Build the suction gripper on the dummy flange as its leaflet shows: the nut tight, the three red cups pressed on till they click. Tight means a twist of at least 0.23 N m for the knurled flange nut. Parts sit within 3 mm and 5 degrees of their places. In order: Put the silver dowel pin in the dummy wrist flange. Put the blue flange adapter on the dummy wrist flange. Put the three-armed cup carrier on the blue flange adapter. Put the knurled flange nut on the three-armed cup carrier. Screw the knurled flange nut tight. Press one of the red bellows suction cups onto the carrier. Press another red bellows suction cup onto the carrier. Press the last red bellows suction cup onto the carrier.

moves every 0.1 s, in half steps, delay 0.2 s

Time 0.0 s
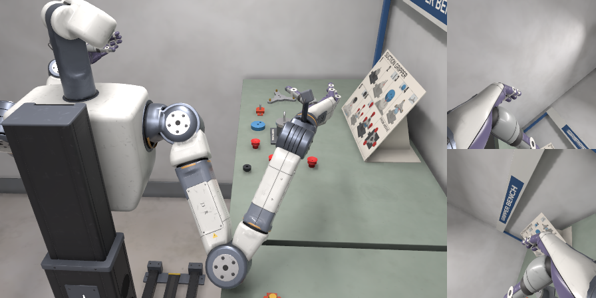C531 R554607499482486597598507519096t515488623i521606624m504606625r487607622l472604602e497676413 L397604612599484502505517402096t515512623i521394624m504394625r487393622l472396602e340675528

hold
R500496500 L500496500
R500484500e500484500 L500484500e500484500
R500468500e500466500 L500466500e500466500
R500452500e502452500 L500450500e500452502
R500442500e510448498 L500442500e499448504
R500446500e506450499 L500448500e499450502
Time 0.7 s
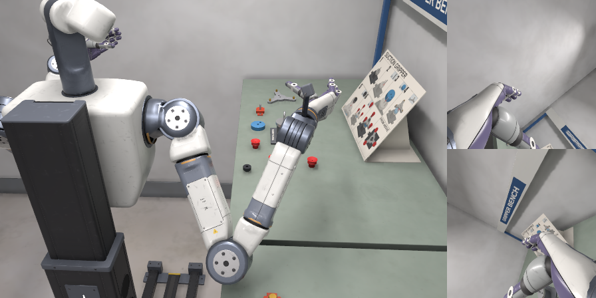C531 R554601499482486597598507519096t515488623i521606624m504606625r487607622l472604602e498671412 L397598612599484502505517402096t515512623i521394624m504394625r487393622l472396602e340670529

R500452500e502454500 L500454500e498454500
R500456500e500456500 L500456500e500456500
R500456500e500456500 L500456500e500456500
R500458500e498458500 L500458500e501458498
R500460500e496458501 L500460500e501458498
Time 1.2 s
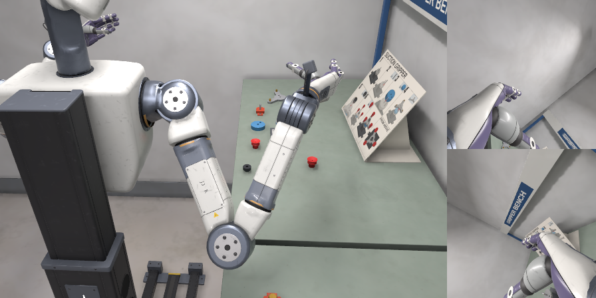C531 R554588499482486597598507519096t515488623i521606624m504606625r487607622l472604602e499658412 L397586612599484502505517402096t515512623i521394624m504394625r487393622l472396602e340658529

R500468500e488464503 L500468500e500462494
R500482500e488476503 L500482500e500476494
hold
hold
hold
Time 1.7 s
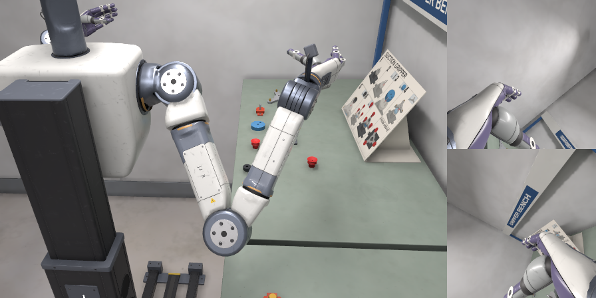C531 R554582499482486597598507519096t515488623i521606624m504606625r487607622l472604602e497651413 L397580612599484502505517402096t515512623i521394624m504394625r487393622l472396602e340650528

R500498500
hold
B500500499
B501500495
B504500489
B506500482
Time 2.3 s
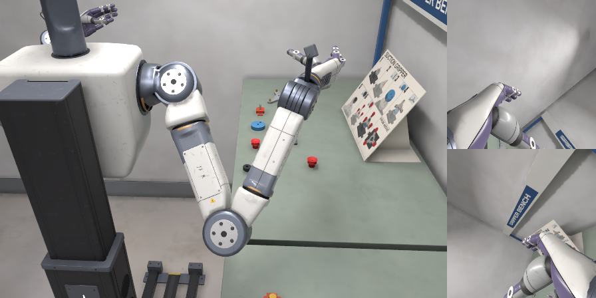C531 R554582499483486597598507518096t515488623i521606624m504606625r487607622l472604602e497651412 L397579612599484502505517402096t515512623i521394624m504394625r487393622l472396602e340650529

B508500476
B510500469
B512501462
B514501456
B515501451
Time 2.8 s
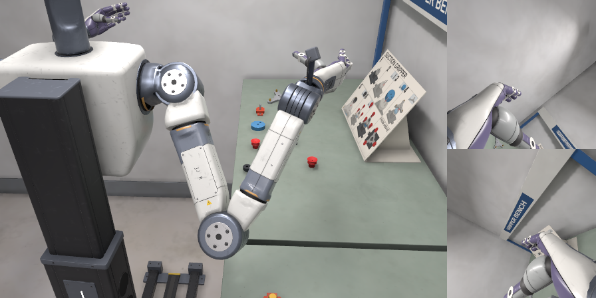C531 R558582491491486599599507510096t515488623i521606624m504606625r487607622l472604602e493651409 L411579617598484494496517401096t515512623i521394624m504394625r487393622l472396602e349650540

B517502445
B518504439
B519505435
B520505431
B521506426
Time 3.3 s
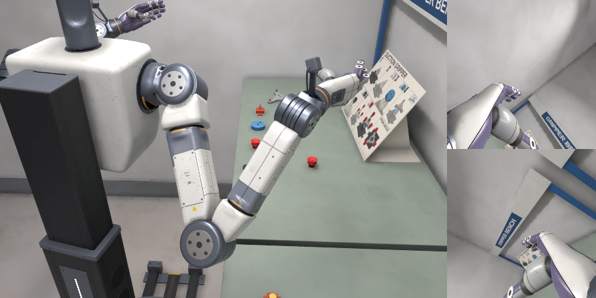C531 R563582471510486598599507491096t515488623i521606624m504606625r487607622l472604602e483651403 L443579623595484474477517404096t515512623i521394624m504394625r487393622l472396602e368650560

B521508422
B521509419
B520510417
B519511414
B518512412
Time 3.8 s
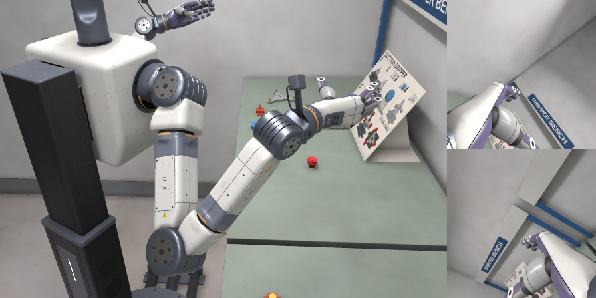C531 R560582441537486592593507464096t515488623i521606624m504606625r487607622l472604602e464651397 L487580620585484449452517414096t515512623i521394624m504394625r487393622l472396602e398650581

B516513413
B514513411
B513512411
B511512411
B509512413
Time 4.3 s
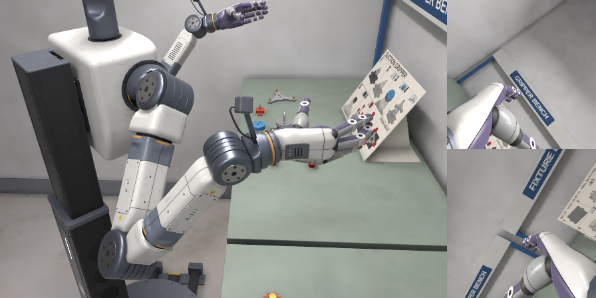C531 R543582408564486576577507437096t515488623i521606624m504606625r487607622l472604602e437651397 L529580601564483425427517434096t515512623i521394624m504394625r487393622l472396602e433650592

B507511415
B506511416
B505509419
B504508421
B502506425
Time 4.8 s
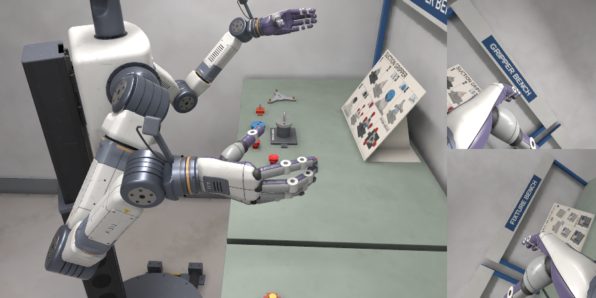C531 R510582378585486550551507414096t515488623i521606624m504606625r487607622l472604602e409651401 L562579564535483408409517462096t515512623i521394624m504394625r487393622l472396602e464650588

B501505429
B501503433
B501502439
B500502443
B500501449
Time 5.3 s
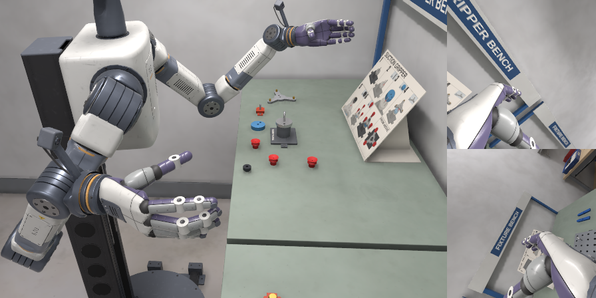C531 R481582361595486529530507405096t515488623i521606624m504606625r487607622l472604602e387651408 L575579531513483402403517484096t515512623i521394624m504394625r487393622l472396602e487650576

B500500454
B500500460
B500500466
B500500473
B500499480
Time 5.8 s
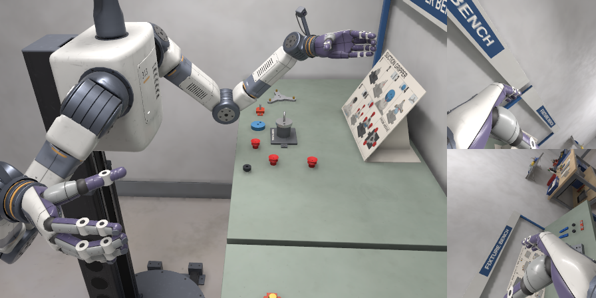C531 R456582352598486511512507401096t515488623i521606624m504606625r487607622l472604602e373651415 L579579502496484401401517502096t515512623i521394624m504394625r487393622l472396602e499650564

B500499487
B500500493
hold
hold
hold
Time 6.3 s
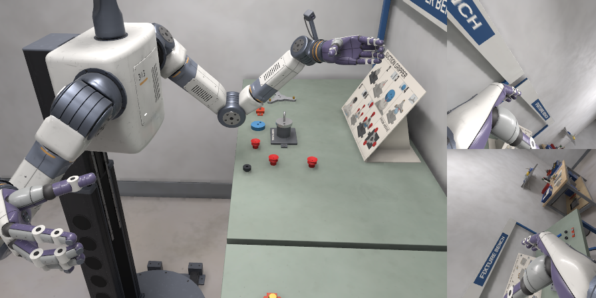C531 R450582350599486507508507401096t515488623i521606624m504606625r487607622l472604602e370651416 L579579494491484402402517506096t515512623i521394624m504394625r487393622l472396602e502650560

hold
hold
hold
Li499500500m500510500r500504501
Li497500500m500534493r500524499l501512505
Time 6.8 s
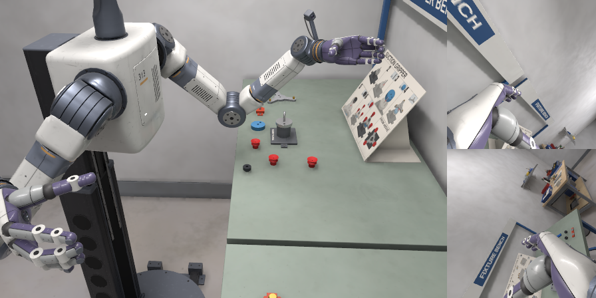C531 R450582351599486507508507401096t515488623i521606624m504606625r487607622l472604602e370651416 L579579495491484402402517506096t515512623i521394624m504394625r487393622l472396602e502650560

Li495500500m501555471r501557481l504543504
Li495500500m502548457r502559455l507562480
Lm502526462r503537450l505549456
Lm501507480r501511468l503521457
Lm500502493r501501489l500501476
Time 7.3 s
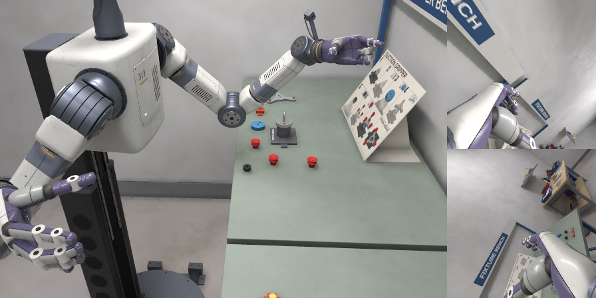C531 R450582351599486507508507401096t515488623i521606624m504606625r487607622l472604602e370651416 L579579495491484402402517506072t515512623i515395624m506455584r489459581l478460584e502650560

Lm500500495r500500497l500499493
Lr500500498l500499497
Lr500499496
Lr500500498
Lr500500498
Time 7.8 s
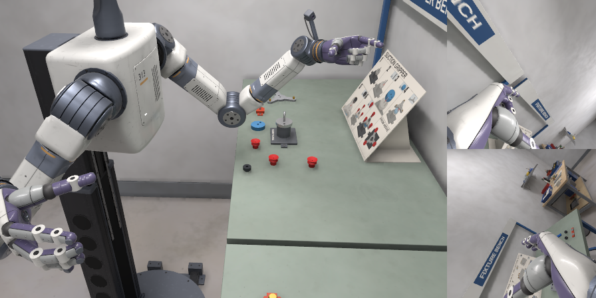C531 R450582351599486507508507401096t515488623i521606624m504606625r487607622l472604602e370651416 L579579495491484402402517506072t515512623i515395624m506456575r490460568l478461560e502650560

hold
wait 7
L491516529514500497500t500489502i500517502
L482534560527500491500
L476546585534500489500t500487501i500514501
L472550590536500489500t500490500i500510500
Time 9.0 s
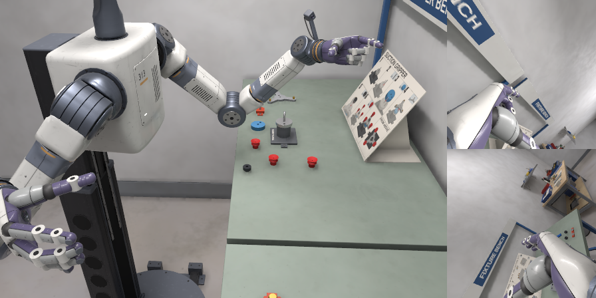C531 R450582350599486507508507401096t515488623i521606624m504606625r487607622l472604602e370651416 L578582498491489401402518507061t515506624i515405626m506456574r490460566l478461559e500650566

L473550588536500489500t500491500i500510500
L472548586538500488500t500491500i500510500
L474550585538500488500t500491500i500511500
L472550586538500488500t500492500i500512500
L472550586538500488500t500492499i500506499
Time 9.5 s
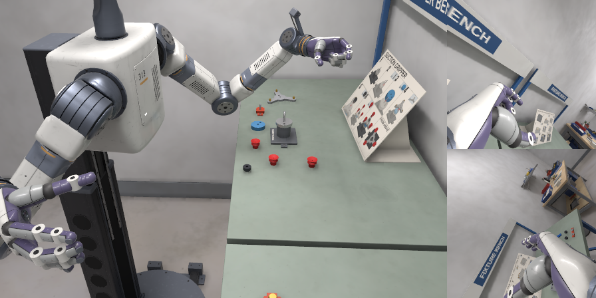C531 R450582350599486507508507401096t515488623i521606624m504606625r487607622l472604602e370651416 L571597522493525403404526513034t515489625i515424626m506456574r490460566l478461559e491648587

L472550586538500488500t500491499i500507499
L472550586538500488500t500490500i500504500
L472550584538500488500t500496500i500499500
L472550584538500488500t500491499i501510498m500500499r500499499l501500499
L474550583536500489500t500496500i500502500m500501500r500499500l501500500e453490535
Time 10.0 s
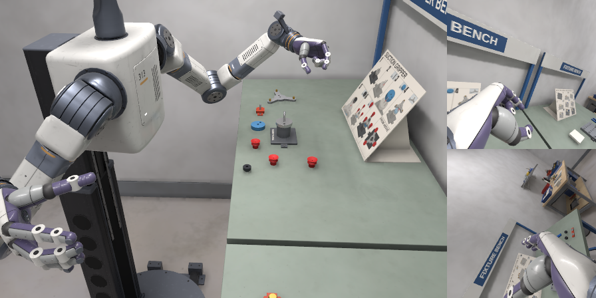C531 R450582351599486507508507401096t515488623i521606624m504606625r487607622l472604602e370651416 L564611545498555417407530522017t515477625i515433625m506456574r490460566l478461559e479644602

L472552584538500488500t500498500i500501500m500501500e454492530
L471552582538500488500t501484496i502513496m500500498r500500499l500500499
L471552582539500490500t500499500i500498500m500499500r500500501l500500501
L472552584539500490500i499495501
L472552584538500488500r500500501
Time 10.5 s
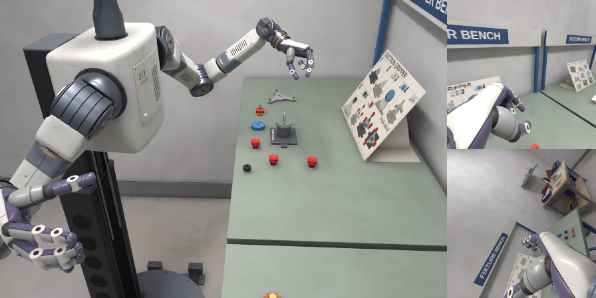C531 R450582351599486507508507401096t515488623i521606624m504606625r487607622l472604602e370651416 L558623564505577436410531531000t516465623i517443623m506457573r490460565l479460559e467642610

L471554582538500488500i499497501
L471554582538500488500
L471554582539500490500
L473552581539500490500
L471554582538500488500
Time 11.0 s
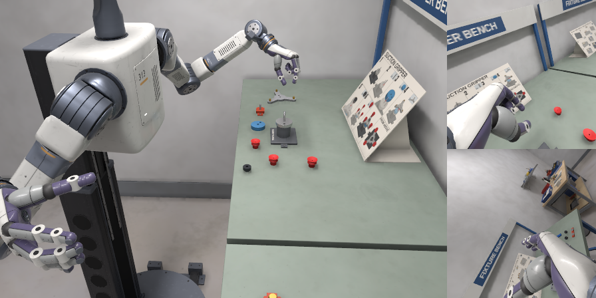C531 R450582351599486507508507401096t515488623i521606624m504606625r487607622l472604602e370651416 L551637586514592464413529540011t515471624i515435625m506456574r490460567l479461560e454643613

L471554582538498488500
L471556582536498489500
L471556582538500488500
L471556582538500488500
L471556582539500490500
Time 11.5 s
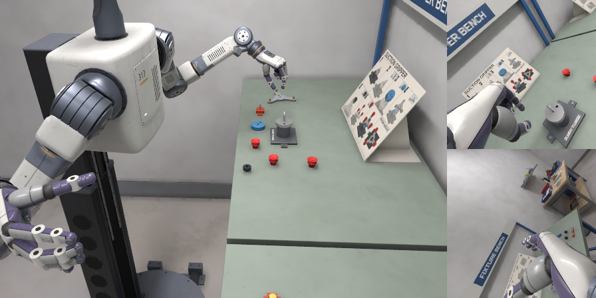C531 R450582351599486507508507401096t515488623i521606624m504606625r487607622l472604602e370651416 L545651608524597495416524548011t515471624i515435625m506456574r490460567l479461560e441646611

L471556582539498490500
L471558580538498488500
L471558580538500488500
L471560580538500488500
L474562575536500489500
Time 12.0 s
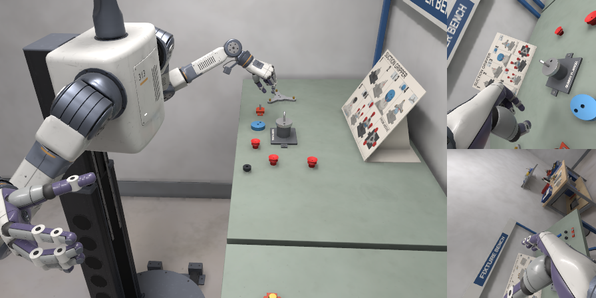C531 R450582351599486507508507401096t515488623i521606624m504606625r487607622l472604602e370651416 L538665630534590527417515554011t515471624i515435625m506456574r490460567l479461560e430649605

L480564553529500491500
L489560530519500495500
L497538511
hold
hold
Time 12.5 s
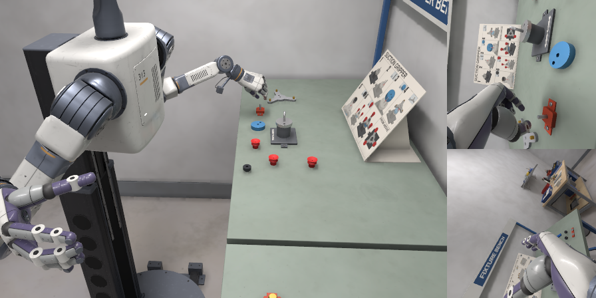C531 R450582351599486507508507401096t515488623i521606624m504606625r487607622l472604602e370651416 L533680645540578547418508557011t515471624i515435625m506456574r490460567l479461560e425653600

L500500498
hold
L498508499
L496522499500498498500
L494534501
L498534500
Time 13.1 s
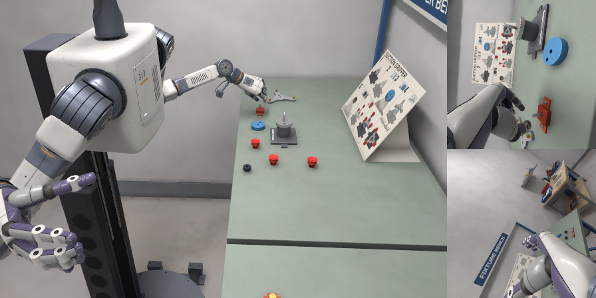C531 R450582351599486507508507401096t515488623i521606624m504606625r487607622l472604602e370651416 L533683645540578548418508556011t515471624i515435625m506456574r490460567l479461560e424654599

L500524500
L500512500
L500504500
hold
hold
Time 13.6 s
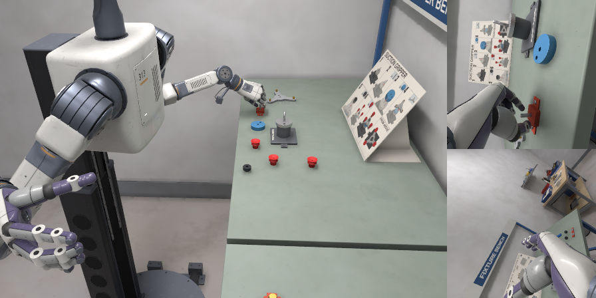C531 R450582351599486507508507401096t515488623i521606624m504606625r487607622l472604602e370651416 L533688645541578548418508556011t515471624i515435625m506456574r490460567l479461560e424655597

Lt500495500i501505500
hold
Li500505500
Lt500496500i500505500
Lt500496500i500504500
Lt499500500i500502500
Lt500496499i501505499m500501499r500500498l500500498
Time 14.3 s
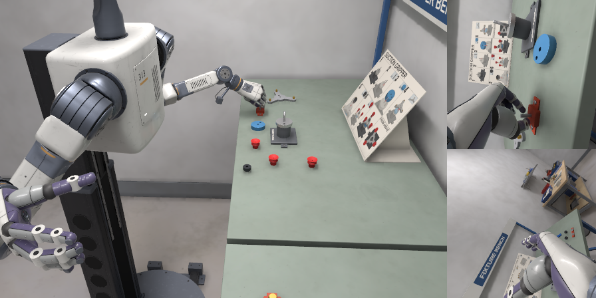C531 R450582351599486507508507401096t515488623i521606624m504606625r487607622l472604602e370651416 L533688645541578548418508556002t515466624i516442626m506456574r490460567l479461560e424655597

Lm500500497r500500497
L500496500m500500497r500500497l500500497
L500488500t500496499i500504499m500500497r500500497
L500478500m500500497l500500498
L500472500r500499498l500500498
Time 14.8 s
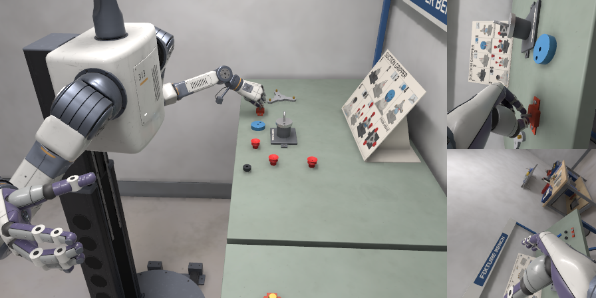C531 R450582351599486507508507401096t515488623i521606624m504606625r487607622l472604602e370651416 L533687645541578548418508556000t515464624i516444626m506456571r490460564l479460557e424655597

L500468500
L500470500
L500480500
L500490500
hold
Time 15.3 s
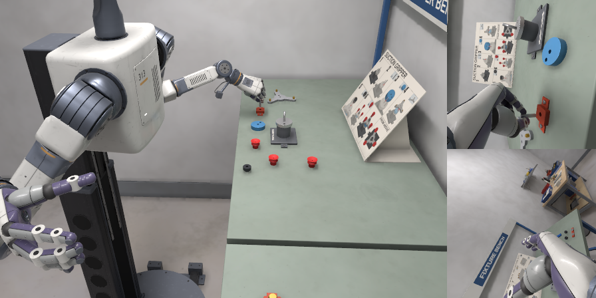C531 R450582351599486507508507401096t515488623i521606624m504606625r487607622l472604602e370651416 L533680645541578548418508556000t515464624i516445626m506456569r490459561l478460555e424653599

hold
hold
L507486478502502500500e502506491
L514470451
L522454426500504500500
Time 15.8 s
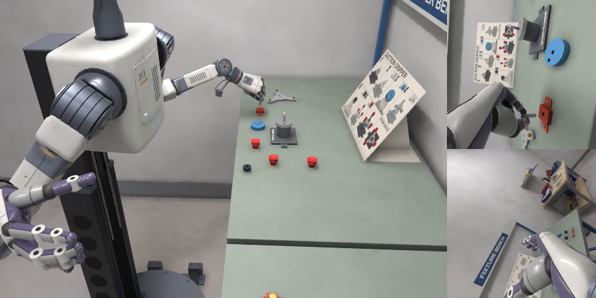C531 R450582351599486507508507401096t515488623i521606624m504606625r487607622l472604602e370651416 L533678642541578548418508557000t515464624i516445626m506456569r490459561l478460555e424653599

L524448417498504500500
L525446413500506500500
L525446413500506498500
L527446412
L527444412498504499500
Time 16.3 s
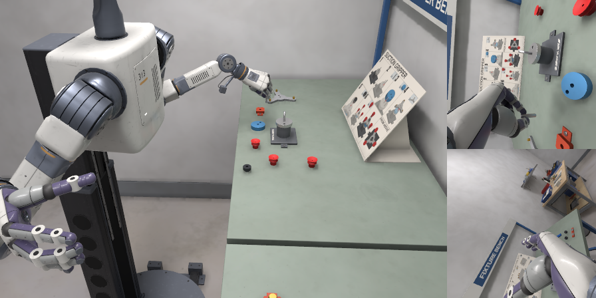C531 R450582351599486507508507401096t515488623i521606624m504606625r487607622l472604602e370651417 L539666623543577546420508560000t515464624i516445626m506456569r490459561l478460555e426655598

L527446412500506500500e542508502
L527448412500506500500
L527454411498506500500
L526466409
L525500413500506498500
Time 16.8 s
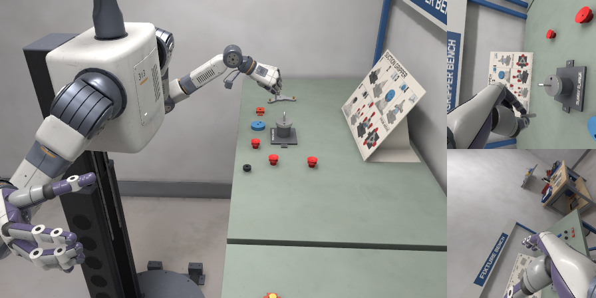C531 R450582351599486507508507401096t515488623i521606624m504606625r487607622l472604602e370651417 L546653600545578544423509563000t515464624i516445626m506456569r490459561l478460555e436656598

L523536422500506498500
L515566447
L509576471500504500500e478522462
L501568489500504500500e472516472
L499550496
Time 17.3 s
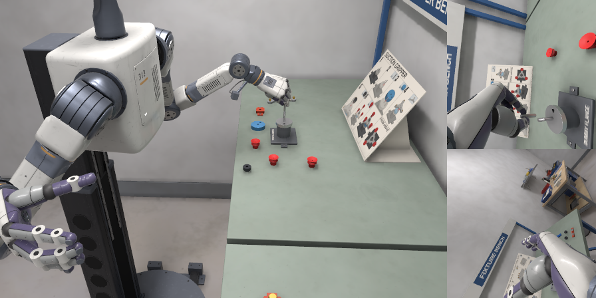C531 R450582351599486507508507401096t515488623i521606624m504606625r487607622l472604602e370651417 L550664584547578542426509566000t515464624i516445626m506456569r490459561l478460555e439661592

L500526500
hold
L500502500
hold
hold
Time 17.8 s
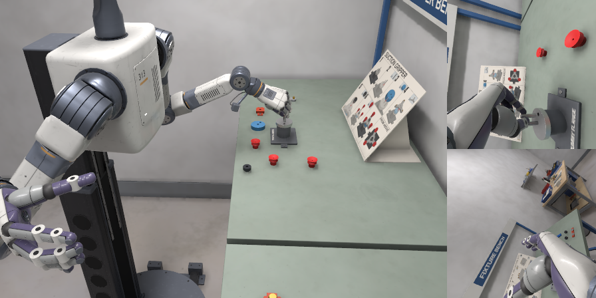C531 R450582351599486507508507401096t515488623i521606624m504606625r487607622l472604602e370651416 L550669583548577542426509567000t515464624i516445626m506456569r490459561l478460555e436662590

L500502498498500500500
hold
L500502498498500499500
hold
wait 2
L498502500
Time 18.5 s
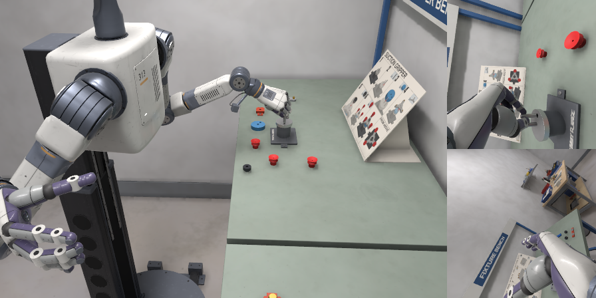C531 R450582351599486507508507401096t515488623i521606624m504606625r487607622l472604602e370651416 L550669583548578541426511567000t515464624i516445626m506456569r490459561l478460555e435662589

L498504500
hold
L500504500
L500506500
L500506500
L500504500
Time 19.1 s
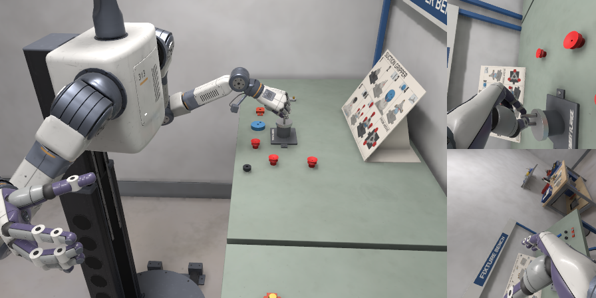C531 R450582351599486507508507401096t515488623i521606624m504606625r487607622l472604602e370651416 L550670583548578541426511567000t515464624i516445626m506456569r490459561l478460555e435662589

hold
hold
hold
L500504500
L500510500
L500514500
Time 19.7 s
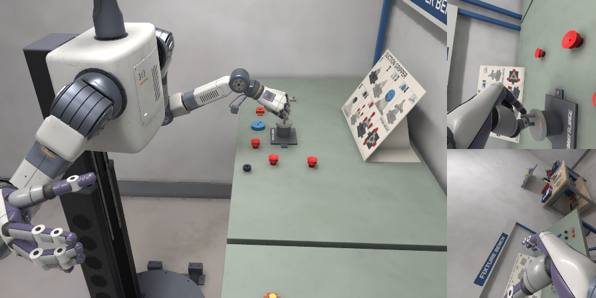C531 R450582351599486507508507401096t515488623i521606624m504606625r487607622l472604602e370651416 L550671583548578541426511567000t515464624i516445626m506456569r490459561l478460555e434662589

L500512500
hold
L500502500
hold
hold
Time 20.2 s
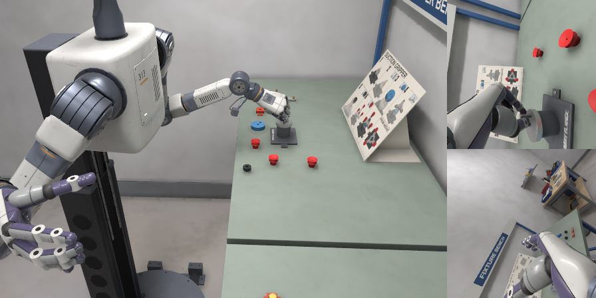C531 R450582351599486507508507401096t515488623i521606624m504606625r487607622l472604602e370651416 L550673583548578541426511567000t515464624i516445626m506456569r490459561l478460555e434663588

Lt501498499i501502499
L500498500t501500500i500501500
L500496500t500502500i500498500
L500490500t500504500i499496500
L500472502502494500500t500511500i499488499m500500501r500500501l500500501
L499452502502486501500t500522500i499477500m500500502r500500502l500500502
L490442511504474501500t500526500i499472500m500500502r500501503l501501502
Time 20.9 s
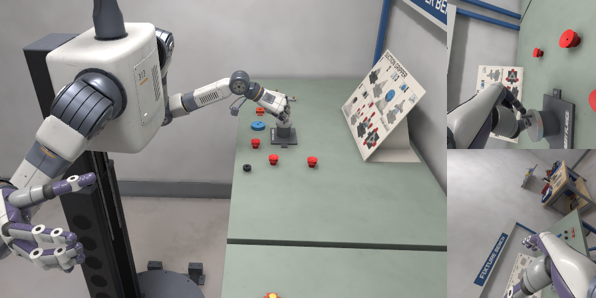C531 R450582351599486507508507401096t515488623i521606624m504606625r487607622l472604602e370651416 L550672583548578541426511566003t515467624i516442626m506456569r490459561l478460555e435663588

L481448521506466500500t500518500m500500502r500501503l501501502
L471464532506462500500t500509500m500500503r500500502l500500502e509518463
L465482540506462500500m500500503r500500502e496518462
L460498545506462500500l500500501
L459508548509462502500
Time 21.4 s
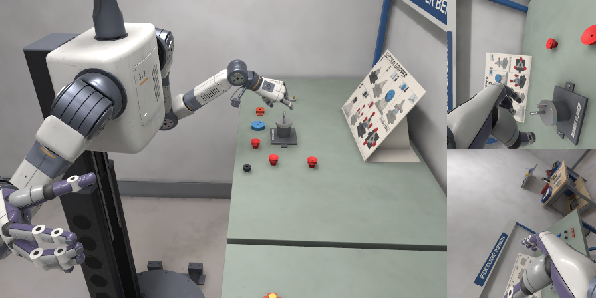C531 R450582351599486507508507401096t515488623i521606624m504606625r487607622l472604602e370651417 L545660589536576554412508546045t515494624i515412625m506456573r490460565l479461558e438666581

L461516547507462504500
L464522544507462502500
L467532541507462502500
L470540537507462504500e486506471
L475550531507462504500e492502486
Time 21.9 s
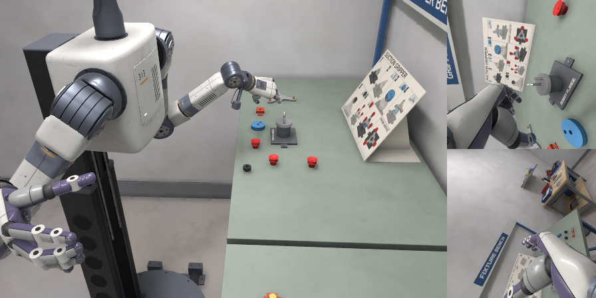C531 R450582351599486507508507401096t515488623i521606624m504606625r487607622l472604602e370651416 L535664601514573567401505515045t515494625i515412625m506456574r490460566l479461559e434669572

L482558525507462504500e495500497
L488562518505462505500e507504496
L495562512505464505500e517502502
L500564506503470503500e516500504
L501558504503478503500e514502498
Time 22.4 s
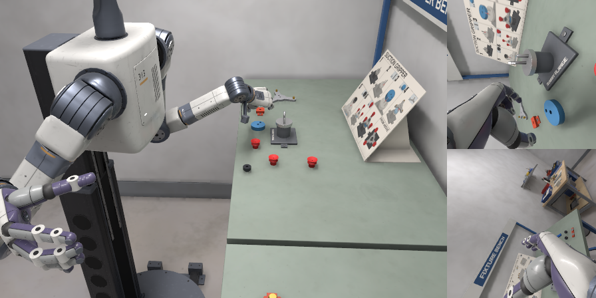C531 R450582351599486507508507401096t515488623i521606624m504606625r487607622l472604602e370651416 L529677608488569571402501482045t515494625i515412625m506456574r490460566l479461559e434670570

L500538502
L500516500500496500500
hold
L500500498500500500500
L500500500
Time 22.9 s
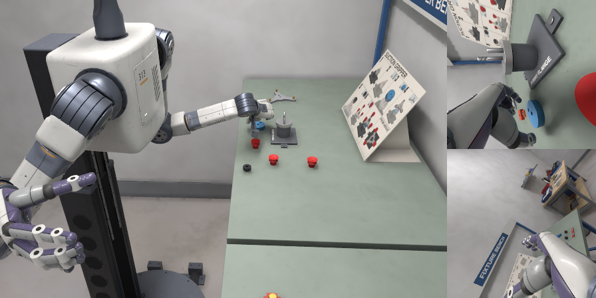C531 R450582351599486507508507401096t515488623i521606624m504606625r487607622l472604602e370651416 L528687609478568570405500470045t515494625i515412625m506456574r490460566l479461559e436670570

L500506500
L500516502
L500526500
L500528500
L502522500
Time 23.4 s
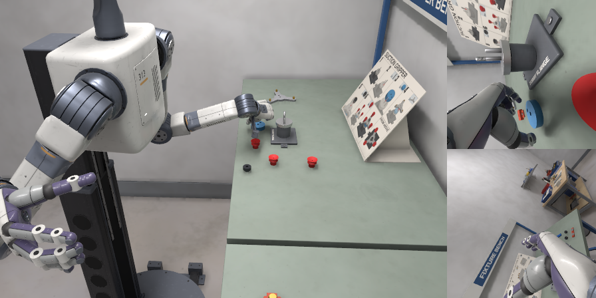C531 R450582351599486507508507401096t515488623i521606624m504606625r487607622l472604602e370651416 L528689609477568570405500470045t515494625i515412625m506456574r490460566l479461559e435670569

hold
hold
hold
Lt500496500i500505500
hold
Lt500496500i500505500
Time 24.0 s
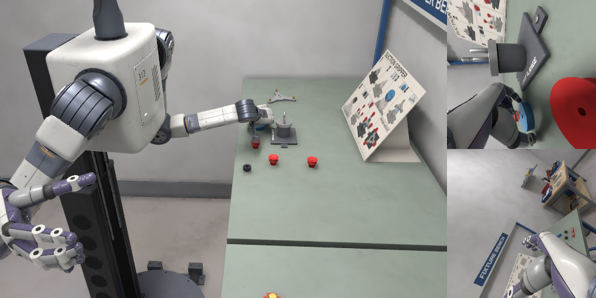C531 R450582351599486507508507401096t515488623i521606624m504606625r487607622l472604602e370651416 L529692608478568570405500470044t515494625i515413625m506456574r490460566l479461559e435670569

Lt500497500i500505500
Lt500497500i500505500
Lt500497500i500501500
Li501503500
Lt500489499i501512499m500500498r500500498l500499499
Lt501481498i502520497m500500497r500500497l501500497
Lt501479497i502522496m500500497l501499497
L500498500t501477496i502523495m500500497r500500497
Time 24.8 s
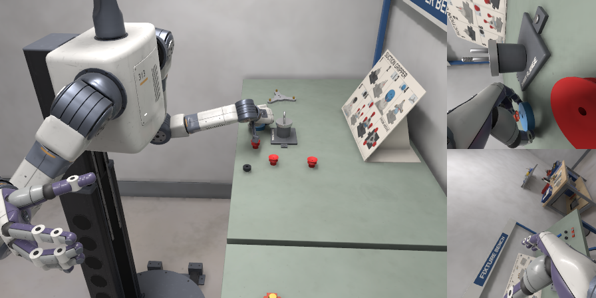C531 R450582351599486507508507401096t515488623i521606624m504606625r487607622l472604602e370651416 L529692609478568570405500470035t515488624i515420625m506456572r490460564l479461558e435670569

L500482500500502500500i502523496m500500497r500500497l500500498
L500464500500506500500m500500497l500500498
L498460499500518500500m500500497r500500497l500500498
L495470497500530500500
L495476497500538500500m500500497r500499497l500499498
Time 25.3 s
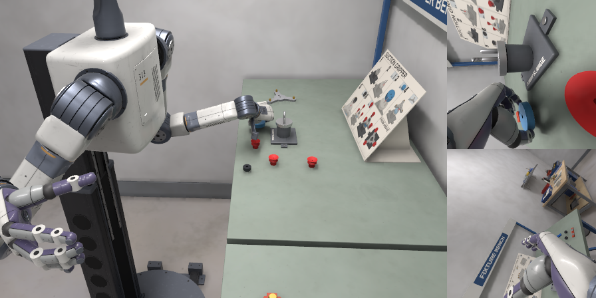C531 R450582351599486507508507401096t515488623i521606624m504606625r487607622l472604602e370651416 L529687608483568572403500478034t515487624i514420625m506456567r491460560l479460554e434670571

L498474499500540500500
L501476498500542500500m500500497l500499498
L501476496500540500500m500499498r499499499
L503478495500540500500
L503478495500540500500e465444573
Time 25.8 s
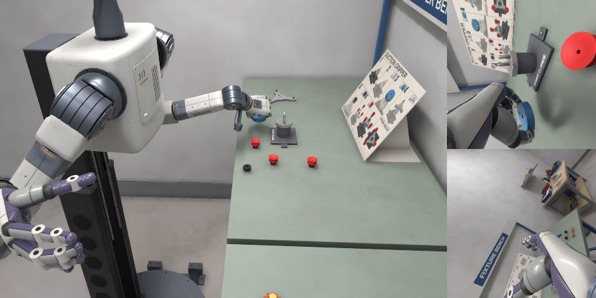C531 R450582351599486507508507401096t515488623i521606624m504606625r487607622l472604602e370651416 L529680607509568573401500512034t515487624i514420625m506455563r490459557l478459552e422662585

L503480495500540500500r500499499l500499499
L504480493500540500500
L506480492500540500500
L506480492500540500500
L508482492500540500500
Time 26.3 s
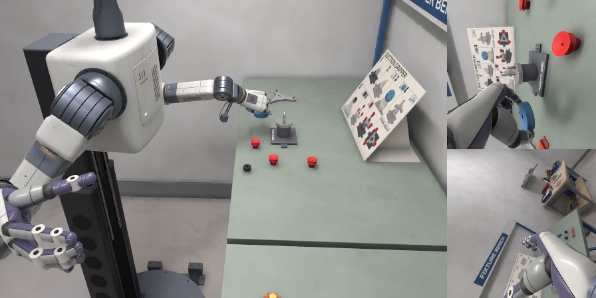C531 R450582351599486507508507401096t515488623i521606624m504606625r487607622l472604602e370651416 L532675606533568566411499546034t515487624i514420625m506455563r490458556l478458551e415647602

L508482492500540500500
L509482494500540500500
L509484494498542500500e514404561
L510486491498540500500e519412551
L510486491500540500500e524414545
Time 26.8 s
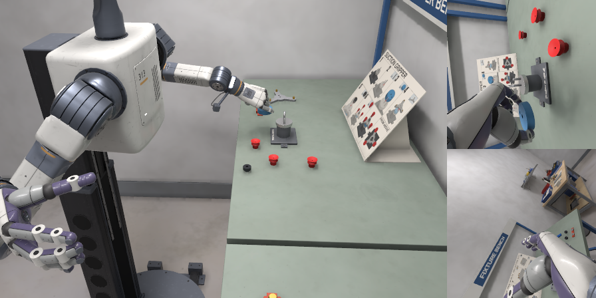C531 R450582351599486507508507401096t515488623i521606624m504606625r487607622l472604602e370651416 L534671603554568550433500574034t515487624i514420625m506455563r490458556l478458551e415625619

L510488491500536500500e531420540
L511490493500532500500e525444526
L511490493500530502500e518472514
L509490496500530502500e512494505
L509490494500532500500e508516498
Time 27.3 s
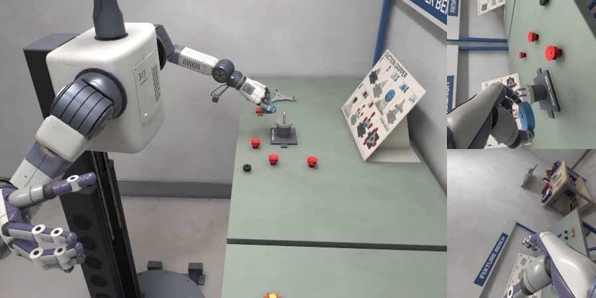C531 R450582351599486507508507401096t515488623i521606624m504606625r487607622l472604602e370651416 L537668601565568534454499589034t515487624i514420625m506455563r490458556l478458551e421609627

L513488493500534500500e505546488
L514488490500538500500e509570479
L514488490500540500500e519572479
L514488490498542500500e531556486
L514486490500542500500
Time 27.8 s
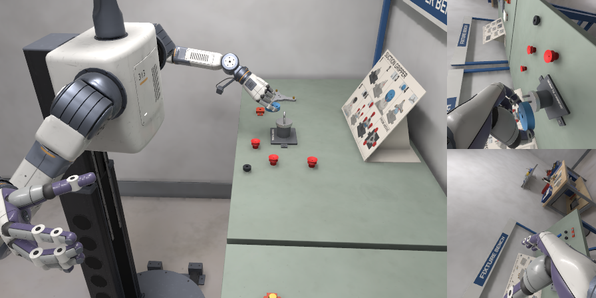C531 R450582351599486507508507401096t515488623i521606624m504606625r487607622l472604602e370651417 L541665598573568510487499599034t515487624i514420625m506455563r490458556l478458551e424620624

L516486490500540500500
L516490490500540500500
L516488492500540500500
L516488492500540502500
L518490491500540502500
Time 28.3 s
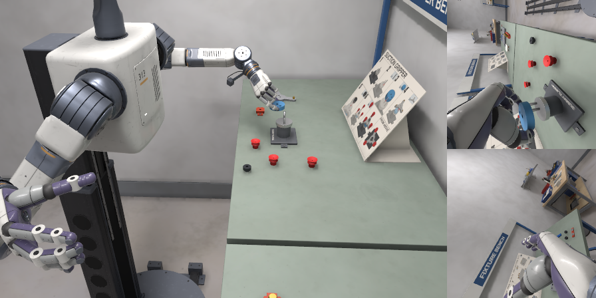C531 R450582351599486507508507401096t515488623i521606624m504606625r487607622l472604602e370651416 L544662594573567486519500598034t515487624i514420625m506455563r490458556l478458551e436623625

L518490489500540502500e570466515
L518492489500540500500e571462513
L520494489500540500500
L520496489500538500500
L515506494500532500500
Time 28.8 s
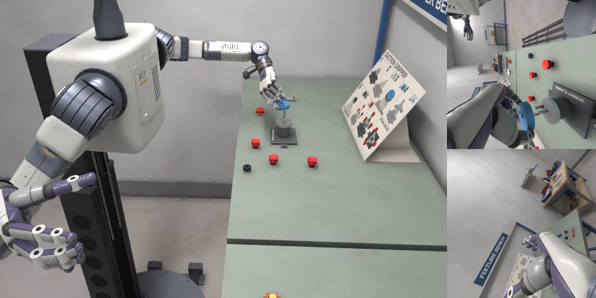C531 R450582351599486507508507401096t515488623i521606624m504606625r487607622l472604602e370651416 L548660591563568462552500585034t515487624i514420625m506455563r490458556l478458551e454615628

L508520498500524502500
L504520499500514500500
hold
hold
hold
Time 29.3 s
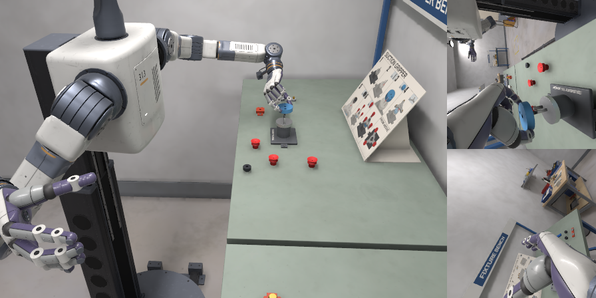C531 R450582351599486507508507401096t515488623i521606624m504606625r487607622l472604602e370651416 L550663590555567451567500575034t515487624i514420625m506455563r490458556l478458551e464616626

L498500499500502502500
L498502500
L500504500
L500504500
L498506500
L498508500
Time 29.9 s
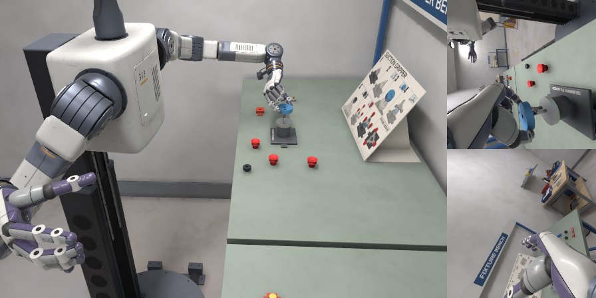C531 R450582351599486507508507401096t515488623i521606624m504606625r487607622l472604602e370651416 L550664590554568451567500574034t515487624i514420625m506455563r490458556l478458551e464617626

hold
hold
L500500500
hold
hold
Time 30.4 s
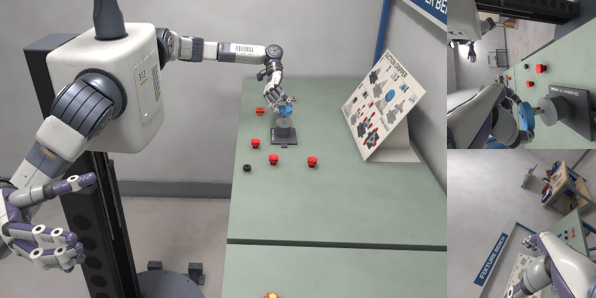C531 R450582351599486507508507401096t515488623i521606624m504606625r487607622l472604602e370651416 L550665590554568451567500574035t515487624i514421625m506455563r490458556l478458551e464617625

L500510500e504500499
L500520500e503504497
L500522500
L500518500
L500518500
L500522500
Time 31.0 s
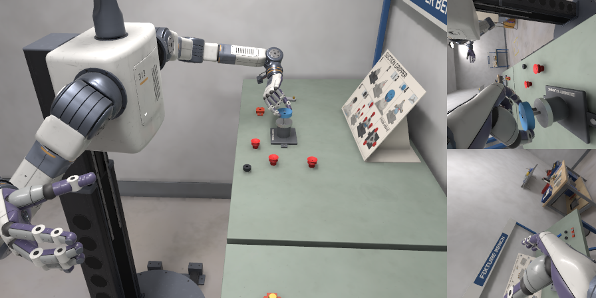C531 R450582351599486507508507401096t515488623i521606624m504606625r487607622l472604602e370651417 L550668590554568451567500574035t515487624i514421625m506455563r490458556l478458551e465619625

L500526500
L500524500
L500516500
hold
hold
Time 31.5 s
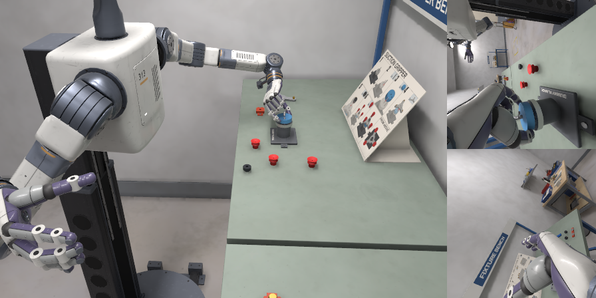C531 R450582351599486507508507401096t515488623i521606624m504606625r487607622l472604602e370651417 L550674590554568451567500574035t515487624i514421625m506455563r490458556l478458551e465622623

Lt500483498i502518497r500499500
L500498500t500494500i501506500r500499500
L500496500t500501500i500499500r500501500
L500492500t500503500i500497500r500501500
L500476500t500505500i500495500
L500456500t500507500i500492500m500501505r500501504l500502504
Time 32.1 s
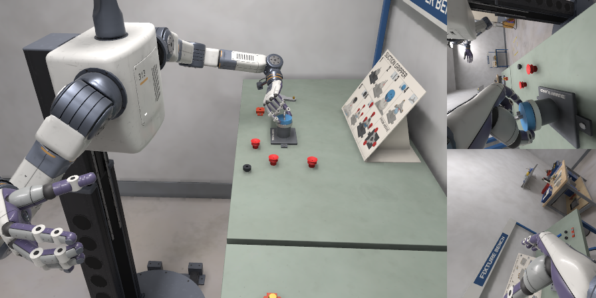C531 R450582351599486507508507401096t515488623i521606624m504606625r487607622l472604602e370651417 L550674590554568451567500574038t515490624i514418626m506455563r490458556l478458551e465622623

L500434500t500505500i500494500m500500506l500501503e494458518
L500426500t500502500m500500506r500501507l501502505
L500446500m500500506
Lt500499500m500501505r500500504l500500502
Ll500500502
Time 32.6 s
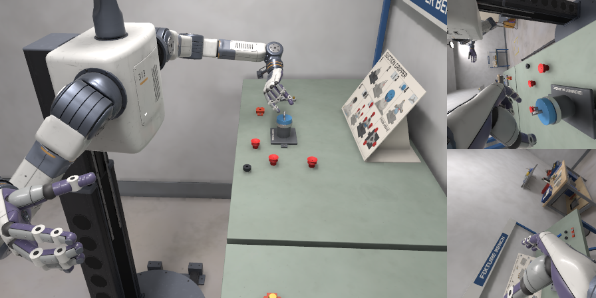C531 R450582351599486507508507401096t515488623i521606624m504606625r487607622l472604602e370651417 L550660590554568451567500574047t515496624i514411626m506456570r490460563l479460556e464614627

L500500500r500500502
Lm500500501l500500502
Ll500500502
L500500500 B499504500
B498514500
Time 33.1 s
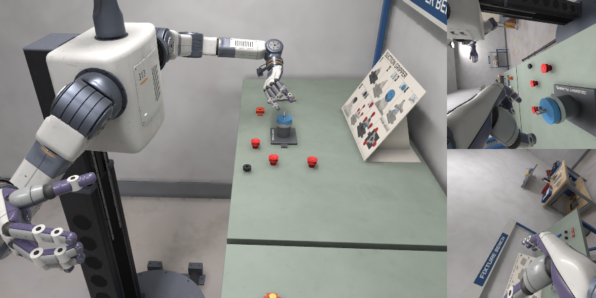C531 R450582351599486507508507401096t515488623i521606624m504606625r487607622l472604602e370651416 L550659590554568451567500574046t515495624i514411626m506456574r490460566l478460559e464613627

B497529500
B496544500
B494555500
B493560500
B493560500
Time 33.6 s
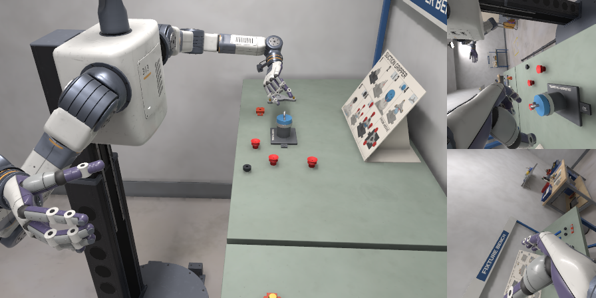C531 R452582370599486507508507401096t515488623i521606624m504606625r487607622l472604602e371651433 L552660609554568451567500574046t515495624i514411626m506456574r490460566l478460559e465613643

B494556500
B495547500
B496534500
B498519500
hold
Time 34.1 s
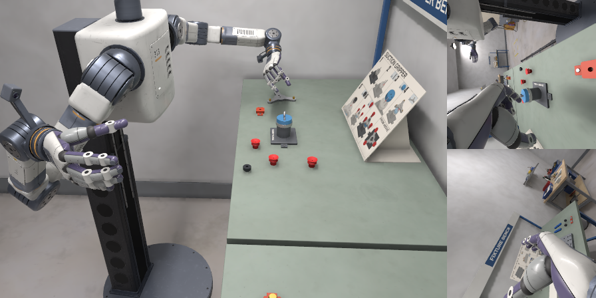C531 R453581395599486507508506401096t515488623i521606624m504606625r487607622l472604602e373651460 L554660634554568450567501574046t515495624i514411626m506456574r490460566l478460559e467614670

hold
hold
hold
hold
hold
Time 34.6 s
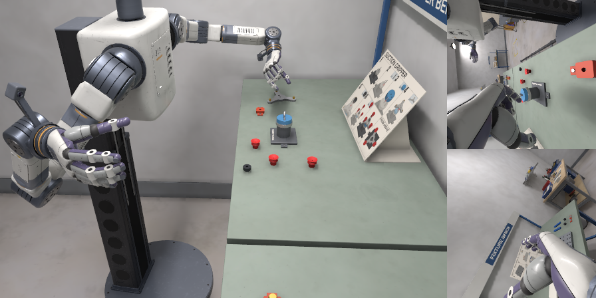C531 R453582394599486507508507401096t515488623i521606624m504606625r487607622l472604602e373651461 L554659633554568451567500574046t515495624i514411626m506456574r490460566l478460559e467614671

hold
hold
L499502504500484500500e479498505
L499506511500468500500t500491500i501508500m500500499r500500499e456512505
L498510515500460500500t500498500i501502500m499500500r500500501
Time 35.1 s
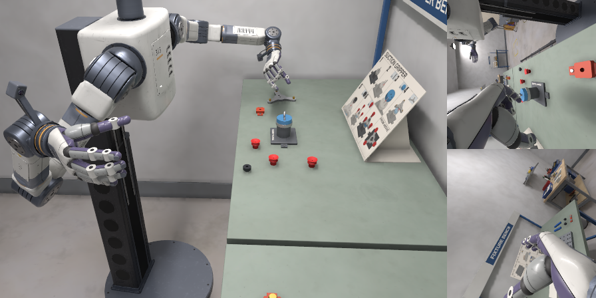C531 R453582395599486507508507401096t515488623i521606624m504606625r487607622l472604602e373651461 L554659634556568453565500576046t515495624i514411626m506456574r490460566l478460559e466613672

L498508515500458500500t500488500i501512500m500500499r500500499l501500499
L500508515500460500500t500503500i500497500m500500501r500500501l501501500
L501508512500460500500
L502508514500458500500l500500501
L502506514500458500500e451512496
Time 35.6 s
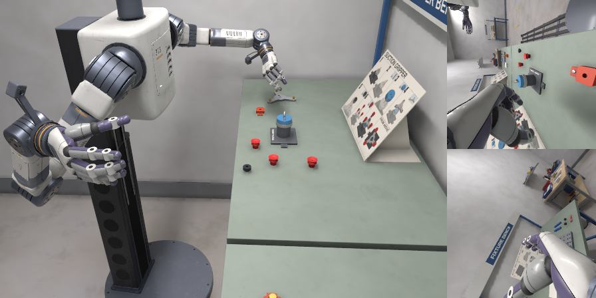C531 R453582395599486507508507401096t515488623i521606624m504606625r487607622l472604602e373651461 L554662639569568477531500595041t515491625i515414626m506456574r490460566l479461559e453618672

L502506514500460500500e456506497
L501506512500460500500e460504498
L501508512500460500500e462502497
L501508512500460498500e467496498
L503508514502460500500
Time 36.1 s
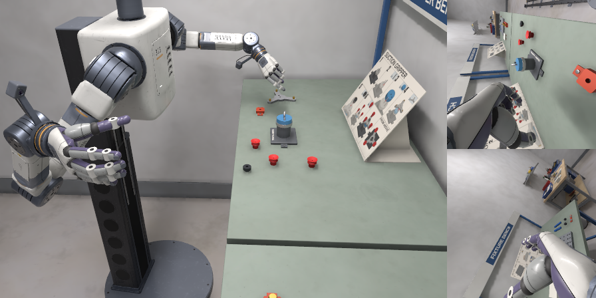C531 R453582395599486507508507401096t515488623i521606624m504606625r487607622l472604602e373651461 L555664643572569500499500600043t515493625i515413626m506456575r490460567l479461560e442620671

L503510514500460500500
L503508512500458500500e484490502
L503508512500458500500e485502498
L503506512500460500500e487524489
L503508514500460500500e488546478
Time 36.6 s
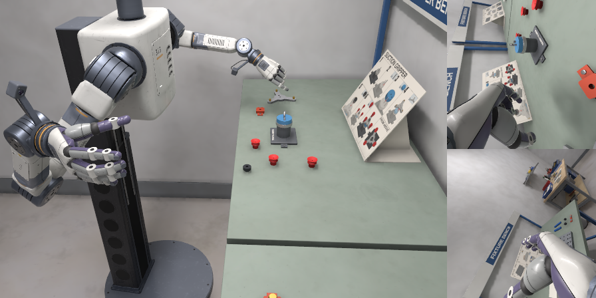C531 R453582395599486507508507401096t515488623i521606624m504606625r487607622l472604602e373651461 L555666648566569528461500592043t515493625i515413626m506456575r490460567l479461560e437618672

L504508515500460500500e490566468
L506506515500458498500e493580458
L506506515500458498500
L506508515500458500500
L506508515500458500500
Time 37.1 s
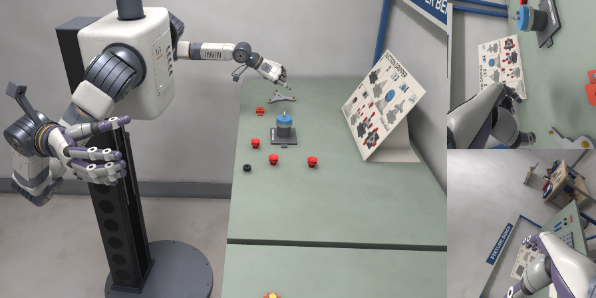C531 R453582395599486507508507401096t515488623i521606624m504606625r487607622l472604602e373651461 L556668653553569549432501573043t515493625i515413626m506456575r490460567l479461560e435634663

L506508515500458500500
L506508515500458500500
L506506517500460500500
L506508517500458500500
L506508515500458502500
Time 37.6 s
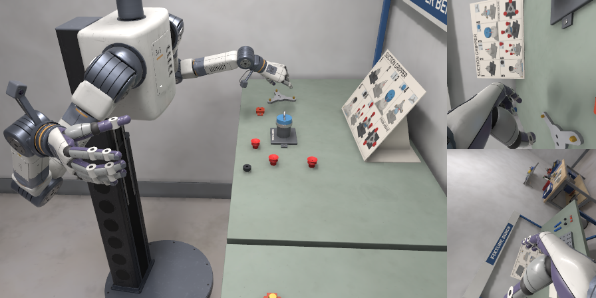C531 R453582395599486507508507401096t515488623i521606624m504606625r487607622l472604602e373651461 L557670657534570563412501547043t515493625i515413626m506456575r490460567l479461560e441651650

L506508515500458502500
L506508517502460500500
L506510517502460500500
L506510517500460500500
L506508517500458500500
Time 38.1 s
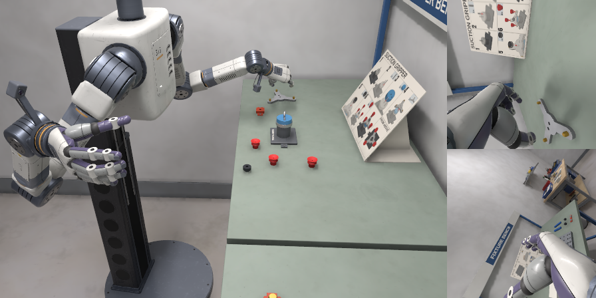C531 R453582395599486507508507401096t515488623i521606624m504606625r487607622l472604602e373651461 L558672661510570571401500514043t515493625i515413626m506456575r490460567l479461560e451661637

L506508517500460500500
L508508516500460500500
L507508519500460500500
L507508519500460500500
L507508519500460500500
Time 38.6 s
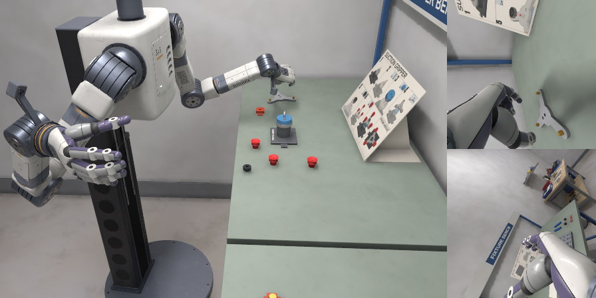C531 R453582395599486507508507401096t515488623i521606624m504606625r487607622l472604602e373651461 L558674666482570569403500475043t515493625i515413626m506456575r490460567l479461560e464664627

L507508519500460500500
L507508519500458500500
L507508519500458500500
L507508519500460500500
L507510519500460500500
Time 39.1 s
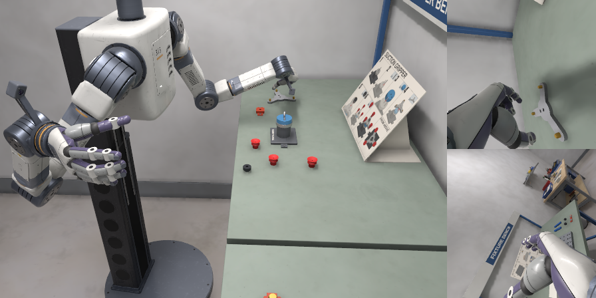C531 R453582395599486507508507401096t515488623i521606624m504606625r487607622l472604602e373651461 L559676671459570558419500442043t515493625i515413626m506456575r490460567l479461560e479663621

L507510519500460500500
L507512519500460500500
L505512519500460500500
L504514517500460500500
L504516515500462500500
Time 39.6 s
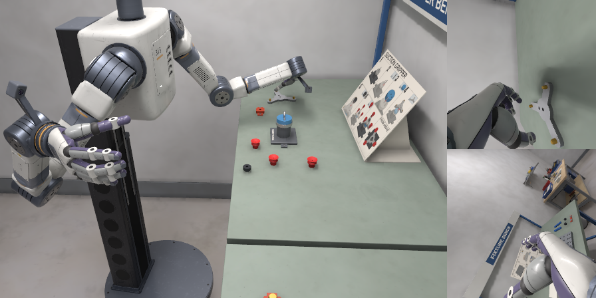C531 R453582395599486507508507401096t515488623i521606624m504606625r487607622l472604602e373651461 L560679674443571542441500419043t515493625i515413626m506456575r490460567l479461560e493656618

L503524512500468500500
L501530506500476500500
L500524502500486500500
hold
hold
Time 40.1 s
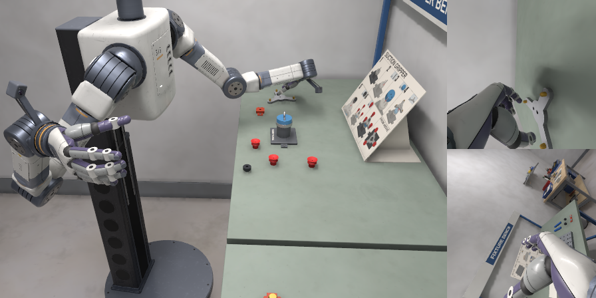C531 R453582395599486507508507401096t515488623i521606624m504606625r487607622l472604602e373651461 L560685676434570526463500407043t515493625i515413626m506456575r490460567l479461560e503649617

hold
L500516502
L501532506
L501538504
L500534502501502498500
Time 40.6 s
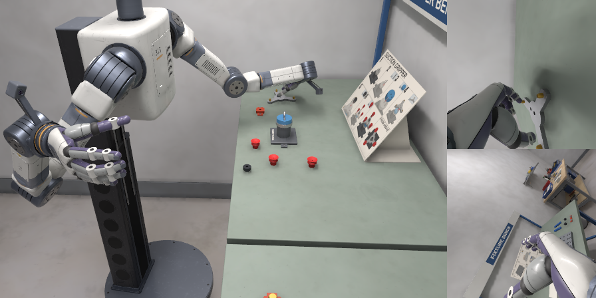C531 R453582395599486507508507401096t515488623i521606624m504606625r487607622l472604602e373651461 L560688677434570526463500407043t515493625i515413626m506456575r490460567l479461560e504648617

L500522500
hold
hold
hold
Lt500495500i500504500
hold
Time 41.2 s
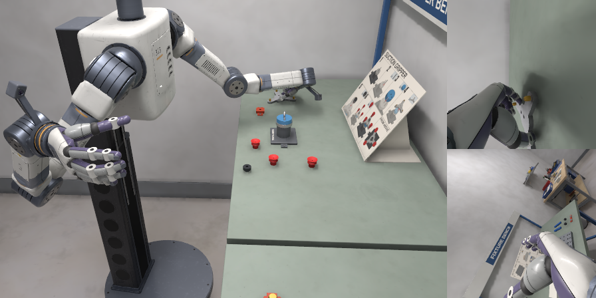C531 R453582395599486507508507401096t515488623i521606624m504606625r487607622l472604602e373651461 L560693677435571527463501407043t515493625i515413626m506456575r490460567l479461560e503649617

Lt500495500i500504500
Lt500496500i500504500
Li500505500
Lt500502500i500505500
Lt500501500i500501500
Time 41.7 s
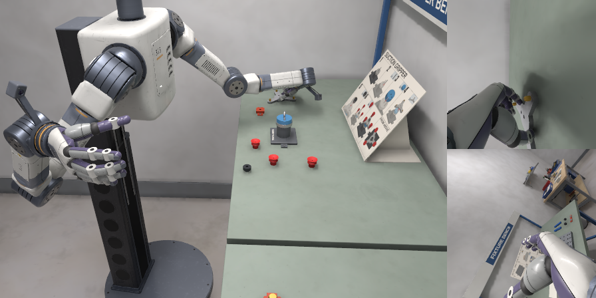C531 R453582395599486507508507401096t515488623i521606624m504606625r487607622l472604602e373651461 L560693677435571527462501407035t515489625i515420626m506456575r490460567l479461560e503649617

Lt500491499i500508499m500500498r500500498l500500499
Lt501482498i501516498m500500497r500500497l500500497
Lt501478497i502521496m500500497l501500497
L500490500m500500497r500500497
L500470498500502500500t501477496i502523495m500500497r500500497l501499498
L498458492500512500500m500500497l500500498
L497460480500526500500m500500497r500500497l500500498
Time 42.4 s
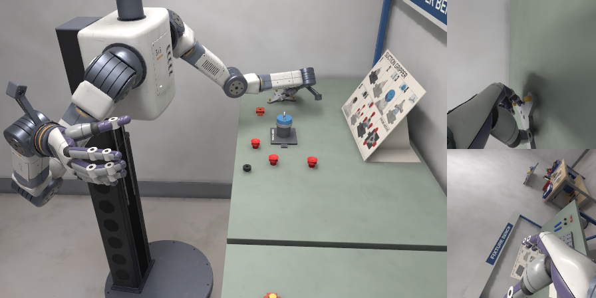C531 R453582395599486507508507401096t515488623i521606624m504606625r487607622l472604602e373651461 L560690677435571527462501407032t515486625i515422625m506456570r490460562l479460556e503649617

L494470469500536502500m500500497l500500498
L492478463500540502500m500500497r500500497l500499498
L492484463500540500500
L492486463500540500500m500500497r499499498l500499498
L492488461500540500500
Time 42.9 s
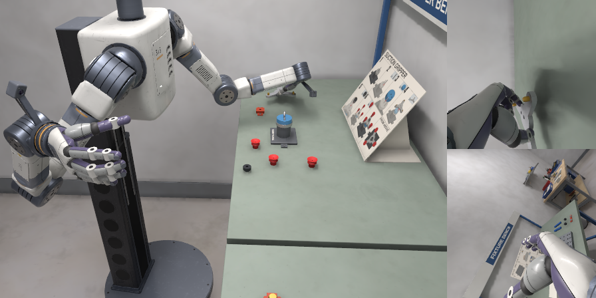C531 R453582395599486507508507401096t515488623i521606624m504606625r487607622l472604602e373651461 L559683670446571545437501423032t515486624i514422625m506456566r491460558l479460553e489659615

L491488459500540500500
L491488459500540500500t500477496m500499499r500499499l500499499
L492488461500540500500
L492488461500540500500
L492488461500540500500r500499499
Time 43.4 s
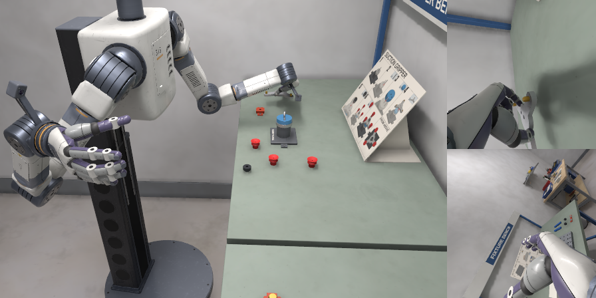C531 R453582395599486507508507401096t515488623i521606624m504606625r487607622l472604602e373651461 L558680662463571560415501447032t515486624i514422625m506456563r490459557l478458551e474666616

L491488463500540502500e448504524
L491488463500540502500e449502528
L491488463500540500500e452500529
L492488461498540500500e451498527
L492486463500540500500
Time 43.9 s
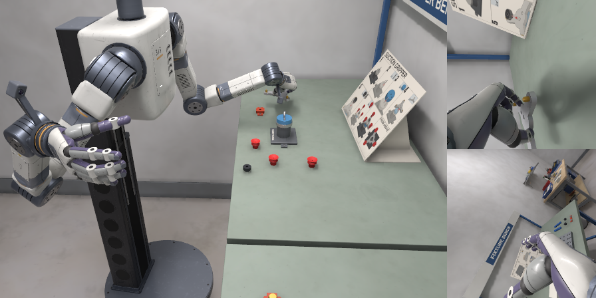C531 R453582395599486507508507401096t515488623i521606624m504606625r487607622l472604602e373651461 L557677652486570570402500479033t515486624i514422625m506455563r490458556l478458551e461668621

L493486465500540500500
L491490463500540500500
L491488465500540500500
L491488463498540500500
L491486465498540500500
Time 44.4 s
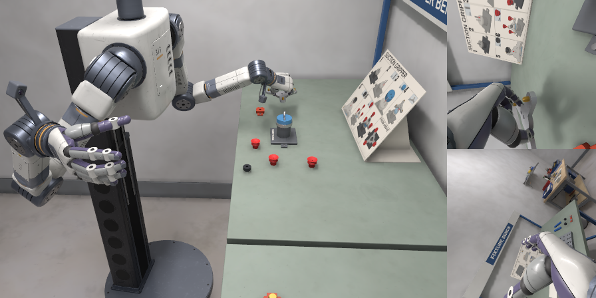C531 R453582395599486507508507401096t515488623i521606624m504606625r487607622l472604602e373651461 L556675643511570570401500515033t515486624i514422625m506455563r490458556l478458551e450665630

L491488465500540500500
L493488465500540500500
L493488465500540500500
L493488465498542499500
L492488467498542499500
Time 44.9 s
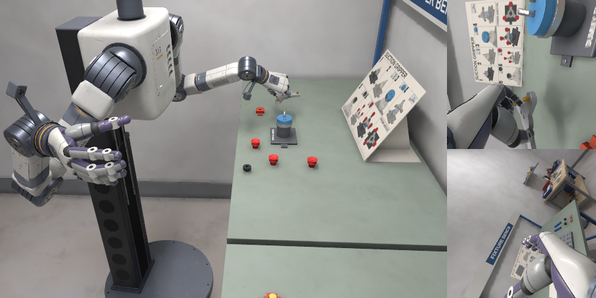C531 R453582395599486507508507401096t515488623i521606624m504606625r487607622l472604602e373651461 L555672633534571562412500548033t515486624i514422625m506455563r490458556l478458551e443658641

L492488467500540500500
L493488467500540500500t499477496i504523496r500499500
L495488464500540500500
L493486467500540500500
L493486467500540500500
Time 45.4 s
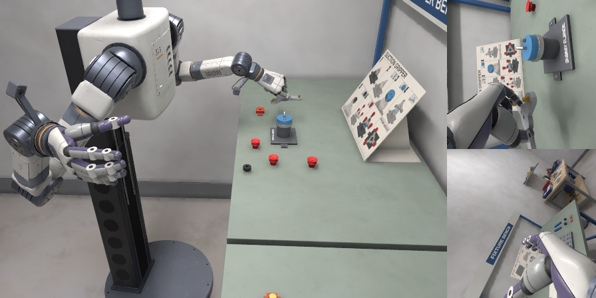C531 R453582395599486507508507401096t515488623i521606624m504606625r487607622l472604602e373651461 L553668623556571544437501578033t513486624i516422626m506455563r490457556l478458551e440645656

L494488469498542500500
L494490469498542500500t503477496i501523495
L495488466500542500500
L495488466500540500500e542408543
L495488466500540500500e549402537
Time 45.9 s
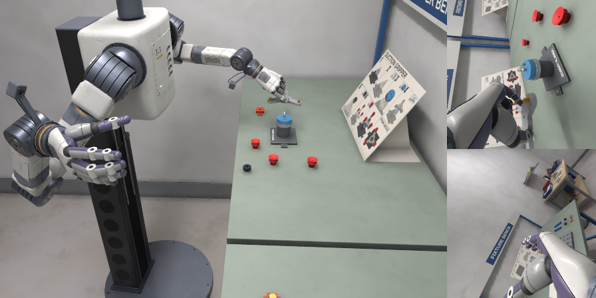C531 R453582395599486507508507401096t515488623i521606624m504606625r487607622l472604602e373651461 L552666615567571524465501594032t513486624i516422626m506455563r490457556l478458551e445624670

L493488467500540502500e557398529
L496490468500540502500e554414519
L496490468500540500500e543448507
L496488468498540500500e534486497
L495486466498542500500t503477496e528500497
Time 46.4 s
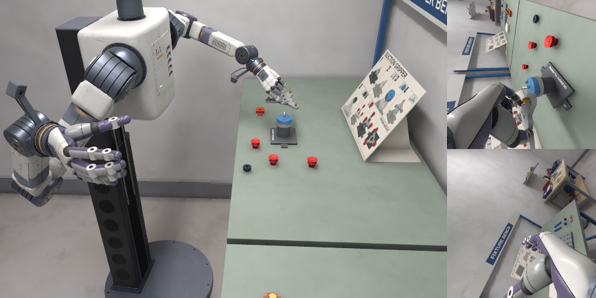C531 R453582395599486507508507401096t515488623i521606624m504606625r487607622l472604602e373651461 L551663606571571500499500600033t514486624i516422626m506455563r490457556l478458551e457603676

L497486466498542500500e530510494
L497488466500542500500e530526490
L497492466500542500500
L497496466500542500500
L498504469500536500500
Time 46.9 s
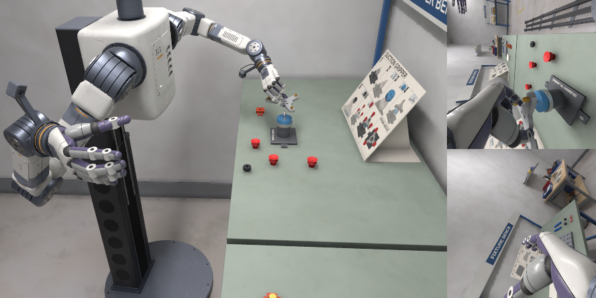C531 R453582395599486507508507401096t515488623i521606624m504606625r487607622l472604602e373651461 L550660596566571475535501594033t515486625i516422626m506455563r490457556l478458551e464608674

L499518480500528500500
L499522490500516500500
hold
L500502500
L498500500500500500500
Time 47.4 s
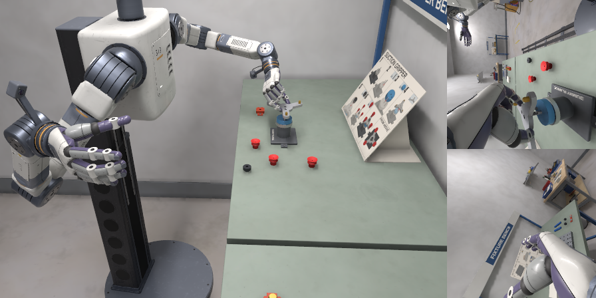C531 R453582395599486507508507401096t515488623i521606624m504606625r487607622l472604602e373651461 L550663590558571460556501583033t515486625i516422626m506455563r490457556l478458551e469619669

hold
hold
L498502500497500497500
L496504501492500494500
hold
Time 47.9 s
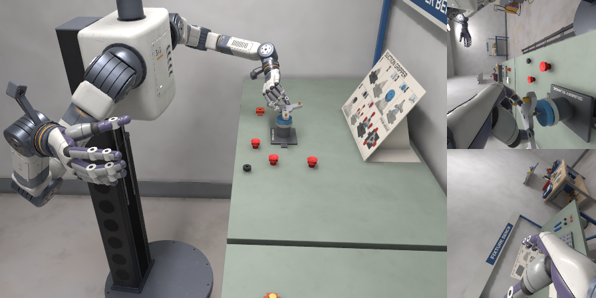C531 R453582395599486507508507401096t515488623i521606624m504606625r487607622l472604602e373651461 L550663590558570459556501583033t515486625i516422626m506455563r490457556l478458551e468620669

hold
hold
hold
L500502498500498498500
hold
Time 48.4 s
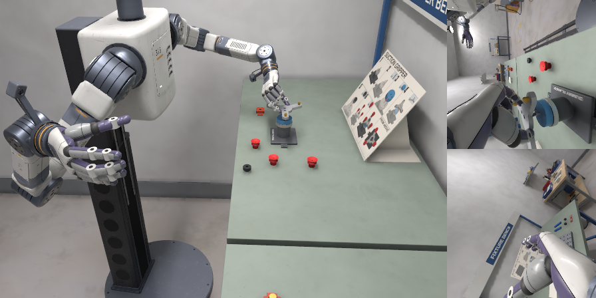C531 R453582395599486507508507401096t515488623i521606624m504606625r487607622l472604602e373651461 L549664590560568457556503583033t515486625i516422626m506455563r490457556l478458551e467620669

L500502498
L500502500500500498500
L500506500
L500508500
L500508500
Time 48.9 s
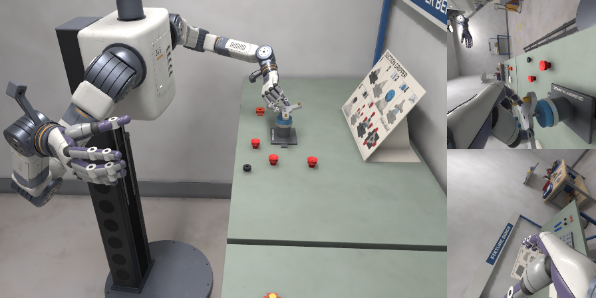C531 R453582395599486507508507401096t515488623i521606624m504606625r487607622l472604602e373651461 L549664590561567457556502583033t515486625i516422626m506455563r490457556l478458551e466621669

hold
L500500500
hold
hold
L500508500
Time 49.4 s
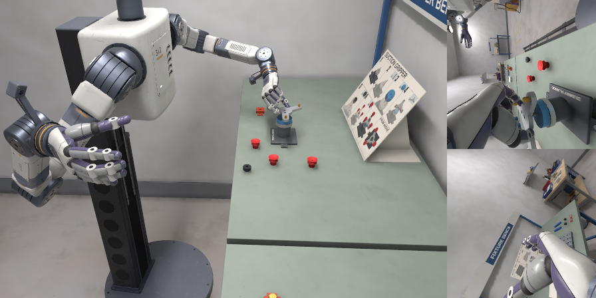C531 R453582395599486507508507401096t515488623i521606624m504606625r487607622l472604602e373651461 L549666590561566457556502583033t515486625i516422626m506455563r490457556l478458551e466622669

L500518500
L500520500
L500516500
L500514500
L500518500
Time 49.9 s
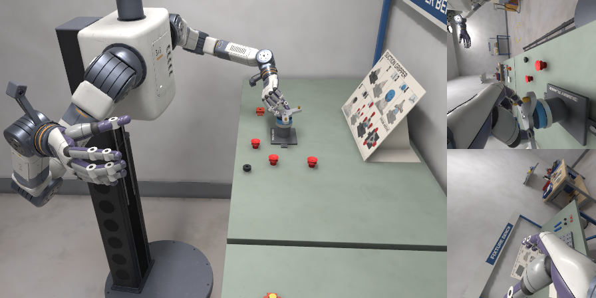C531 R453582395599486507508507401096t515488623i521606624m504606625r487607622l472604602e373651461 L549669590561566457556502583033t515486624i515422626m506455563r490457556l478458551e466624668

L500510500
hold
hold
hold
hold
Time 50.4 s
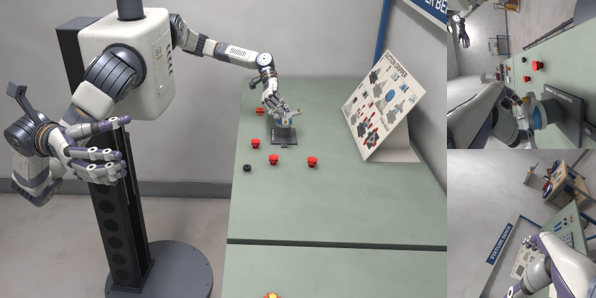C531 R453582395599486507508507401096t515488623i521606624m504606625r487607622l472604602e373651461 L549671590561566457556502583033t515486625i515422626m506455563r490457556l478458551e465625667

Lt501488499i501511499
L500498500t501500500i500501500
Lt500502500i500498500
L500490498t500504500i500496500e503486505
L499466496t500508500i500491500m500501503r500501502l500501501
L493444487500498500500m500501507r500500504l501502505
L474448461500496502500t500503500i500496500m500502507r500501504l500501503
L455464431500496502500m500500506l501502503
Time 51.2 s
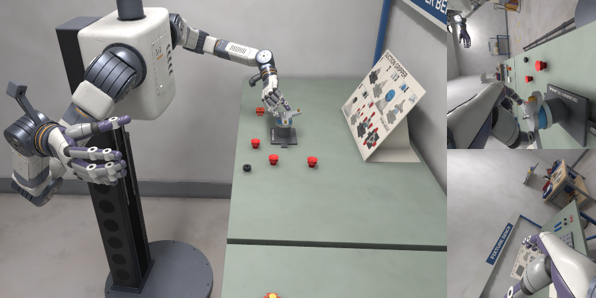C531 R453582395599486507508507401096t515488623i521606624m504606625r487607622l472604602e373651461 L549665589562566458555502583045t515495625i515413626m506456566r490458558l478459553e466620669

L443492414500496502500m500500505r500503504l501502503
L442516410500496500500t500499500r500502504
L439532408498494500500r500501505l500500502
L442538410r500500502l500500501
L442538412499496502500r500500502l500500501
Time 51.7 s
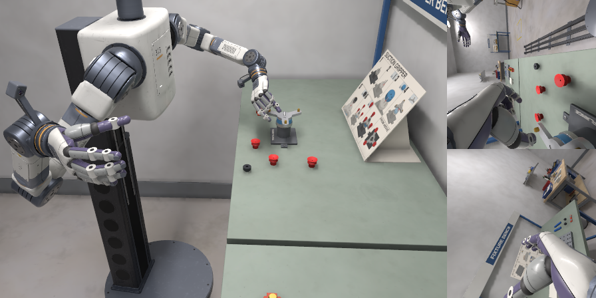C531 R453582395599486507508507401096t515488623i521606624m504606625r487607622l472604602e373651461 L536664569562568461551502586045t515494625i515413626m506457574r490460564l479462558e467622668

L442538410500496502500l500500501
L442536412500494502500
L442540410498494500500l500499501
L443542414500494502500
L447544421500494502500
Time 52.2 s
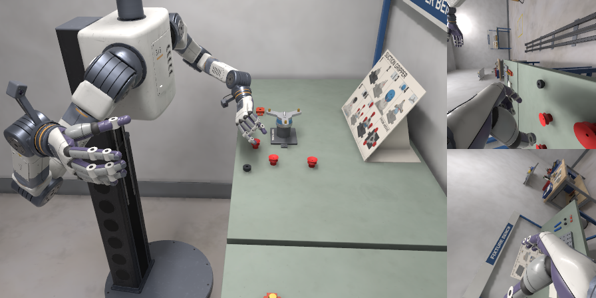C531 R453582395599486507508507401096t515488623i521606624m504606625r487607622l472604602e373651461 L521674547563568463548503588044t515494625i515413626m506457574r490460566l479461559e465642656

L463550444
L477554467e466536463
L491536488e479516483
L497516497e490506494
Le500498502
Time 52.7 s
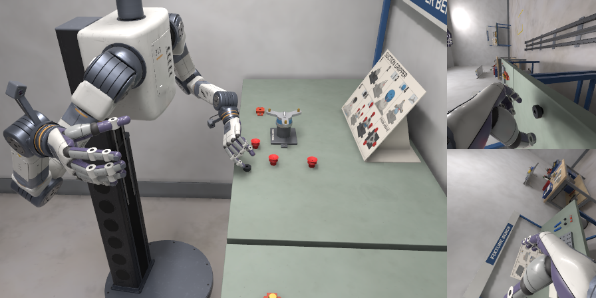C531 R453582395599486507508507401096t515488623i521606624m504606625r487607622l472604602e373651461 L512686534563569465545503589044t515494625i515413626m506457574r490460566l479461559e457656643

hold
hold
L500510500t500490500i500510500
L499522502
L499528502t500490500i500510500
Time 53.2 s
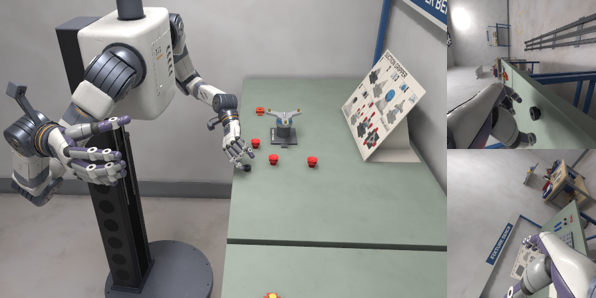C531 R453582395599486507508507401096t515488623i521606624m504606625r487607622l472604602e373651461 L512687534563569465546503589041t515492625i515415626m506457574r490460566l479461559e457656643

L499526502t500493500i500505500
L498518500t500498500i500504500
Lt500498500
L500500500500500502500t500498499i500505499
Lt500498500i500501500
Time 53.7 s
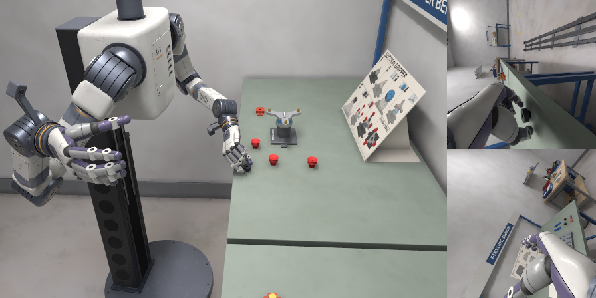C531 R453582395599486507508507401096t515488623i521606624m504606625r487607622l472604602e373651461 L512692534563569465546503589025t515482625i515426626m506457574r490460566l479461559e456656644

hold
Lt500496500i500505500
Lt500495500
Lt500495500i500506500
Lt500496500i500506500
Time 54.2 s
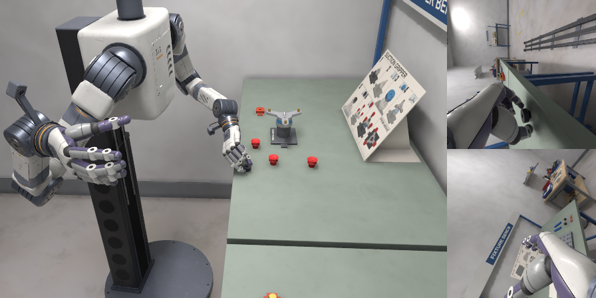C531 R453582395599486507508507401096t515488623i521606624m504606625r487607622l472604602e373651461 L512692534563570465546504589018t516477624i515431626m506457574r490460566l479461559e457656643

Lt500496500i500506500
Lt500499499i500503499
Lt500491498i501509497m500500499r500500499l500500499
Lt501483495i502517494m500500497r500500497l500500497
Lt502477493i503521493l501500497
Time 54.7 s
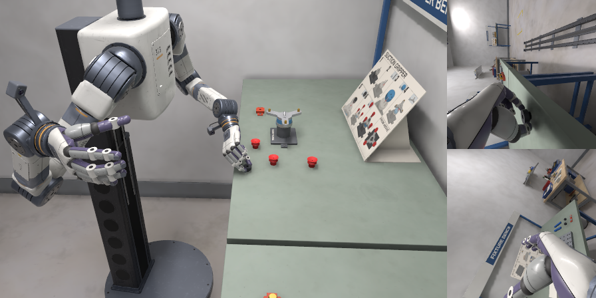C531 R453582395599486507508507401096t515488623i521606624m504606625r487607622l472604602e373651461 L512692534563570465546504589014t516475624i515435625m506457574r490460566l478461559e457656643

Lm500500497r500500497
L500488500500498500500m500500497r500500497l501499498
L500468500m500500497r500500497l501500498
L513450517500494500500m500500497r500500497l500500498
L532442545500486500500m500500497r500500497l500500498
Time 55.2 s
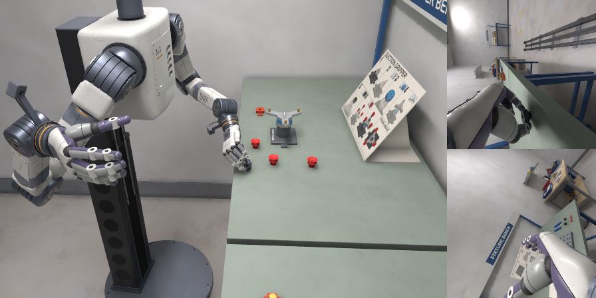C531 R453582395599486507508507401096t515488623i521606624m504606625r487607622l472604602e373651461 L512689534563570466545504589012t516473624i515436625m506456569r491460561l479460555e456656643

L549444570500480500500
L556450583500476500500m500500497r500499498l500499498e494458549
L560454588500476498500e494454549
L560456590500476498500
L560456588500476500500m500499498r499499499l500499499
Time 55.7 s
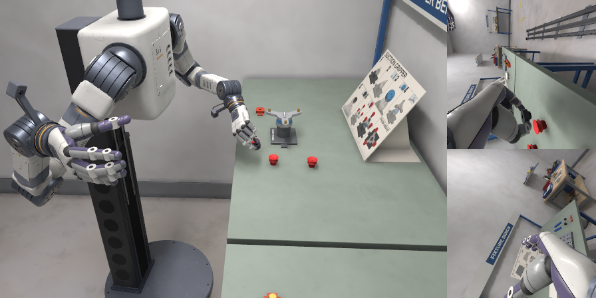C531 R453582395599486507508507401096t515488623i521606624m504606625r487607622l472604602e373651461 L524676551568570476530504595012t516473624i515436625m507456564r491459558l479459552e457647654

L562454589500474500500
L562456587500474500500e499446537
L564456589502474500500t501479494r500499499e499446535
L561460585502476500500e501450529
L558462582500478500500e499452527
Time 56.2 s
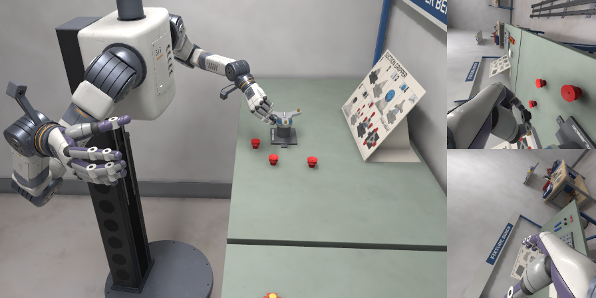C531 R453582395599486507508507401096t515488623i521606624m504606625r487607622l472604602e373651461 L540664574571570491508504600013t515473624i515436625m507455562r490458557l478458551e457632665

L547480569500482498500
L530506544500488500500
L514520521502492500500
L505512505
hold
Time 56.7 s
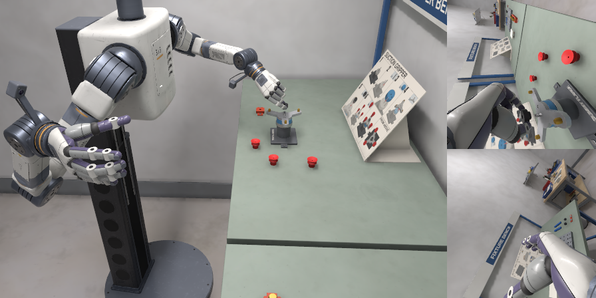C531 R453582395599486507508507401096t515488623i521606624m504606625r487607622l472604602e373651461 L550662589572570501495504600013t515473624i515436625m507455562r490458556l478458551e457626669

hold
hold
L500502500
L498506499498500500500
L498508499
L498508499
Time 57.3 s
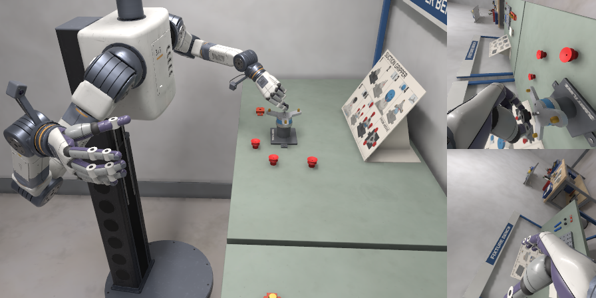C531 R453582395599486507508507401096t515488623i521606624m504606625r487607622l472604602e373651461 L550662589572569502494503600013t515473624i515436625m507455562r490458556l478458551e456627668

L500508500
L500510500
Lt503479493r500499499
hold
hold
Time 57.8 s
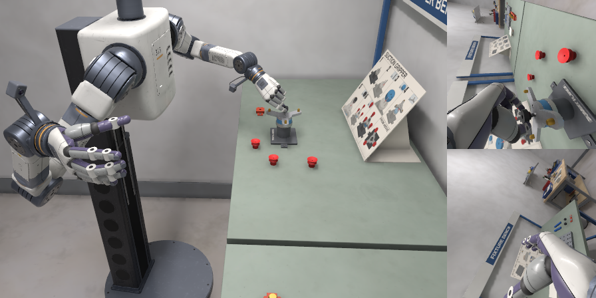C531 R453582395599486507508507401096t515488623i521606624m504606625r487607622l472604602e373651461 L549665589572570501494504600013t515473624i515436625m507455562r490458556l478458551e456628668

L500506500
L500512500
L500512500
hold
hold
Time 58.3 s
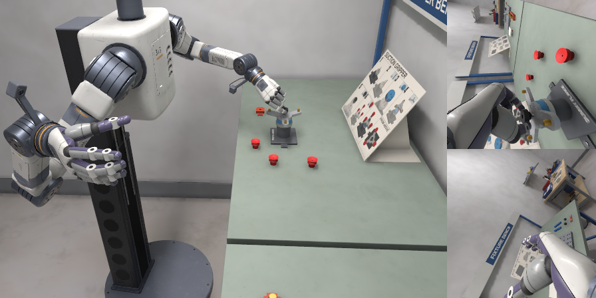C531 R453582395599486507508507401096t515488623i521606624m504606625r487607622l472604602e373651461 L550666589572570501494504600013t515473624i515436625m507455562r490457556l478458551e456628667

L498500500499500504500t502484496i502516495
L500500500501502510500t501495499i501505499
L502498500499502521500t500501500i500499500
L504496501500500531500t500503500i500497500
L506496500499500537500t501504500i500495500
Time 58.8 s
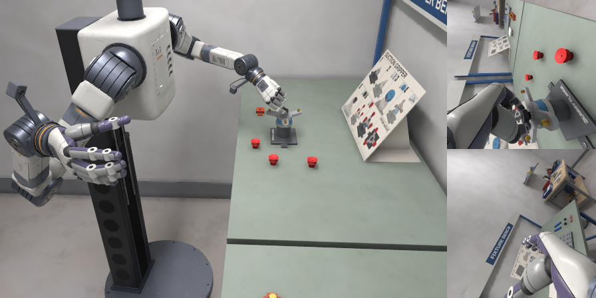C531 R453582395599486507508507401096t515488623i521606624m504606625r487607622l472604602e373651461 L550667589569573501495504600014t514474624i515435626m507455562r490457556l478458551e459626668

L508496500499500537500t501505500i500494500m500501505r500502504l500501501
L509496502499502535500t500502500m500501506r500501504l500502505
L506496500499502535500i500498500m500499507r500502507l500501504
L506496500501500537500t500499500m500500506l500501503
L506498500501500537500m500500505r500500504l500500502
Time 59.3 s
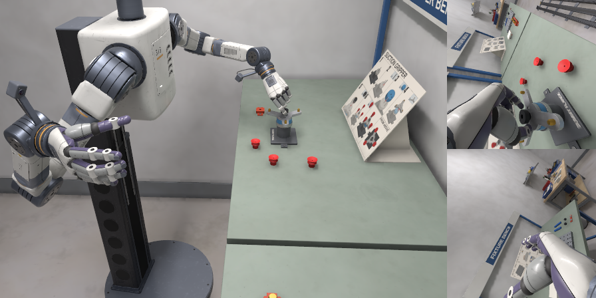C531 R453582395599486507508507401096t515488623i521606624m504606625r487607622l472604602e373651461 L550666589541591500494503600022t515479624i515428626m507456568r490459560l478460555e470625666

L508498500499500537500m500500502r500500502
L508498500499502535500i500501500m500500502r500500502l501500502
L509498502499502535500
L506498500500496533500r500500501l500500502
L504500499500472523500
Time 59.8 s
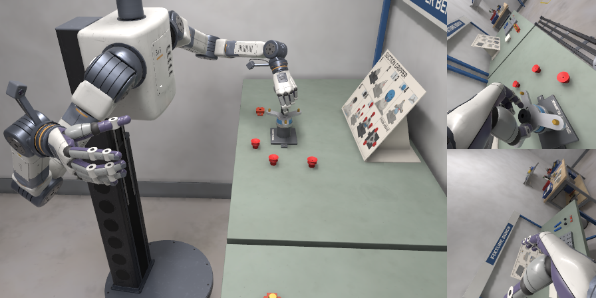C531 R453582395599486507508507401096t515488623i521606624m504606625r487607622l472604602e373651461 L551666589513599499495501600021t515478624i515428626m507456573r490460565l479460557e482629659

L502500500499444511500l500500501
L498500500499420502500e453496525
L498498500500406498500l501501501e450504521
L498498500500398498500
L502498500500396498500e472528495
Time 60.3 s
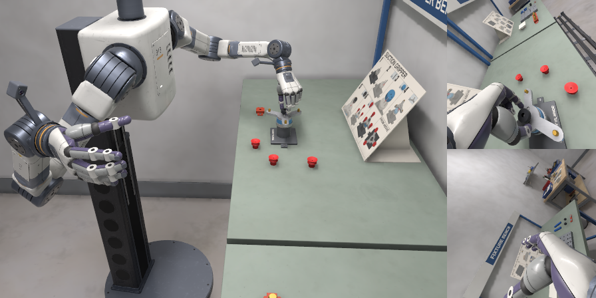C531 R453582395599486507508507401096t515488623i521606624m504606625r487607622l472604602e373651461 L551666589499600500455500589021t515478624i515428626m507456574r490460566l478460559e477629661

L501498498500394498500
L500500498500388500500
L500498500500382500500
L502498500500378500500
L501498498500396500500
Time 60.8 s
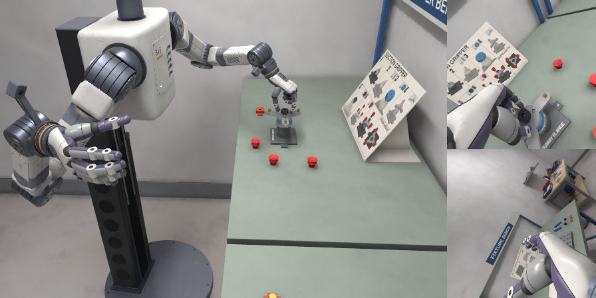C531 R453582396599486507508507401096t515488623i521606624m504606625r487607622l472604602e373651461 L551666589500600499400500507021t515478624i515428626m507456574r490460566l479461560e475642653

L499500496502432500500
L500500500502464501500
L500500502502476501500
L500500500500478502500
L500502498500478502500
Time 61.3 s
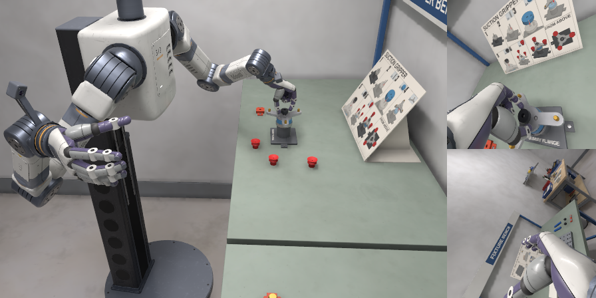C531 R453582395599486507508507401096t515488623i521606624m504606625r487607622l472604602e373651461 L551666589500600499411500454021t515478624i515428626m507456574r490460566l479461560e482652637

L500502498500478502500e515500488
L502498491500482498500e534472510
L505494486500484498500e568412555
L500500500500480500500e579378573
L499504513500474502500e563392554
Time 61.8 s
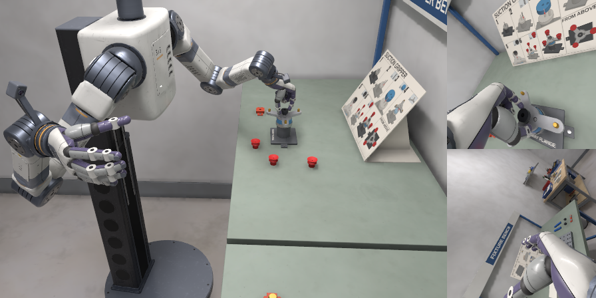C531 R453582395599486507508507401096t515488623i521606624m504606625r487607622l472604602e373651461 L551665588501600499421500439021t515478624i515428626m507456574r490460566l479461560e490647638

L498504507499470502500e556408527
L500500498499464502500e567402510
L500498500499458502500e568396499
L500500502499456502500e557412489
L500500502499458502500e547428482
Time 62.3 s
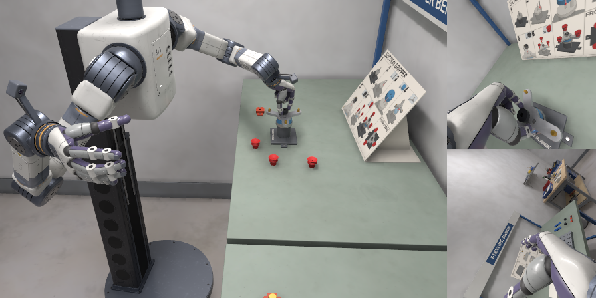C531 R453582395599485507508507401096t515488623i521606624m504606625r487607622l472604602e373651461 L551666589501600500439500420021t515478624i515428626m507456574r490460566l479461560e507620645

L500500500500454502500e545436474
L500498500500442500500e543438468
L500498500500440500500e535452468
L502500500500460502500
hold
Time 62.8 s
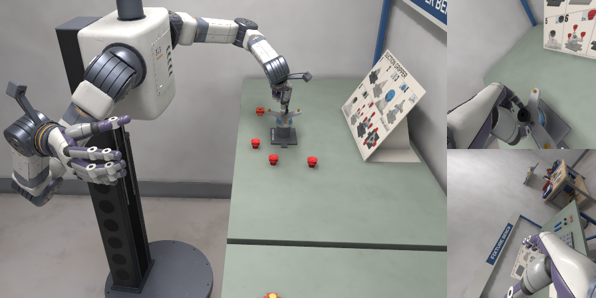C531 R453582395599486507508507401096t515488623i521606624m504606625r487607622l472604602e373651461 L551666589501600500479500402021t515478624i515428626m507456574r490460566l479461560e518604639

hold
hold
Lt500498501i500503500
Lt500496500i500506500
Lt500495500i500506500
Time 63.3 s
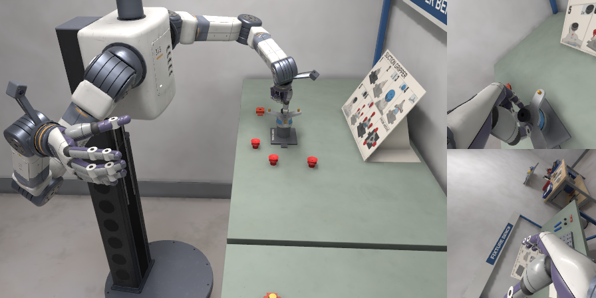C531 R453582395599486507508507401096t515488623i521606624m504606625r487607622l472604602e373651461 L551666589500600500491500400020t515478624i515429626m507456574r490460566l479461560e519604638

Lt500495500i500501500
Lt500496500
Lt500499500
Lt500496499i501509498l500500499
Lt501490497i502516496m500500497r500500497l500500497
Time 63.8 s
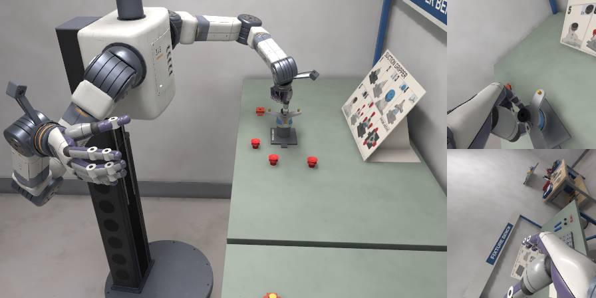C531 R453582395599486507508507401096t515488623i521606624m504606625r487607622l472604602e373651461 L551666589500600500491500400014t515473625i515431626m507456574r490460566l479461560e518604638

Lt501492498i502513497l501500497
L500500498500522498500t501491498i502513497m500500497r500500497e500474508
L500500498500554498500i501512497m500500497r500500497l501499497e493458522
L500498498500584500500t500490498i501513497m500500497
L500500498500602500500t501489497i502514496m500500497r500500497l500500498
L500500498500612500500t501488497i503515496m500500497r500500497l500500498
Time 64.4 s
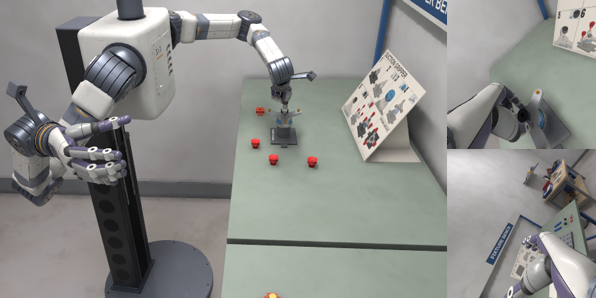C531 R453582395599486507508507401096t515488623i521606624m504606625r487607622l472604602e373651461 L551666589500600500468500405012t515472624i515433626m507456570r491460561l480461555e517598642

L500498500500616500500m500500497l500500498
L500498500500616500500i502515496m500500497r499499498l500499498
L500500498500614498500t501487496m500500497r499499498
L498500499500610498500t501484495i502516495m500499498l500499499
L498500500500602498500t501483495i502517495m500499498r500499499l500499499e430480547
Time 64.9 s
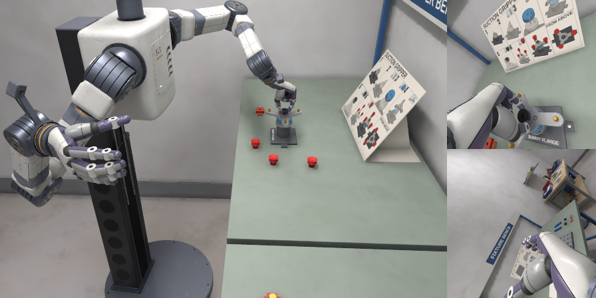C531 R453582396599486507508507401096t515488623i521606624m504606625r487607622l472604602e373651461 L551666589499600500404499474012t515472624i515434626m507456565r490459558l479460552e499594660

L500500500500594500500t501484495
L500500500498582500500r500498499l500499499
L500500500498572500500
L500500500500568500500
L500500502500568500500
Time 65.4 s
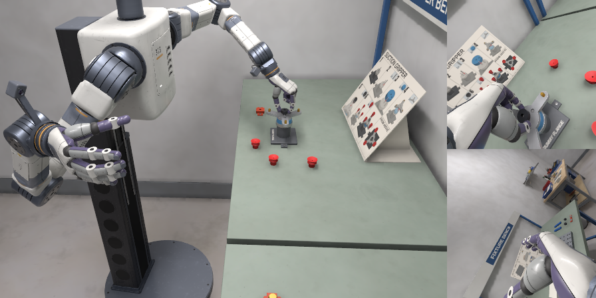C531 R453582395599486507508507401096t515488623i521606624m504606625r487607622l472604602e373651461 L551666589500600500415500552012t515472624i515434625m507455562r490458556l478458551e487590668

L502500501500564500500
L500502500500564500500
L500502500500568500500e529498486
L500502500500576500500t499485496i502515495
L500500500500582500500i503516495
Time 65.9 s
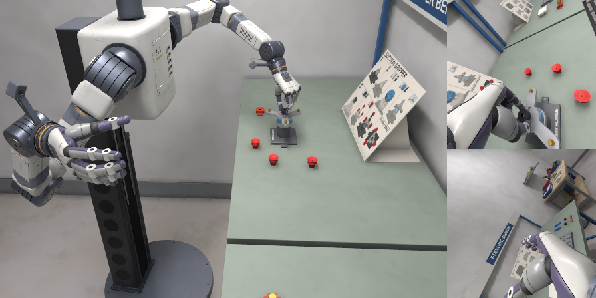C531 R453582395599486507508507401096t515488623i521606624m504606625r487607622l472604602e373651461 L551666589500600500456500590012t516472624i515434625m507455562r490457556l478458551e490589666

L500502500500594500500t499484495i503517494e556506463
L500502500500606502500i503517495
L500502500500614502500
L500502498500616502500e579506428
L500502498500616500500
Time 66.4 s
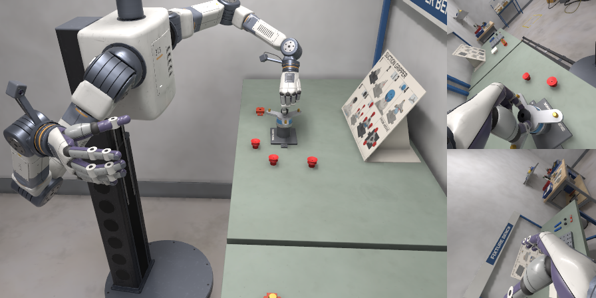C531 R453582395599486507508507401096t515488623i521606624m504606625r487607622l472604602e373651461 L551666589500600500534500594012t516472624i515435625m507455562r490457556l478458551e504591656

L502500500502616500500
L502500500502616500500e561500422
L501502498504616499500
L501502498504618499500e543488433
L501500498502616500500
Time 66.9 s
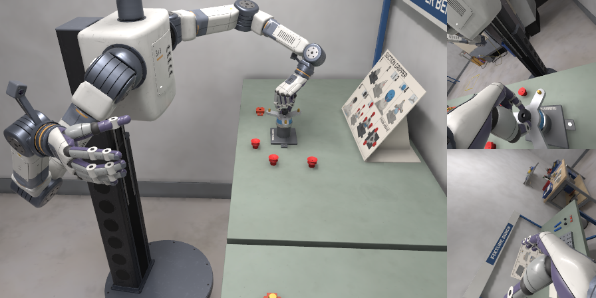C531 R453582395599486507508507401096t515488623i521606624m504606625r487607622l472604602e373651461 L551666589500600498597500522013t516472624i515435625m507455562r490457556l478458551e520591638

L501500498502602500500
L501500498502580500500
L501500498501552498500e509488485
L500500498501524498500
hold
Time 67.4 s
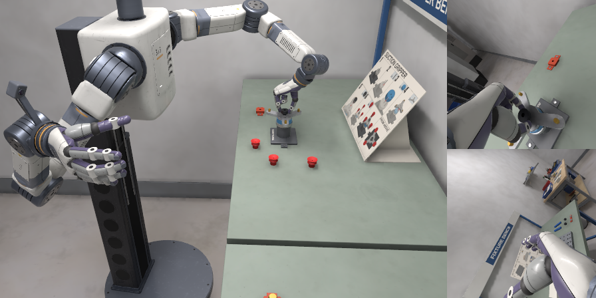C531 R453582396599486507508507401096t515488623i521606624m504606625r487607622l472604602e373651461 L551666589499600499582500442012t516472624i515434625m507455562r490457556l478458551e524589630

hold
Lt498484496i502516495
L500500498501492498500t499492498i501508498
L500500498501478498500t500501500i500499500
L500502500500440498500t500502500i500498500
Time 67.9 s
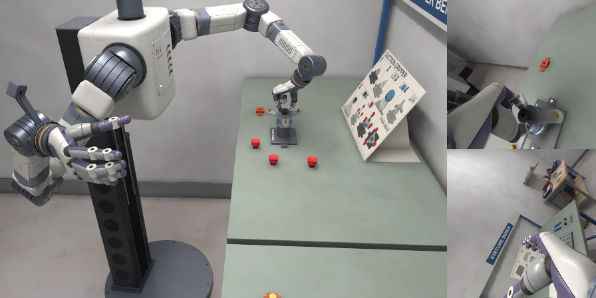C531 R453582396599486507508507401096t515488623i521606624m504606625r487607622l472604602e373651461 L551666589500600500580500440013t516473624i515434626m507455562r490457556l478458551e525588630

L500502500500404500500t500504500i500496500e485514529
L500502502500384500500t500504500
L500500502500380500500t500502500i500497500m500500501r500500501l500500501e465506557
L499500502500382500500t499501500m500501505r500502504l500502504
L499500502500382500500t499501500m500501506r500501503l500501503
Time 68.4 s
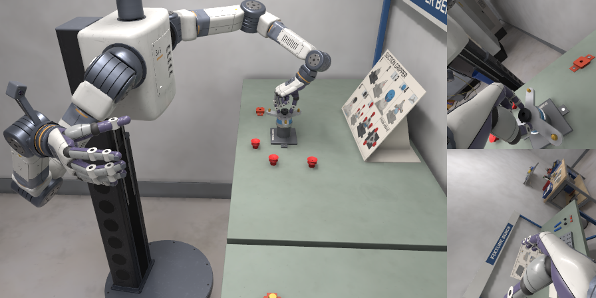C531 R453582395599486507508507401096t515488623i521606624m504606625r487607622l472604602e373651461 L551666589500600500599500512020t516477624i515429626m507455563r490457556l478458551e520591638

L499500502498378499500m499500506r500502506l501502505e436498581
L499500502498380499500m499500506l500500503
L498500500500378498500m500500505r500500504l500500503
L498498500500382498500m500500502r500500502l500500502
L500498500498392499500m500500502r500500502e430486555
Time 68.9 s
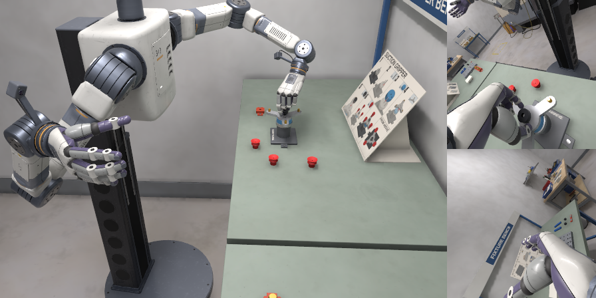C531 R453582395599486507508507401096t515488623i521606624m504606625r487607622l472604602e373651461 L551666589500600500541500591020t515478624i515428626m506456572r490460563l478460557e504591656

L498500500498402499500r500500502
Re500498502 L500500498500414498500l501500501e454478530
L498500499500424498500m500500501r500500501
L500498498500434498500
L498498499500436498500l500501501e479506514
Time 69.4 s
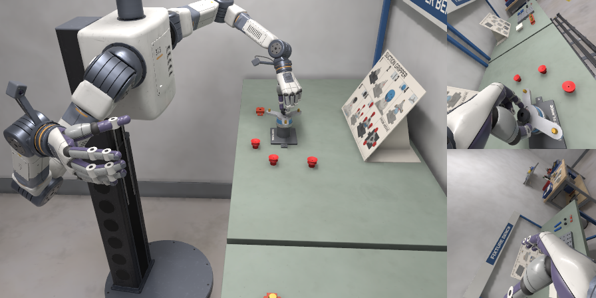C531 R453582395599486507508507401096t515488623i521606624m504606625r487607622l472604602e373651461 L551666589500600500461499592020t515478624i515428626m506456574r490459566l479460559e491587666

L500498498498438500500
L500500498498436500500
L502500500500434500500
L502500500500434498500
L502498500500424498500
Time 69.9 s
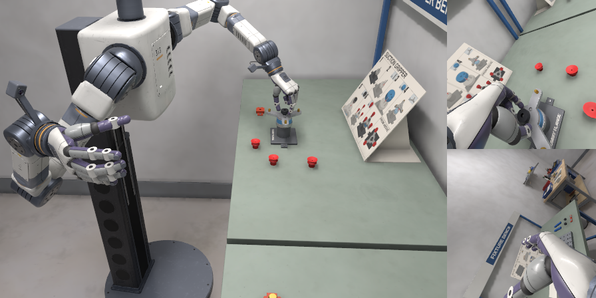C531 R453582395599486507508507401096t515488623i521606624m504606625r487607622l472604602e373651461 L551666589499600500415499553020t515478624i515428626m506457574r490460566l479461560e488589668

L501498498500410500500
L503498497500398500500e568510458
L503500497500388500500
L504500499500382500500
L502502500500380500500e590520417
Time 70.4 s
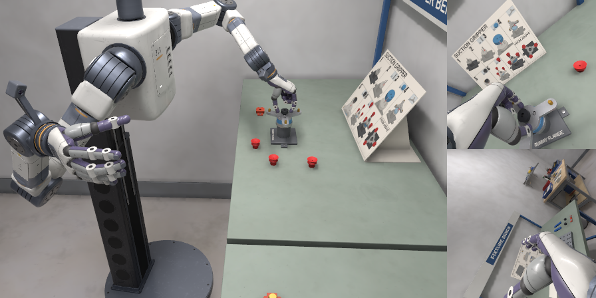C531 R453582395599486507508507401096t515488623i521606624m504606625r487607622l472604602e373651461 L551666589500600499404500472020t515478624i515428626m506457574r490460566l479461560e499592660

L500502500500380502500
L498500500501380504500e568522418
L498500500501390504500
L500502500503410503500e539510442
L498502500503438503500e526492464
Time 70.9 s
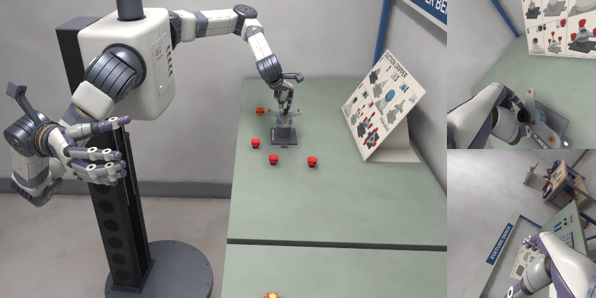C531 R453582395599486507508507401096t515488623i521606624m504606625r487607622l472604602e373651461 L551666589501600498463499407020t515478624i515428626m506457574r490460566l479461560e517598642

L500500500500468502500
hold
hold
hold
L500500500t500496501i500505500
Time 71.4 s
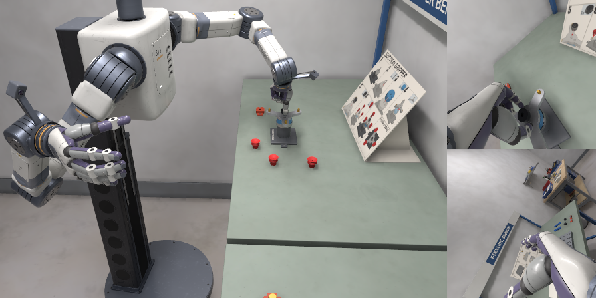C531 R453582395599486507508507401096t515488623i521606624m504606625r487607622l472604602e373651461 L551666589500600499491499400020t515478624i515428626m506457574r490460566l479461560e520597637

Li500506500
Lt500495500i500506500
Lt500494500i500501500
Lt500494499
Lt500497499i500506499
Lt500492498i501513497m500500498r500500498l500499498
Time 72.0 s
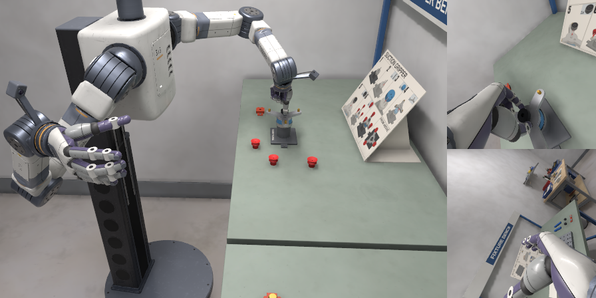C531 R453582395599486507508507401096t515488623i521606624m504606625r487607622l472604602e373651461 L551666589500600499491499400014t516473625i515432626m506457574r490460566l479461560e520597637

Lt501486496i503519495m500500497r500500497l501500497
L500500500500504500500t501483495i503520494m500500497l501499497
L500500498500528500500t502482495m500500497r500500497l501499497
L500500498500558500500i502519494m500500497r500500497
L500500500500586498500t501483495m500500497r500500497l500500498e472480542
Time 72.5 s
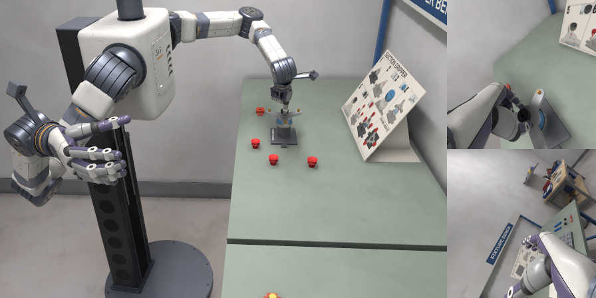C531 R453582395599486507508507401096t515488623i521606624m504606625r487607622l472604602e373651461 L551666589500600500479500402011t516471624i515434626m506456570r490460562l479460556e520597638

L500498500500606498500m500500497r500500497l500500498
L500498498500614498500e444470570
L500498498502614500500m500500497r500499497l500499498
L500498498502616500500
L500500500500616500500m500500497l500499498
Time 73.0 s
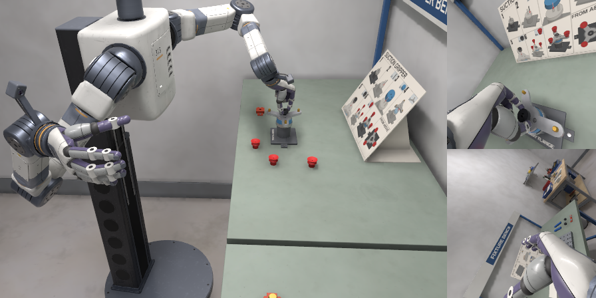C531 R453582396599486507508507401096t515488623i521606624m504606625r487607622l472604602e373651461 L551666589499600500414499449011t516471625i515434626m506456566r490459559l479460553e508591652

L498500500498614499500m500499498r499499499e414486566
L498500500500610498500
L500500500500596500500
Re502500500 L500500500498578500500m500499499r500499499e473484515
L500500500498568500500
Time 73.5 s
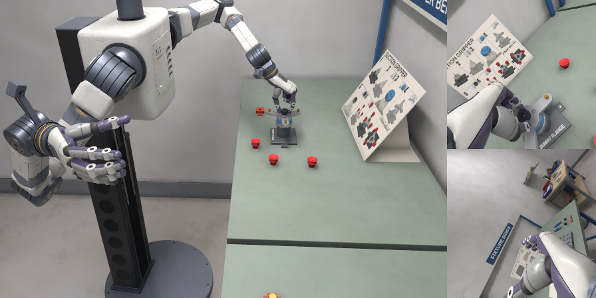C531 R453582396599486507508507401096t515488623i521606624m504606625r487607622l472604602e373651461 L551666589500600501409499541012t516471624i515434626m507455563r490458557l478459551e490588667

L500500500498564500500
L500500500500562500500
L500500500500560500500e509508496
L500500500500560500500
L500502500500564500500e516520492
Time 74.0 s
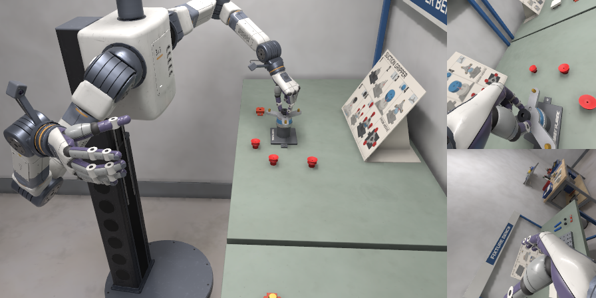C531 R453582395599486507508507401096t515488623i521606624m504606625r487607622l472604602e373651461 L551666589500600500444500583012t516472625i515434626m507455562r490457556l478459551e490586667

L500502500500574500500
L500500498500582500500
L500500498500594500500
L500502500500606500500
L500502500500614500500t499482494e577504437
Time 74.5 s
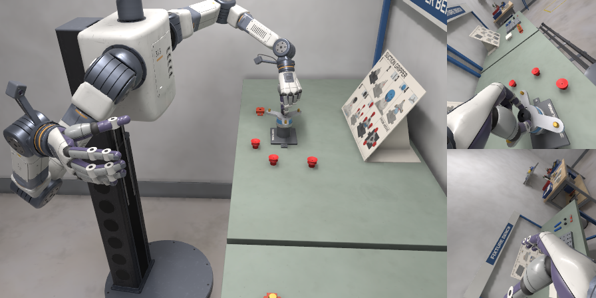C531 R453582395599486507508507401096t515488623i521606624m504606625r487607622l472604602e373652460 L551666589500600500506500600012t517472625i515434626m507455562r490457556l478459551e497590662

L500502498500616502500
L500502498502618501500
L500502500502616501500e568502420
L500500500502616500500
L500500500502616500500
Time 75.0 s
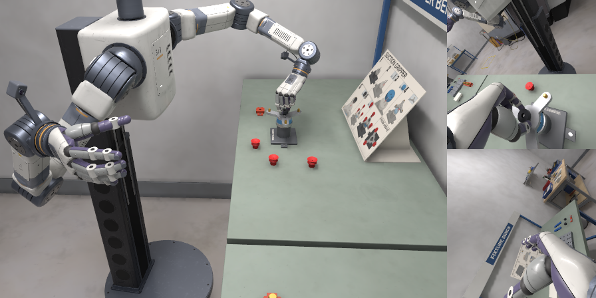C531 R453582396599486507508507401096t515488623i521606624m504606625r487607622l472604602e373651461 L551666589500600499586501550012t516472624i515435626m507455562r490457556l478459551e515591645

L500502498504616499500e541492436
L500500498504616499500
L500500498504604499500
L500500500502582500500t498482495e514488476
L500500500502552500500
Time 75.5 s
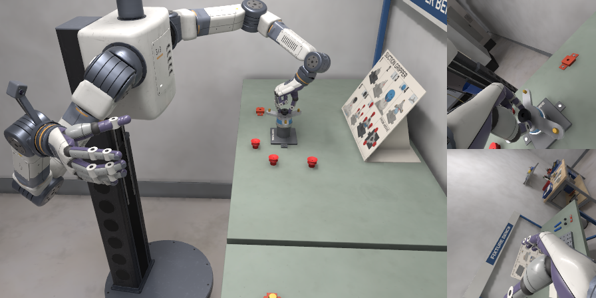C531 R453582395599486507508507401096t515488623i521606624m504606625r487607622l472604602e373651462 L551666589499600499590500457012t517472624i515435626m507455562r490457556l478459551e524590632

L500500500501524498500
hold
hold
L500500498502492500500t498487496i502513496
L500500498502478500500t500496499i501504499
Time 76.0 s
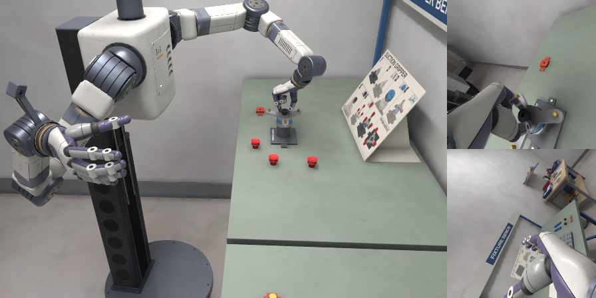C531 R453582396599486507508507401096t515488623i521606624m504606625r487607622l472604602e373651461 L551666589499600499578500438012t516472624i515435626m507455562r490457556l478459551e524588630

L500500500501440498500t500501500i500499500
L500502500500404498500t500503500i499497500e483508531
L498502500500384500500t500505500i500495500m500500501r500500501
L500500502500382500500t500505500i500495500m500501505r500502503l501502503
L499500504500382500500t499503500i500497500m500501506r500502506l500502505e459506564
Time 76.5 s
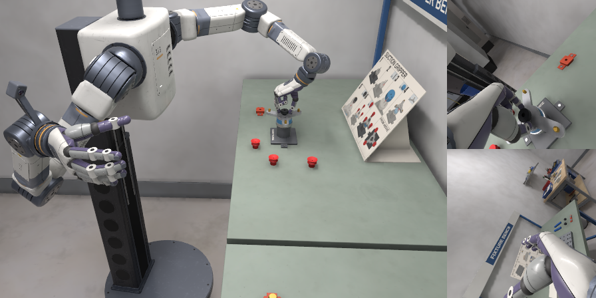C531 R453582395599486507508507401096t515488623i521606624m504606625r487607622l472604602e373651461 L551666589500600500600500501019t516477624i515430626m507455563r490458557l478459551e522590635

L501500504500378500500t499501500m500500506r500501504l500502504
L499500502500380500500m500500506
L498500500500380498500m500501505r500500502l501500502e426498581
L498500500500380498500m500501504
L498498500500380498500r500500502e421486570
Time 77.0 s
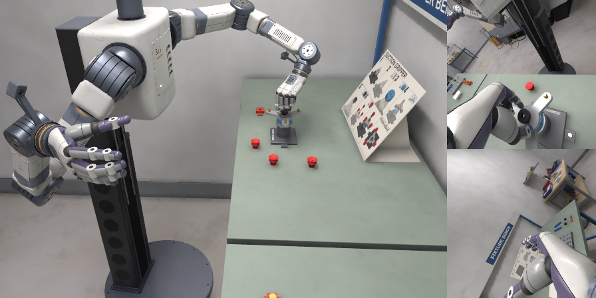C531 R453582395599486507508507401096t515488623i521606624m504606625r487607622l472604602e373651461 L551667589500600500559500581022t515479624i515428626m507456572r490459562l478461556e508591652

L498498500498394499500r500500502l500500502
Re501500498 L500498500498404499500r500500502e441482542
L500500500500412498500r500500502l500500502
L500500500500424498500
L498500499500434498500
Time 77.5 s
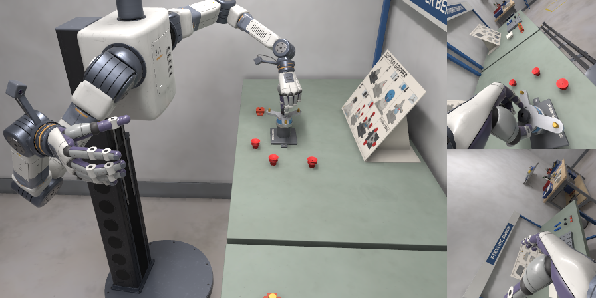C531 R453582395599486507508507401096t515488623i521606624m504606625r487607622l472604602e373651461 L551666590499600500472499596021t515479624i515428626m507457574r490459565l479461559e493588665

L500500498500436500500
L500498498498438500500
L500498498498436499500
L500500500500434498500
L502500500500434500500
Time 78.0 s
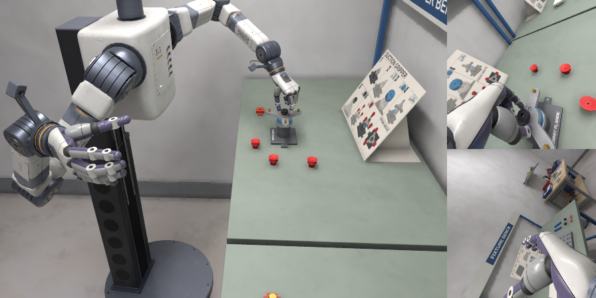C531 R453582395599486507508507401096t515488623i521606624m504606625r487607622l472604602e373651461 L550666589500600499422500562021t515479624i515428626m507457574r490459566l479461560e488588668

L504498499500424500500
L503498497500410500500
L501498498500398498500
L502500500500388500500e582514442
L502502500500384500500
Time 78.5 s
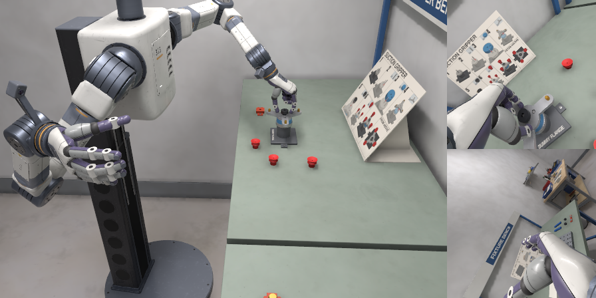C531 R453582395599486507508507401096t515488623i521606624m504606625r487607622l472604602e373651461 L551666589500600499400500502021t515479624i515428626m507457574r490459566l479461560e495591663

L502500500500378500500e592516416
L500502500500378502500
L500502500501380504500e569522416
L498502500501390504500
L498500500501410504500e536512447
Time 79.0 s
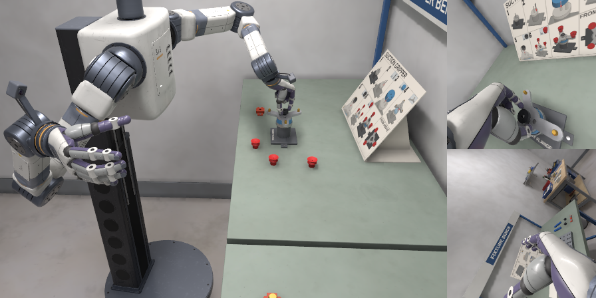C531 R453582395599486507508507401096t515488623i521606624m504606625r487607622l472604602e373651461 L551666589501600498447499416021t515479624i515428626m507457574r490459566l479461560e515596645

L498502500501436504500e525496462
L500500500502468501500
hold
hold
hold
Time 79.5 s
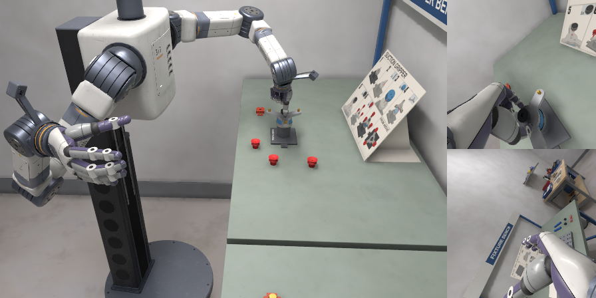C531 R453582395599486507508507401096t515488623i521606624m504606625r487607622l472604602e373651461 L551666589501600500491500400021t515479624i515428626m507457574r490459566l479461560e520597637

Lt500495500i500506500
hold
Lt500495500i500507500
Lt500496500i500502500
Lt499496500i500502499
Lt500498499i501507498
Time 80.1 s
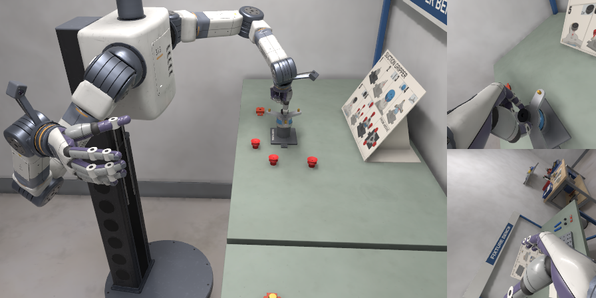C531 R453582395599486507508507401096t515488623i521606624m504606625r487607622l472604602e373651461 L551666589500600500491500400014t515473625i515433626m507457574r490459566l479461560e520597637

Lt501492498i502513497m500500498r500500499l500500498
Lt501486496i503519495m500500497r500500497l501500497
L500500498498514500500t501483495i503520494m500500497
L500500498500544500500m500500497r500500497l501499497
L500500498500576500500m500500497r500500497
L500500498500598500500m500500497l500500498e466472552
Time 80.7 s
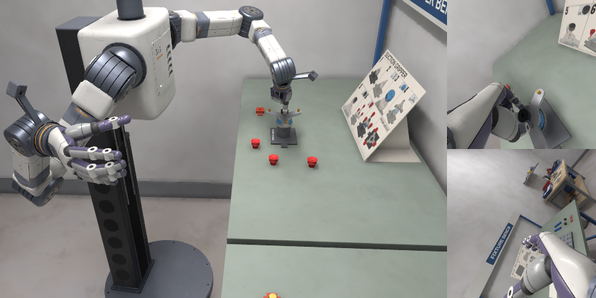C531 R453582395599486507508507401096t515488623i521606624m504606625r487607622l472604602e373651461 L551666589500600500479500402011t515472624i515435626m507456571r490459563l479461556e519596639

L500500498500610500500m500500497r500500497l500500498
L500500498500614498500
L500498498500616498500m500500497r500499497l500499498e422484580
L498498499500616498500
L498500499500614500500t502484495m500500497r500499498l500499498
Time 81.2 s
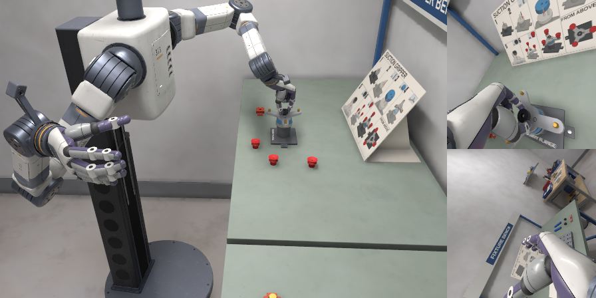C531 R453582395599486507508507401096t515488623i521606624m504606625r487607622l472604602e373651461 L551667589500600500409499458012t515472624i515435626m507456566r490459559l479460553e506591655

L498500500500614500500e420486558
L498500500500604500500
Re500498500 L498500500498586500500m500499499r499499499l500499499e462480522
L498502500498570500500
L498500500498564500500
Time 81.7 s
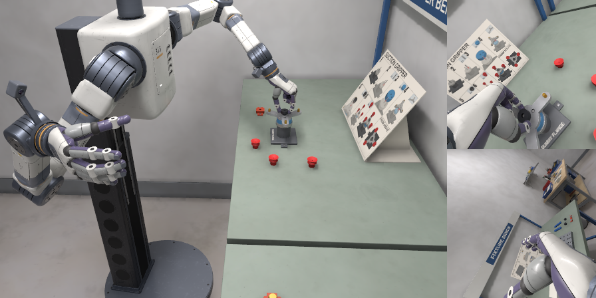C531 R453582396599486507508507401096t515488623i521606624m504606625r487607622l472604602e374651462 L551667589499600501412499547012t515472624i515434626m507456563r490458557l478459551e490587667

L498500500500562500500
L500502500500558500500
L500502500500558500500e508510498
L498500500500558500500
L498502500500564500500
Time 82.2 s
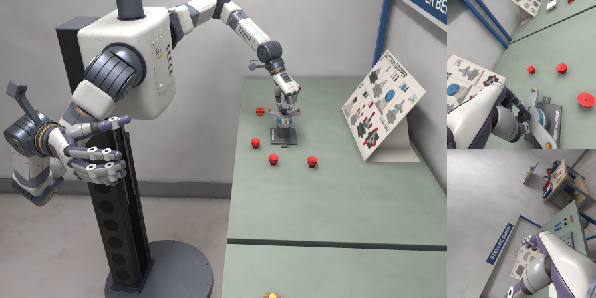C531 R453582395599486507508507401096t515488623i521606624m504606625r487607622l472604602e373651462 L551666589500600500451500587012t516472624i515435626m507455563r490458556l478458551e490585666

L498502500500576500500
L498502500500586500500
L500502500500598502500
L500502500500608502500
L500502500500614500500e576510435
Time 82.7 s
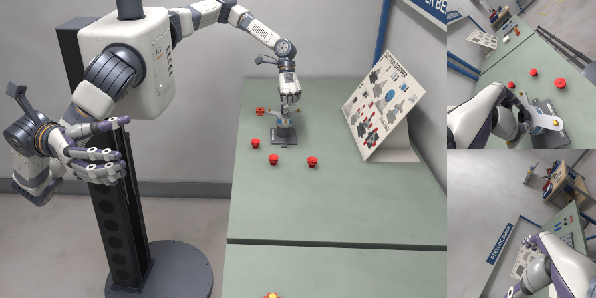C531 R453582395599486507508507401096t515488623i521606624m504606625r487607622l472604602e373651461 L551666589500600500511500599012t516472624i515435626m507455563r490458556l478458551e499589661

L500502500500614500500
L500502500502616500500e571498424
L500502500502616500500
L500500500504616499500e555496426
L502502500504616499500
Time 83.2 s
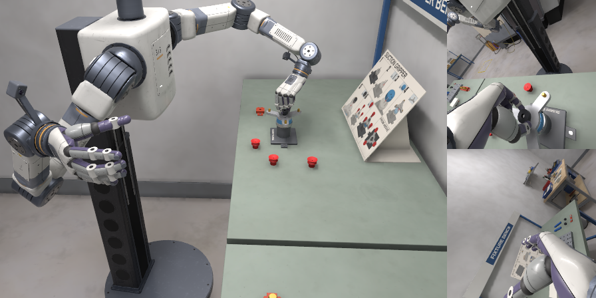C531 R453582395599486507508507401096t515488623i521606624m504606625r487607622l472604602e373651461 L551666589500600498590501544013t516473624i515436625m507455563r490458556l478458551e516591644

L502502500502616500500i503516495r500499500e538484439
L502500500502614500500
L502500500501596498500
L502500500501574498500
L502500500501542498500
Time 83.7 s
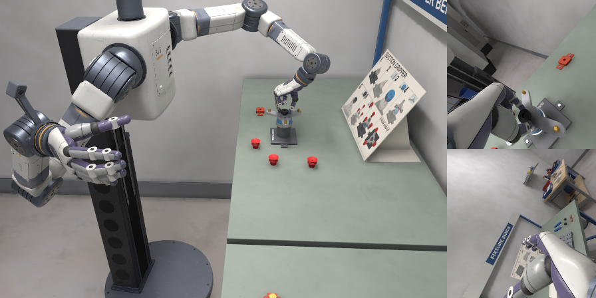C531 R453582395599486507508507401096t515488623i521606624m504606625r487607622l472604602e373651461 L551667589499600499585500447013t517473624i516436626m507455563r490457556l478458551e524589631

hold
hold
L502500500500492498500t499486496i501514496
L502502500500476498500t499495499i500505499e499500502
L500502500500440500500t500501500i500499500
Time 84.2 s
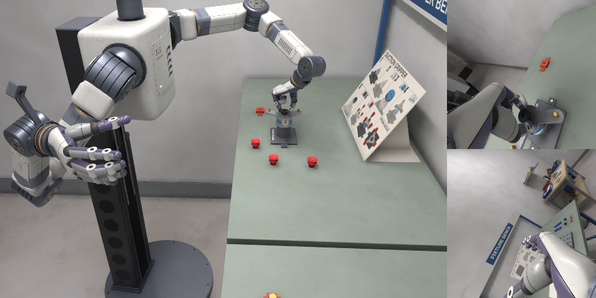C531 R453582395599486507508507401096t515488623i521606624m504606625r487607622l472604602e373651461 L551666589500600499580500440013t516473624i515435626m507455563r490457556l478458551e525588630

L500502500500404500500t501503500i501497500e485510529
L500502500500384500500t501505500i501496500
L500500502500382500500e468508554
L499500502500382500500t500501500i500497500m500500501r500500501l500500501
L500498502500380498500t499500500m500501505r500502503l500502504e445502576
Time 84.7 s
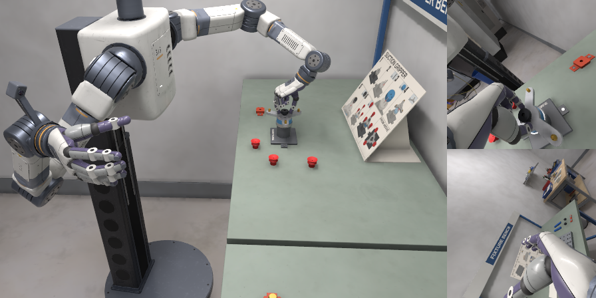C531 R453582395599486507508507401096t515488623i521606624m504606625r487607622l472604602e373651461 L551667589500600500599500511020t517478624i516431626m507455563r490457556l478458551e520591637

L499500502498380499500i499499499m500502507r500501503l500501503
L498498500498380499500t499500500m499501507r500502506l500501504e428494581
L498498500498378499500t499500500m499500506
L500498500498382499500r500500504l501502504
L500500500498392499500r500500502e428490558
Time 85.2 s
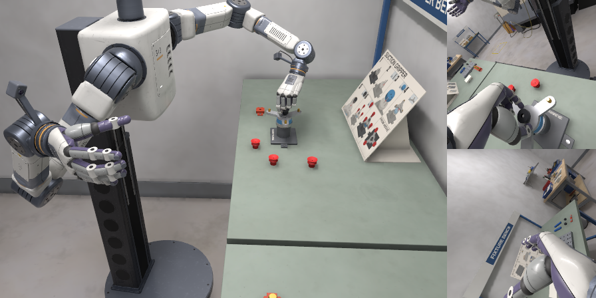C531 R453582395599486507508507401096t515488623i521606624m504606625r487607622l472604602e373651461 L551667589500600501541499591020t516478624i516429625m506457571r490459562l478460555e505590656

L500498500500402498500m500500502r500500502l501501503
Re500502502 L500498500500414498500e454478530
L498500499498426499500r500500502
L500498498498438499500
L500500498500442500500e486488508
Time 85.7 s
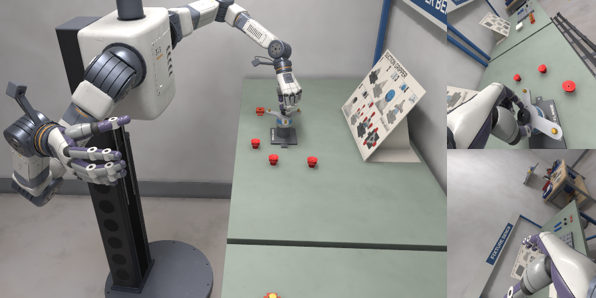C531 R453582395599486507508507401096t515488623i521606624m504606625r487607622l472604602e373651461 L551667589500600500456500590020t515478624i516429625m506457574r490459566l479461559e491587666

L500500500500442500500
L500500498500440500500
L500498500500438500500
L502498500500438498500
L502500500500432498500e518506491
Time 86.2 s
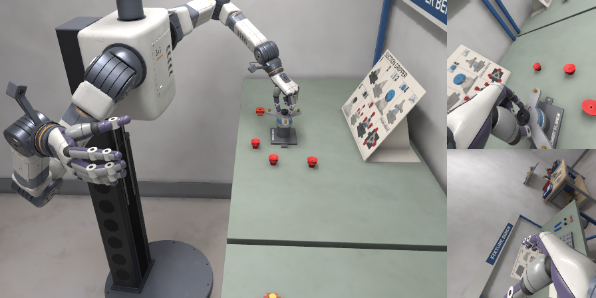C531 R453582395599486507508507401096t515488623i521606624m504606625r487607622l472604602e373651461 L551667589499600500421499561020t515478624i516429625m506457574r490459566l479461559e489586667

L502500500500418498500
L504498499498406500500
L502500500498394500500e574510450
L501500498500384500500
L501500498502380500500e596508417
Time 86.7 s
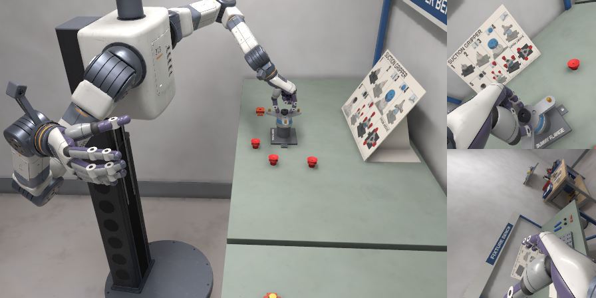C531 R453582395599486507508507401096t515488623i521606624m504606625r487607622l472604602e373651461 L551667589499600499400499493020t515478624i516429625m506457574r490459566l479461559e498589661

L502500500500378502500
L500502500500378502500
L498502500501382504500e559524423
L498502500501400504500
L500500500501424504500
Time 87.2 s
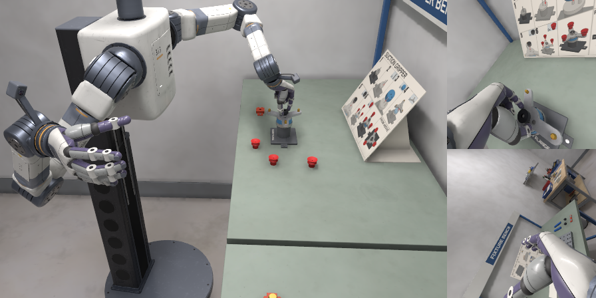C531 R453582395599486507508507401096t515488623i521606624m504606625r487607622l472604602e373651461 L551667589501600499464499407020t515478624i516429625m506457574r490459566l479461559e517593642

L498502500500454502500
hold
L500500500
L500498498500500502500
hold
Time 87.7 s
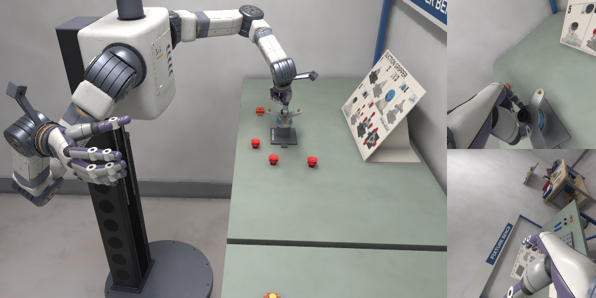C531 R453582395599486507508507401096t515488623i521606624m504606625r487607622l472604602e373651461 L551667589500600499491499400020t515478624i516429625m506457574r490459566l479461559e520596637

hold
Lt500496500i500503500
hold
Li499503500
Lt499497500i499503500
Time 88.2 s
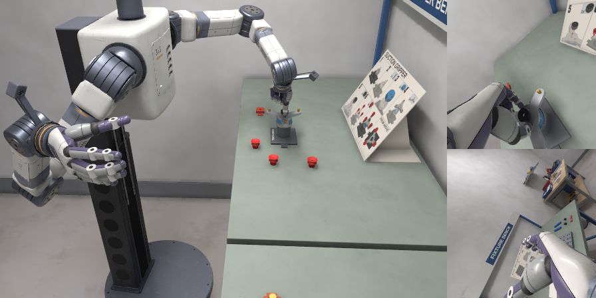C531 R453582395599486507508507401096t515488623i521606624m504606625r487607622l472604602e373651461 L551667589500600500491500400016t516475624i516430625m506457574r490459566l479461559e520596637

Lt500497500i500504500
Lt500497500i500499500
Lt500499500i500502500
Lt500493498i501508498m500499498r500500498l500500499
Lt501487496i502515496m500500497r500500497l501500497
Lt501484495i502517495m500500497
L500500500500514500500m500500497r500500497l501499497
L500500500500544500500m500500497r500500497
L500500500500574498500m500500497l500500498e478478537
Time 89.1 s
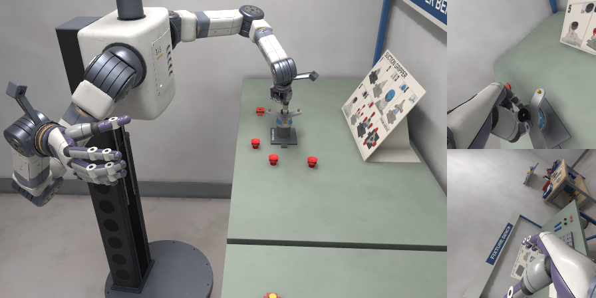C531 R453582395599486507508507401096t515488623i521606624m504606625r487607622l472604602e373651461 L551667589500600500488500401011t515471624i515433625m506457571r490460563l479461556e520596637

L500500500500598498500m500500497r500500497l500500498
L500500500500610500500
L500500500500614500500m500500497r500499497l500499498e437478574
L500500500500614498500
L500500500500614498500m500500497r500499498l500499498
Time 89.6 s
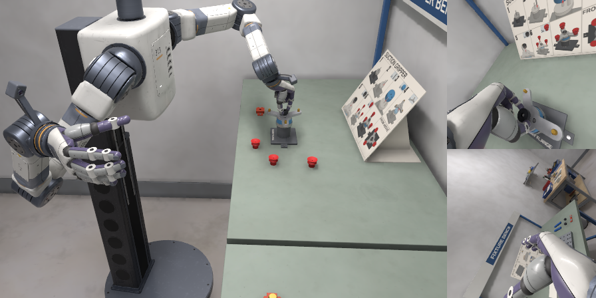C531 R453582395599486507508507401096t515488623i521606624m504606625r487607622l472604602e373651461 L551667589499600500419499442011t515471624i515433625m506456566r490459559l479460553e510591650

Re500502500 L500500500502614500500e413488570
L500500500500612500500
Re500502500 L500500500500604500500m500499499r500499499l500499499e440482538
L500500500498586500500
L500500498498570500500
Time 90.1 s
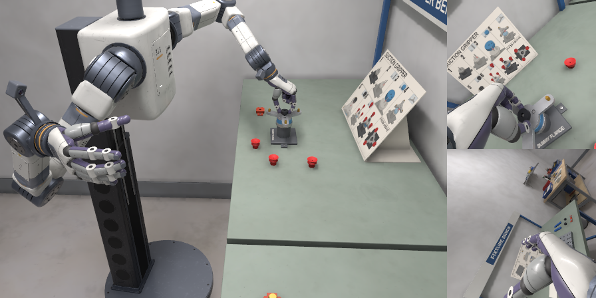C531 R453582396599486507508507401096t515488623i521606624m504606625r487607622l472604602e374651461 L551667589499600501406499534011t515471624i515433625m506456563r490458557l478459551e491587666

L500502498498564500500
L500500500500562500500
L500500500500558500500
L500502500500558500500e509506496
L500502498500556500500
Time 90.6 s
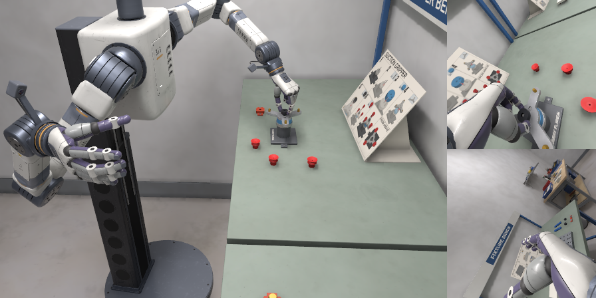C531 R453582395599486507508507401096t515488623i521606624m504606625r487607622l472604602e373651461 L551667589499600500442500581012t515471624i515433625m506455563r490458556l478458551e490584666

L500502500500564500500e517528494
L500502500500576500500
L500502498498588500500
L500502498500598500500
L500502498500608500500
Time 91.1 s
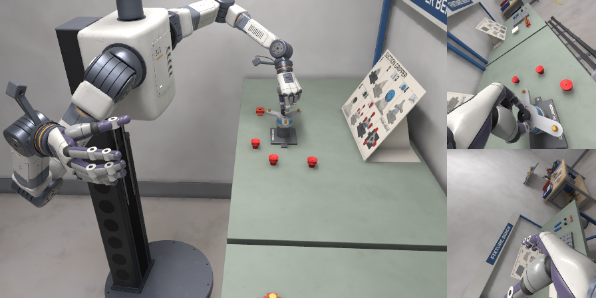C531 R453582395599486507508507401096t515488623i521606624m504606625r487607622l472604602e373651461 L551667589500600500502500600012t515472624i515434625m506455563r490458556l478458551e496589663

L500502498500614500500e576508435
L500502498500616502500
L498502499502618501500e575500421
L498502500504618501500
L498500500504618499500e555492426
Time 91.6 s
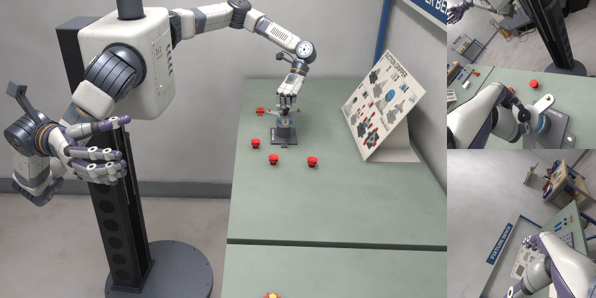C531 R453582396599486507508507401096t515488623i521606624m504606625r487607622l472604602e373651461 L551667589500600498578501562012t516472624i515435625m506456563r490458556l478458551e513591648

L500500500504618499500
L500502500502616500500
L500502500504614499500e530486449
L500500500504598499500
L500500500504574499500
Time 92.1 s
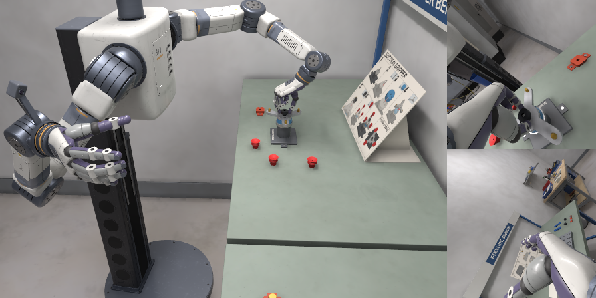C531 R453582396599486507508507401096t515488623i521606624m504606625r487607622l472604602e374651461 L551667589500600498595499468012t516472624i515435625m506456563r490458556l478458551e523590633

L500500500502542500500
hold
hold
hold
L500500500501492498500t499486496i502511497
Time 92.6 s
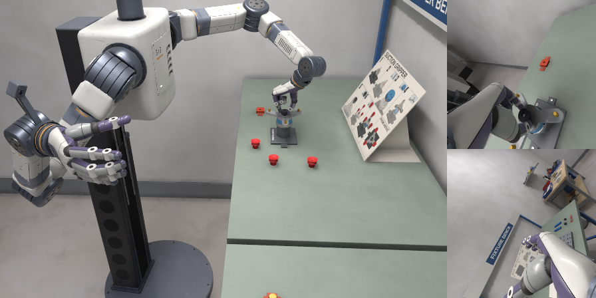C531 R453582396599486507508507401096t515488623i521606624m504606625r487607622l472604602e373651461 L551667589499600499578500437012t517472624i515434625m506456563r490458556l478458551e525588630

L500500502501476498500t500495499i501504499
L500502502502440500500t500501500i500499500e495504512
L500502502502406500500t500503500i499497500
L500500502502384500500t501503500
L501500504500380500500e467510556
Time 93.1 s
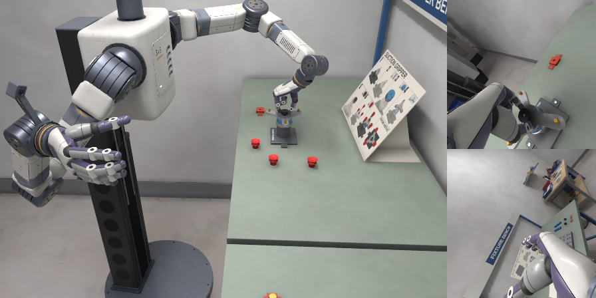C531 R453582395599486507508507401096t515488623i521606624m504606625r487607622l472604602e373651461 L551667589500600500598500480016t516475624i515432625m506456563r490458556l478458551e523590632

L499500504500380500500
L499500502500380498500t499501500i500499500m500501504r500501502l500501501
L498500500500380498500i500498500m500501506r500501504l501503503e434500581
L500500502500380498500t499502500m500500506l501502505
L500498502500380500500m500500506l500500504e422490576
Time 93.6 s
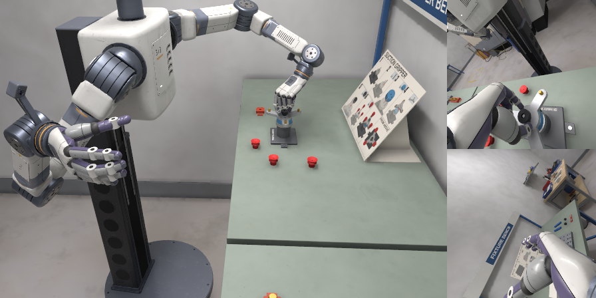C531 R453582395599486507508507401096t515488623i521606624m504606625r487607622l472604602e374651461 L551667589500600500567500574019t516477624i515430625m506457567r490459559l479460553e512592649

L499500502498380500500r500500502l500501503
L500498500498390499500i500500501m500501503l500500502e428486558
L500498500500402498500m500500502r500500502
Re498500500 L500498498500414498500t499500500m500500502r500500502l501500502e454478530
L500500498500426498500m500499502l500500502
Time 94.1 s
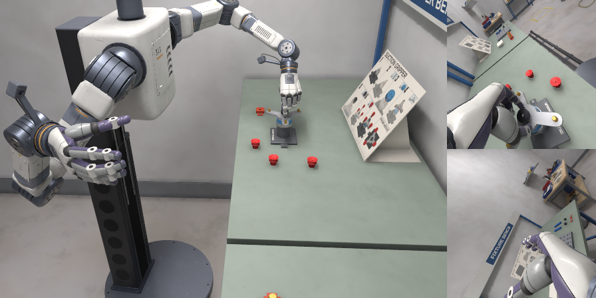C531 R453582395599486507508507401096t515488623i521606624m504606625r487607622l472604602e374651461 L551667589499600500479499598020t516478624i515428626m506457573r490459562l478461557e495589664

L500498498500436498500r499500502l500500502
L500498500500440498500e484488508
L500500500500440498500r500500502
L500500498498440500500
L500500498498438500500r500501501
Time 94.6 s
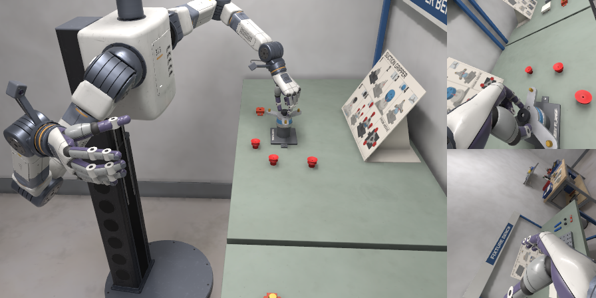C531 R453582395599486507508507401096t515488623i521606624m504606625r487607622l472604602e373651461 L551667589500600500435500576020t515478624i515429626m506456574r490459565l478461559e489586667

L502498500500438500500
L502498501500430500500
L502500500500416498500e536508478
L502500500500404498500
L503498497500394500500
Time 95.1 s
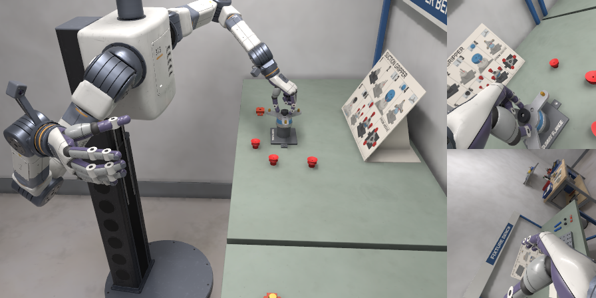C531 R453582396599486507508507401096t515488623i521606624m504606625r487607622l472604602e373651461 L551667589500600499402500518020t515478624i515429626m506456574r490460566l478461559e492588666

L501500498500386502500e591510429
L501502498500380502500
L502502500502380501500e586512416
L500502500500380502500
L498500500500382502500
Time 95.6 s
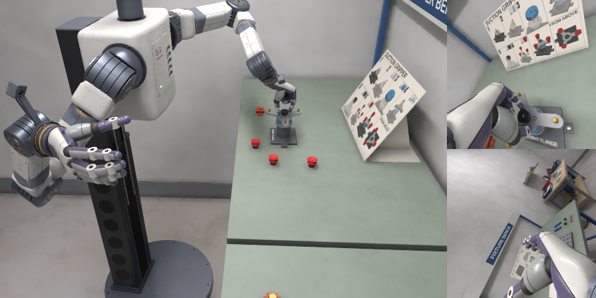C531 R453582395599486507508507401096t515488623i521606624m504606625r487607622l472604602e373651461 L551667589500600498424499435020t515478624i515429626m506456574r490460566l478461559e511592649

L498502500501402504500e540522440
L498502500501426504500
L500500500500458502500
L498500500500482502500
hold
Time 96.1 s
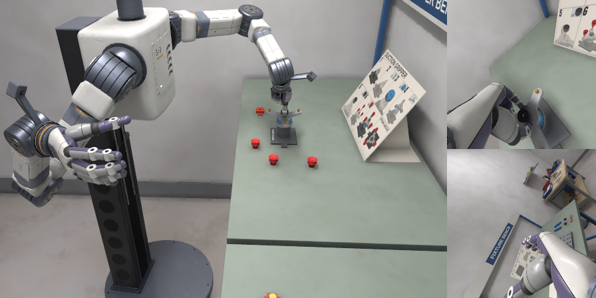C531 R453582395599486507508507401096t515488623i521606624m504606625r487607622l472604602e373651461 L551667589500600499489499401020t515478624i515429626m506456574r490460566l478461559e520596637

hold
hold
Lt500496501i500507500
hold
Lt500496500i500507499
Lt500494499i500502499
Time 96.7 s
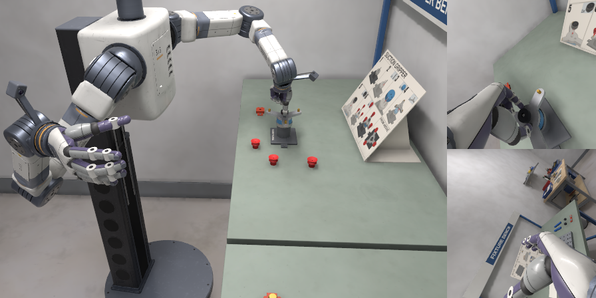C531 R453582395599486507508507401096t515488623i521606624m504606625r487607622l472604602e373651461 L551667589500600499491499400017t515476624i515432626m507456574r490460566l478461559e520596637

hold
Li501507499
Lt501490498i502514497m500500497r500500498l501500498
Lt501485496i503520494r500500497
L500500498500516500500t501484495i503520493m500500497l501500497
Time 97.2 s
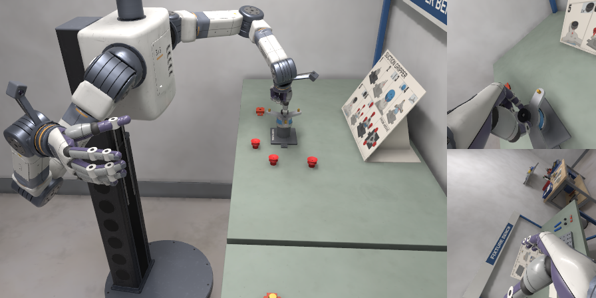C531 R453582395599486507508507401096t515488623i521606624m504606625r487607622l472604602e373651461 L551667589500600499491499400013t515473624i515434626m507456574r490460565l479461559e520596637

L500500498500546500500t501483495i503520494m500500497r500500497
L500498498500578498500i503519494m500500497r500500497l501500498
L500498498500600498500m500500497l501500498e464474553
L500498498500612498500m500500497r500500497l500500498
L500498498502616500500
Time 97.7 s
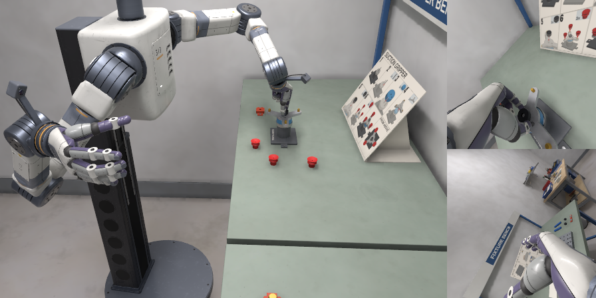C531 R453582395599486507508507401096t515488623i521606624m504606625r487607622l472604602e373651461 L551667590500600499447499415012t515472624i515434626m507456569r490460561l479461555e516594644

L500498498502616500500m500500497r500499497l500500498e423482580
L500498498500614500500
L500498498500614498500i503520494m500500497r500499498l500499498e413484572
L498500499500614498500
Re500500502 L498500499500604500500e442482538
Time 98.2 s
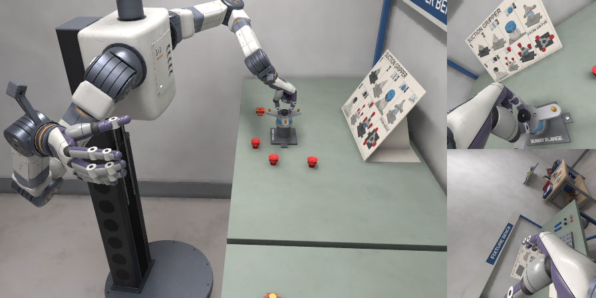C531 R453582396599486507508507401096t515488623i521606624m504606625r487607622l472604602e373651461 L551667589499600500400499498012t514472624i515435626m507456565r490459557l479460552e498589662

L498500499498584500500t503483495m500499499r500499499l500499499
L498500500498570500500
L498500500498562500500
L498500500500560500500r499498499l500499500
L498500500500558500500
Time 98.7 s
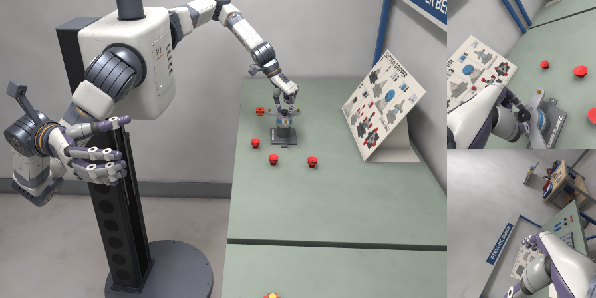C531 R453582395599486507508507401096t515488623i521606624m504606625r487607622l472604602e373651461 L551667589500600500424500566012t515472624i515434626m507455563r490458556l478459551e489586667

L498500500500558502500e511508495
L498500500500558502500
L498502500500564500500
L498502500500576500500
L498500500500586500500
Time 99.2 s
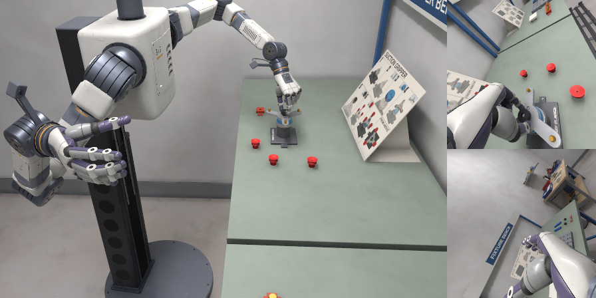C531 R453582395599486507508507401096t515488623i521606624m504606625r487607622l472604602e373651461 L551667589500600500466500594012t515472624i515435626m507455563r489457556l478458551e492587665

L498502499500596500500
L498502500500608500500e569510447
L498502500500614502500
L498502500502616501500
L498502500502616500500e571502424
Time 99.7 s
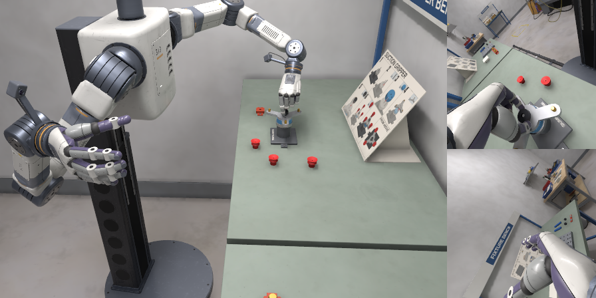C531 R453582395599486507508507401096t515488623i521606624m504606625r487607622l472604602e373651461 L551667589500600499557501582012t515473624i515435626m507455563r489457556l478458551e506590655

L500500500502616500500
L500500502502616500500e557492423
L500502502502616500500
L500500502502614500500
L500500502502614500500e529488453
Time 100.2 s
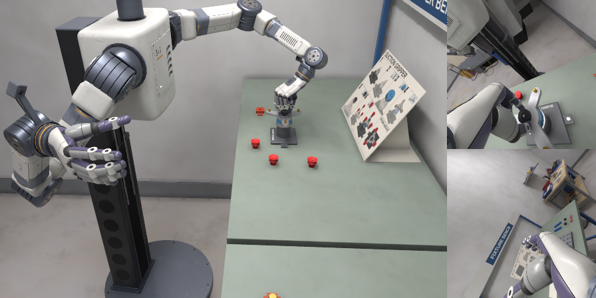C531 R453582395599486507508507401096t515488623i521606624m504606625r487607622l472604602e373651461 L551667589500600498600500506013t516473624i515436626m507455563r489457556l478458551e521590637

L502500500502596500500
L502500500501574498500
L502500500501542498500
Lt499482495
hold
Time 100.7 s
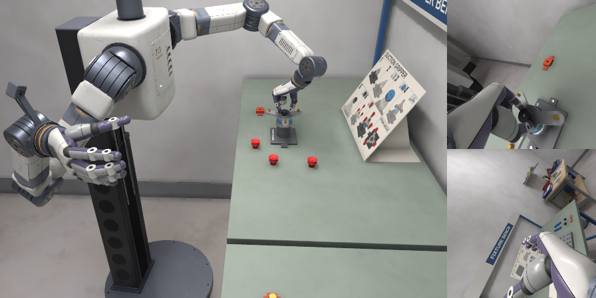C531 R453582395599486507508507401096t515488623i521606624m504606625r487607622l472604602e373651461 L551667589500600499578500438013t517473624i515436626m507455563r489457556l478458551e525588630

hold
L502500500500494500500t499490498i502511497
L500500500500482500500t500499500i500501500e500498500
L500500500500446500500t501502500i500498500
L500502500500410500500t501504500i500496500e488508526
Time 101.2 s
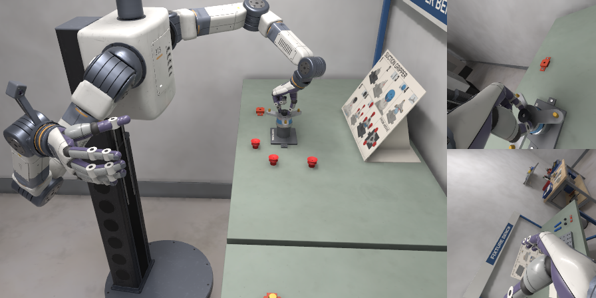C531 R453582395599486507508507401096t515488623i521606624m504606625r487607622l472604602e373651461 L551667589500600500581500441014t516474625i515435626m507455563r489457556l478458551e525588629

L500502502500388500500t500506499i500493499m500500502r500501502l500500501
L500500502498384500500t499505500m500501506r500502504l501502503
L499498502498382500500t499501500i500497500r501504505l501502506e461506564
L499500502498382500500t499499500m499500506r500501506l501501503
L498498500500382498500i500501500m499500506r500500504l500500502
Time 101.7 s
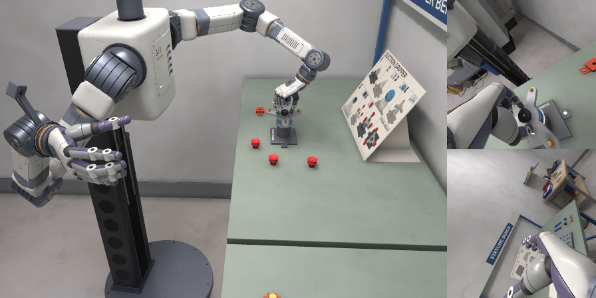C531 R453582395599486507508507401096t515488623i521606624m504606625r487607622l472604602e373651461 L551667589500600500596500527023t516480624i515427625m507456568r490459559l478460554e519591640

L498500500500384498500t499499500r500499503l500500502e432498580
L498498500498382499500r500500502
L498500500498382499500i500501500r500500502e421490572
L498498500498390499500m500500501r500500502l500500501
Re502500501 L500498500498396499500e438480547
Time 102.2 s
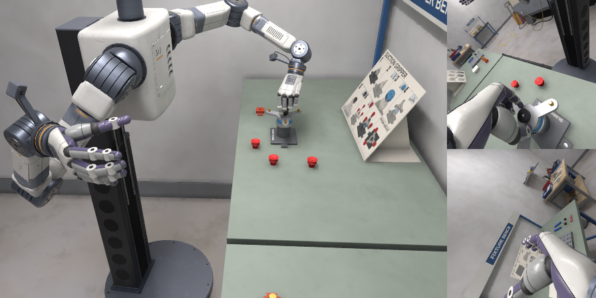C531 R453582395599486507508507401096t515488623i521606624m504606625r487607622l472604602e373651461 L551667589500600501528499596021t515478624i515428625m506456573r490459565l478460558e502590658

L500500498498410499500l501500501
L500498498498426499500
L498500499500436498500l501501501
L498498499500440500500
L498500499498440500500
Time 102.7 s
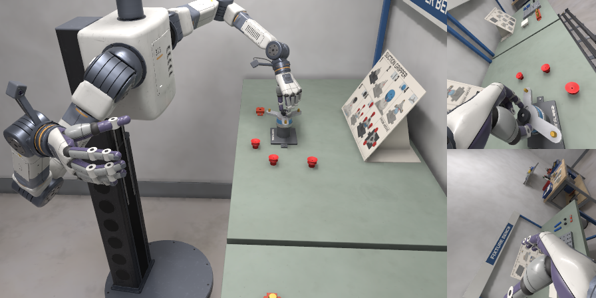C531 R453582395599486507508507401096t515488623i521606624m504606625r487607622l472604602e373651461 L551667590500600500456500590021t515478624i515428626m506456574r490459566l479460559e491586666

L500500498498440500500
L502500500500440500500
L502498500500440500500
L502498500500430500500
L502500500500418498500
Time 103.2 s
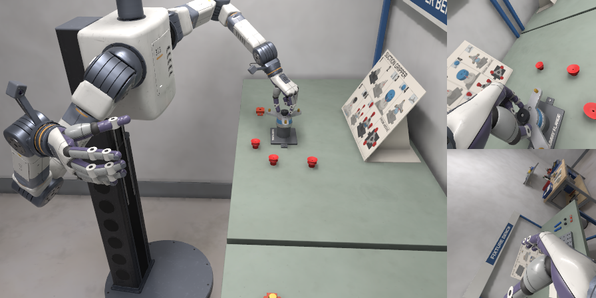C531 R453582395599486507508507401096t515488623i521606624m504606625r487607622l472604602e373651461 L551667589499600500417499556021t515478624i515428626m506456574r490459566l479461559e489587667

L504498499500414498500
L503498497500422498500
L501500498506442499500
L501502496519468501500
L500502494534488504500e567490448
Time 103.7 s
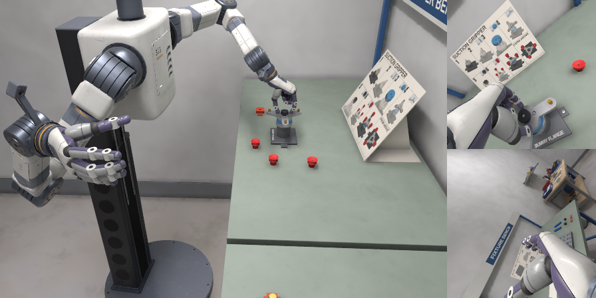C531 R453582395599486507508507401096t515488623i521606624m504606625r487607622l472604602e373651461 L551667589500600502400500492021t515478624i515428626m506456574r490459566l479461559e498591662

L502502491540498504500
L502502491542500504500
L500502492541500506500
L500502492543500506500
L500504492540500504500e555496426
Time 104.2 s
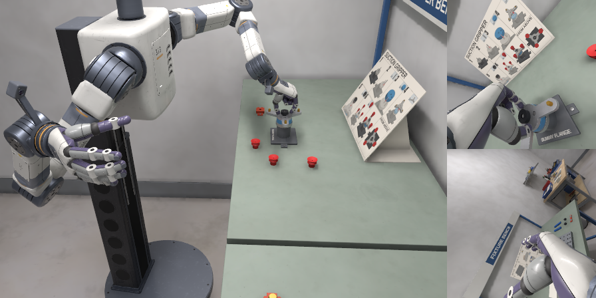C531 R453582395599486507508507401096t515488623i521606624m504606625r487607622l472604602e374651461 L551667589497595532401500490021t515478624i515428626m506456574r490459566l479461559e513590647

L500506494542500504500
L502504493540500504500
L500504492541500506500
L500506494540500504500
L500506494540500504500
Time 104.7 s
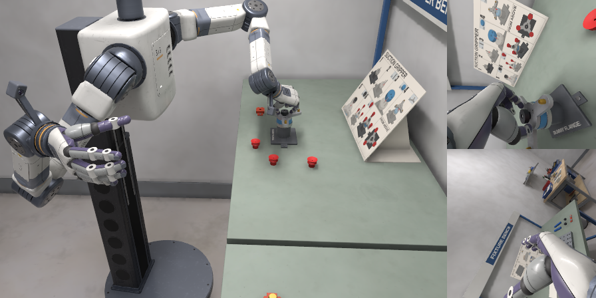C531 R453582395599486507508507401096t515488623i521606624m504606625r487607622l472604602e373651461 L551667588494578562401500490021t515478624i515428626m506456574r490459566l479461559e525590629

L499506496534500504500
L499504496525500502500
L500502500513500501500
L500500500504500501500
hold
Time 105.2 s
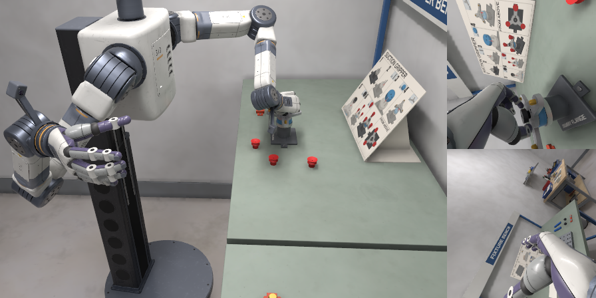C531 R453582395599486507508507401096t515488623i521606624m504606625r487607622l472604602e373651461 L551668588492559580401500490021t515478624i515428626m506456574r490459566l479461559e530593616

hold
Lt500498500i500503500
Lt500496500i500506500
L500500502t500496500
Lt500496500i500506500
Lt500496500i500501500
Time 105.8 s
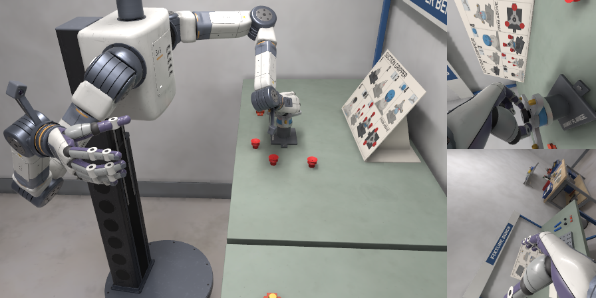C531 R453582395599486507508507401096t515488623i521606624m504606625r487607622l472604602e373651461 L551668588492559580401500490016t515475624i515432626m506456574r490459566l479461559e530593616

Lt500499500i500504499
Lt501483495i503519494m500500498r500500498l500500499
Lt503469488i505532486m500500497r500500497l500500497
Lt504462482i507538480m500500497
Lt504463483m500500497r500500497l501499497
Lt504463483i506538481m500500497r500500497
Lm500500497l501499498
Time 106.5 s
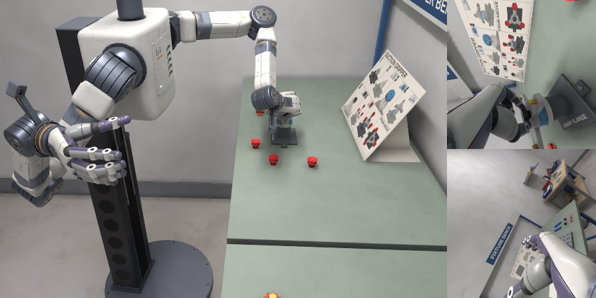C531 R453582395599486507508507401096t515488623i521606624m504606625r487607622l472604602e373651461 L551668588492559580401500490011t515471624i516435625m506456571r490459563l479461557e530593617

Lm500500497r500500497l500500498
hold
Lm500500497r500499497l500500498
L498500500500510500500e500486502
L496500499502524500500m500500497r500499498l500499498
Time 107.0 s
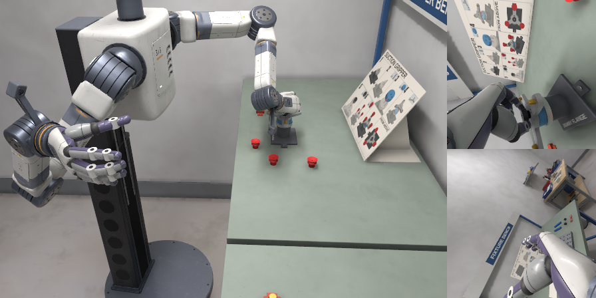C531 R453582395599486507508507401096t515488623i521606624m504606625r487607622l472604602e373651461 L551668588492559580400500490010t515471624i515435625m506456566r490459559l479460553e530593616

L494498500502536500500
L494498501500540500500m500499498r499499498l500499499
L494500501500538500500
L496500501500538500500
L496500501500538500500
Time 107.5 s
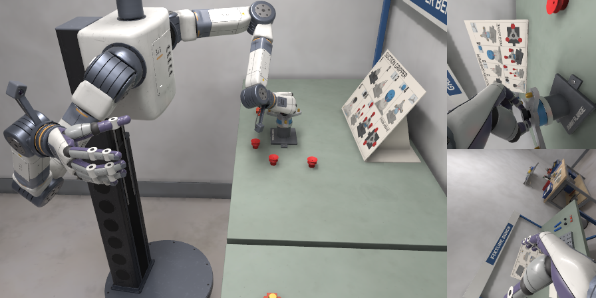C531 R453582395599486507508507401096t515488623i521606624m504606625r487607622l472604602e374651461 L551668588514559580402500518011t516470624i515434625m506455563r490458556l478459551e529589620

L494498501500540500500e483492546
L494498501500540500500e476504558
L497500503500540498500e471510563
L496500501498540499500e467508564
L496498501500540500500e462504568
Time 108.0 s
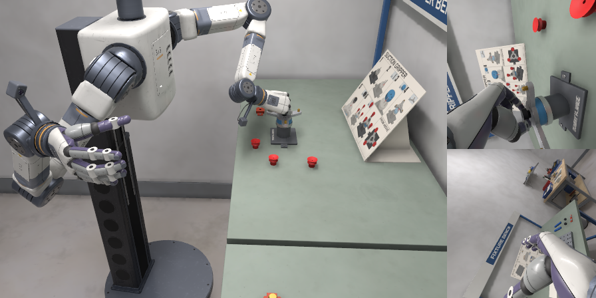C531 R453582396599486507508507401096t515488623i521606624m504606625r487607622l472604602e373651461 L550668589542558569415500552010t517470624i515434625m506455562r490458556l478459551e524588631

L497498503500540500500e454502572
Re500500500 L497498503500540498500t502465484i508540480r500499500e447504574
L498498500498530499500
hold
L501498498500506500500
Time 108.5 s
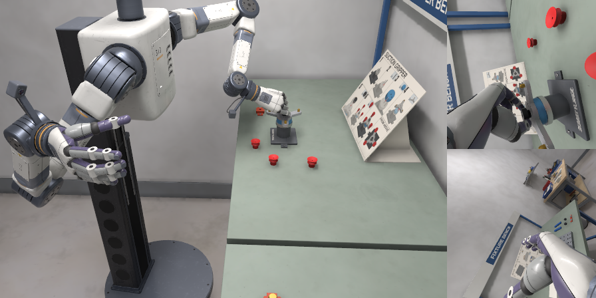C531 R453581396599486507508506401096t515488623i521606624m504606625r487607622l472604602e373651461 L550668589559559555432500574010t517470623i515434626m506455562r490457556l478459551e513589647

hold
hold
L500500498498514499500e472510528
L500500500498526499500e451508552
L499498502500534498500e435508562
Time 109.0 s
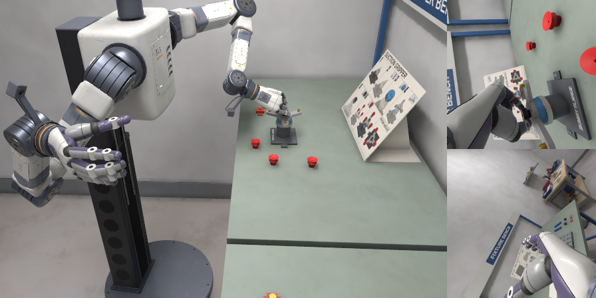C531 R453582395599486507508507401096t515488623i521606624m504606625r487607622l472604602e373651461 L550668589563559551438499578010t518470624i515434626m506455562r490457556l478459551e511589650

L499498502500532500500t499466484i508540478e436506556
L500500500500522500500
hold
Lt499465484i507538480
L507500502
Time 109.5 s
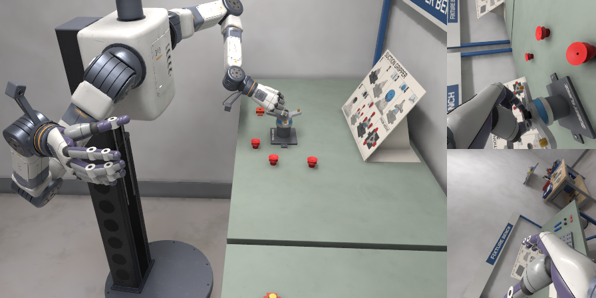C531 R453582395599485507508507401096t515488623i521606624m504606625r487607622l472604602e373651461 L549668589571559538453499588010t518471624i516437625m506455562r490457556l478459551e500591660

hold
Lt499481494i503520493
Lt500501500i500501500
Lt500502500i500498500
Lt499503500i500496500
Lt498505500i500494500m500501503r500501502l500501501
Lt497505500i500493500m500501507r500502504l501503503
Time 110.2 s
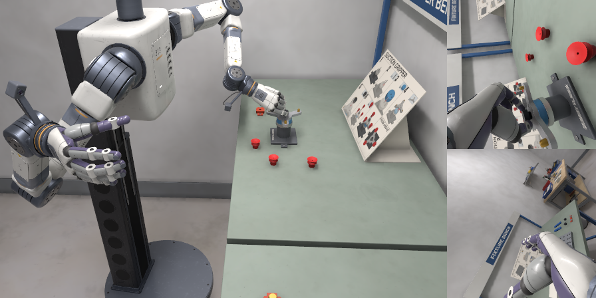C531 R453582395599486507508507401096t515488623i521606624m504606625r487607622l472604602e373651461 L549667588571559538453500588014t519474624i516435625m506455562r490457556l478459551e500591660

Lt497504500i500497500m500501508r500501503l501502505
Lt498501500m500500506r500501506l500501503
Lm500500505l500500502
Lt500499500r500501505l500500502
Lr500500502
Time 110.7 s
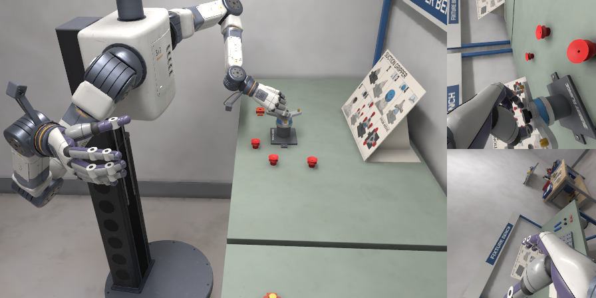C531 R453582395599486507508507401096t515488623i521606624m504606625r487607622l472604602e373651461 L550668589571559538453500588021t515479624i516429625m506457571r490459562l478461555e500591660

Lm500500501r500500502l501500502
Ll501500502
Li499500500
L500500500500494498500
L500502502500488498500l500500501e509514494
L502502500498476500500e518528483
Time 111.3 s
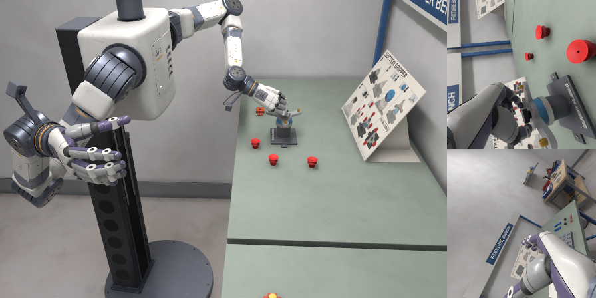C531 R453582395599486507508507401096t515488623i521606624m504606625r487607622l472604602e373651461 L550668589571558539452500588021t515478624i515429625m506457574r490460566l479461559e500591660

L503500497498466500500e531536469
L505500495500460500500e541542458
L505500495500460500500
L505500495500460500500
L503500495500460500500
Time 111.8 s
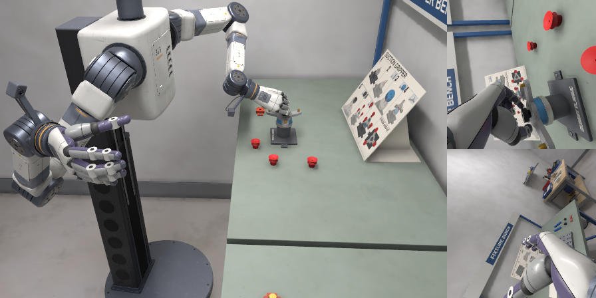C531 R453582395599486507508507401096t515488623i521606624m504606625r487607622l472604602e373651461 L550668589557559557429500571021t515478624i515428625m506457574r490460566l479461559e508599652

L503502497500460500500
L505500497500460500500
L505500497500460500500e534516448
L505500497502464500500e533506452
L503500497502476500500
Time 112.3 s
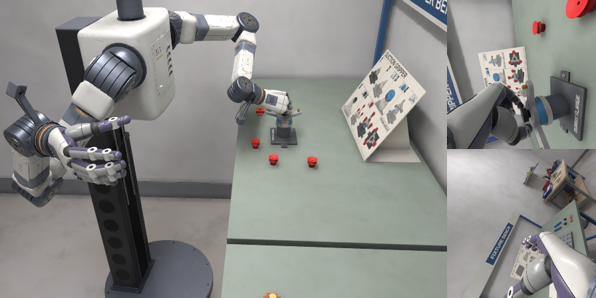C531 R453582395599486507508507401096t515488623i521606624m504606625r487607622l472604602e373651461 L550668589532559574408501540021t515478624i515428625m506457574r490460566l479461559e517605640

hold
hold
hold
Lt500496500i500504500
hold
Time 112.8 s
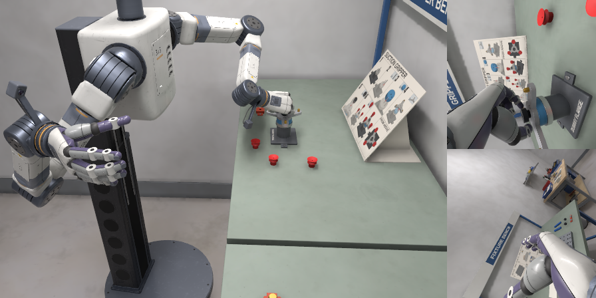C531 R453582395599486507508507401096t515488623i521606624m504606625r487607622l472604602e373651461 L550668589527559576405501533021t515478624i515428625m506457574r490460566l479461559e519606636

Lt500496500i500504500
Lt500497500i500504500
Lt500497500i500505500
Lt500497500i501500500
Lt500495499i501507498
Lt501480494i503522493m500500498r500500497l500499498
Lt504467486i506535484m500500497l501500497
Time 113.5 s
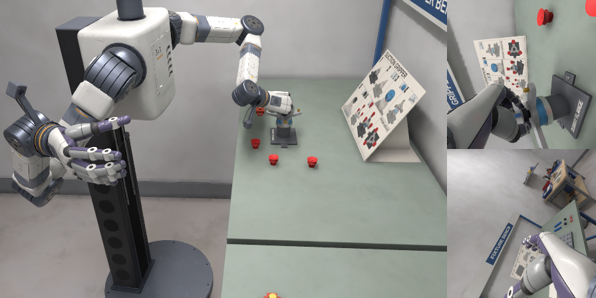C531 R453582395599486507508507401096t515488623i521606624m504606625r487607622l472604602e373651461 L550668589527559576406501533012t515472624i515434625m506457574r490460566l478461559e519606636

Lt504463483i507538481m500500497r500500497l501499497
L498498500500508500500t504463483m500500497r500500497l501499498
L496498501500524502500m500500497r500500497l501499498
L496498501500536502500i507538481m500500497r500500497l500500498
L495498503500540500500m500500497r500500497l500500498e474472544
L495498503500540500500
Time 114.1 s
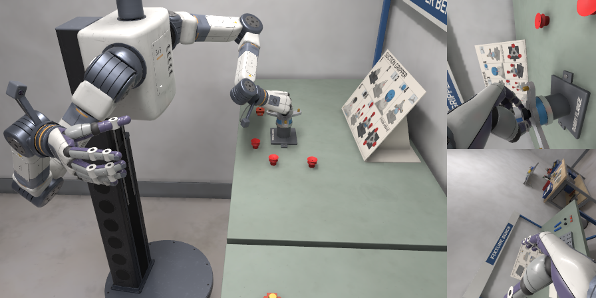C531 R453582395599486507508507401096t515488623i521606624m504606625r487607622l472604602e374651461 L550668589536559573411499545010t517470624i515434625m507457568r490460561l479460555e517604640

L496500501500542500500t501466484m500500497r500499497l500499498
L498500500500534500500e462490545
L500498498498520499500
L502500501t500467485i508540480m500499498r500499499l500499498
hold
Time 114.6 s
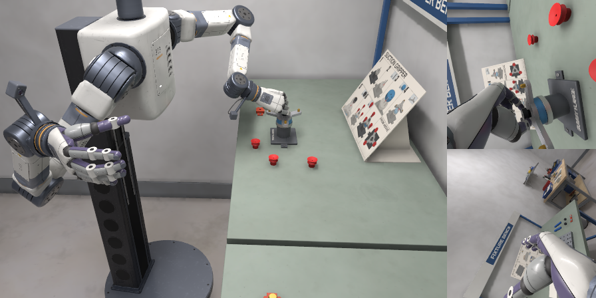C531 R453582395599485507508507401096t515488623i521606624m504606625r487607622l472604602e374651461 L550668589555559559427499568009t519469623i515434626m507456565r490459557l478459552e510599650

hold
L503500503500516500500t499466484m500499499r499499499e472502526
L501500506500528500500
L501500506500524498500
L503500505
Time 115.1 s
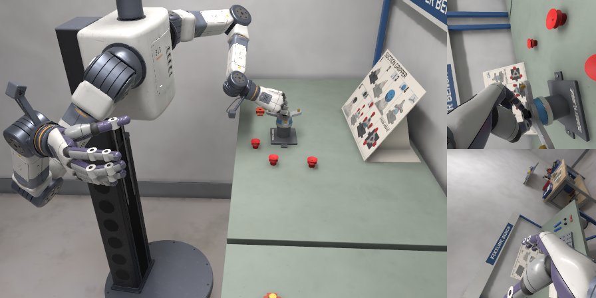C531 R453582395599486507508507401096t515488623i521606624m504606625r487607622l472604602e374651461 L549668589560559554433499575010t518469623i515434625m507455563r490457556l478458550e505599655

hold
hold
hold
L505500505500514500500t498467485i508539479e473500522
L504500507500526500500
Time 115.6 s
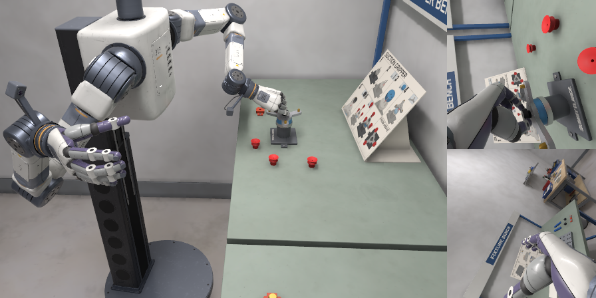C531 R453582395599486507508507401096t515488623i521606624m504606625r487607622l472604602e374651461 L549668589562559551437500578010t519469623i515434626m507455562r489457556l478458550e503599656

L504500507500522498500
Lt498466485i507536481
hold
hold
hold
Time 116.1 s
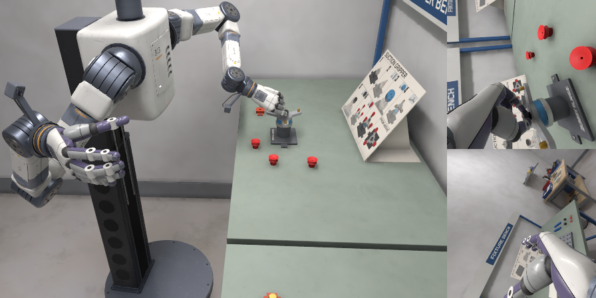C531 R453582395599485507508507401096t515488623i521606624m504606625r487607622l472604602e373651461 L548668588568559542447500585007t518468623i516438624m507455562r489457556l478458550e497598661

L513500509502494500500t498482494i503519493
L515500509502486500500t500501500i500501500
L515502509501476498500t500502500i500498500
L514502507500466498500t500503500i500497500
L514504505500462500500t498506500i500494500m500501503r500501502l500501501
L511504503500462500500t496507500i499494500m500501506r501503503l501502505
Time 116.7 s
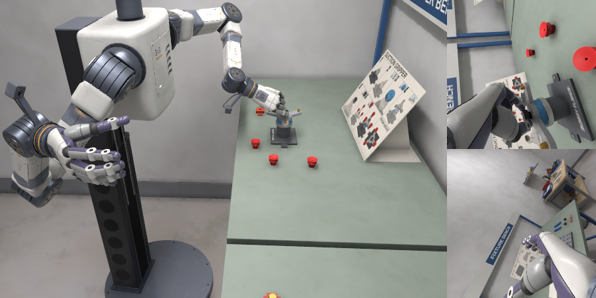C531 R453582395599485507508507401096t515488623i521606624m504606625r487607622l472604602e373651461 L549667588564559549439500579012t520471623i516434625m507455562r489457556l478458550e502600657

L506502499500462500500t495507500i499493500r500502506l500501504
L503500497500462500500t497503501i499498501m500500506r500501504l500500504
L503498495500462500500t499500501m500500506r500500503l501501504
L503500497502464500500i500502500r500500502
L503502497502464500500r500500502l501501503e533518450
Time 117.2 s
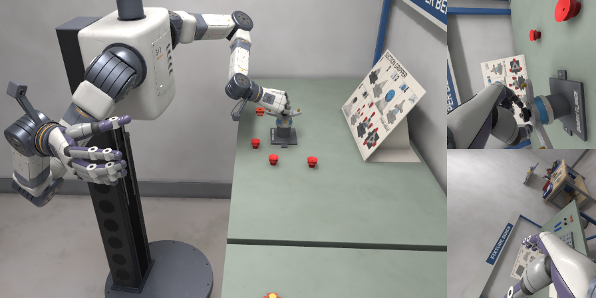C531 R453582395599486507508507401096t515488623i521606624m504606625r487607622l472604602e373651461 L550668589545559567417500555023t515480624i515427626m507456570r490460561l478459555e512606646

L504502499500466500500m499500501r500500502
L503498497500478500500r500500502
Lr500500502l500500501
hold
Lm500500501
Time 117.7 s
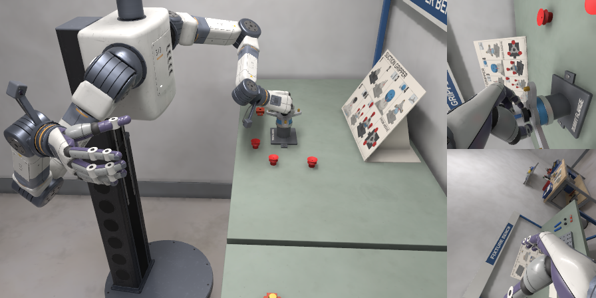C531 R453582395599486507508507401096t515488623i521606624m504606625r487607622l472604602e373651461 L551668589527559576406500533021t515478625i515428625m506456574r490460565l479461559e517610638

hold
Lt500495500i500505500
hold
Lt500495500
Lt500495500i500505500
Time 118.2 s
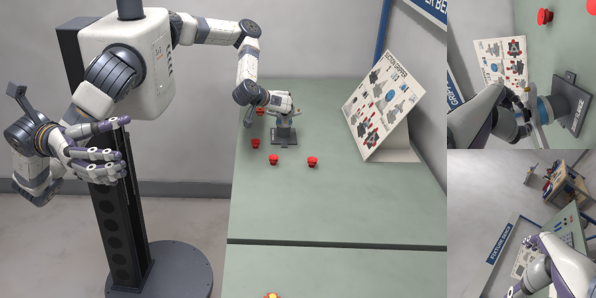C531 R453582395599486507508507401096t515488623i521606624m504606625r487607622l472604602e373651461 L551667589527559577406500533016t515475625i515431625m506456574r490460566l479461560e517610638

Lt500495500i499500500
Lt500493498i501507498m500500499
Lt502478492i504522492m500500497r500499498l500500498
Lt504465484i506535484r500500497l501500497
L498502500500508500500t504462482i506537482m500500497r500500497
L498502500500522500500m500500497r500500497l501499497
L496502501500534500500i506537482m500500497r500500497
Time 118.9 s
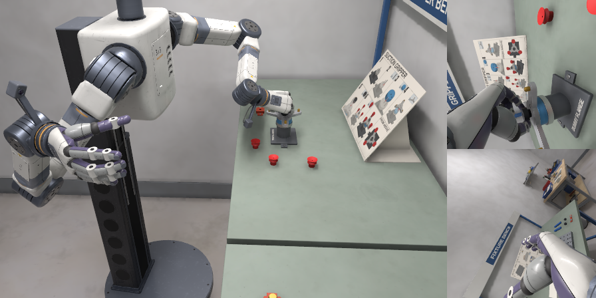C531 R453582395599486507508507401096t515488623i521606624m504606625r487607622l472604602e373651461 L550668589528559576406500534010t515470624i516434625m506456571r490460563l479461557e517609638

L496500501500538500500m500500497r500500497l500500498
L496500501500540500500t504464483m500500497r500500497l500500498
L498500500500540500500
L498502500500542500500t502466484i508540480m500500497r500499497l500499498e460470552
L500502500500542500500
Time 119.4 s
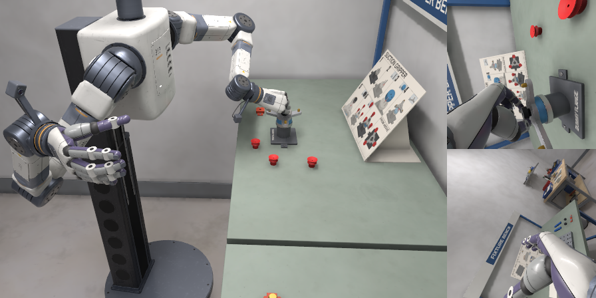C531 R453582396599486507508507401096t515488623i521606624m504606625r487607622l472604602e374651461 L550668590549558565420499561009t518468623i515432626m506456567r490460559l479460554e510605649

L500502498498534500500t500467484m500500497l500499498
L494500493498520500500
Lm500499498r500499499l500499499
hold
hold
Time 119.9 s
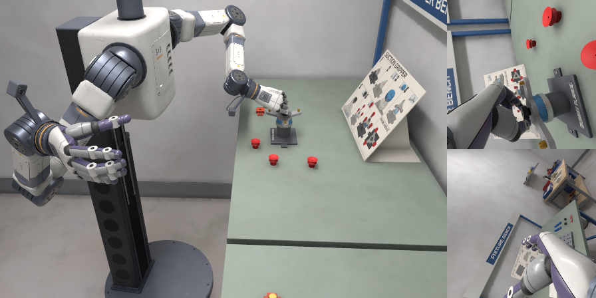C531 R453582396599486507508506401096t515488623i521606624m504606625r487607622l472604602e374651461 L551668590561558553435500576008t517468623i515434625m506456563r490459557l478459551e503600657

L495500489498498500500t500474490i506530487r500499500
L495500489498490500500t500491497i502511497r499500500
L497500486500480500500t500501500i500499500r500501500
L499500488500472502500t500503500i500497500r500501500
L501500489500468502500t501504500i500495500
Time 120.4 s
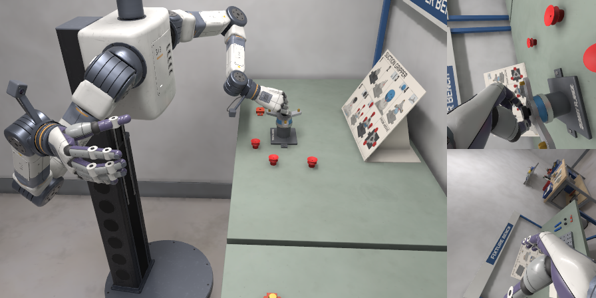C531 R453582396599486507508507401096t515488623i521606624m504606625r487607622l472604602e374651461 L551668590557558558429500571011t517470624i515433626m506455562r490458556l478458551e505602654

L502498493500466500500t500506500i500495500m500501505r500501502l501502503e539518453
L503500495500464500500t499506500i500498500m500501506r500500505l500501502
L505500497500464500500m500499507r500501505l500502505
L505500497500464500500t499501501m500500506
L503500497500466500500m500501505r500499504
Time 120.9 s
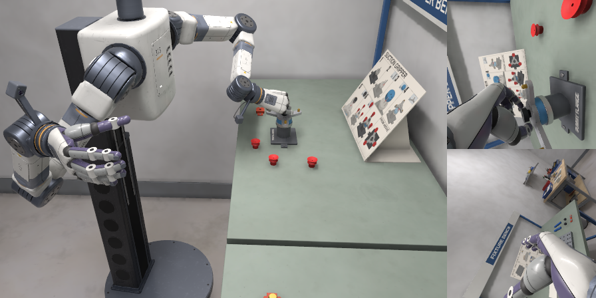C531 R453582395599486507508507401096t515488623i521606624m504606625r487607622l472604602e373651461 L550668589538559572412499547022t516479624i515428626m506456568r490460560l478460554e514607643

L501500498500478500500m500501504r500499504l501500502
hold
Ll500500502
Lr500501501l500500502
hold
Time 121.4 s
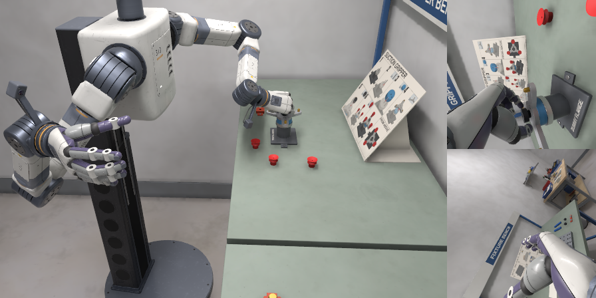C531 R453582395599486507508507401096t515488623i521606624m504606625r487607622l472604602e373651461 L550668589526559577405500533021t515478625i515428626m506457574r490459565l479461558e517610638

Lt499494500i500506500
hold
Lt500494500i501506500
Lt500495500i500506500
Lt501493498i501508498
Lt502478492i503523492m500500498r500499498l500500498
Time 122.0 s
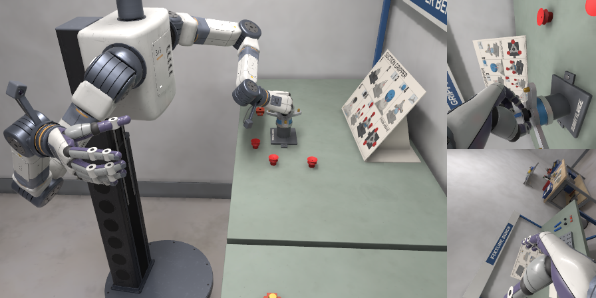C531 R453582395599486507508507401096t515488623i521606624m504606625r487607622l472604602e373651461 L550668589526559577406500533013t515473625i515433626m506457574r490460566l479461559e517610638

Lt504465484i506535483m500500497r500500497
Lt505461482i508538481m500500497l501500497
L498500500500508500500t505461482m500500497r500500497
L498500500500522500500i507538481m500500497r500500497l501499498
L496500501500534498500m500500497l501500498e481474538
L496500501500540498500m500500497r500500497l500500498
L496500501500542500500
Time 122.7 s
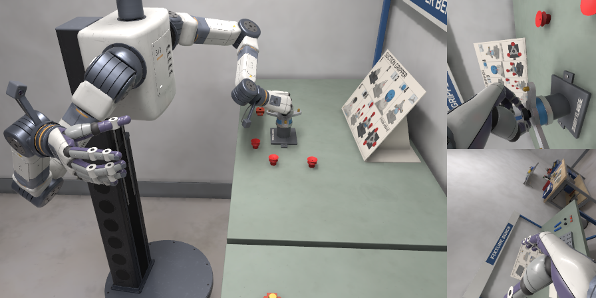C531 R453582395599486507508507401096t515488623i521606624m504606625r487607622l472604602e373651461 L550668589536558573410500544010t516470624i515434625m506456568r491460561l479460555e515608642

L496500501500542500500t503463482i508539480m500500497r499500497l500500498
L498500500500534500500
Lt500465483m500500497r500499498l500499498
hold
hold
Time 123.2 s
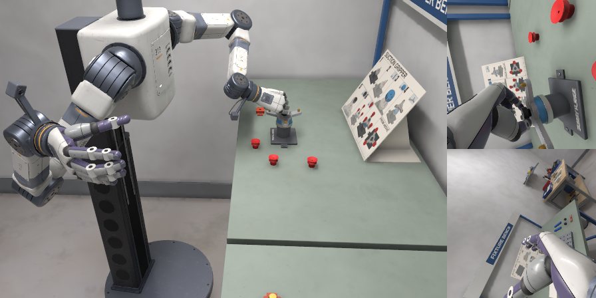C531 R453582396599485507508507401096t515488623i521606624m504606625r487607622l472604602e374651461 L550668590554558561425499567009t519468623i514432626m507456565r490460558l479460553e507603652

Lt499474490i506532487m500499499
Lt499491497i502512497m500499500
Lt500501500i500499500m500500501
Lt500503500i500497500
Lt500504500i500495500
Lt498506500i500495499m500501505r500500503l500500503
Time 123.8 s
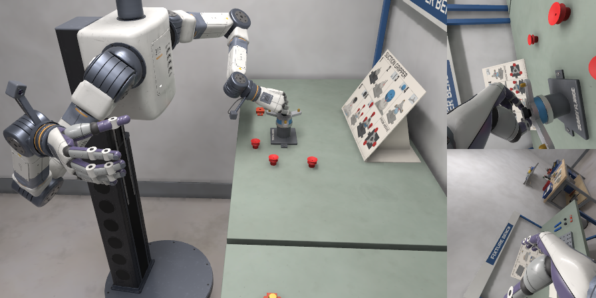C531 R453582395599486507508507401096t515488623i521606624m504606625r487607622l472604602e374651461 L550668589554559560426499567013t519471623i514431626m507456563r491459557l479459552e507603652

Lt497506501i500498500m500500506r500501504l500501503
Lt497505501i501501500m500500506r499499505l500501506
Lt498501501m500500506r499500505
Lm500501503r500500504l500501504
Lm500500502r500501503l500500502
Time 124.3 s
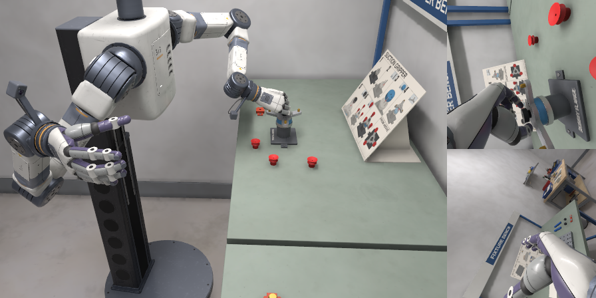C531 R453582395599486507508507401096t515488623i521606624m504606625r487607622l472604602e374651461 L550668589555558560427500568022t516479624i515428626m507457571r490459563l478461557e507603652

Lm500499501l501500501
Lr500500501
hold
Lt500494500i500507500
hold
Lt500494500i500507500
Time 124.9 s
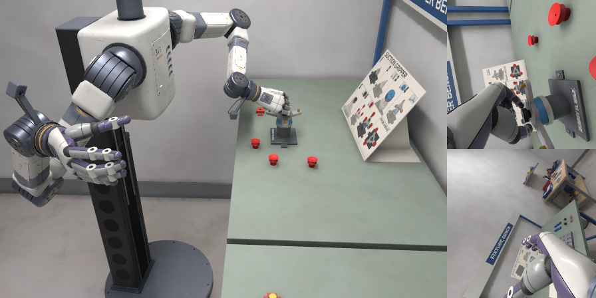C531 R453582395599486507508507401096t515488623i521606624m504606625r487607622l472604602e374651461 L550668589555558560427500568019t515477625i515430626m507456574r490460566l479461559e507603652

Lt500499499i500503499
Lt501485496i502517495m500500499r500500499l500500499
Lt503470489i505531487m500500497r500500497l500500497
Lt505460482i508540480
Lm500500497r500500497l501500497
L495500497500510500500i508539480m500500497r500500497l501499498
L494498500500526500500m500500497l501499498
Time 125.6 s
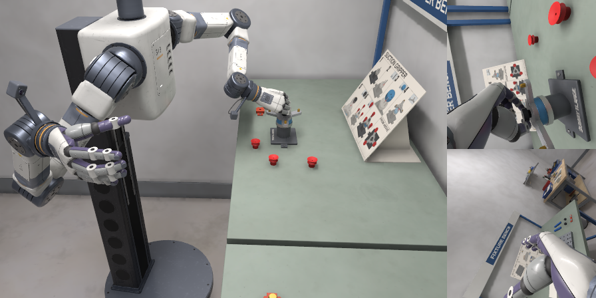C531 R453582396599486507508507401096t515488623i521606624m504606625r487607622l472604602e374651461 L551668589555558560426500568011t515471624i515435625m507456571r490460563l479461557e507603652

L494498501500538500500m500500497r500500497l500500498
L492500502500544500500
L495500503498544500500t503462482m500500497r500499497l500500498
L497500503498544500500
L499500502500534500500t502463483i508540479m500500497l500499498
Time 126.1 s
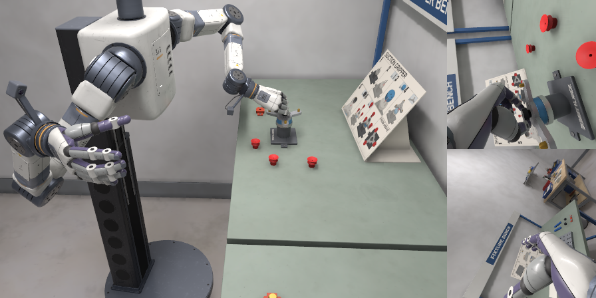C531 R453582396599486507508507401096t515488623i521606624m504606625r487607622l472604602e374651461 L550668589570558542449500586010t517470624i515434626m507456566r490460559l479460553e496598662

hold
Lt500465484m500499498r499499499l500499499
L501502498498504500500
hold
Lr500499499l500499499
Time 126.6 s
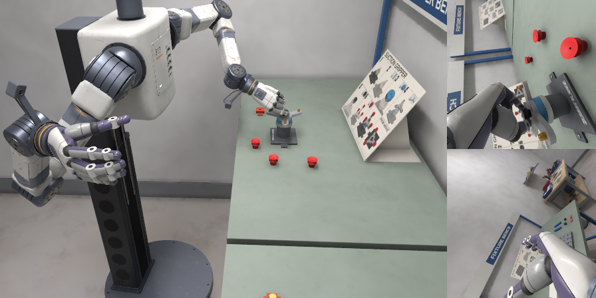C531 R453582395599486507508507401096t515488623i521606624m504606625r487607622l472604602e374651461 L550668590575558532461499592010t518469624i515434626m507455563r490458557l478459551e489596667

hold
L501500498500512500500
L500500500500522500500
L500502502500526500500
L505502505500524498500
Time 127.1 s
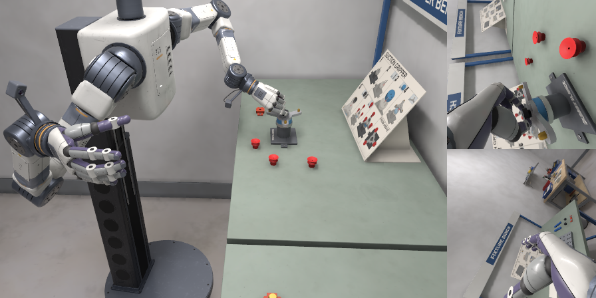C531 R453582396599486507508507401096t515488623i521606624m504606625r487607622l472604602e374651461 L549668589576559526468499595010t518470624i515435626m507455563r490457556l478458551e486595668

L507502504500516498500t500464484i508540479r500499500
hold
L511500501500502500500
hold
Lt499465484
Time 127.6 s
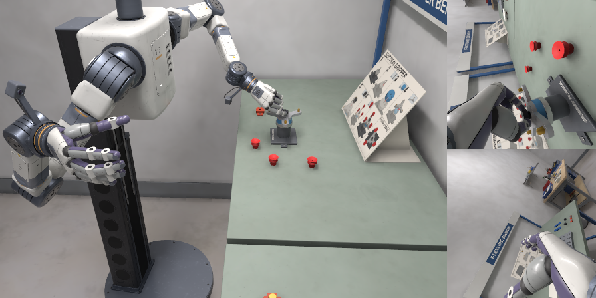C531 R453582395599485507508507401096t515488623i521606624m504606625r487607622l472604602e374651461 L549668589579559517479500598009t517470624i515435625m507455563r490457556l478458550e482594670

hold
Lt499481494i504522492
Lt501500500i500501500
Lt500502500i500498500
L509502502t500503500i500496500
Lt498506500i500493500m500501503r500501502l500501501
Lt497506500i500494500m500501507r500500504l501502505
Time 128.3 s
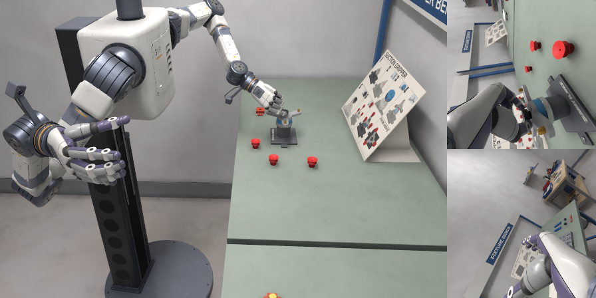C531 R453582395599486507508507401096t515488623i521606624m504606625r487607622l472604602e374651461 L549668589579559517480500598014t518473624i515433626m507455563r490457556l478458550e482594670

Lt497505500i500497500m499502507r500501504l500502504
Lt498502500m499501507r500503504l501502506
Lt499500501i500501500m499500505r500503504
Lm500500502r500501504l501500504
Lt500499500m500499502r500499503l500500502
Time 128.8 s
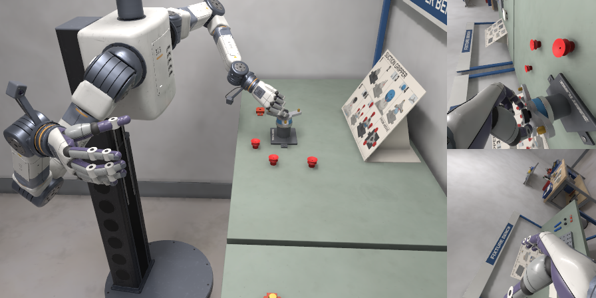C531 R453582395599486507508507401096t515488623i521606624m504606625r487607622l472604602e374651461 L550668589579559517480500598022t515479624i515427626m506457572r490460562l479461557e482594670

Lr500500502
Lr500500502
L500496498t500505500i500495500
L502474493
L508454482498500500500
L518462450
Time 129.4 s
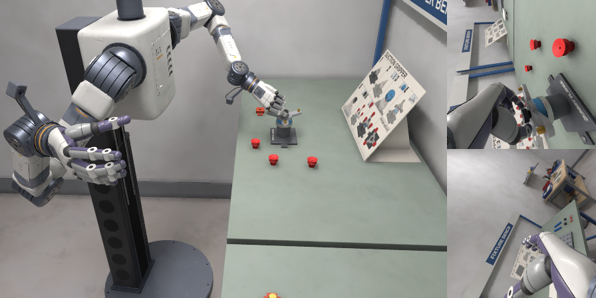C531 R453582395599486507508507401096t515488623i521606624m504606625r487607622l472604602e374651461 L550667589579559517480500598025t515480624i515425626m506456574r490460566l478461559e482594670

L527486419497502503500
L534508398497502505500
L536520398497502505500
L534528398e602522416
L530530401497502503500e589524413
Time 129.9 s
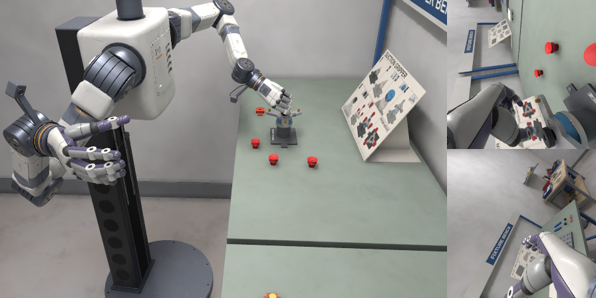C531 R453582395599486507508507401096t515488623i521606624m504606625r487607622l472604602e374651461 L556662572578561515480501598028t515483624i515423626m506456574r490460566l478461559e500596659

L532532401497502503500e578526412
L533536405497500505500e564532413
L530546410497500503500e554538412
L527554419497502503500e541540419
L515562447e522542443
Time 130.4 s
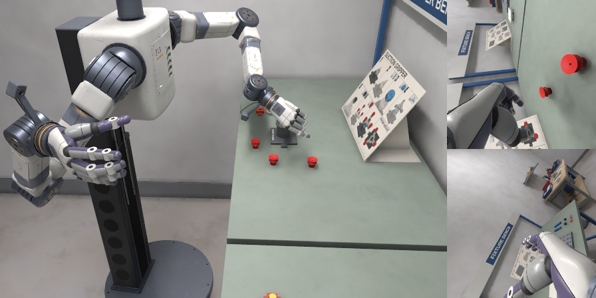C531 R453582395599486507508507401096t515488623i521606624m504606625r487607622l472604602e373651461 L564671548576563513481503598028t515483624i515423626m506456574r490460566l478461559e519603637

L508560473499502502500
L502540493498500500500
L500514500
hold
hold
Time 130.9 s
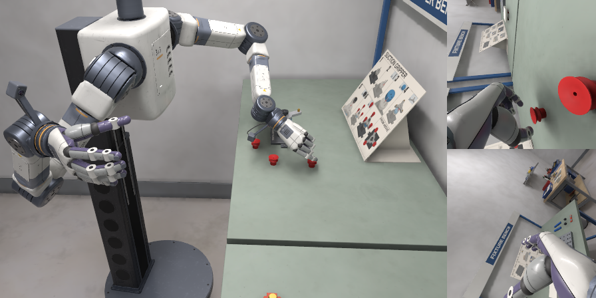C531 R453582395599486507508507401096t515488623i521606624m504606625r487607622l472604602e374651461 L567684538575565511482504598028t515483624i515423626m506456574r490460566l478461559e522611628

hold
L500512502
L500524502
L500532502
L502528501500502500500
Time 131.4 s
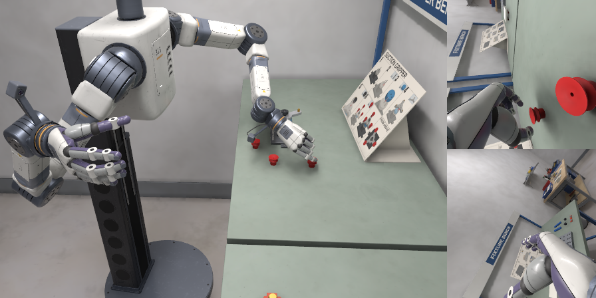C531 R453582395599486507508507401096t515488623i521606624m504606625r487607622l472604602e374651461 L567685538575565511482504598028t515483624i515423626m506456574r490460566l478461559e522613628

L500520502
hold
hold
hold
Lt500494500i500506500
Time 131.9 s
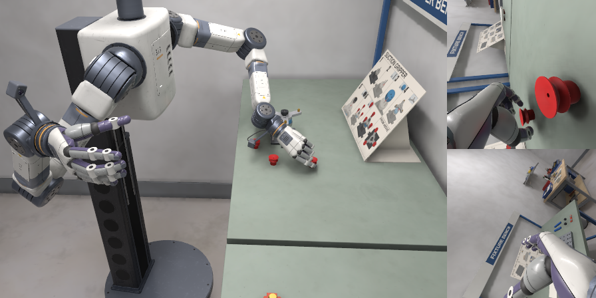C531 R453582395599486507508507401096t515488623i521606624m504606625r487607622l472604602e374651461 L567690538576565511483504598028t515483624i515423626m506456574r490460566l478461559e521615628

hold
Lt500494500i500506500
Lt500496500i500506500
Lt500496500i500506500
Lt500496500i500506500
Lt500496500i500507500
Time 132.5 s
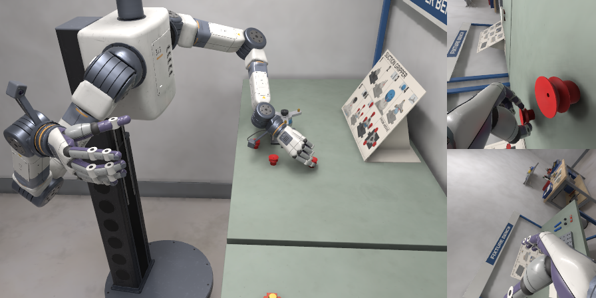C531 R453582395599486507508507401096t515488623i521606624m504606625r487607622l472604602e374651461 L567690538576565511483504598016t515475624i515432626m506456574r490460566l478461559e521615628

Lt500495500i500504500
Lt500495499i500507498
Lt501487496i502514495m500500497r500500497l501499498
Lt502480493i503521492
Lt502478493m500500497r500500497l501500497
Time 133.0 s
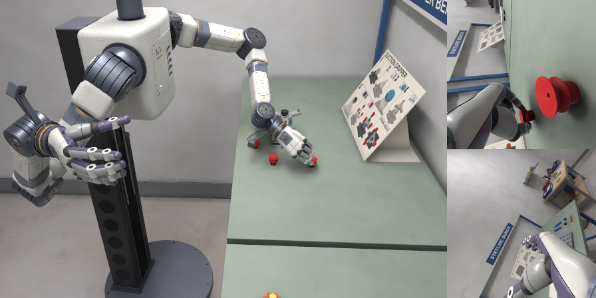C531 R453582395599486507508507401096t515488623i521606624m504606625r487607622l472604602e374651461 L567690538576565511483504598011t515472624i515437625m506456573r490460565l479461558e521615628

L500490500t501484496i502514496m500500497r500500497l500500498
L500472500t500491498i501509498m500500497r500500497l500500498
L500454515500496500500m500500497r500500497l500500498e504462517
L498444542500492500500m500500497r500500497l500499498
L498444571500488500500m500500497l500499498
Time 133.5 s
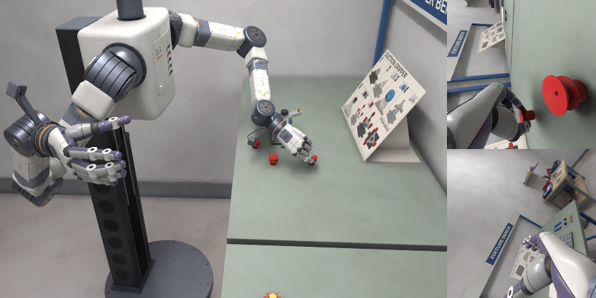C531 R453582395599486507508507401096t515488623i521606624m504606625r487607622l472604602e374651461 L567685539575565511482504598009t515471624i515437626m506456569r490460561l479460555e521612629

L496450588500488500500m500500497r500499497l500499498
L494454597500488500500
L494454599500488500500m500500497l500499498e448460578
L494456597500486500500i502511497m500499498r499499499e446456572
L496456596500486500500i501510497m500499498e439462567
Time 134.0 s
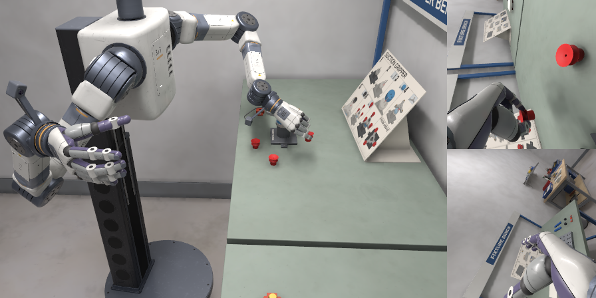C531 R453582396599486507508507401096t515488623i521606624m504606625r487607622l472604602e373651461 L566672561574565518472505596009t515471624i515437626m506456564r490459557l478459552e512602647

L496458596500486500500r500499499
L496456596502488500500r500498499
L494460597502488501500
L494464590500488500500
L495484569500490500500
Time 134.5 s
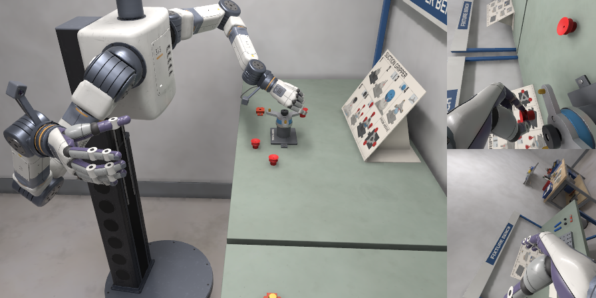C531 R453582395599486507508507401096t515488623i521606624m504606625r487607622l472604602e374651461 L564661585571565527462504592010t515471624i515438626m506455562r490457556l478458551e494594664

L498508542500494500500
L501520518
L501514506
hold
hold
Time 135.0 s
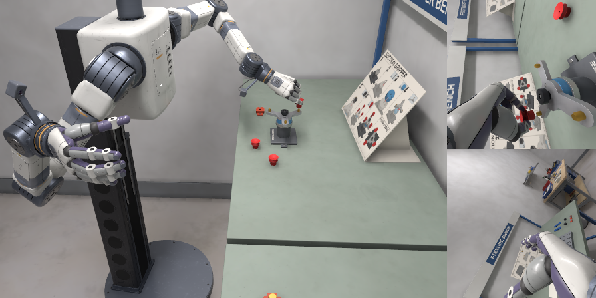C531 R453582395599486507508507401096t515488623i521606624m504606625r487607622l472604602e374651461 L564661596570565530457505590009t515471624i515438625m506455562r490457556l478458551e486593669

hold
L498504500
L498508500
L498508500
L500508500
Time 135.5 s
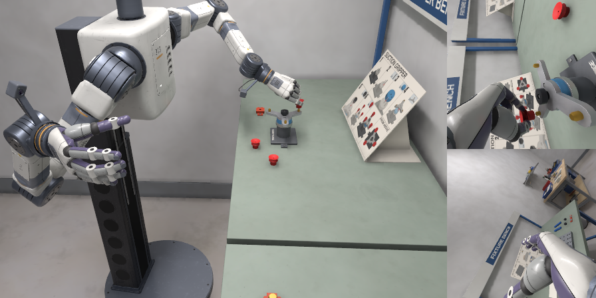C531 R453582395599486507508507401096t515488623i521606624m504606625r487607622l472604602e374651461 L563662596570565530457504590009t515471624i515438625m506455562r490457556l478458551e486593669

L500508500
L500510500
hold
L500504500
hold
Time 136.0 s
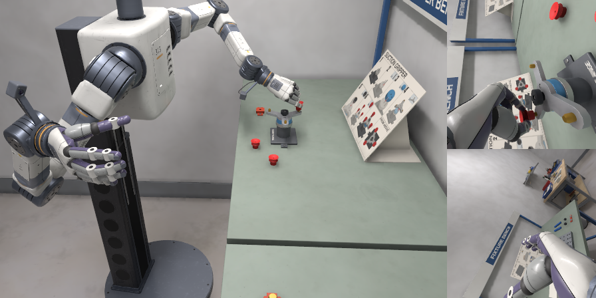C531 R453582395599486507508507401096t515488623i521606624m504606625r487607622l472604602e374651461 L563664596570565530457505590009t515471624i515438625m506455562r490457556l478458551e486594668

hold
Lt501489497i502511496
L500506500t502486496i503514495
L500516500t502484495i503516494
L500524502t503482495i503518494
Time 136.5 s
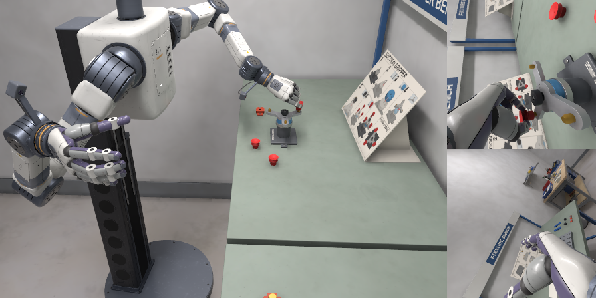C531 R453582395599486507508507401096t515488623i521606624m504606625r487607622l472604602e374651461 L563664595570565530457505590009t514470624i516438625m506455562r490457556l478458551e487594668

L500528502t504480494i503520493
L498524500
hold
L500516502t504480493i503521492
L500506502
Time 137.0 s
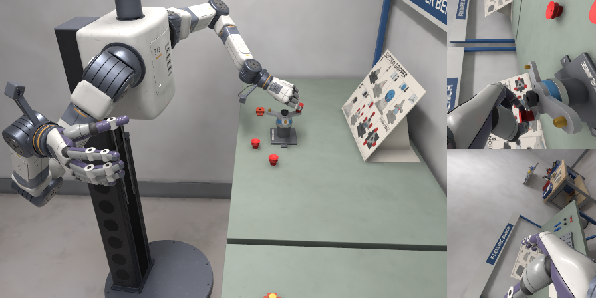C531 R452582395599485507508507401096t515488623i521606624m504606625r487607622l472604602e374651462 L563666595571564530457505590009t512471624i516438625m506455562r490457556l478458551e488595668

L500498502
L500494502
L500492502
Lt502483495i503518494
Lt502481494i503520493
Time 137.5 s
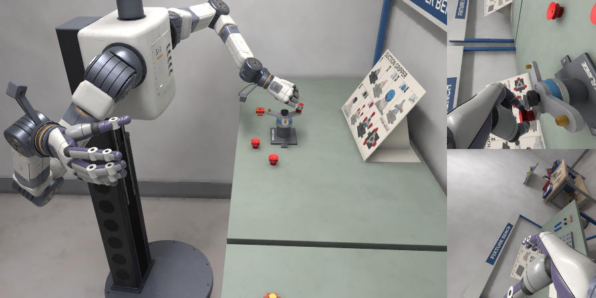C531 R453582395599486507508507401096t515488623i521606624m504606625r487607622l472604602e374651461 L563666596570565530457505590010t514471624i515438625m506455562r490457556l478458551e487595668

Lt502480493i504521492
hold
Lt501485496i503516495
L498498500t500495499i500505499
L498502500t499501500i499499500e504496499
L498500500t499503500i498497500e504494499
Lt499505500i498495500
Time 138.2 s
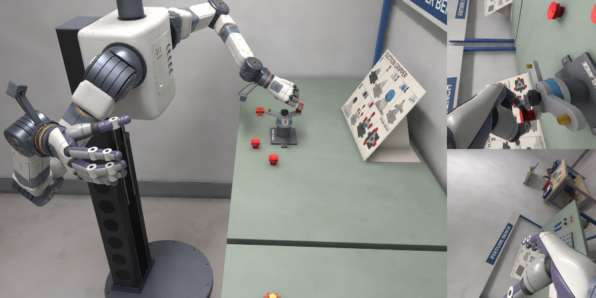C531 R453582395599486507508507401096t515488623i521606624m504606625r487607622l472604602e374651461 L563666596570565530457505590012t515472624i516436626m506455562r490457556l478458551e487594668

L500498500t500517500i499483499m500501505r500502504l500502504
L500494500i500480499m500501504r500501503l500501503
L497474495500502500500t501510500i501486499m500502508r500502506l501502506
L490454484500506500500i500497500m500501507
L475458459500514502500m500500506r500500504l500500503
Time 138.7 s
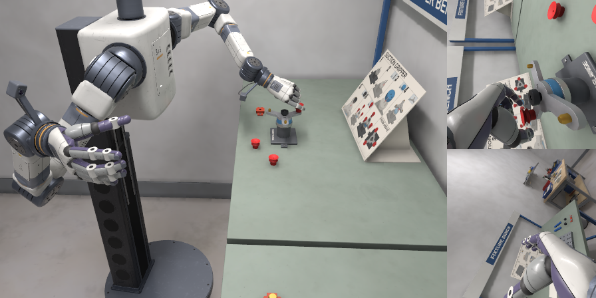C531 R453582395599486507508507401096t515488623i521606624m504606625r487607622l472604602e374651461 L563663595570565530458504590037t515488624i515416625m506456568r490458560l478460555e486593668

L459478430500520502500r500500502l500500502
L451500414499522502500i500501500m500500502r500500502l500500502
L450514410499522502500i500501500e550510471
L450520412499522502500r500500502e556512463
L450522412500522502500r500501501e560516460
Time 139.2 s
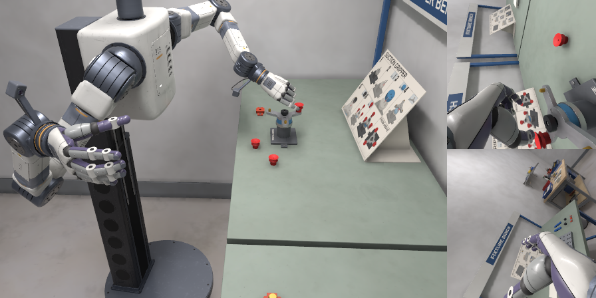C531 R453582395599486507508507401096t515488623i521606624m504606625r487607622l472604602e374651461 L554659579573566518472504596036t515489624i515418625m506457574r490459564l478461559e491593666

L448526412500522502500r500501501e559524456
L451528414499522502500e556530453
L451534415499524502500e554532447
L455542421499524502500e550536444
L462558431500522502500
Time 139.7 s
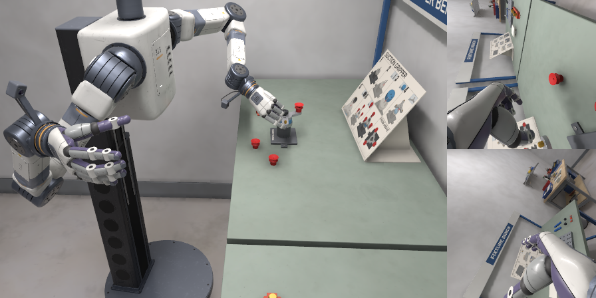C531 R453582395599486507508507401096t515488623i521606624m504606625r487607622l472604602e373651461 L540667554574567502493504600036t515489624i515418625m506457574r490460566l478461559e506599654

L469568444500520502500
L481572466500516500500
L490562486498512500500
L498538499
L498514500
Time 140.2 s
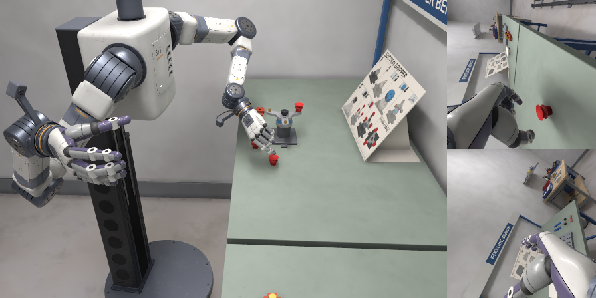C531 R453582395599486507508507401096t515488623i521606624m504606625r487607622l472604602e373651461 L535682544573568493506504600036t515489624i515418625m506457574r490460566l478461559e512611644

hold
L500500500
hold
L502506501t500495500i500505500
L504518501500502500500e503504495
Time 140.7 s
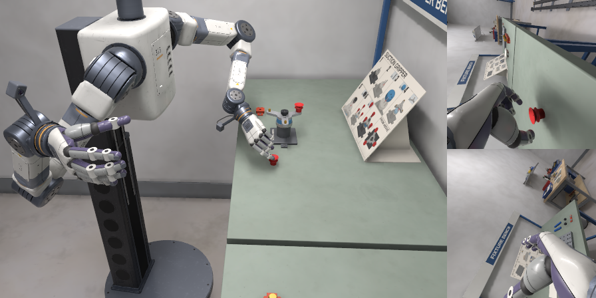C531 R453582395599486507508507401096t515488623i521606624m504606625r487607622l472604602e373651461 L534684544573568492507504600036t515489624i515418625m506457574r490460566l478461559e511612644

L504528501
L502530500t500491499i501509499m500500499r500500499
L500524500t500499500i500501500m500499500r500500501
Lr500500501
Lm500500501
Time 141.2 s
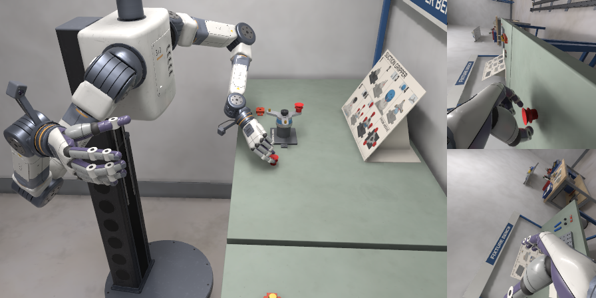C531 R453582395599486507508507401096t515488623i521606624m504606625r487607622l472604602e373651461 L535689544573568491508504600023t515480624i515427625m506457574r490460566l478461559e511615643

Li500498500
hold
Lt500494500i500505500
Li500505500
Li500505500
Lt500495500i500505500
Lt500496500
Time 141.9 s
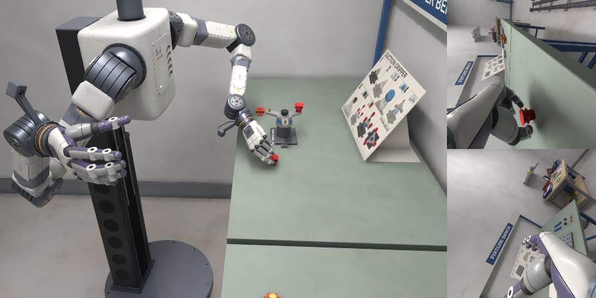C531 R453582395599486507508507401096t515488623i521606624m504606625r487607622l472604602e373651461 L535690544573568491508504600021t515478625i515428625m506457575r490460567l478461559e511615643

Lt500496500i500505500
Lt500495500i500505500
Lt500495500i500505500
Lt500501500i500505500
Lt501495498i501506498m500500499r500500499
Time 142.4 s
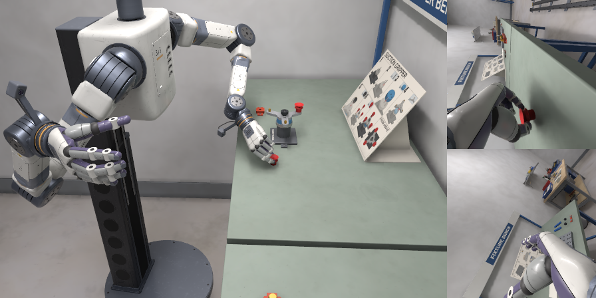C531 R453582395599486507508507401096t515488623i521606624m504606625r487607622l472604602e373651461 L535690544573568491508504600013t515473625i515434626m506457575r490460567l478461559e511615643

Lt501488497i502511497m500500497r500500497l501500497
Lt502482495i502513495
L500498500m500500497r500500497
L500482500t501488497i501511497m500500497r500500497l501500498
L501462504t501492498i501508498m500500497r500500497l501500498
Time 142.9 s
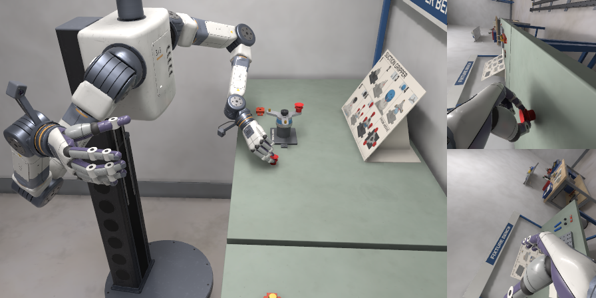C531 R453582395599486507508507401096t515488623i521606624m504606625r487607622l472604602e373651461 L535690544573568491508504600008t515470624i516437625m507456572r490460563l479461557e511615643

L510442522m500500497r500500497l500500498
L520434544m500500497r500500497l500500498e477438547
L529428565m500500497l500500498e461424564
L532430574m500500497r500499497l500499498
L535432578m500500497
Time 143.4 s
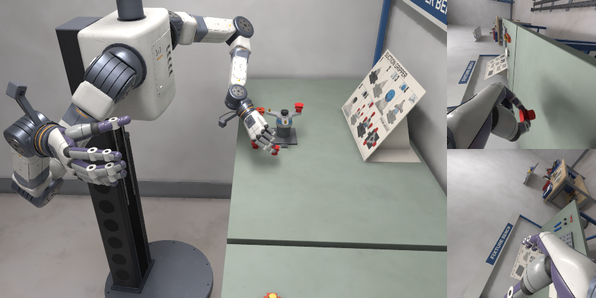C531 R453582395599486507508507401096t515488623i521606624m504606625r487607622l472604602e373651461 L538676551573568491508504600007t515469624i516437625m507456567r490460559l479461553e507603652

L535434578t500491498i501508498l500499499
L534440576502498500500m500499498r499499499l500499499
L530452569t500492498e433466544
L522480546t501491498r500499499l500499499e453494525
L513508528t501492498r500498499
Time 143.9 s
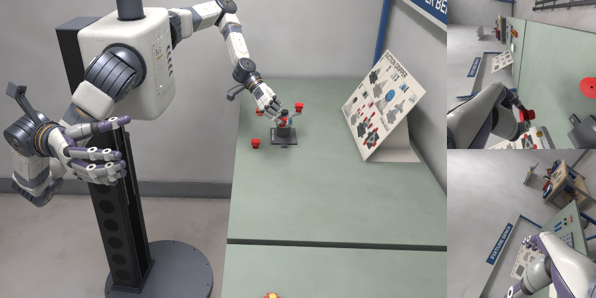C531 R453582395599486507508507401096t515488623i521606624m504606625r487607622l472604602e373651461 L546661569573568491508504600008t515469624i515437625m507456563r490459557l478459552e489589667

L505516511
L503508503t501492498
hold
hold
hold
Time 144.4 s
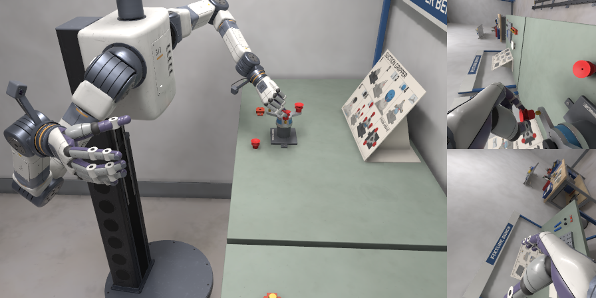C531 R453582395599486507508507401096t515488623i521606624m504606625r487607622l472604602e373651461 L548661574573568492508504600009t515470624i515437625m507455563r490457556l478458551e486591668

L500504498
L500506498
L500508498
L500506500
L500508500
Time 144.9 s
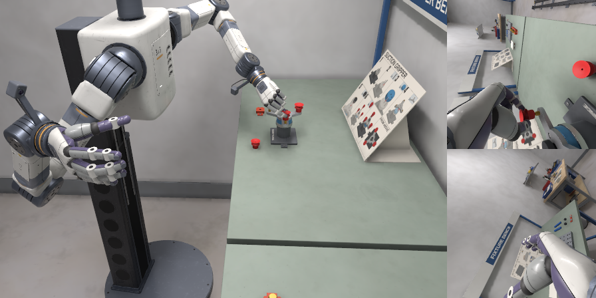C531 R453582395599486507508507401096t515488623i521606624m504606625r487607622l472604602e373651461 L548662574573568492507504600009t515470624i515437625m507455563r490457556l478458551e487591668

L500510500
hold
hold
Lt502490497i502510497
Lt501492498i501508498
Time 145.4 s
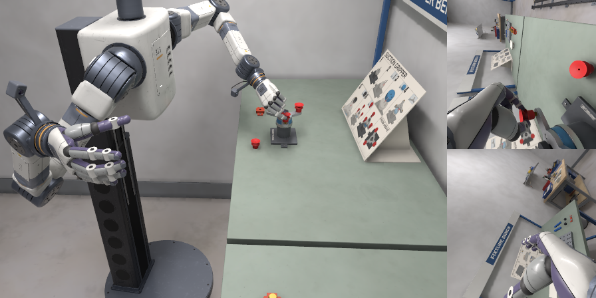C531 R453582395599486507508507401096t515488623i521606624m504606625r487607622l472604602e373651461 L548664574573568492507504600009t515470624i515437625m507455563r490457556l478458551e487592668

Lt502490497i502510497
L500506500t502487496i502513496
L500516500t503485496i502516495
L500522500t502487496i501514495
L500524498t502492498i501508498
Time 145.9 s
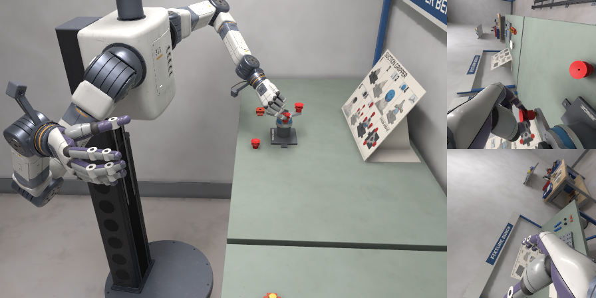C531 R453582395599486507508507401096t515488623i521606624m504606625r487607622l472604602e373651461 L548665574573568492507504600009t515470624i516437625m507455563r490457556l478458551e487593668

L500524500t504489497i502510497
Lt504486496i502512496
L502514501t504483496i502514496
L502506501t505481495i503516495
L502498501t505479494i503519494
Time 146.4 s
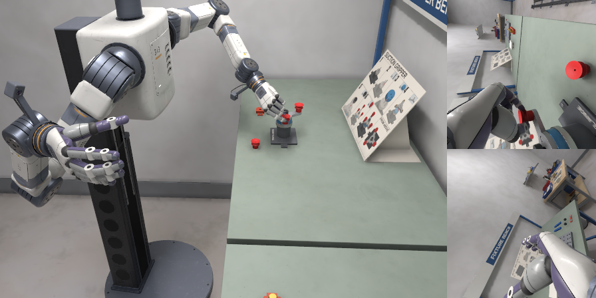C531 R453582395599485507508507401096t515488623i521606624m504606625r487607622l472604602e374651461 L548666574574567492507504600010t512471624i515437625m507455563r490457556l478458551e487595668

L502494500i503520493
L502492500
hold
hold
hold
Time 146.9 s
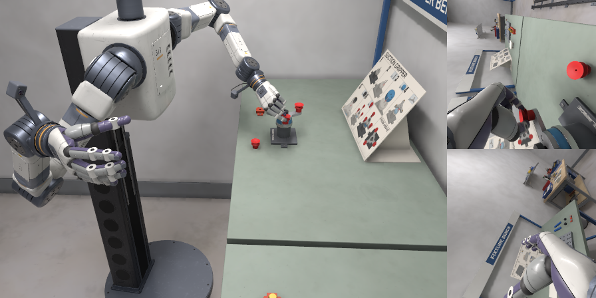C531 R453582395599486507508507401096t515488623i521606624m504606625r487607622l472604602e373651461 L548666574573568492507504600009t513470624i515437625m507455563r490457556l478458551e487593668

L500496500t502485495i503515495
L500498500t501495499i501505499
Lt500501500i500499500
Lt499503500i499497500
L500498500t499505500i499495500
L500494500t500518500i499483500m500501505r500502504l500502504
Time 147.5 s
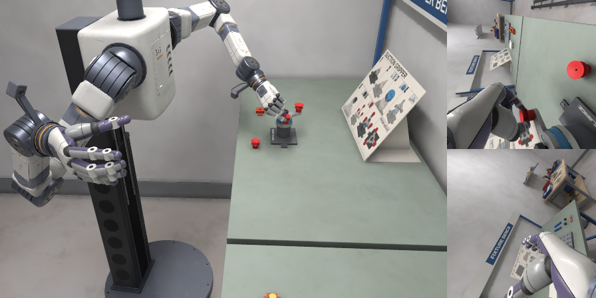C531 R453582395599486507508507401096t515488623i521606624m504606625r487607622l472604602e373651461 L548665574573568492507504600011t514471624i516435625m507455563r490457556l478458551e487593668

L492482500t501520499i500480499m500502507r500501504l500501503
L477476500500500502500i500488499m500502507r500502507l501502506
L452496498t501504500i500498500m499500506l501500503
L433528495499502502500t501498501r500501505l500500503
L420550494499502504500m500499503r500500502l500500502
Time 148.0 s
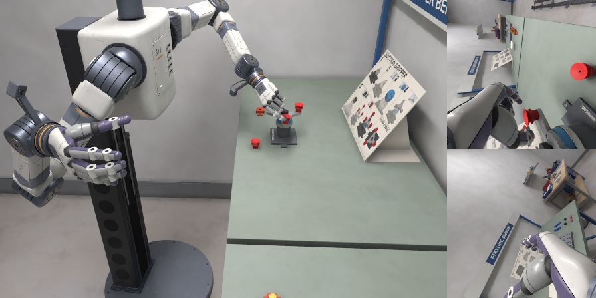C531 R453582395599486507508507401096t515488623i521606624m504606625r487607622l472604602e374651461 L546662573573568492508504600040t514492623i515416625m507458570r490459562l478460556e485592669

L418556496r500500502
L422558495501500504500t500499500
L431558495l500500501e505526495
L451558496
L473554499
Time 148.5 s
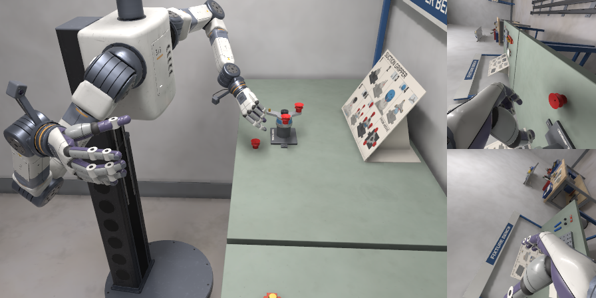C531 R453582395599486507508507401096t515488623i521606624m504606625r487607622l472604602e374651461 L524676572571570492508504600036t515488624i515418625m506456574r490460566l478460559e482599670

L492536500499500502500
L498514500
hold
hold
hold
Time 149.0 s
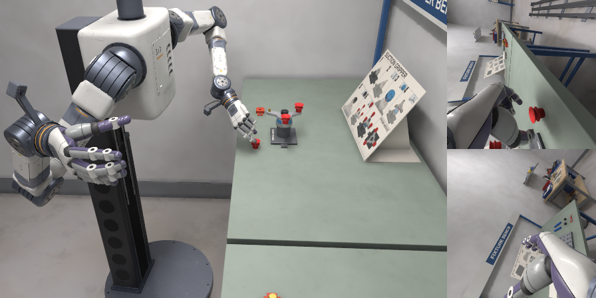C531 R453582395599486507508507401096t515488623i521606624m504606625r487607622l472604602e374651461 L521683572570571491508505600036t515488624i515418625m506456574r490460566l478460559e484603668

L502512500t500496500i500505500
L502524500
L502532500501500498500t500496500
L500530500t500491499i501509499m500500499r500500499l501500500
L500518500t500499500i500501500m499500500r500500501
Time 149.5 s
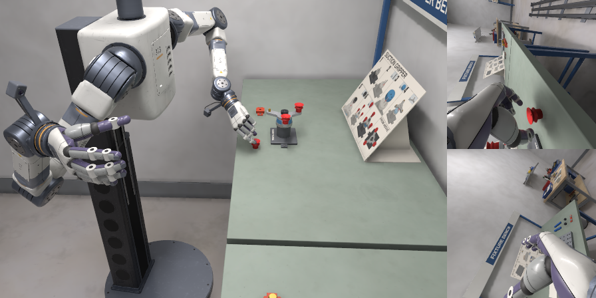C531 R453582395599486507508507401096t515488623i521606624m504606625r487607622l472604602e374651461 L521686572570571491508505600031t515485624i515422625m506456574r490460566l478460559e485605667

L500506500
L500500500m500500501
Lt500501500
Lr500500499
Lt500495500i500505500
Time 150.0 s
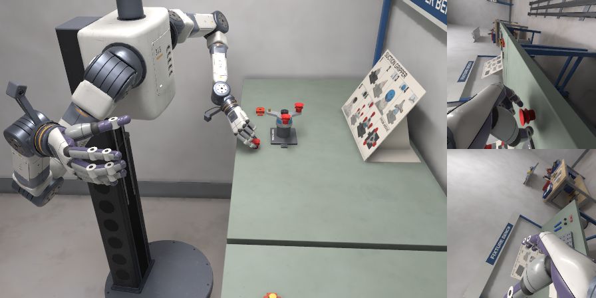C531 R453582395599486507508507401096t515488623i521606624m504606625r487607622l472604602e374651461 L521690572571570492508504600028t515483624i515424625m506457574r490460567l479460559e486607667

Lt500495500
Lt500495500i500505500
Lt500496500i500505500
Lt500496500i500505500
Lt500496500i500505500
Lt500496500i500505500
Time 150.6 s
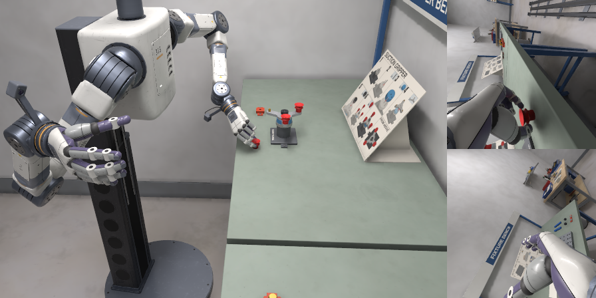C531 R453582395599486507508507401096t515488623i521606624m504606625r487607622l472604602e374651461 L521690572571570492508504600019t515477624i515430626m506457574r490460566l479460559e486607667

Lt500496500i500505500
Lt499498500i500506500
Lt500493498i501508498m500500499
Lt501485496i502515495m500500497r500500497l500500498
Lt502477493i503520492
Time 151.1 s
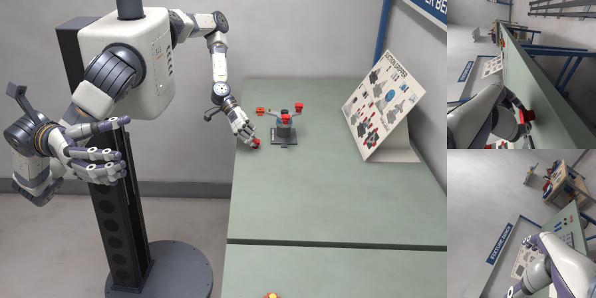C531 R453582395599486507508507401096t515488623i521606624m504606625r487607622l472604602e374651461 L521690572571570492508504600013t515474625i515436626m506457574r490460566l479460559e486607667

L500490500m500500497r500500497l500500497
L500474500t502478493i503520493m500500497r500500497
L507454511500496500500m500500497r500500497l501499498
L515438527500490500500m500500497r500500497l501499498
L526430545500486500500
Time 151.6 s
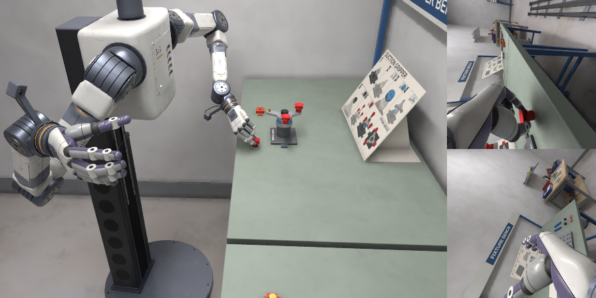C531 R453582395599486507508507401096t515488623i521606624m504606625r487607622l472604602e374651461 L521686572571570492508504600009t515471624i515438625m506456570r490460562l479460556e484604668

L534428559500482500500m500500497r500499497l500500498
L540432566500482500500t501486496i502512496m500500497l500500498
L540432568500480500500t501492498i501507498m500500497r500499498l500500498
L540436566500482500500m500500497r499499498l500499498
L537442563500482500500m500499498
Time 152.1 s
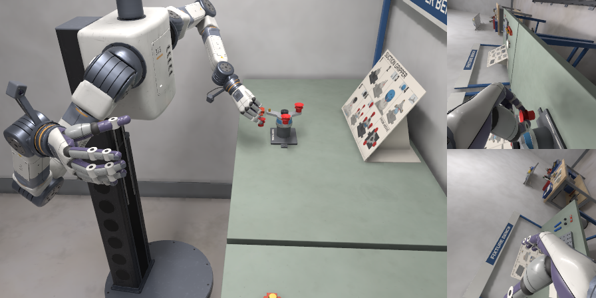C531 R453582395599486507508507401096t515488623i521606624m504606625r487607622l472604602e374651461 L529669586571570501494504600008t515470624i515439625m507456566r490459558l479459553e467592675

L529464550500486500500m500499498r500499499e454486508
L519496532
L510514516500496500500
hold
hold
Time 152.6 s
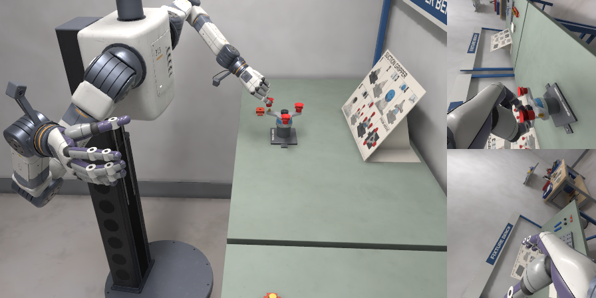C531 R453582395599486507508507401096t515488623i521606624m504606625r487607622l472604602e373651461 L536661598570571509483504598010t516471624i515437625m507455562r490458556l478458551e458588677

hold
hold
hold
L500504498
L500506498
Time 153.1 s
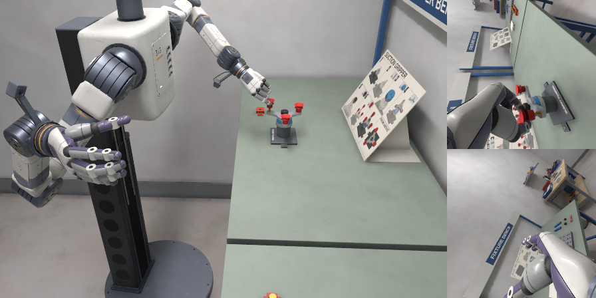C531 R453582395599486507508507401096t515488623i521606624m504606625r487607622l472604602e373651461 L536661598570570510482504598011t515472624i515437626m507455562r490458556l478458551e458588677

L500506498
L500506500
L500510500
L500510500
L500506500
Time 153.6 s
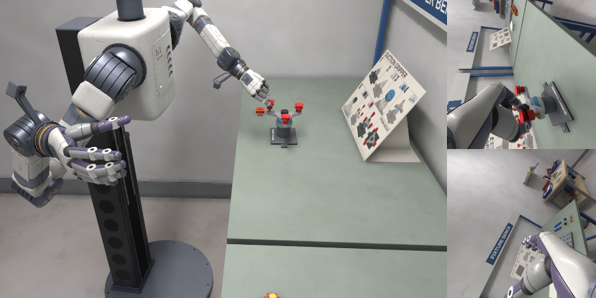C531 R453582395599486507508507401096t515488623i521606624m504606625r487607622l472604602e373651461 L536663598570571510482504598011t515472624i515437626m507455562r490458556l478458551e459589677

hold
L500502500
hold
hold
L500508500
L500518500
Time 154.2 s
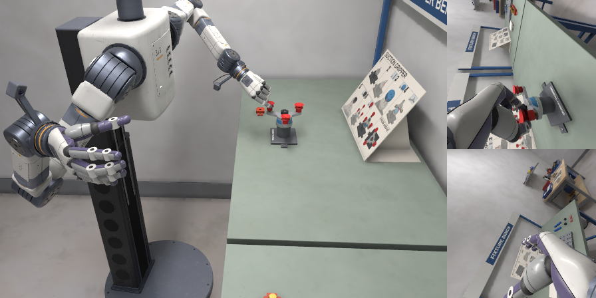C531 R453582395599486507508507401096t515488623i521606624m504606625r487607622l472604602e373651461 L536664598570570510482504598011t515472624i515437626m507455562r490458556l478458551e460589677

L500524500
L500524500
L500522502t503488497i502512496r499499500
Lt504486497i503514496
L505510503t503492499i501508498m500500501l500500501
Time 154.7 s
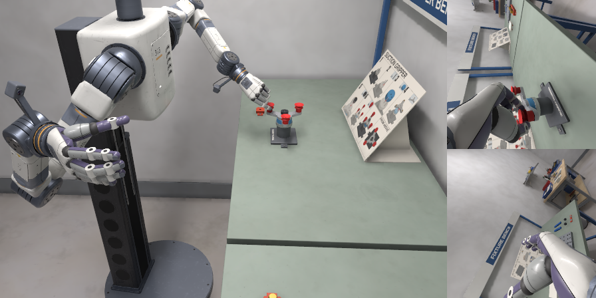C531 R452582395599485507508507401096t515488623i521606624m504606625r487607622l472604602e373651461 L536666598571569510482505598011t512472624i515437625m507455562r490458556l478458551e461590677

L503500503t504493499i501507498m500501503r500500502l500501502
L503494503500500502500m500501505r500501503l501501503
L502492501i501508498r500501504l501501503
Lt501491498i501509498r500501502
L502494500t500490497i501510497
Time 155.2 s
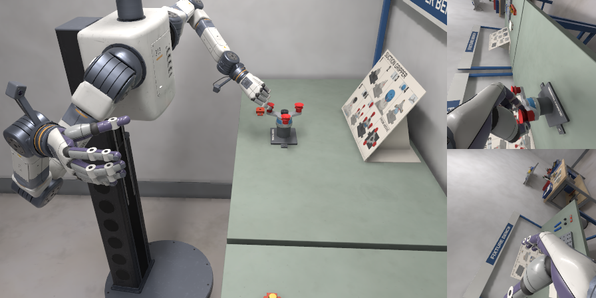C531 R453582395599486507508507401096t515488623i521606624m504606625r487607622l472604602e373652461 L536666598570570510482504598011t514472624i515436625m507456567r490458559l479459554e460590677

Lt500489497i502512496
Lt500488497i502513496r500500499l500500499
Lt499486497m500500499
L500496500t499493498i500507498
L500500502t499500500i499500500m500500501r500500501l500500501
Lt500502500i500498500m500500501r500500501
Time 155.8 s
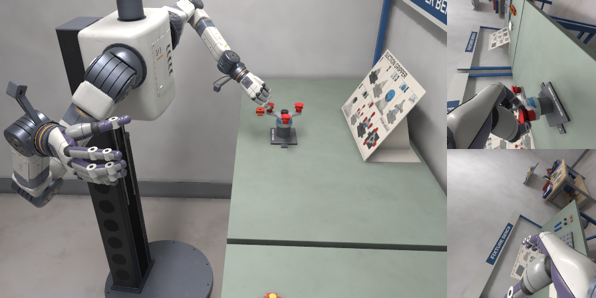C531 R453582395599486507508507401096t515488623i521606624m504606625r487607622l472604602e373651461 L536665598570570510482504598011t515472624i516437625m507456567r490459559l478460554e460590677

Lt500504500i500496500
L500498500t500511500i500488500m500500502r500500501l501500501
L500498500t500524499i500474499r500500502l500500502
L500486500t500522500i499474499m500500505
L500468500t500514500i499485500r500500502l500500502
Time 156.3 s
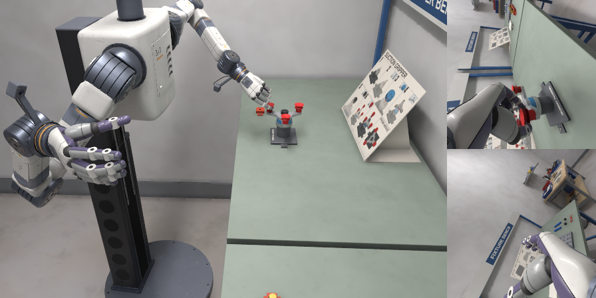C531 R453582395599486507508507401096t515488623i521606624m504606625r487607622l472604602e373651461 L536665598571570510482504598030t515485625i516422626m507456569r490459561l478460556e460589677

L498452500i500497500m499500504r500500502
L498448500i500501500r500500502
L502448510i500501500r500500502l500500501
L510450522e467476500
L516454539r500501501
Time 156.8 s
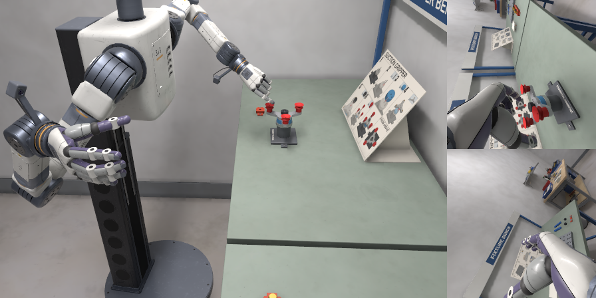C531 R453582395599486507508507401096t515488623i521606624m504606625r487607622l472604602e373651461 L536654599571570510482504598051t515499624i515408625m506456574r490459564l478460558e454585677

L523456558r500501501l501501501
L523464564500500502500
L524468560
L521472550
L518478537
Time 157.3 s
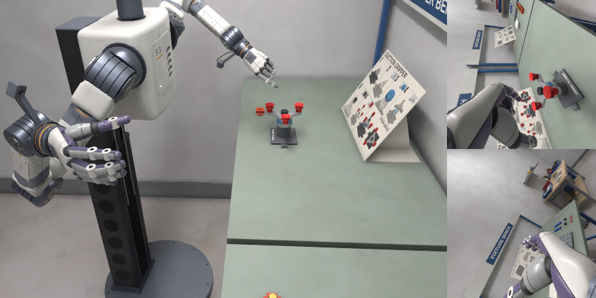C531 R453582396599485507508507401096t515488623i521606624m504606625r487607622l472604602e373651461 L541644612570571510482504598051t515499624i515408625m506456574r490460566l479461559e449570675

L509490518
L503498505
hold
hold
hold
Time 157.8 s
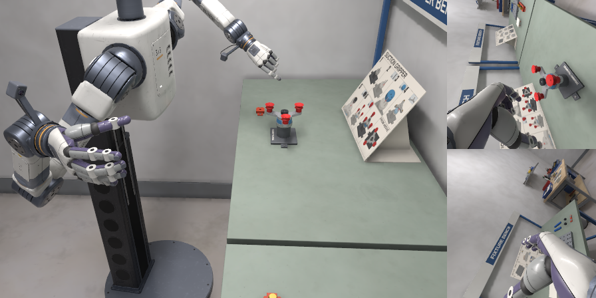C531 R453582395599486507508507401096t515488623i521606624m504606625r487607622l472604602e373651461 L544641617570570510482504598051t515499624i515408625m506456574r490460566l479461559e451560672

hold
hold
hold
hold
hold
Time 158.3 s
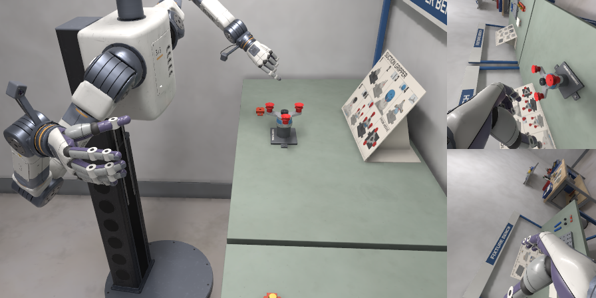C531 R453582395599486507508507401096t515488623i521606624m504606625r487607622l472604602e373651461 L544641617570570510482504598051t515499624i515408625m506456574r490460566l479461559e451560673

hold
hold
hold
hold
hold
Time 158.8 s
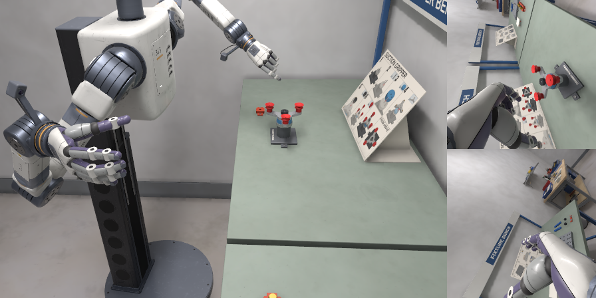C531 R453582395599486507508507401096t515488623i521606624m504606625r487607622l472604602e373651461 L544641617570570510482504598051t515499624i515408625m506456574r490460566l479461559e451560673

done
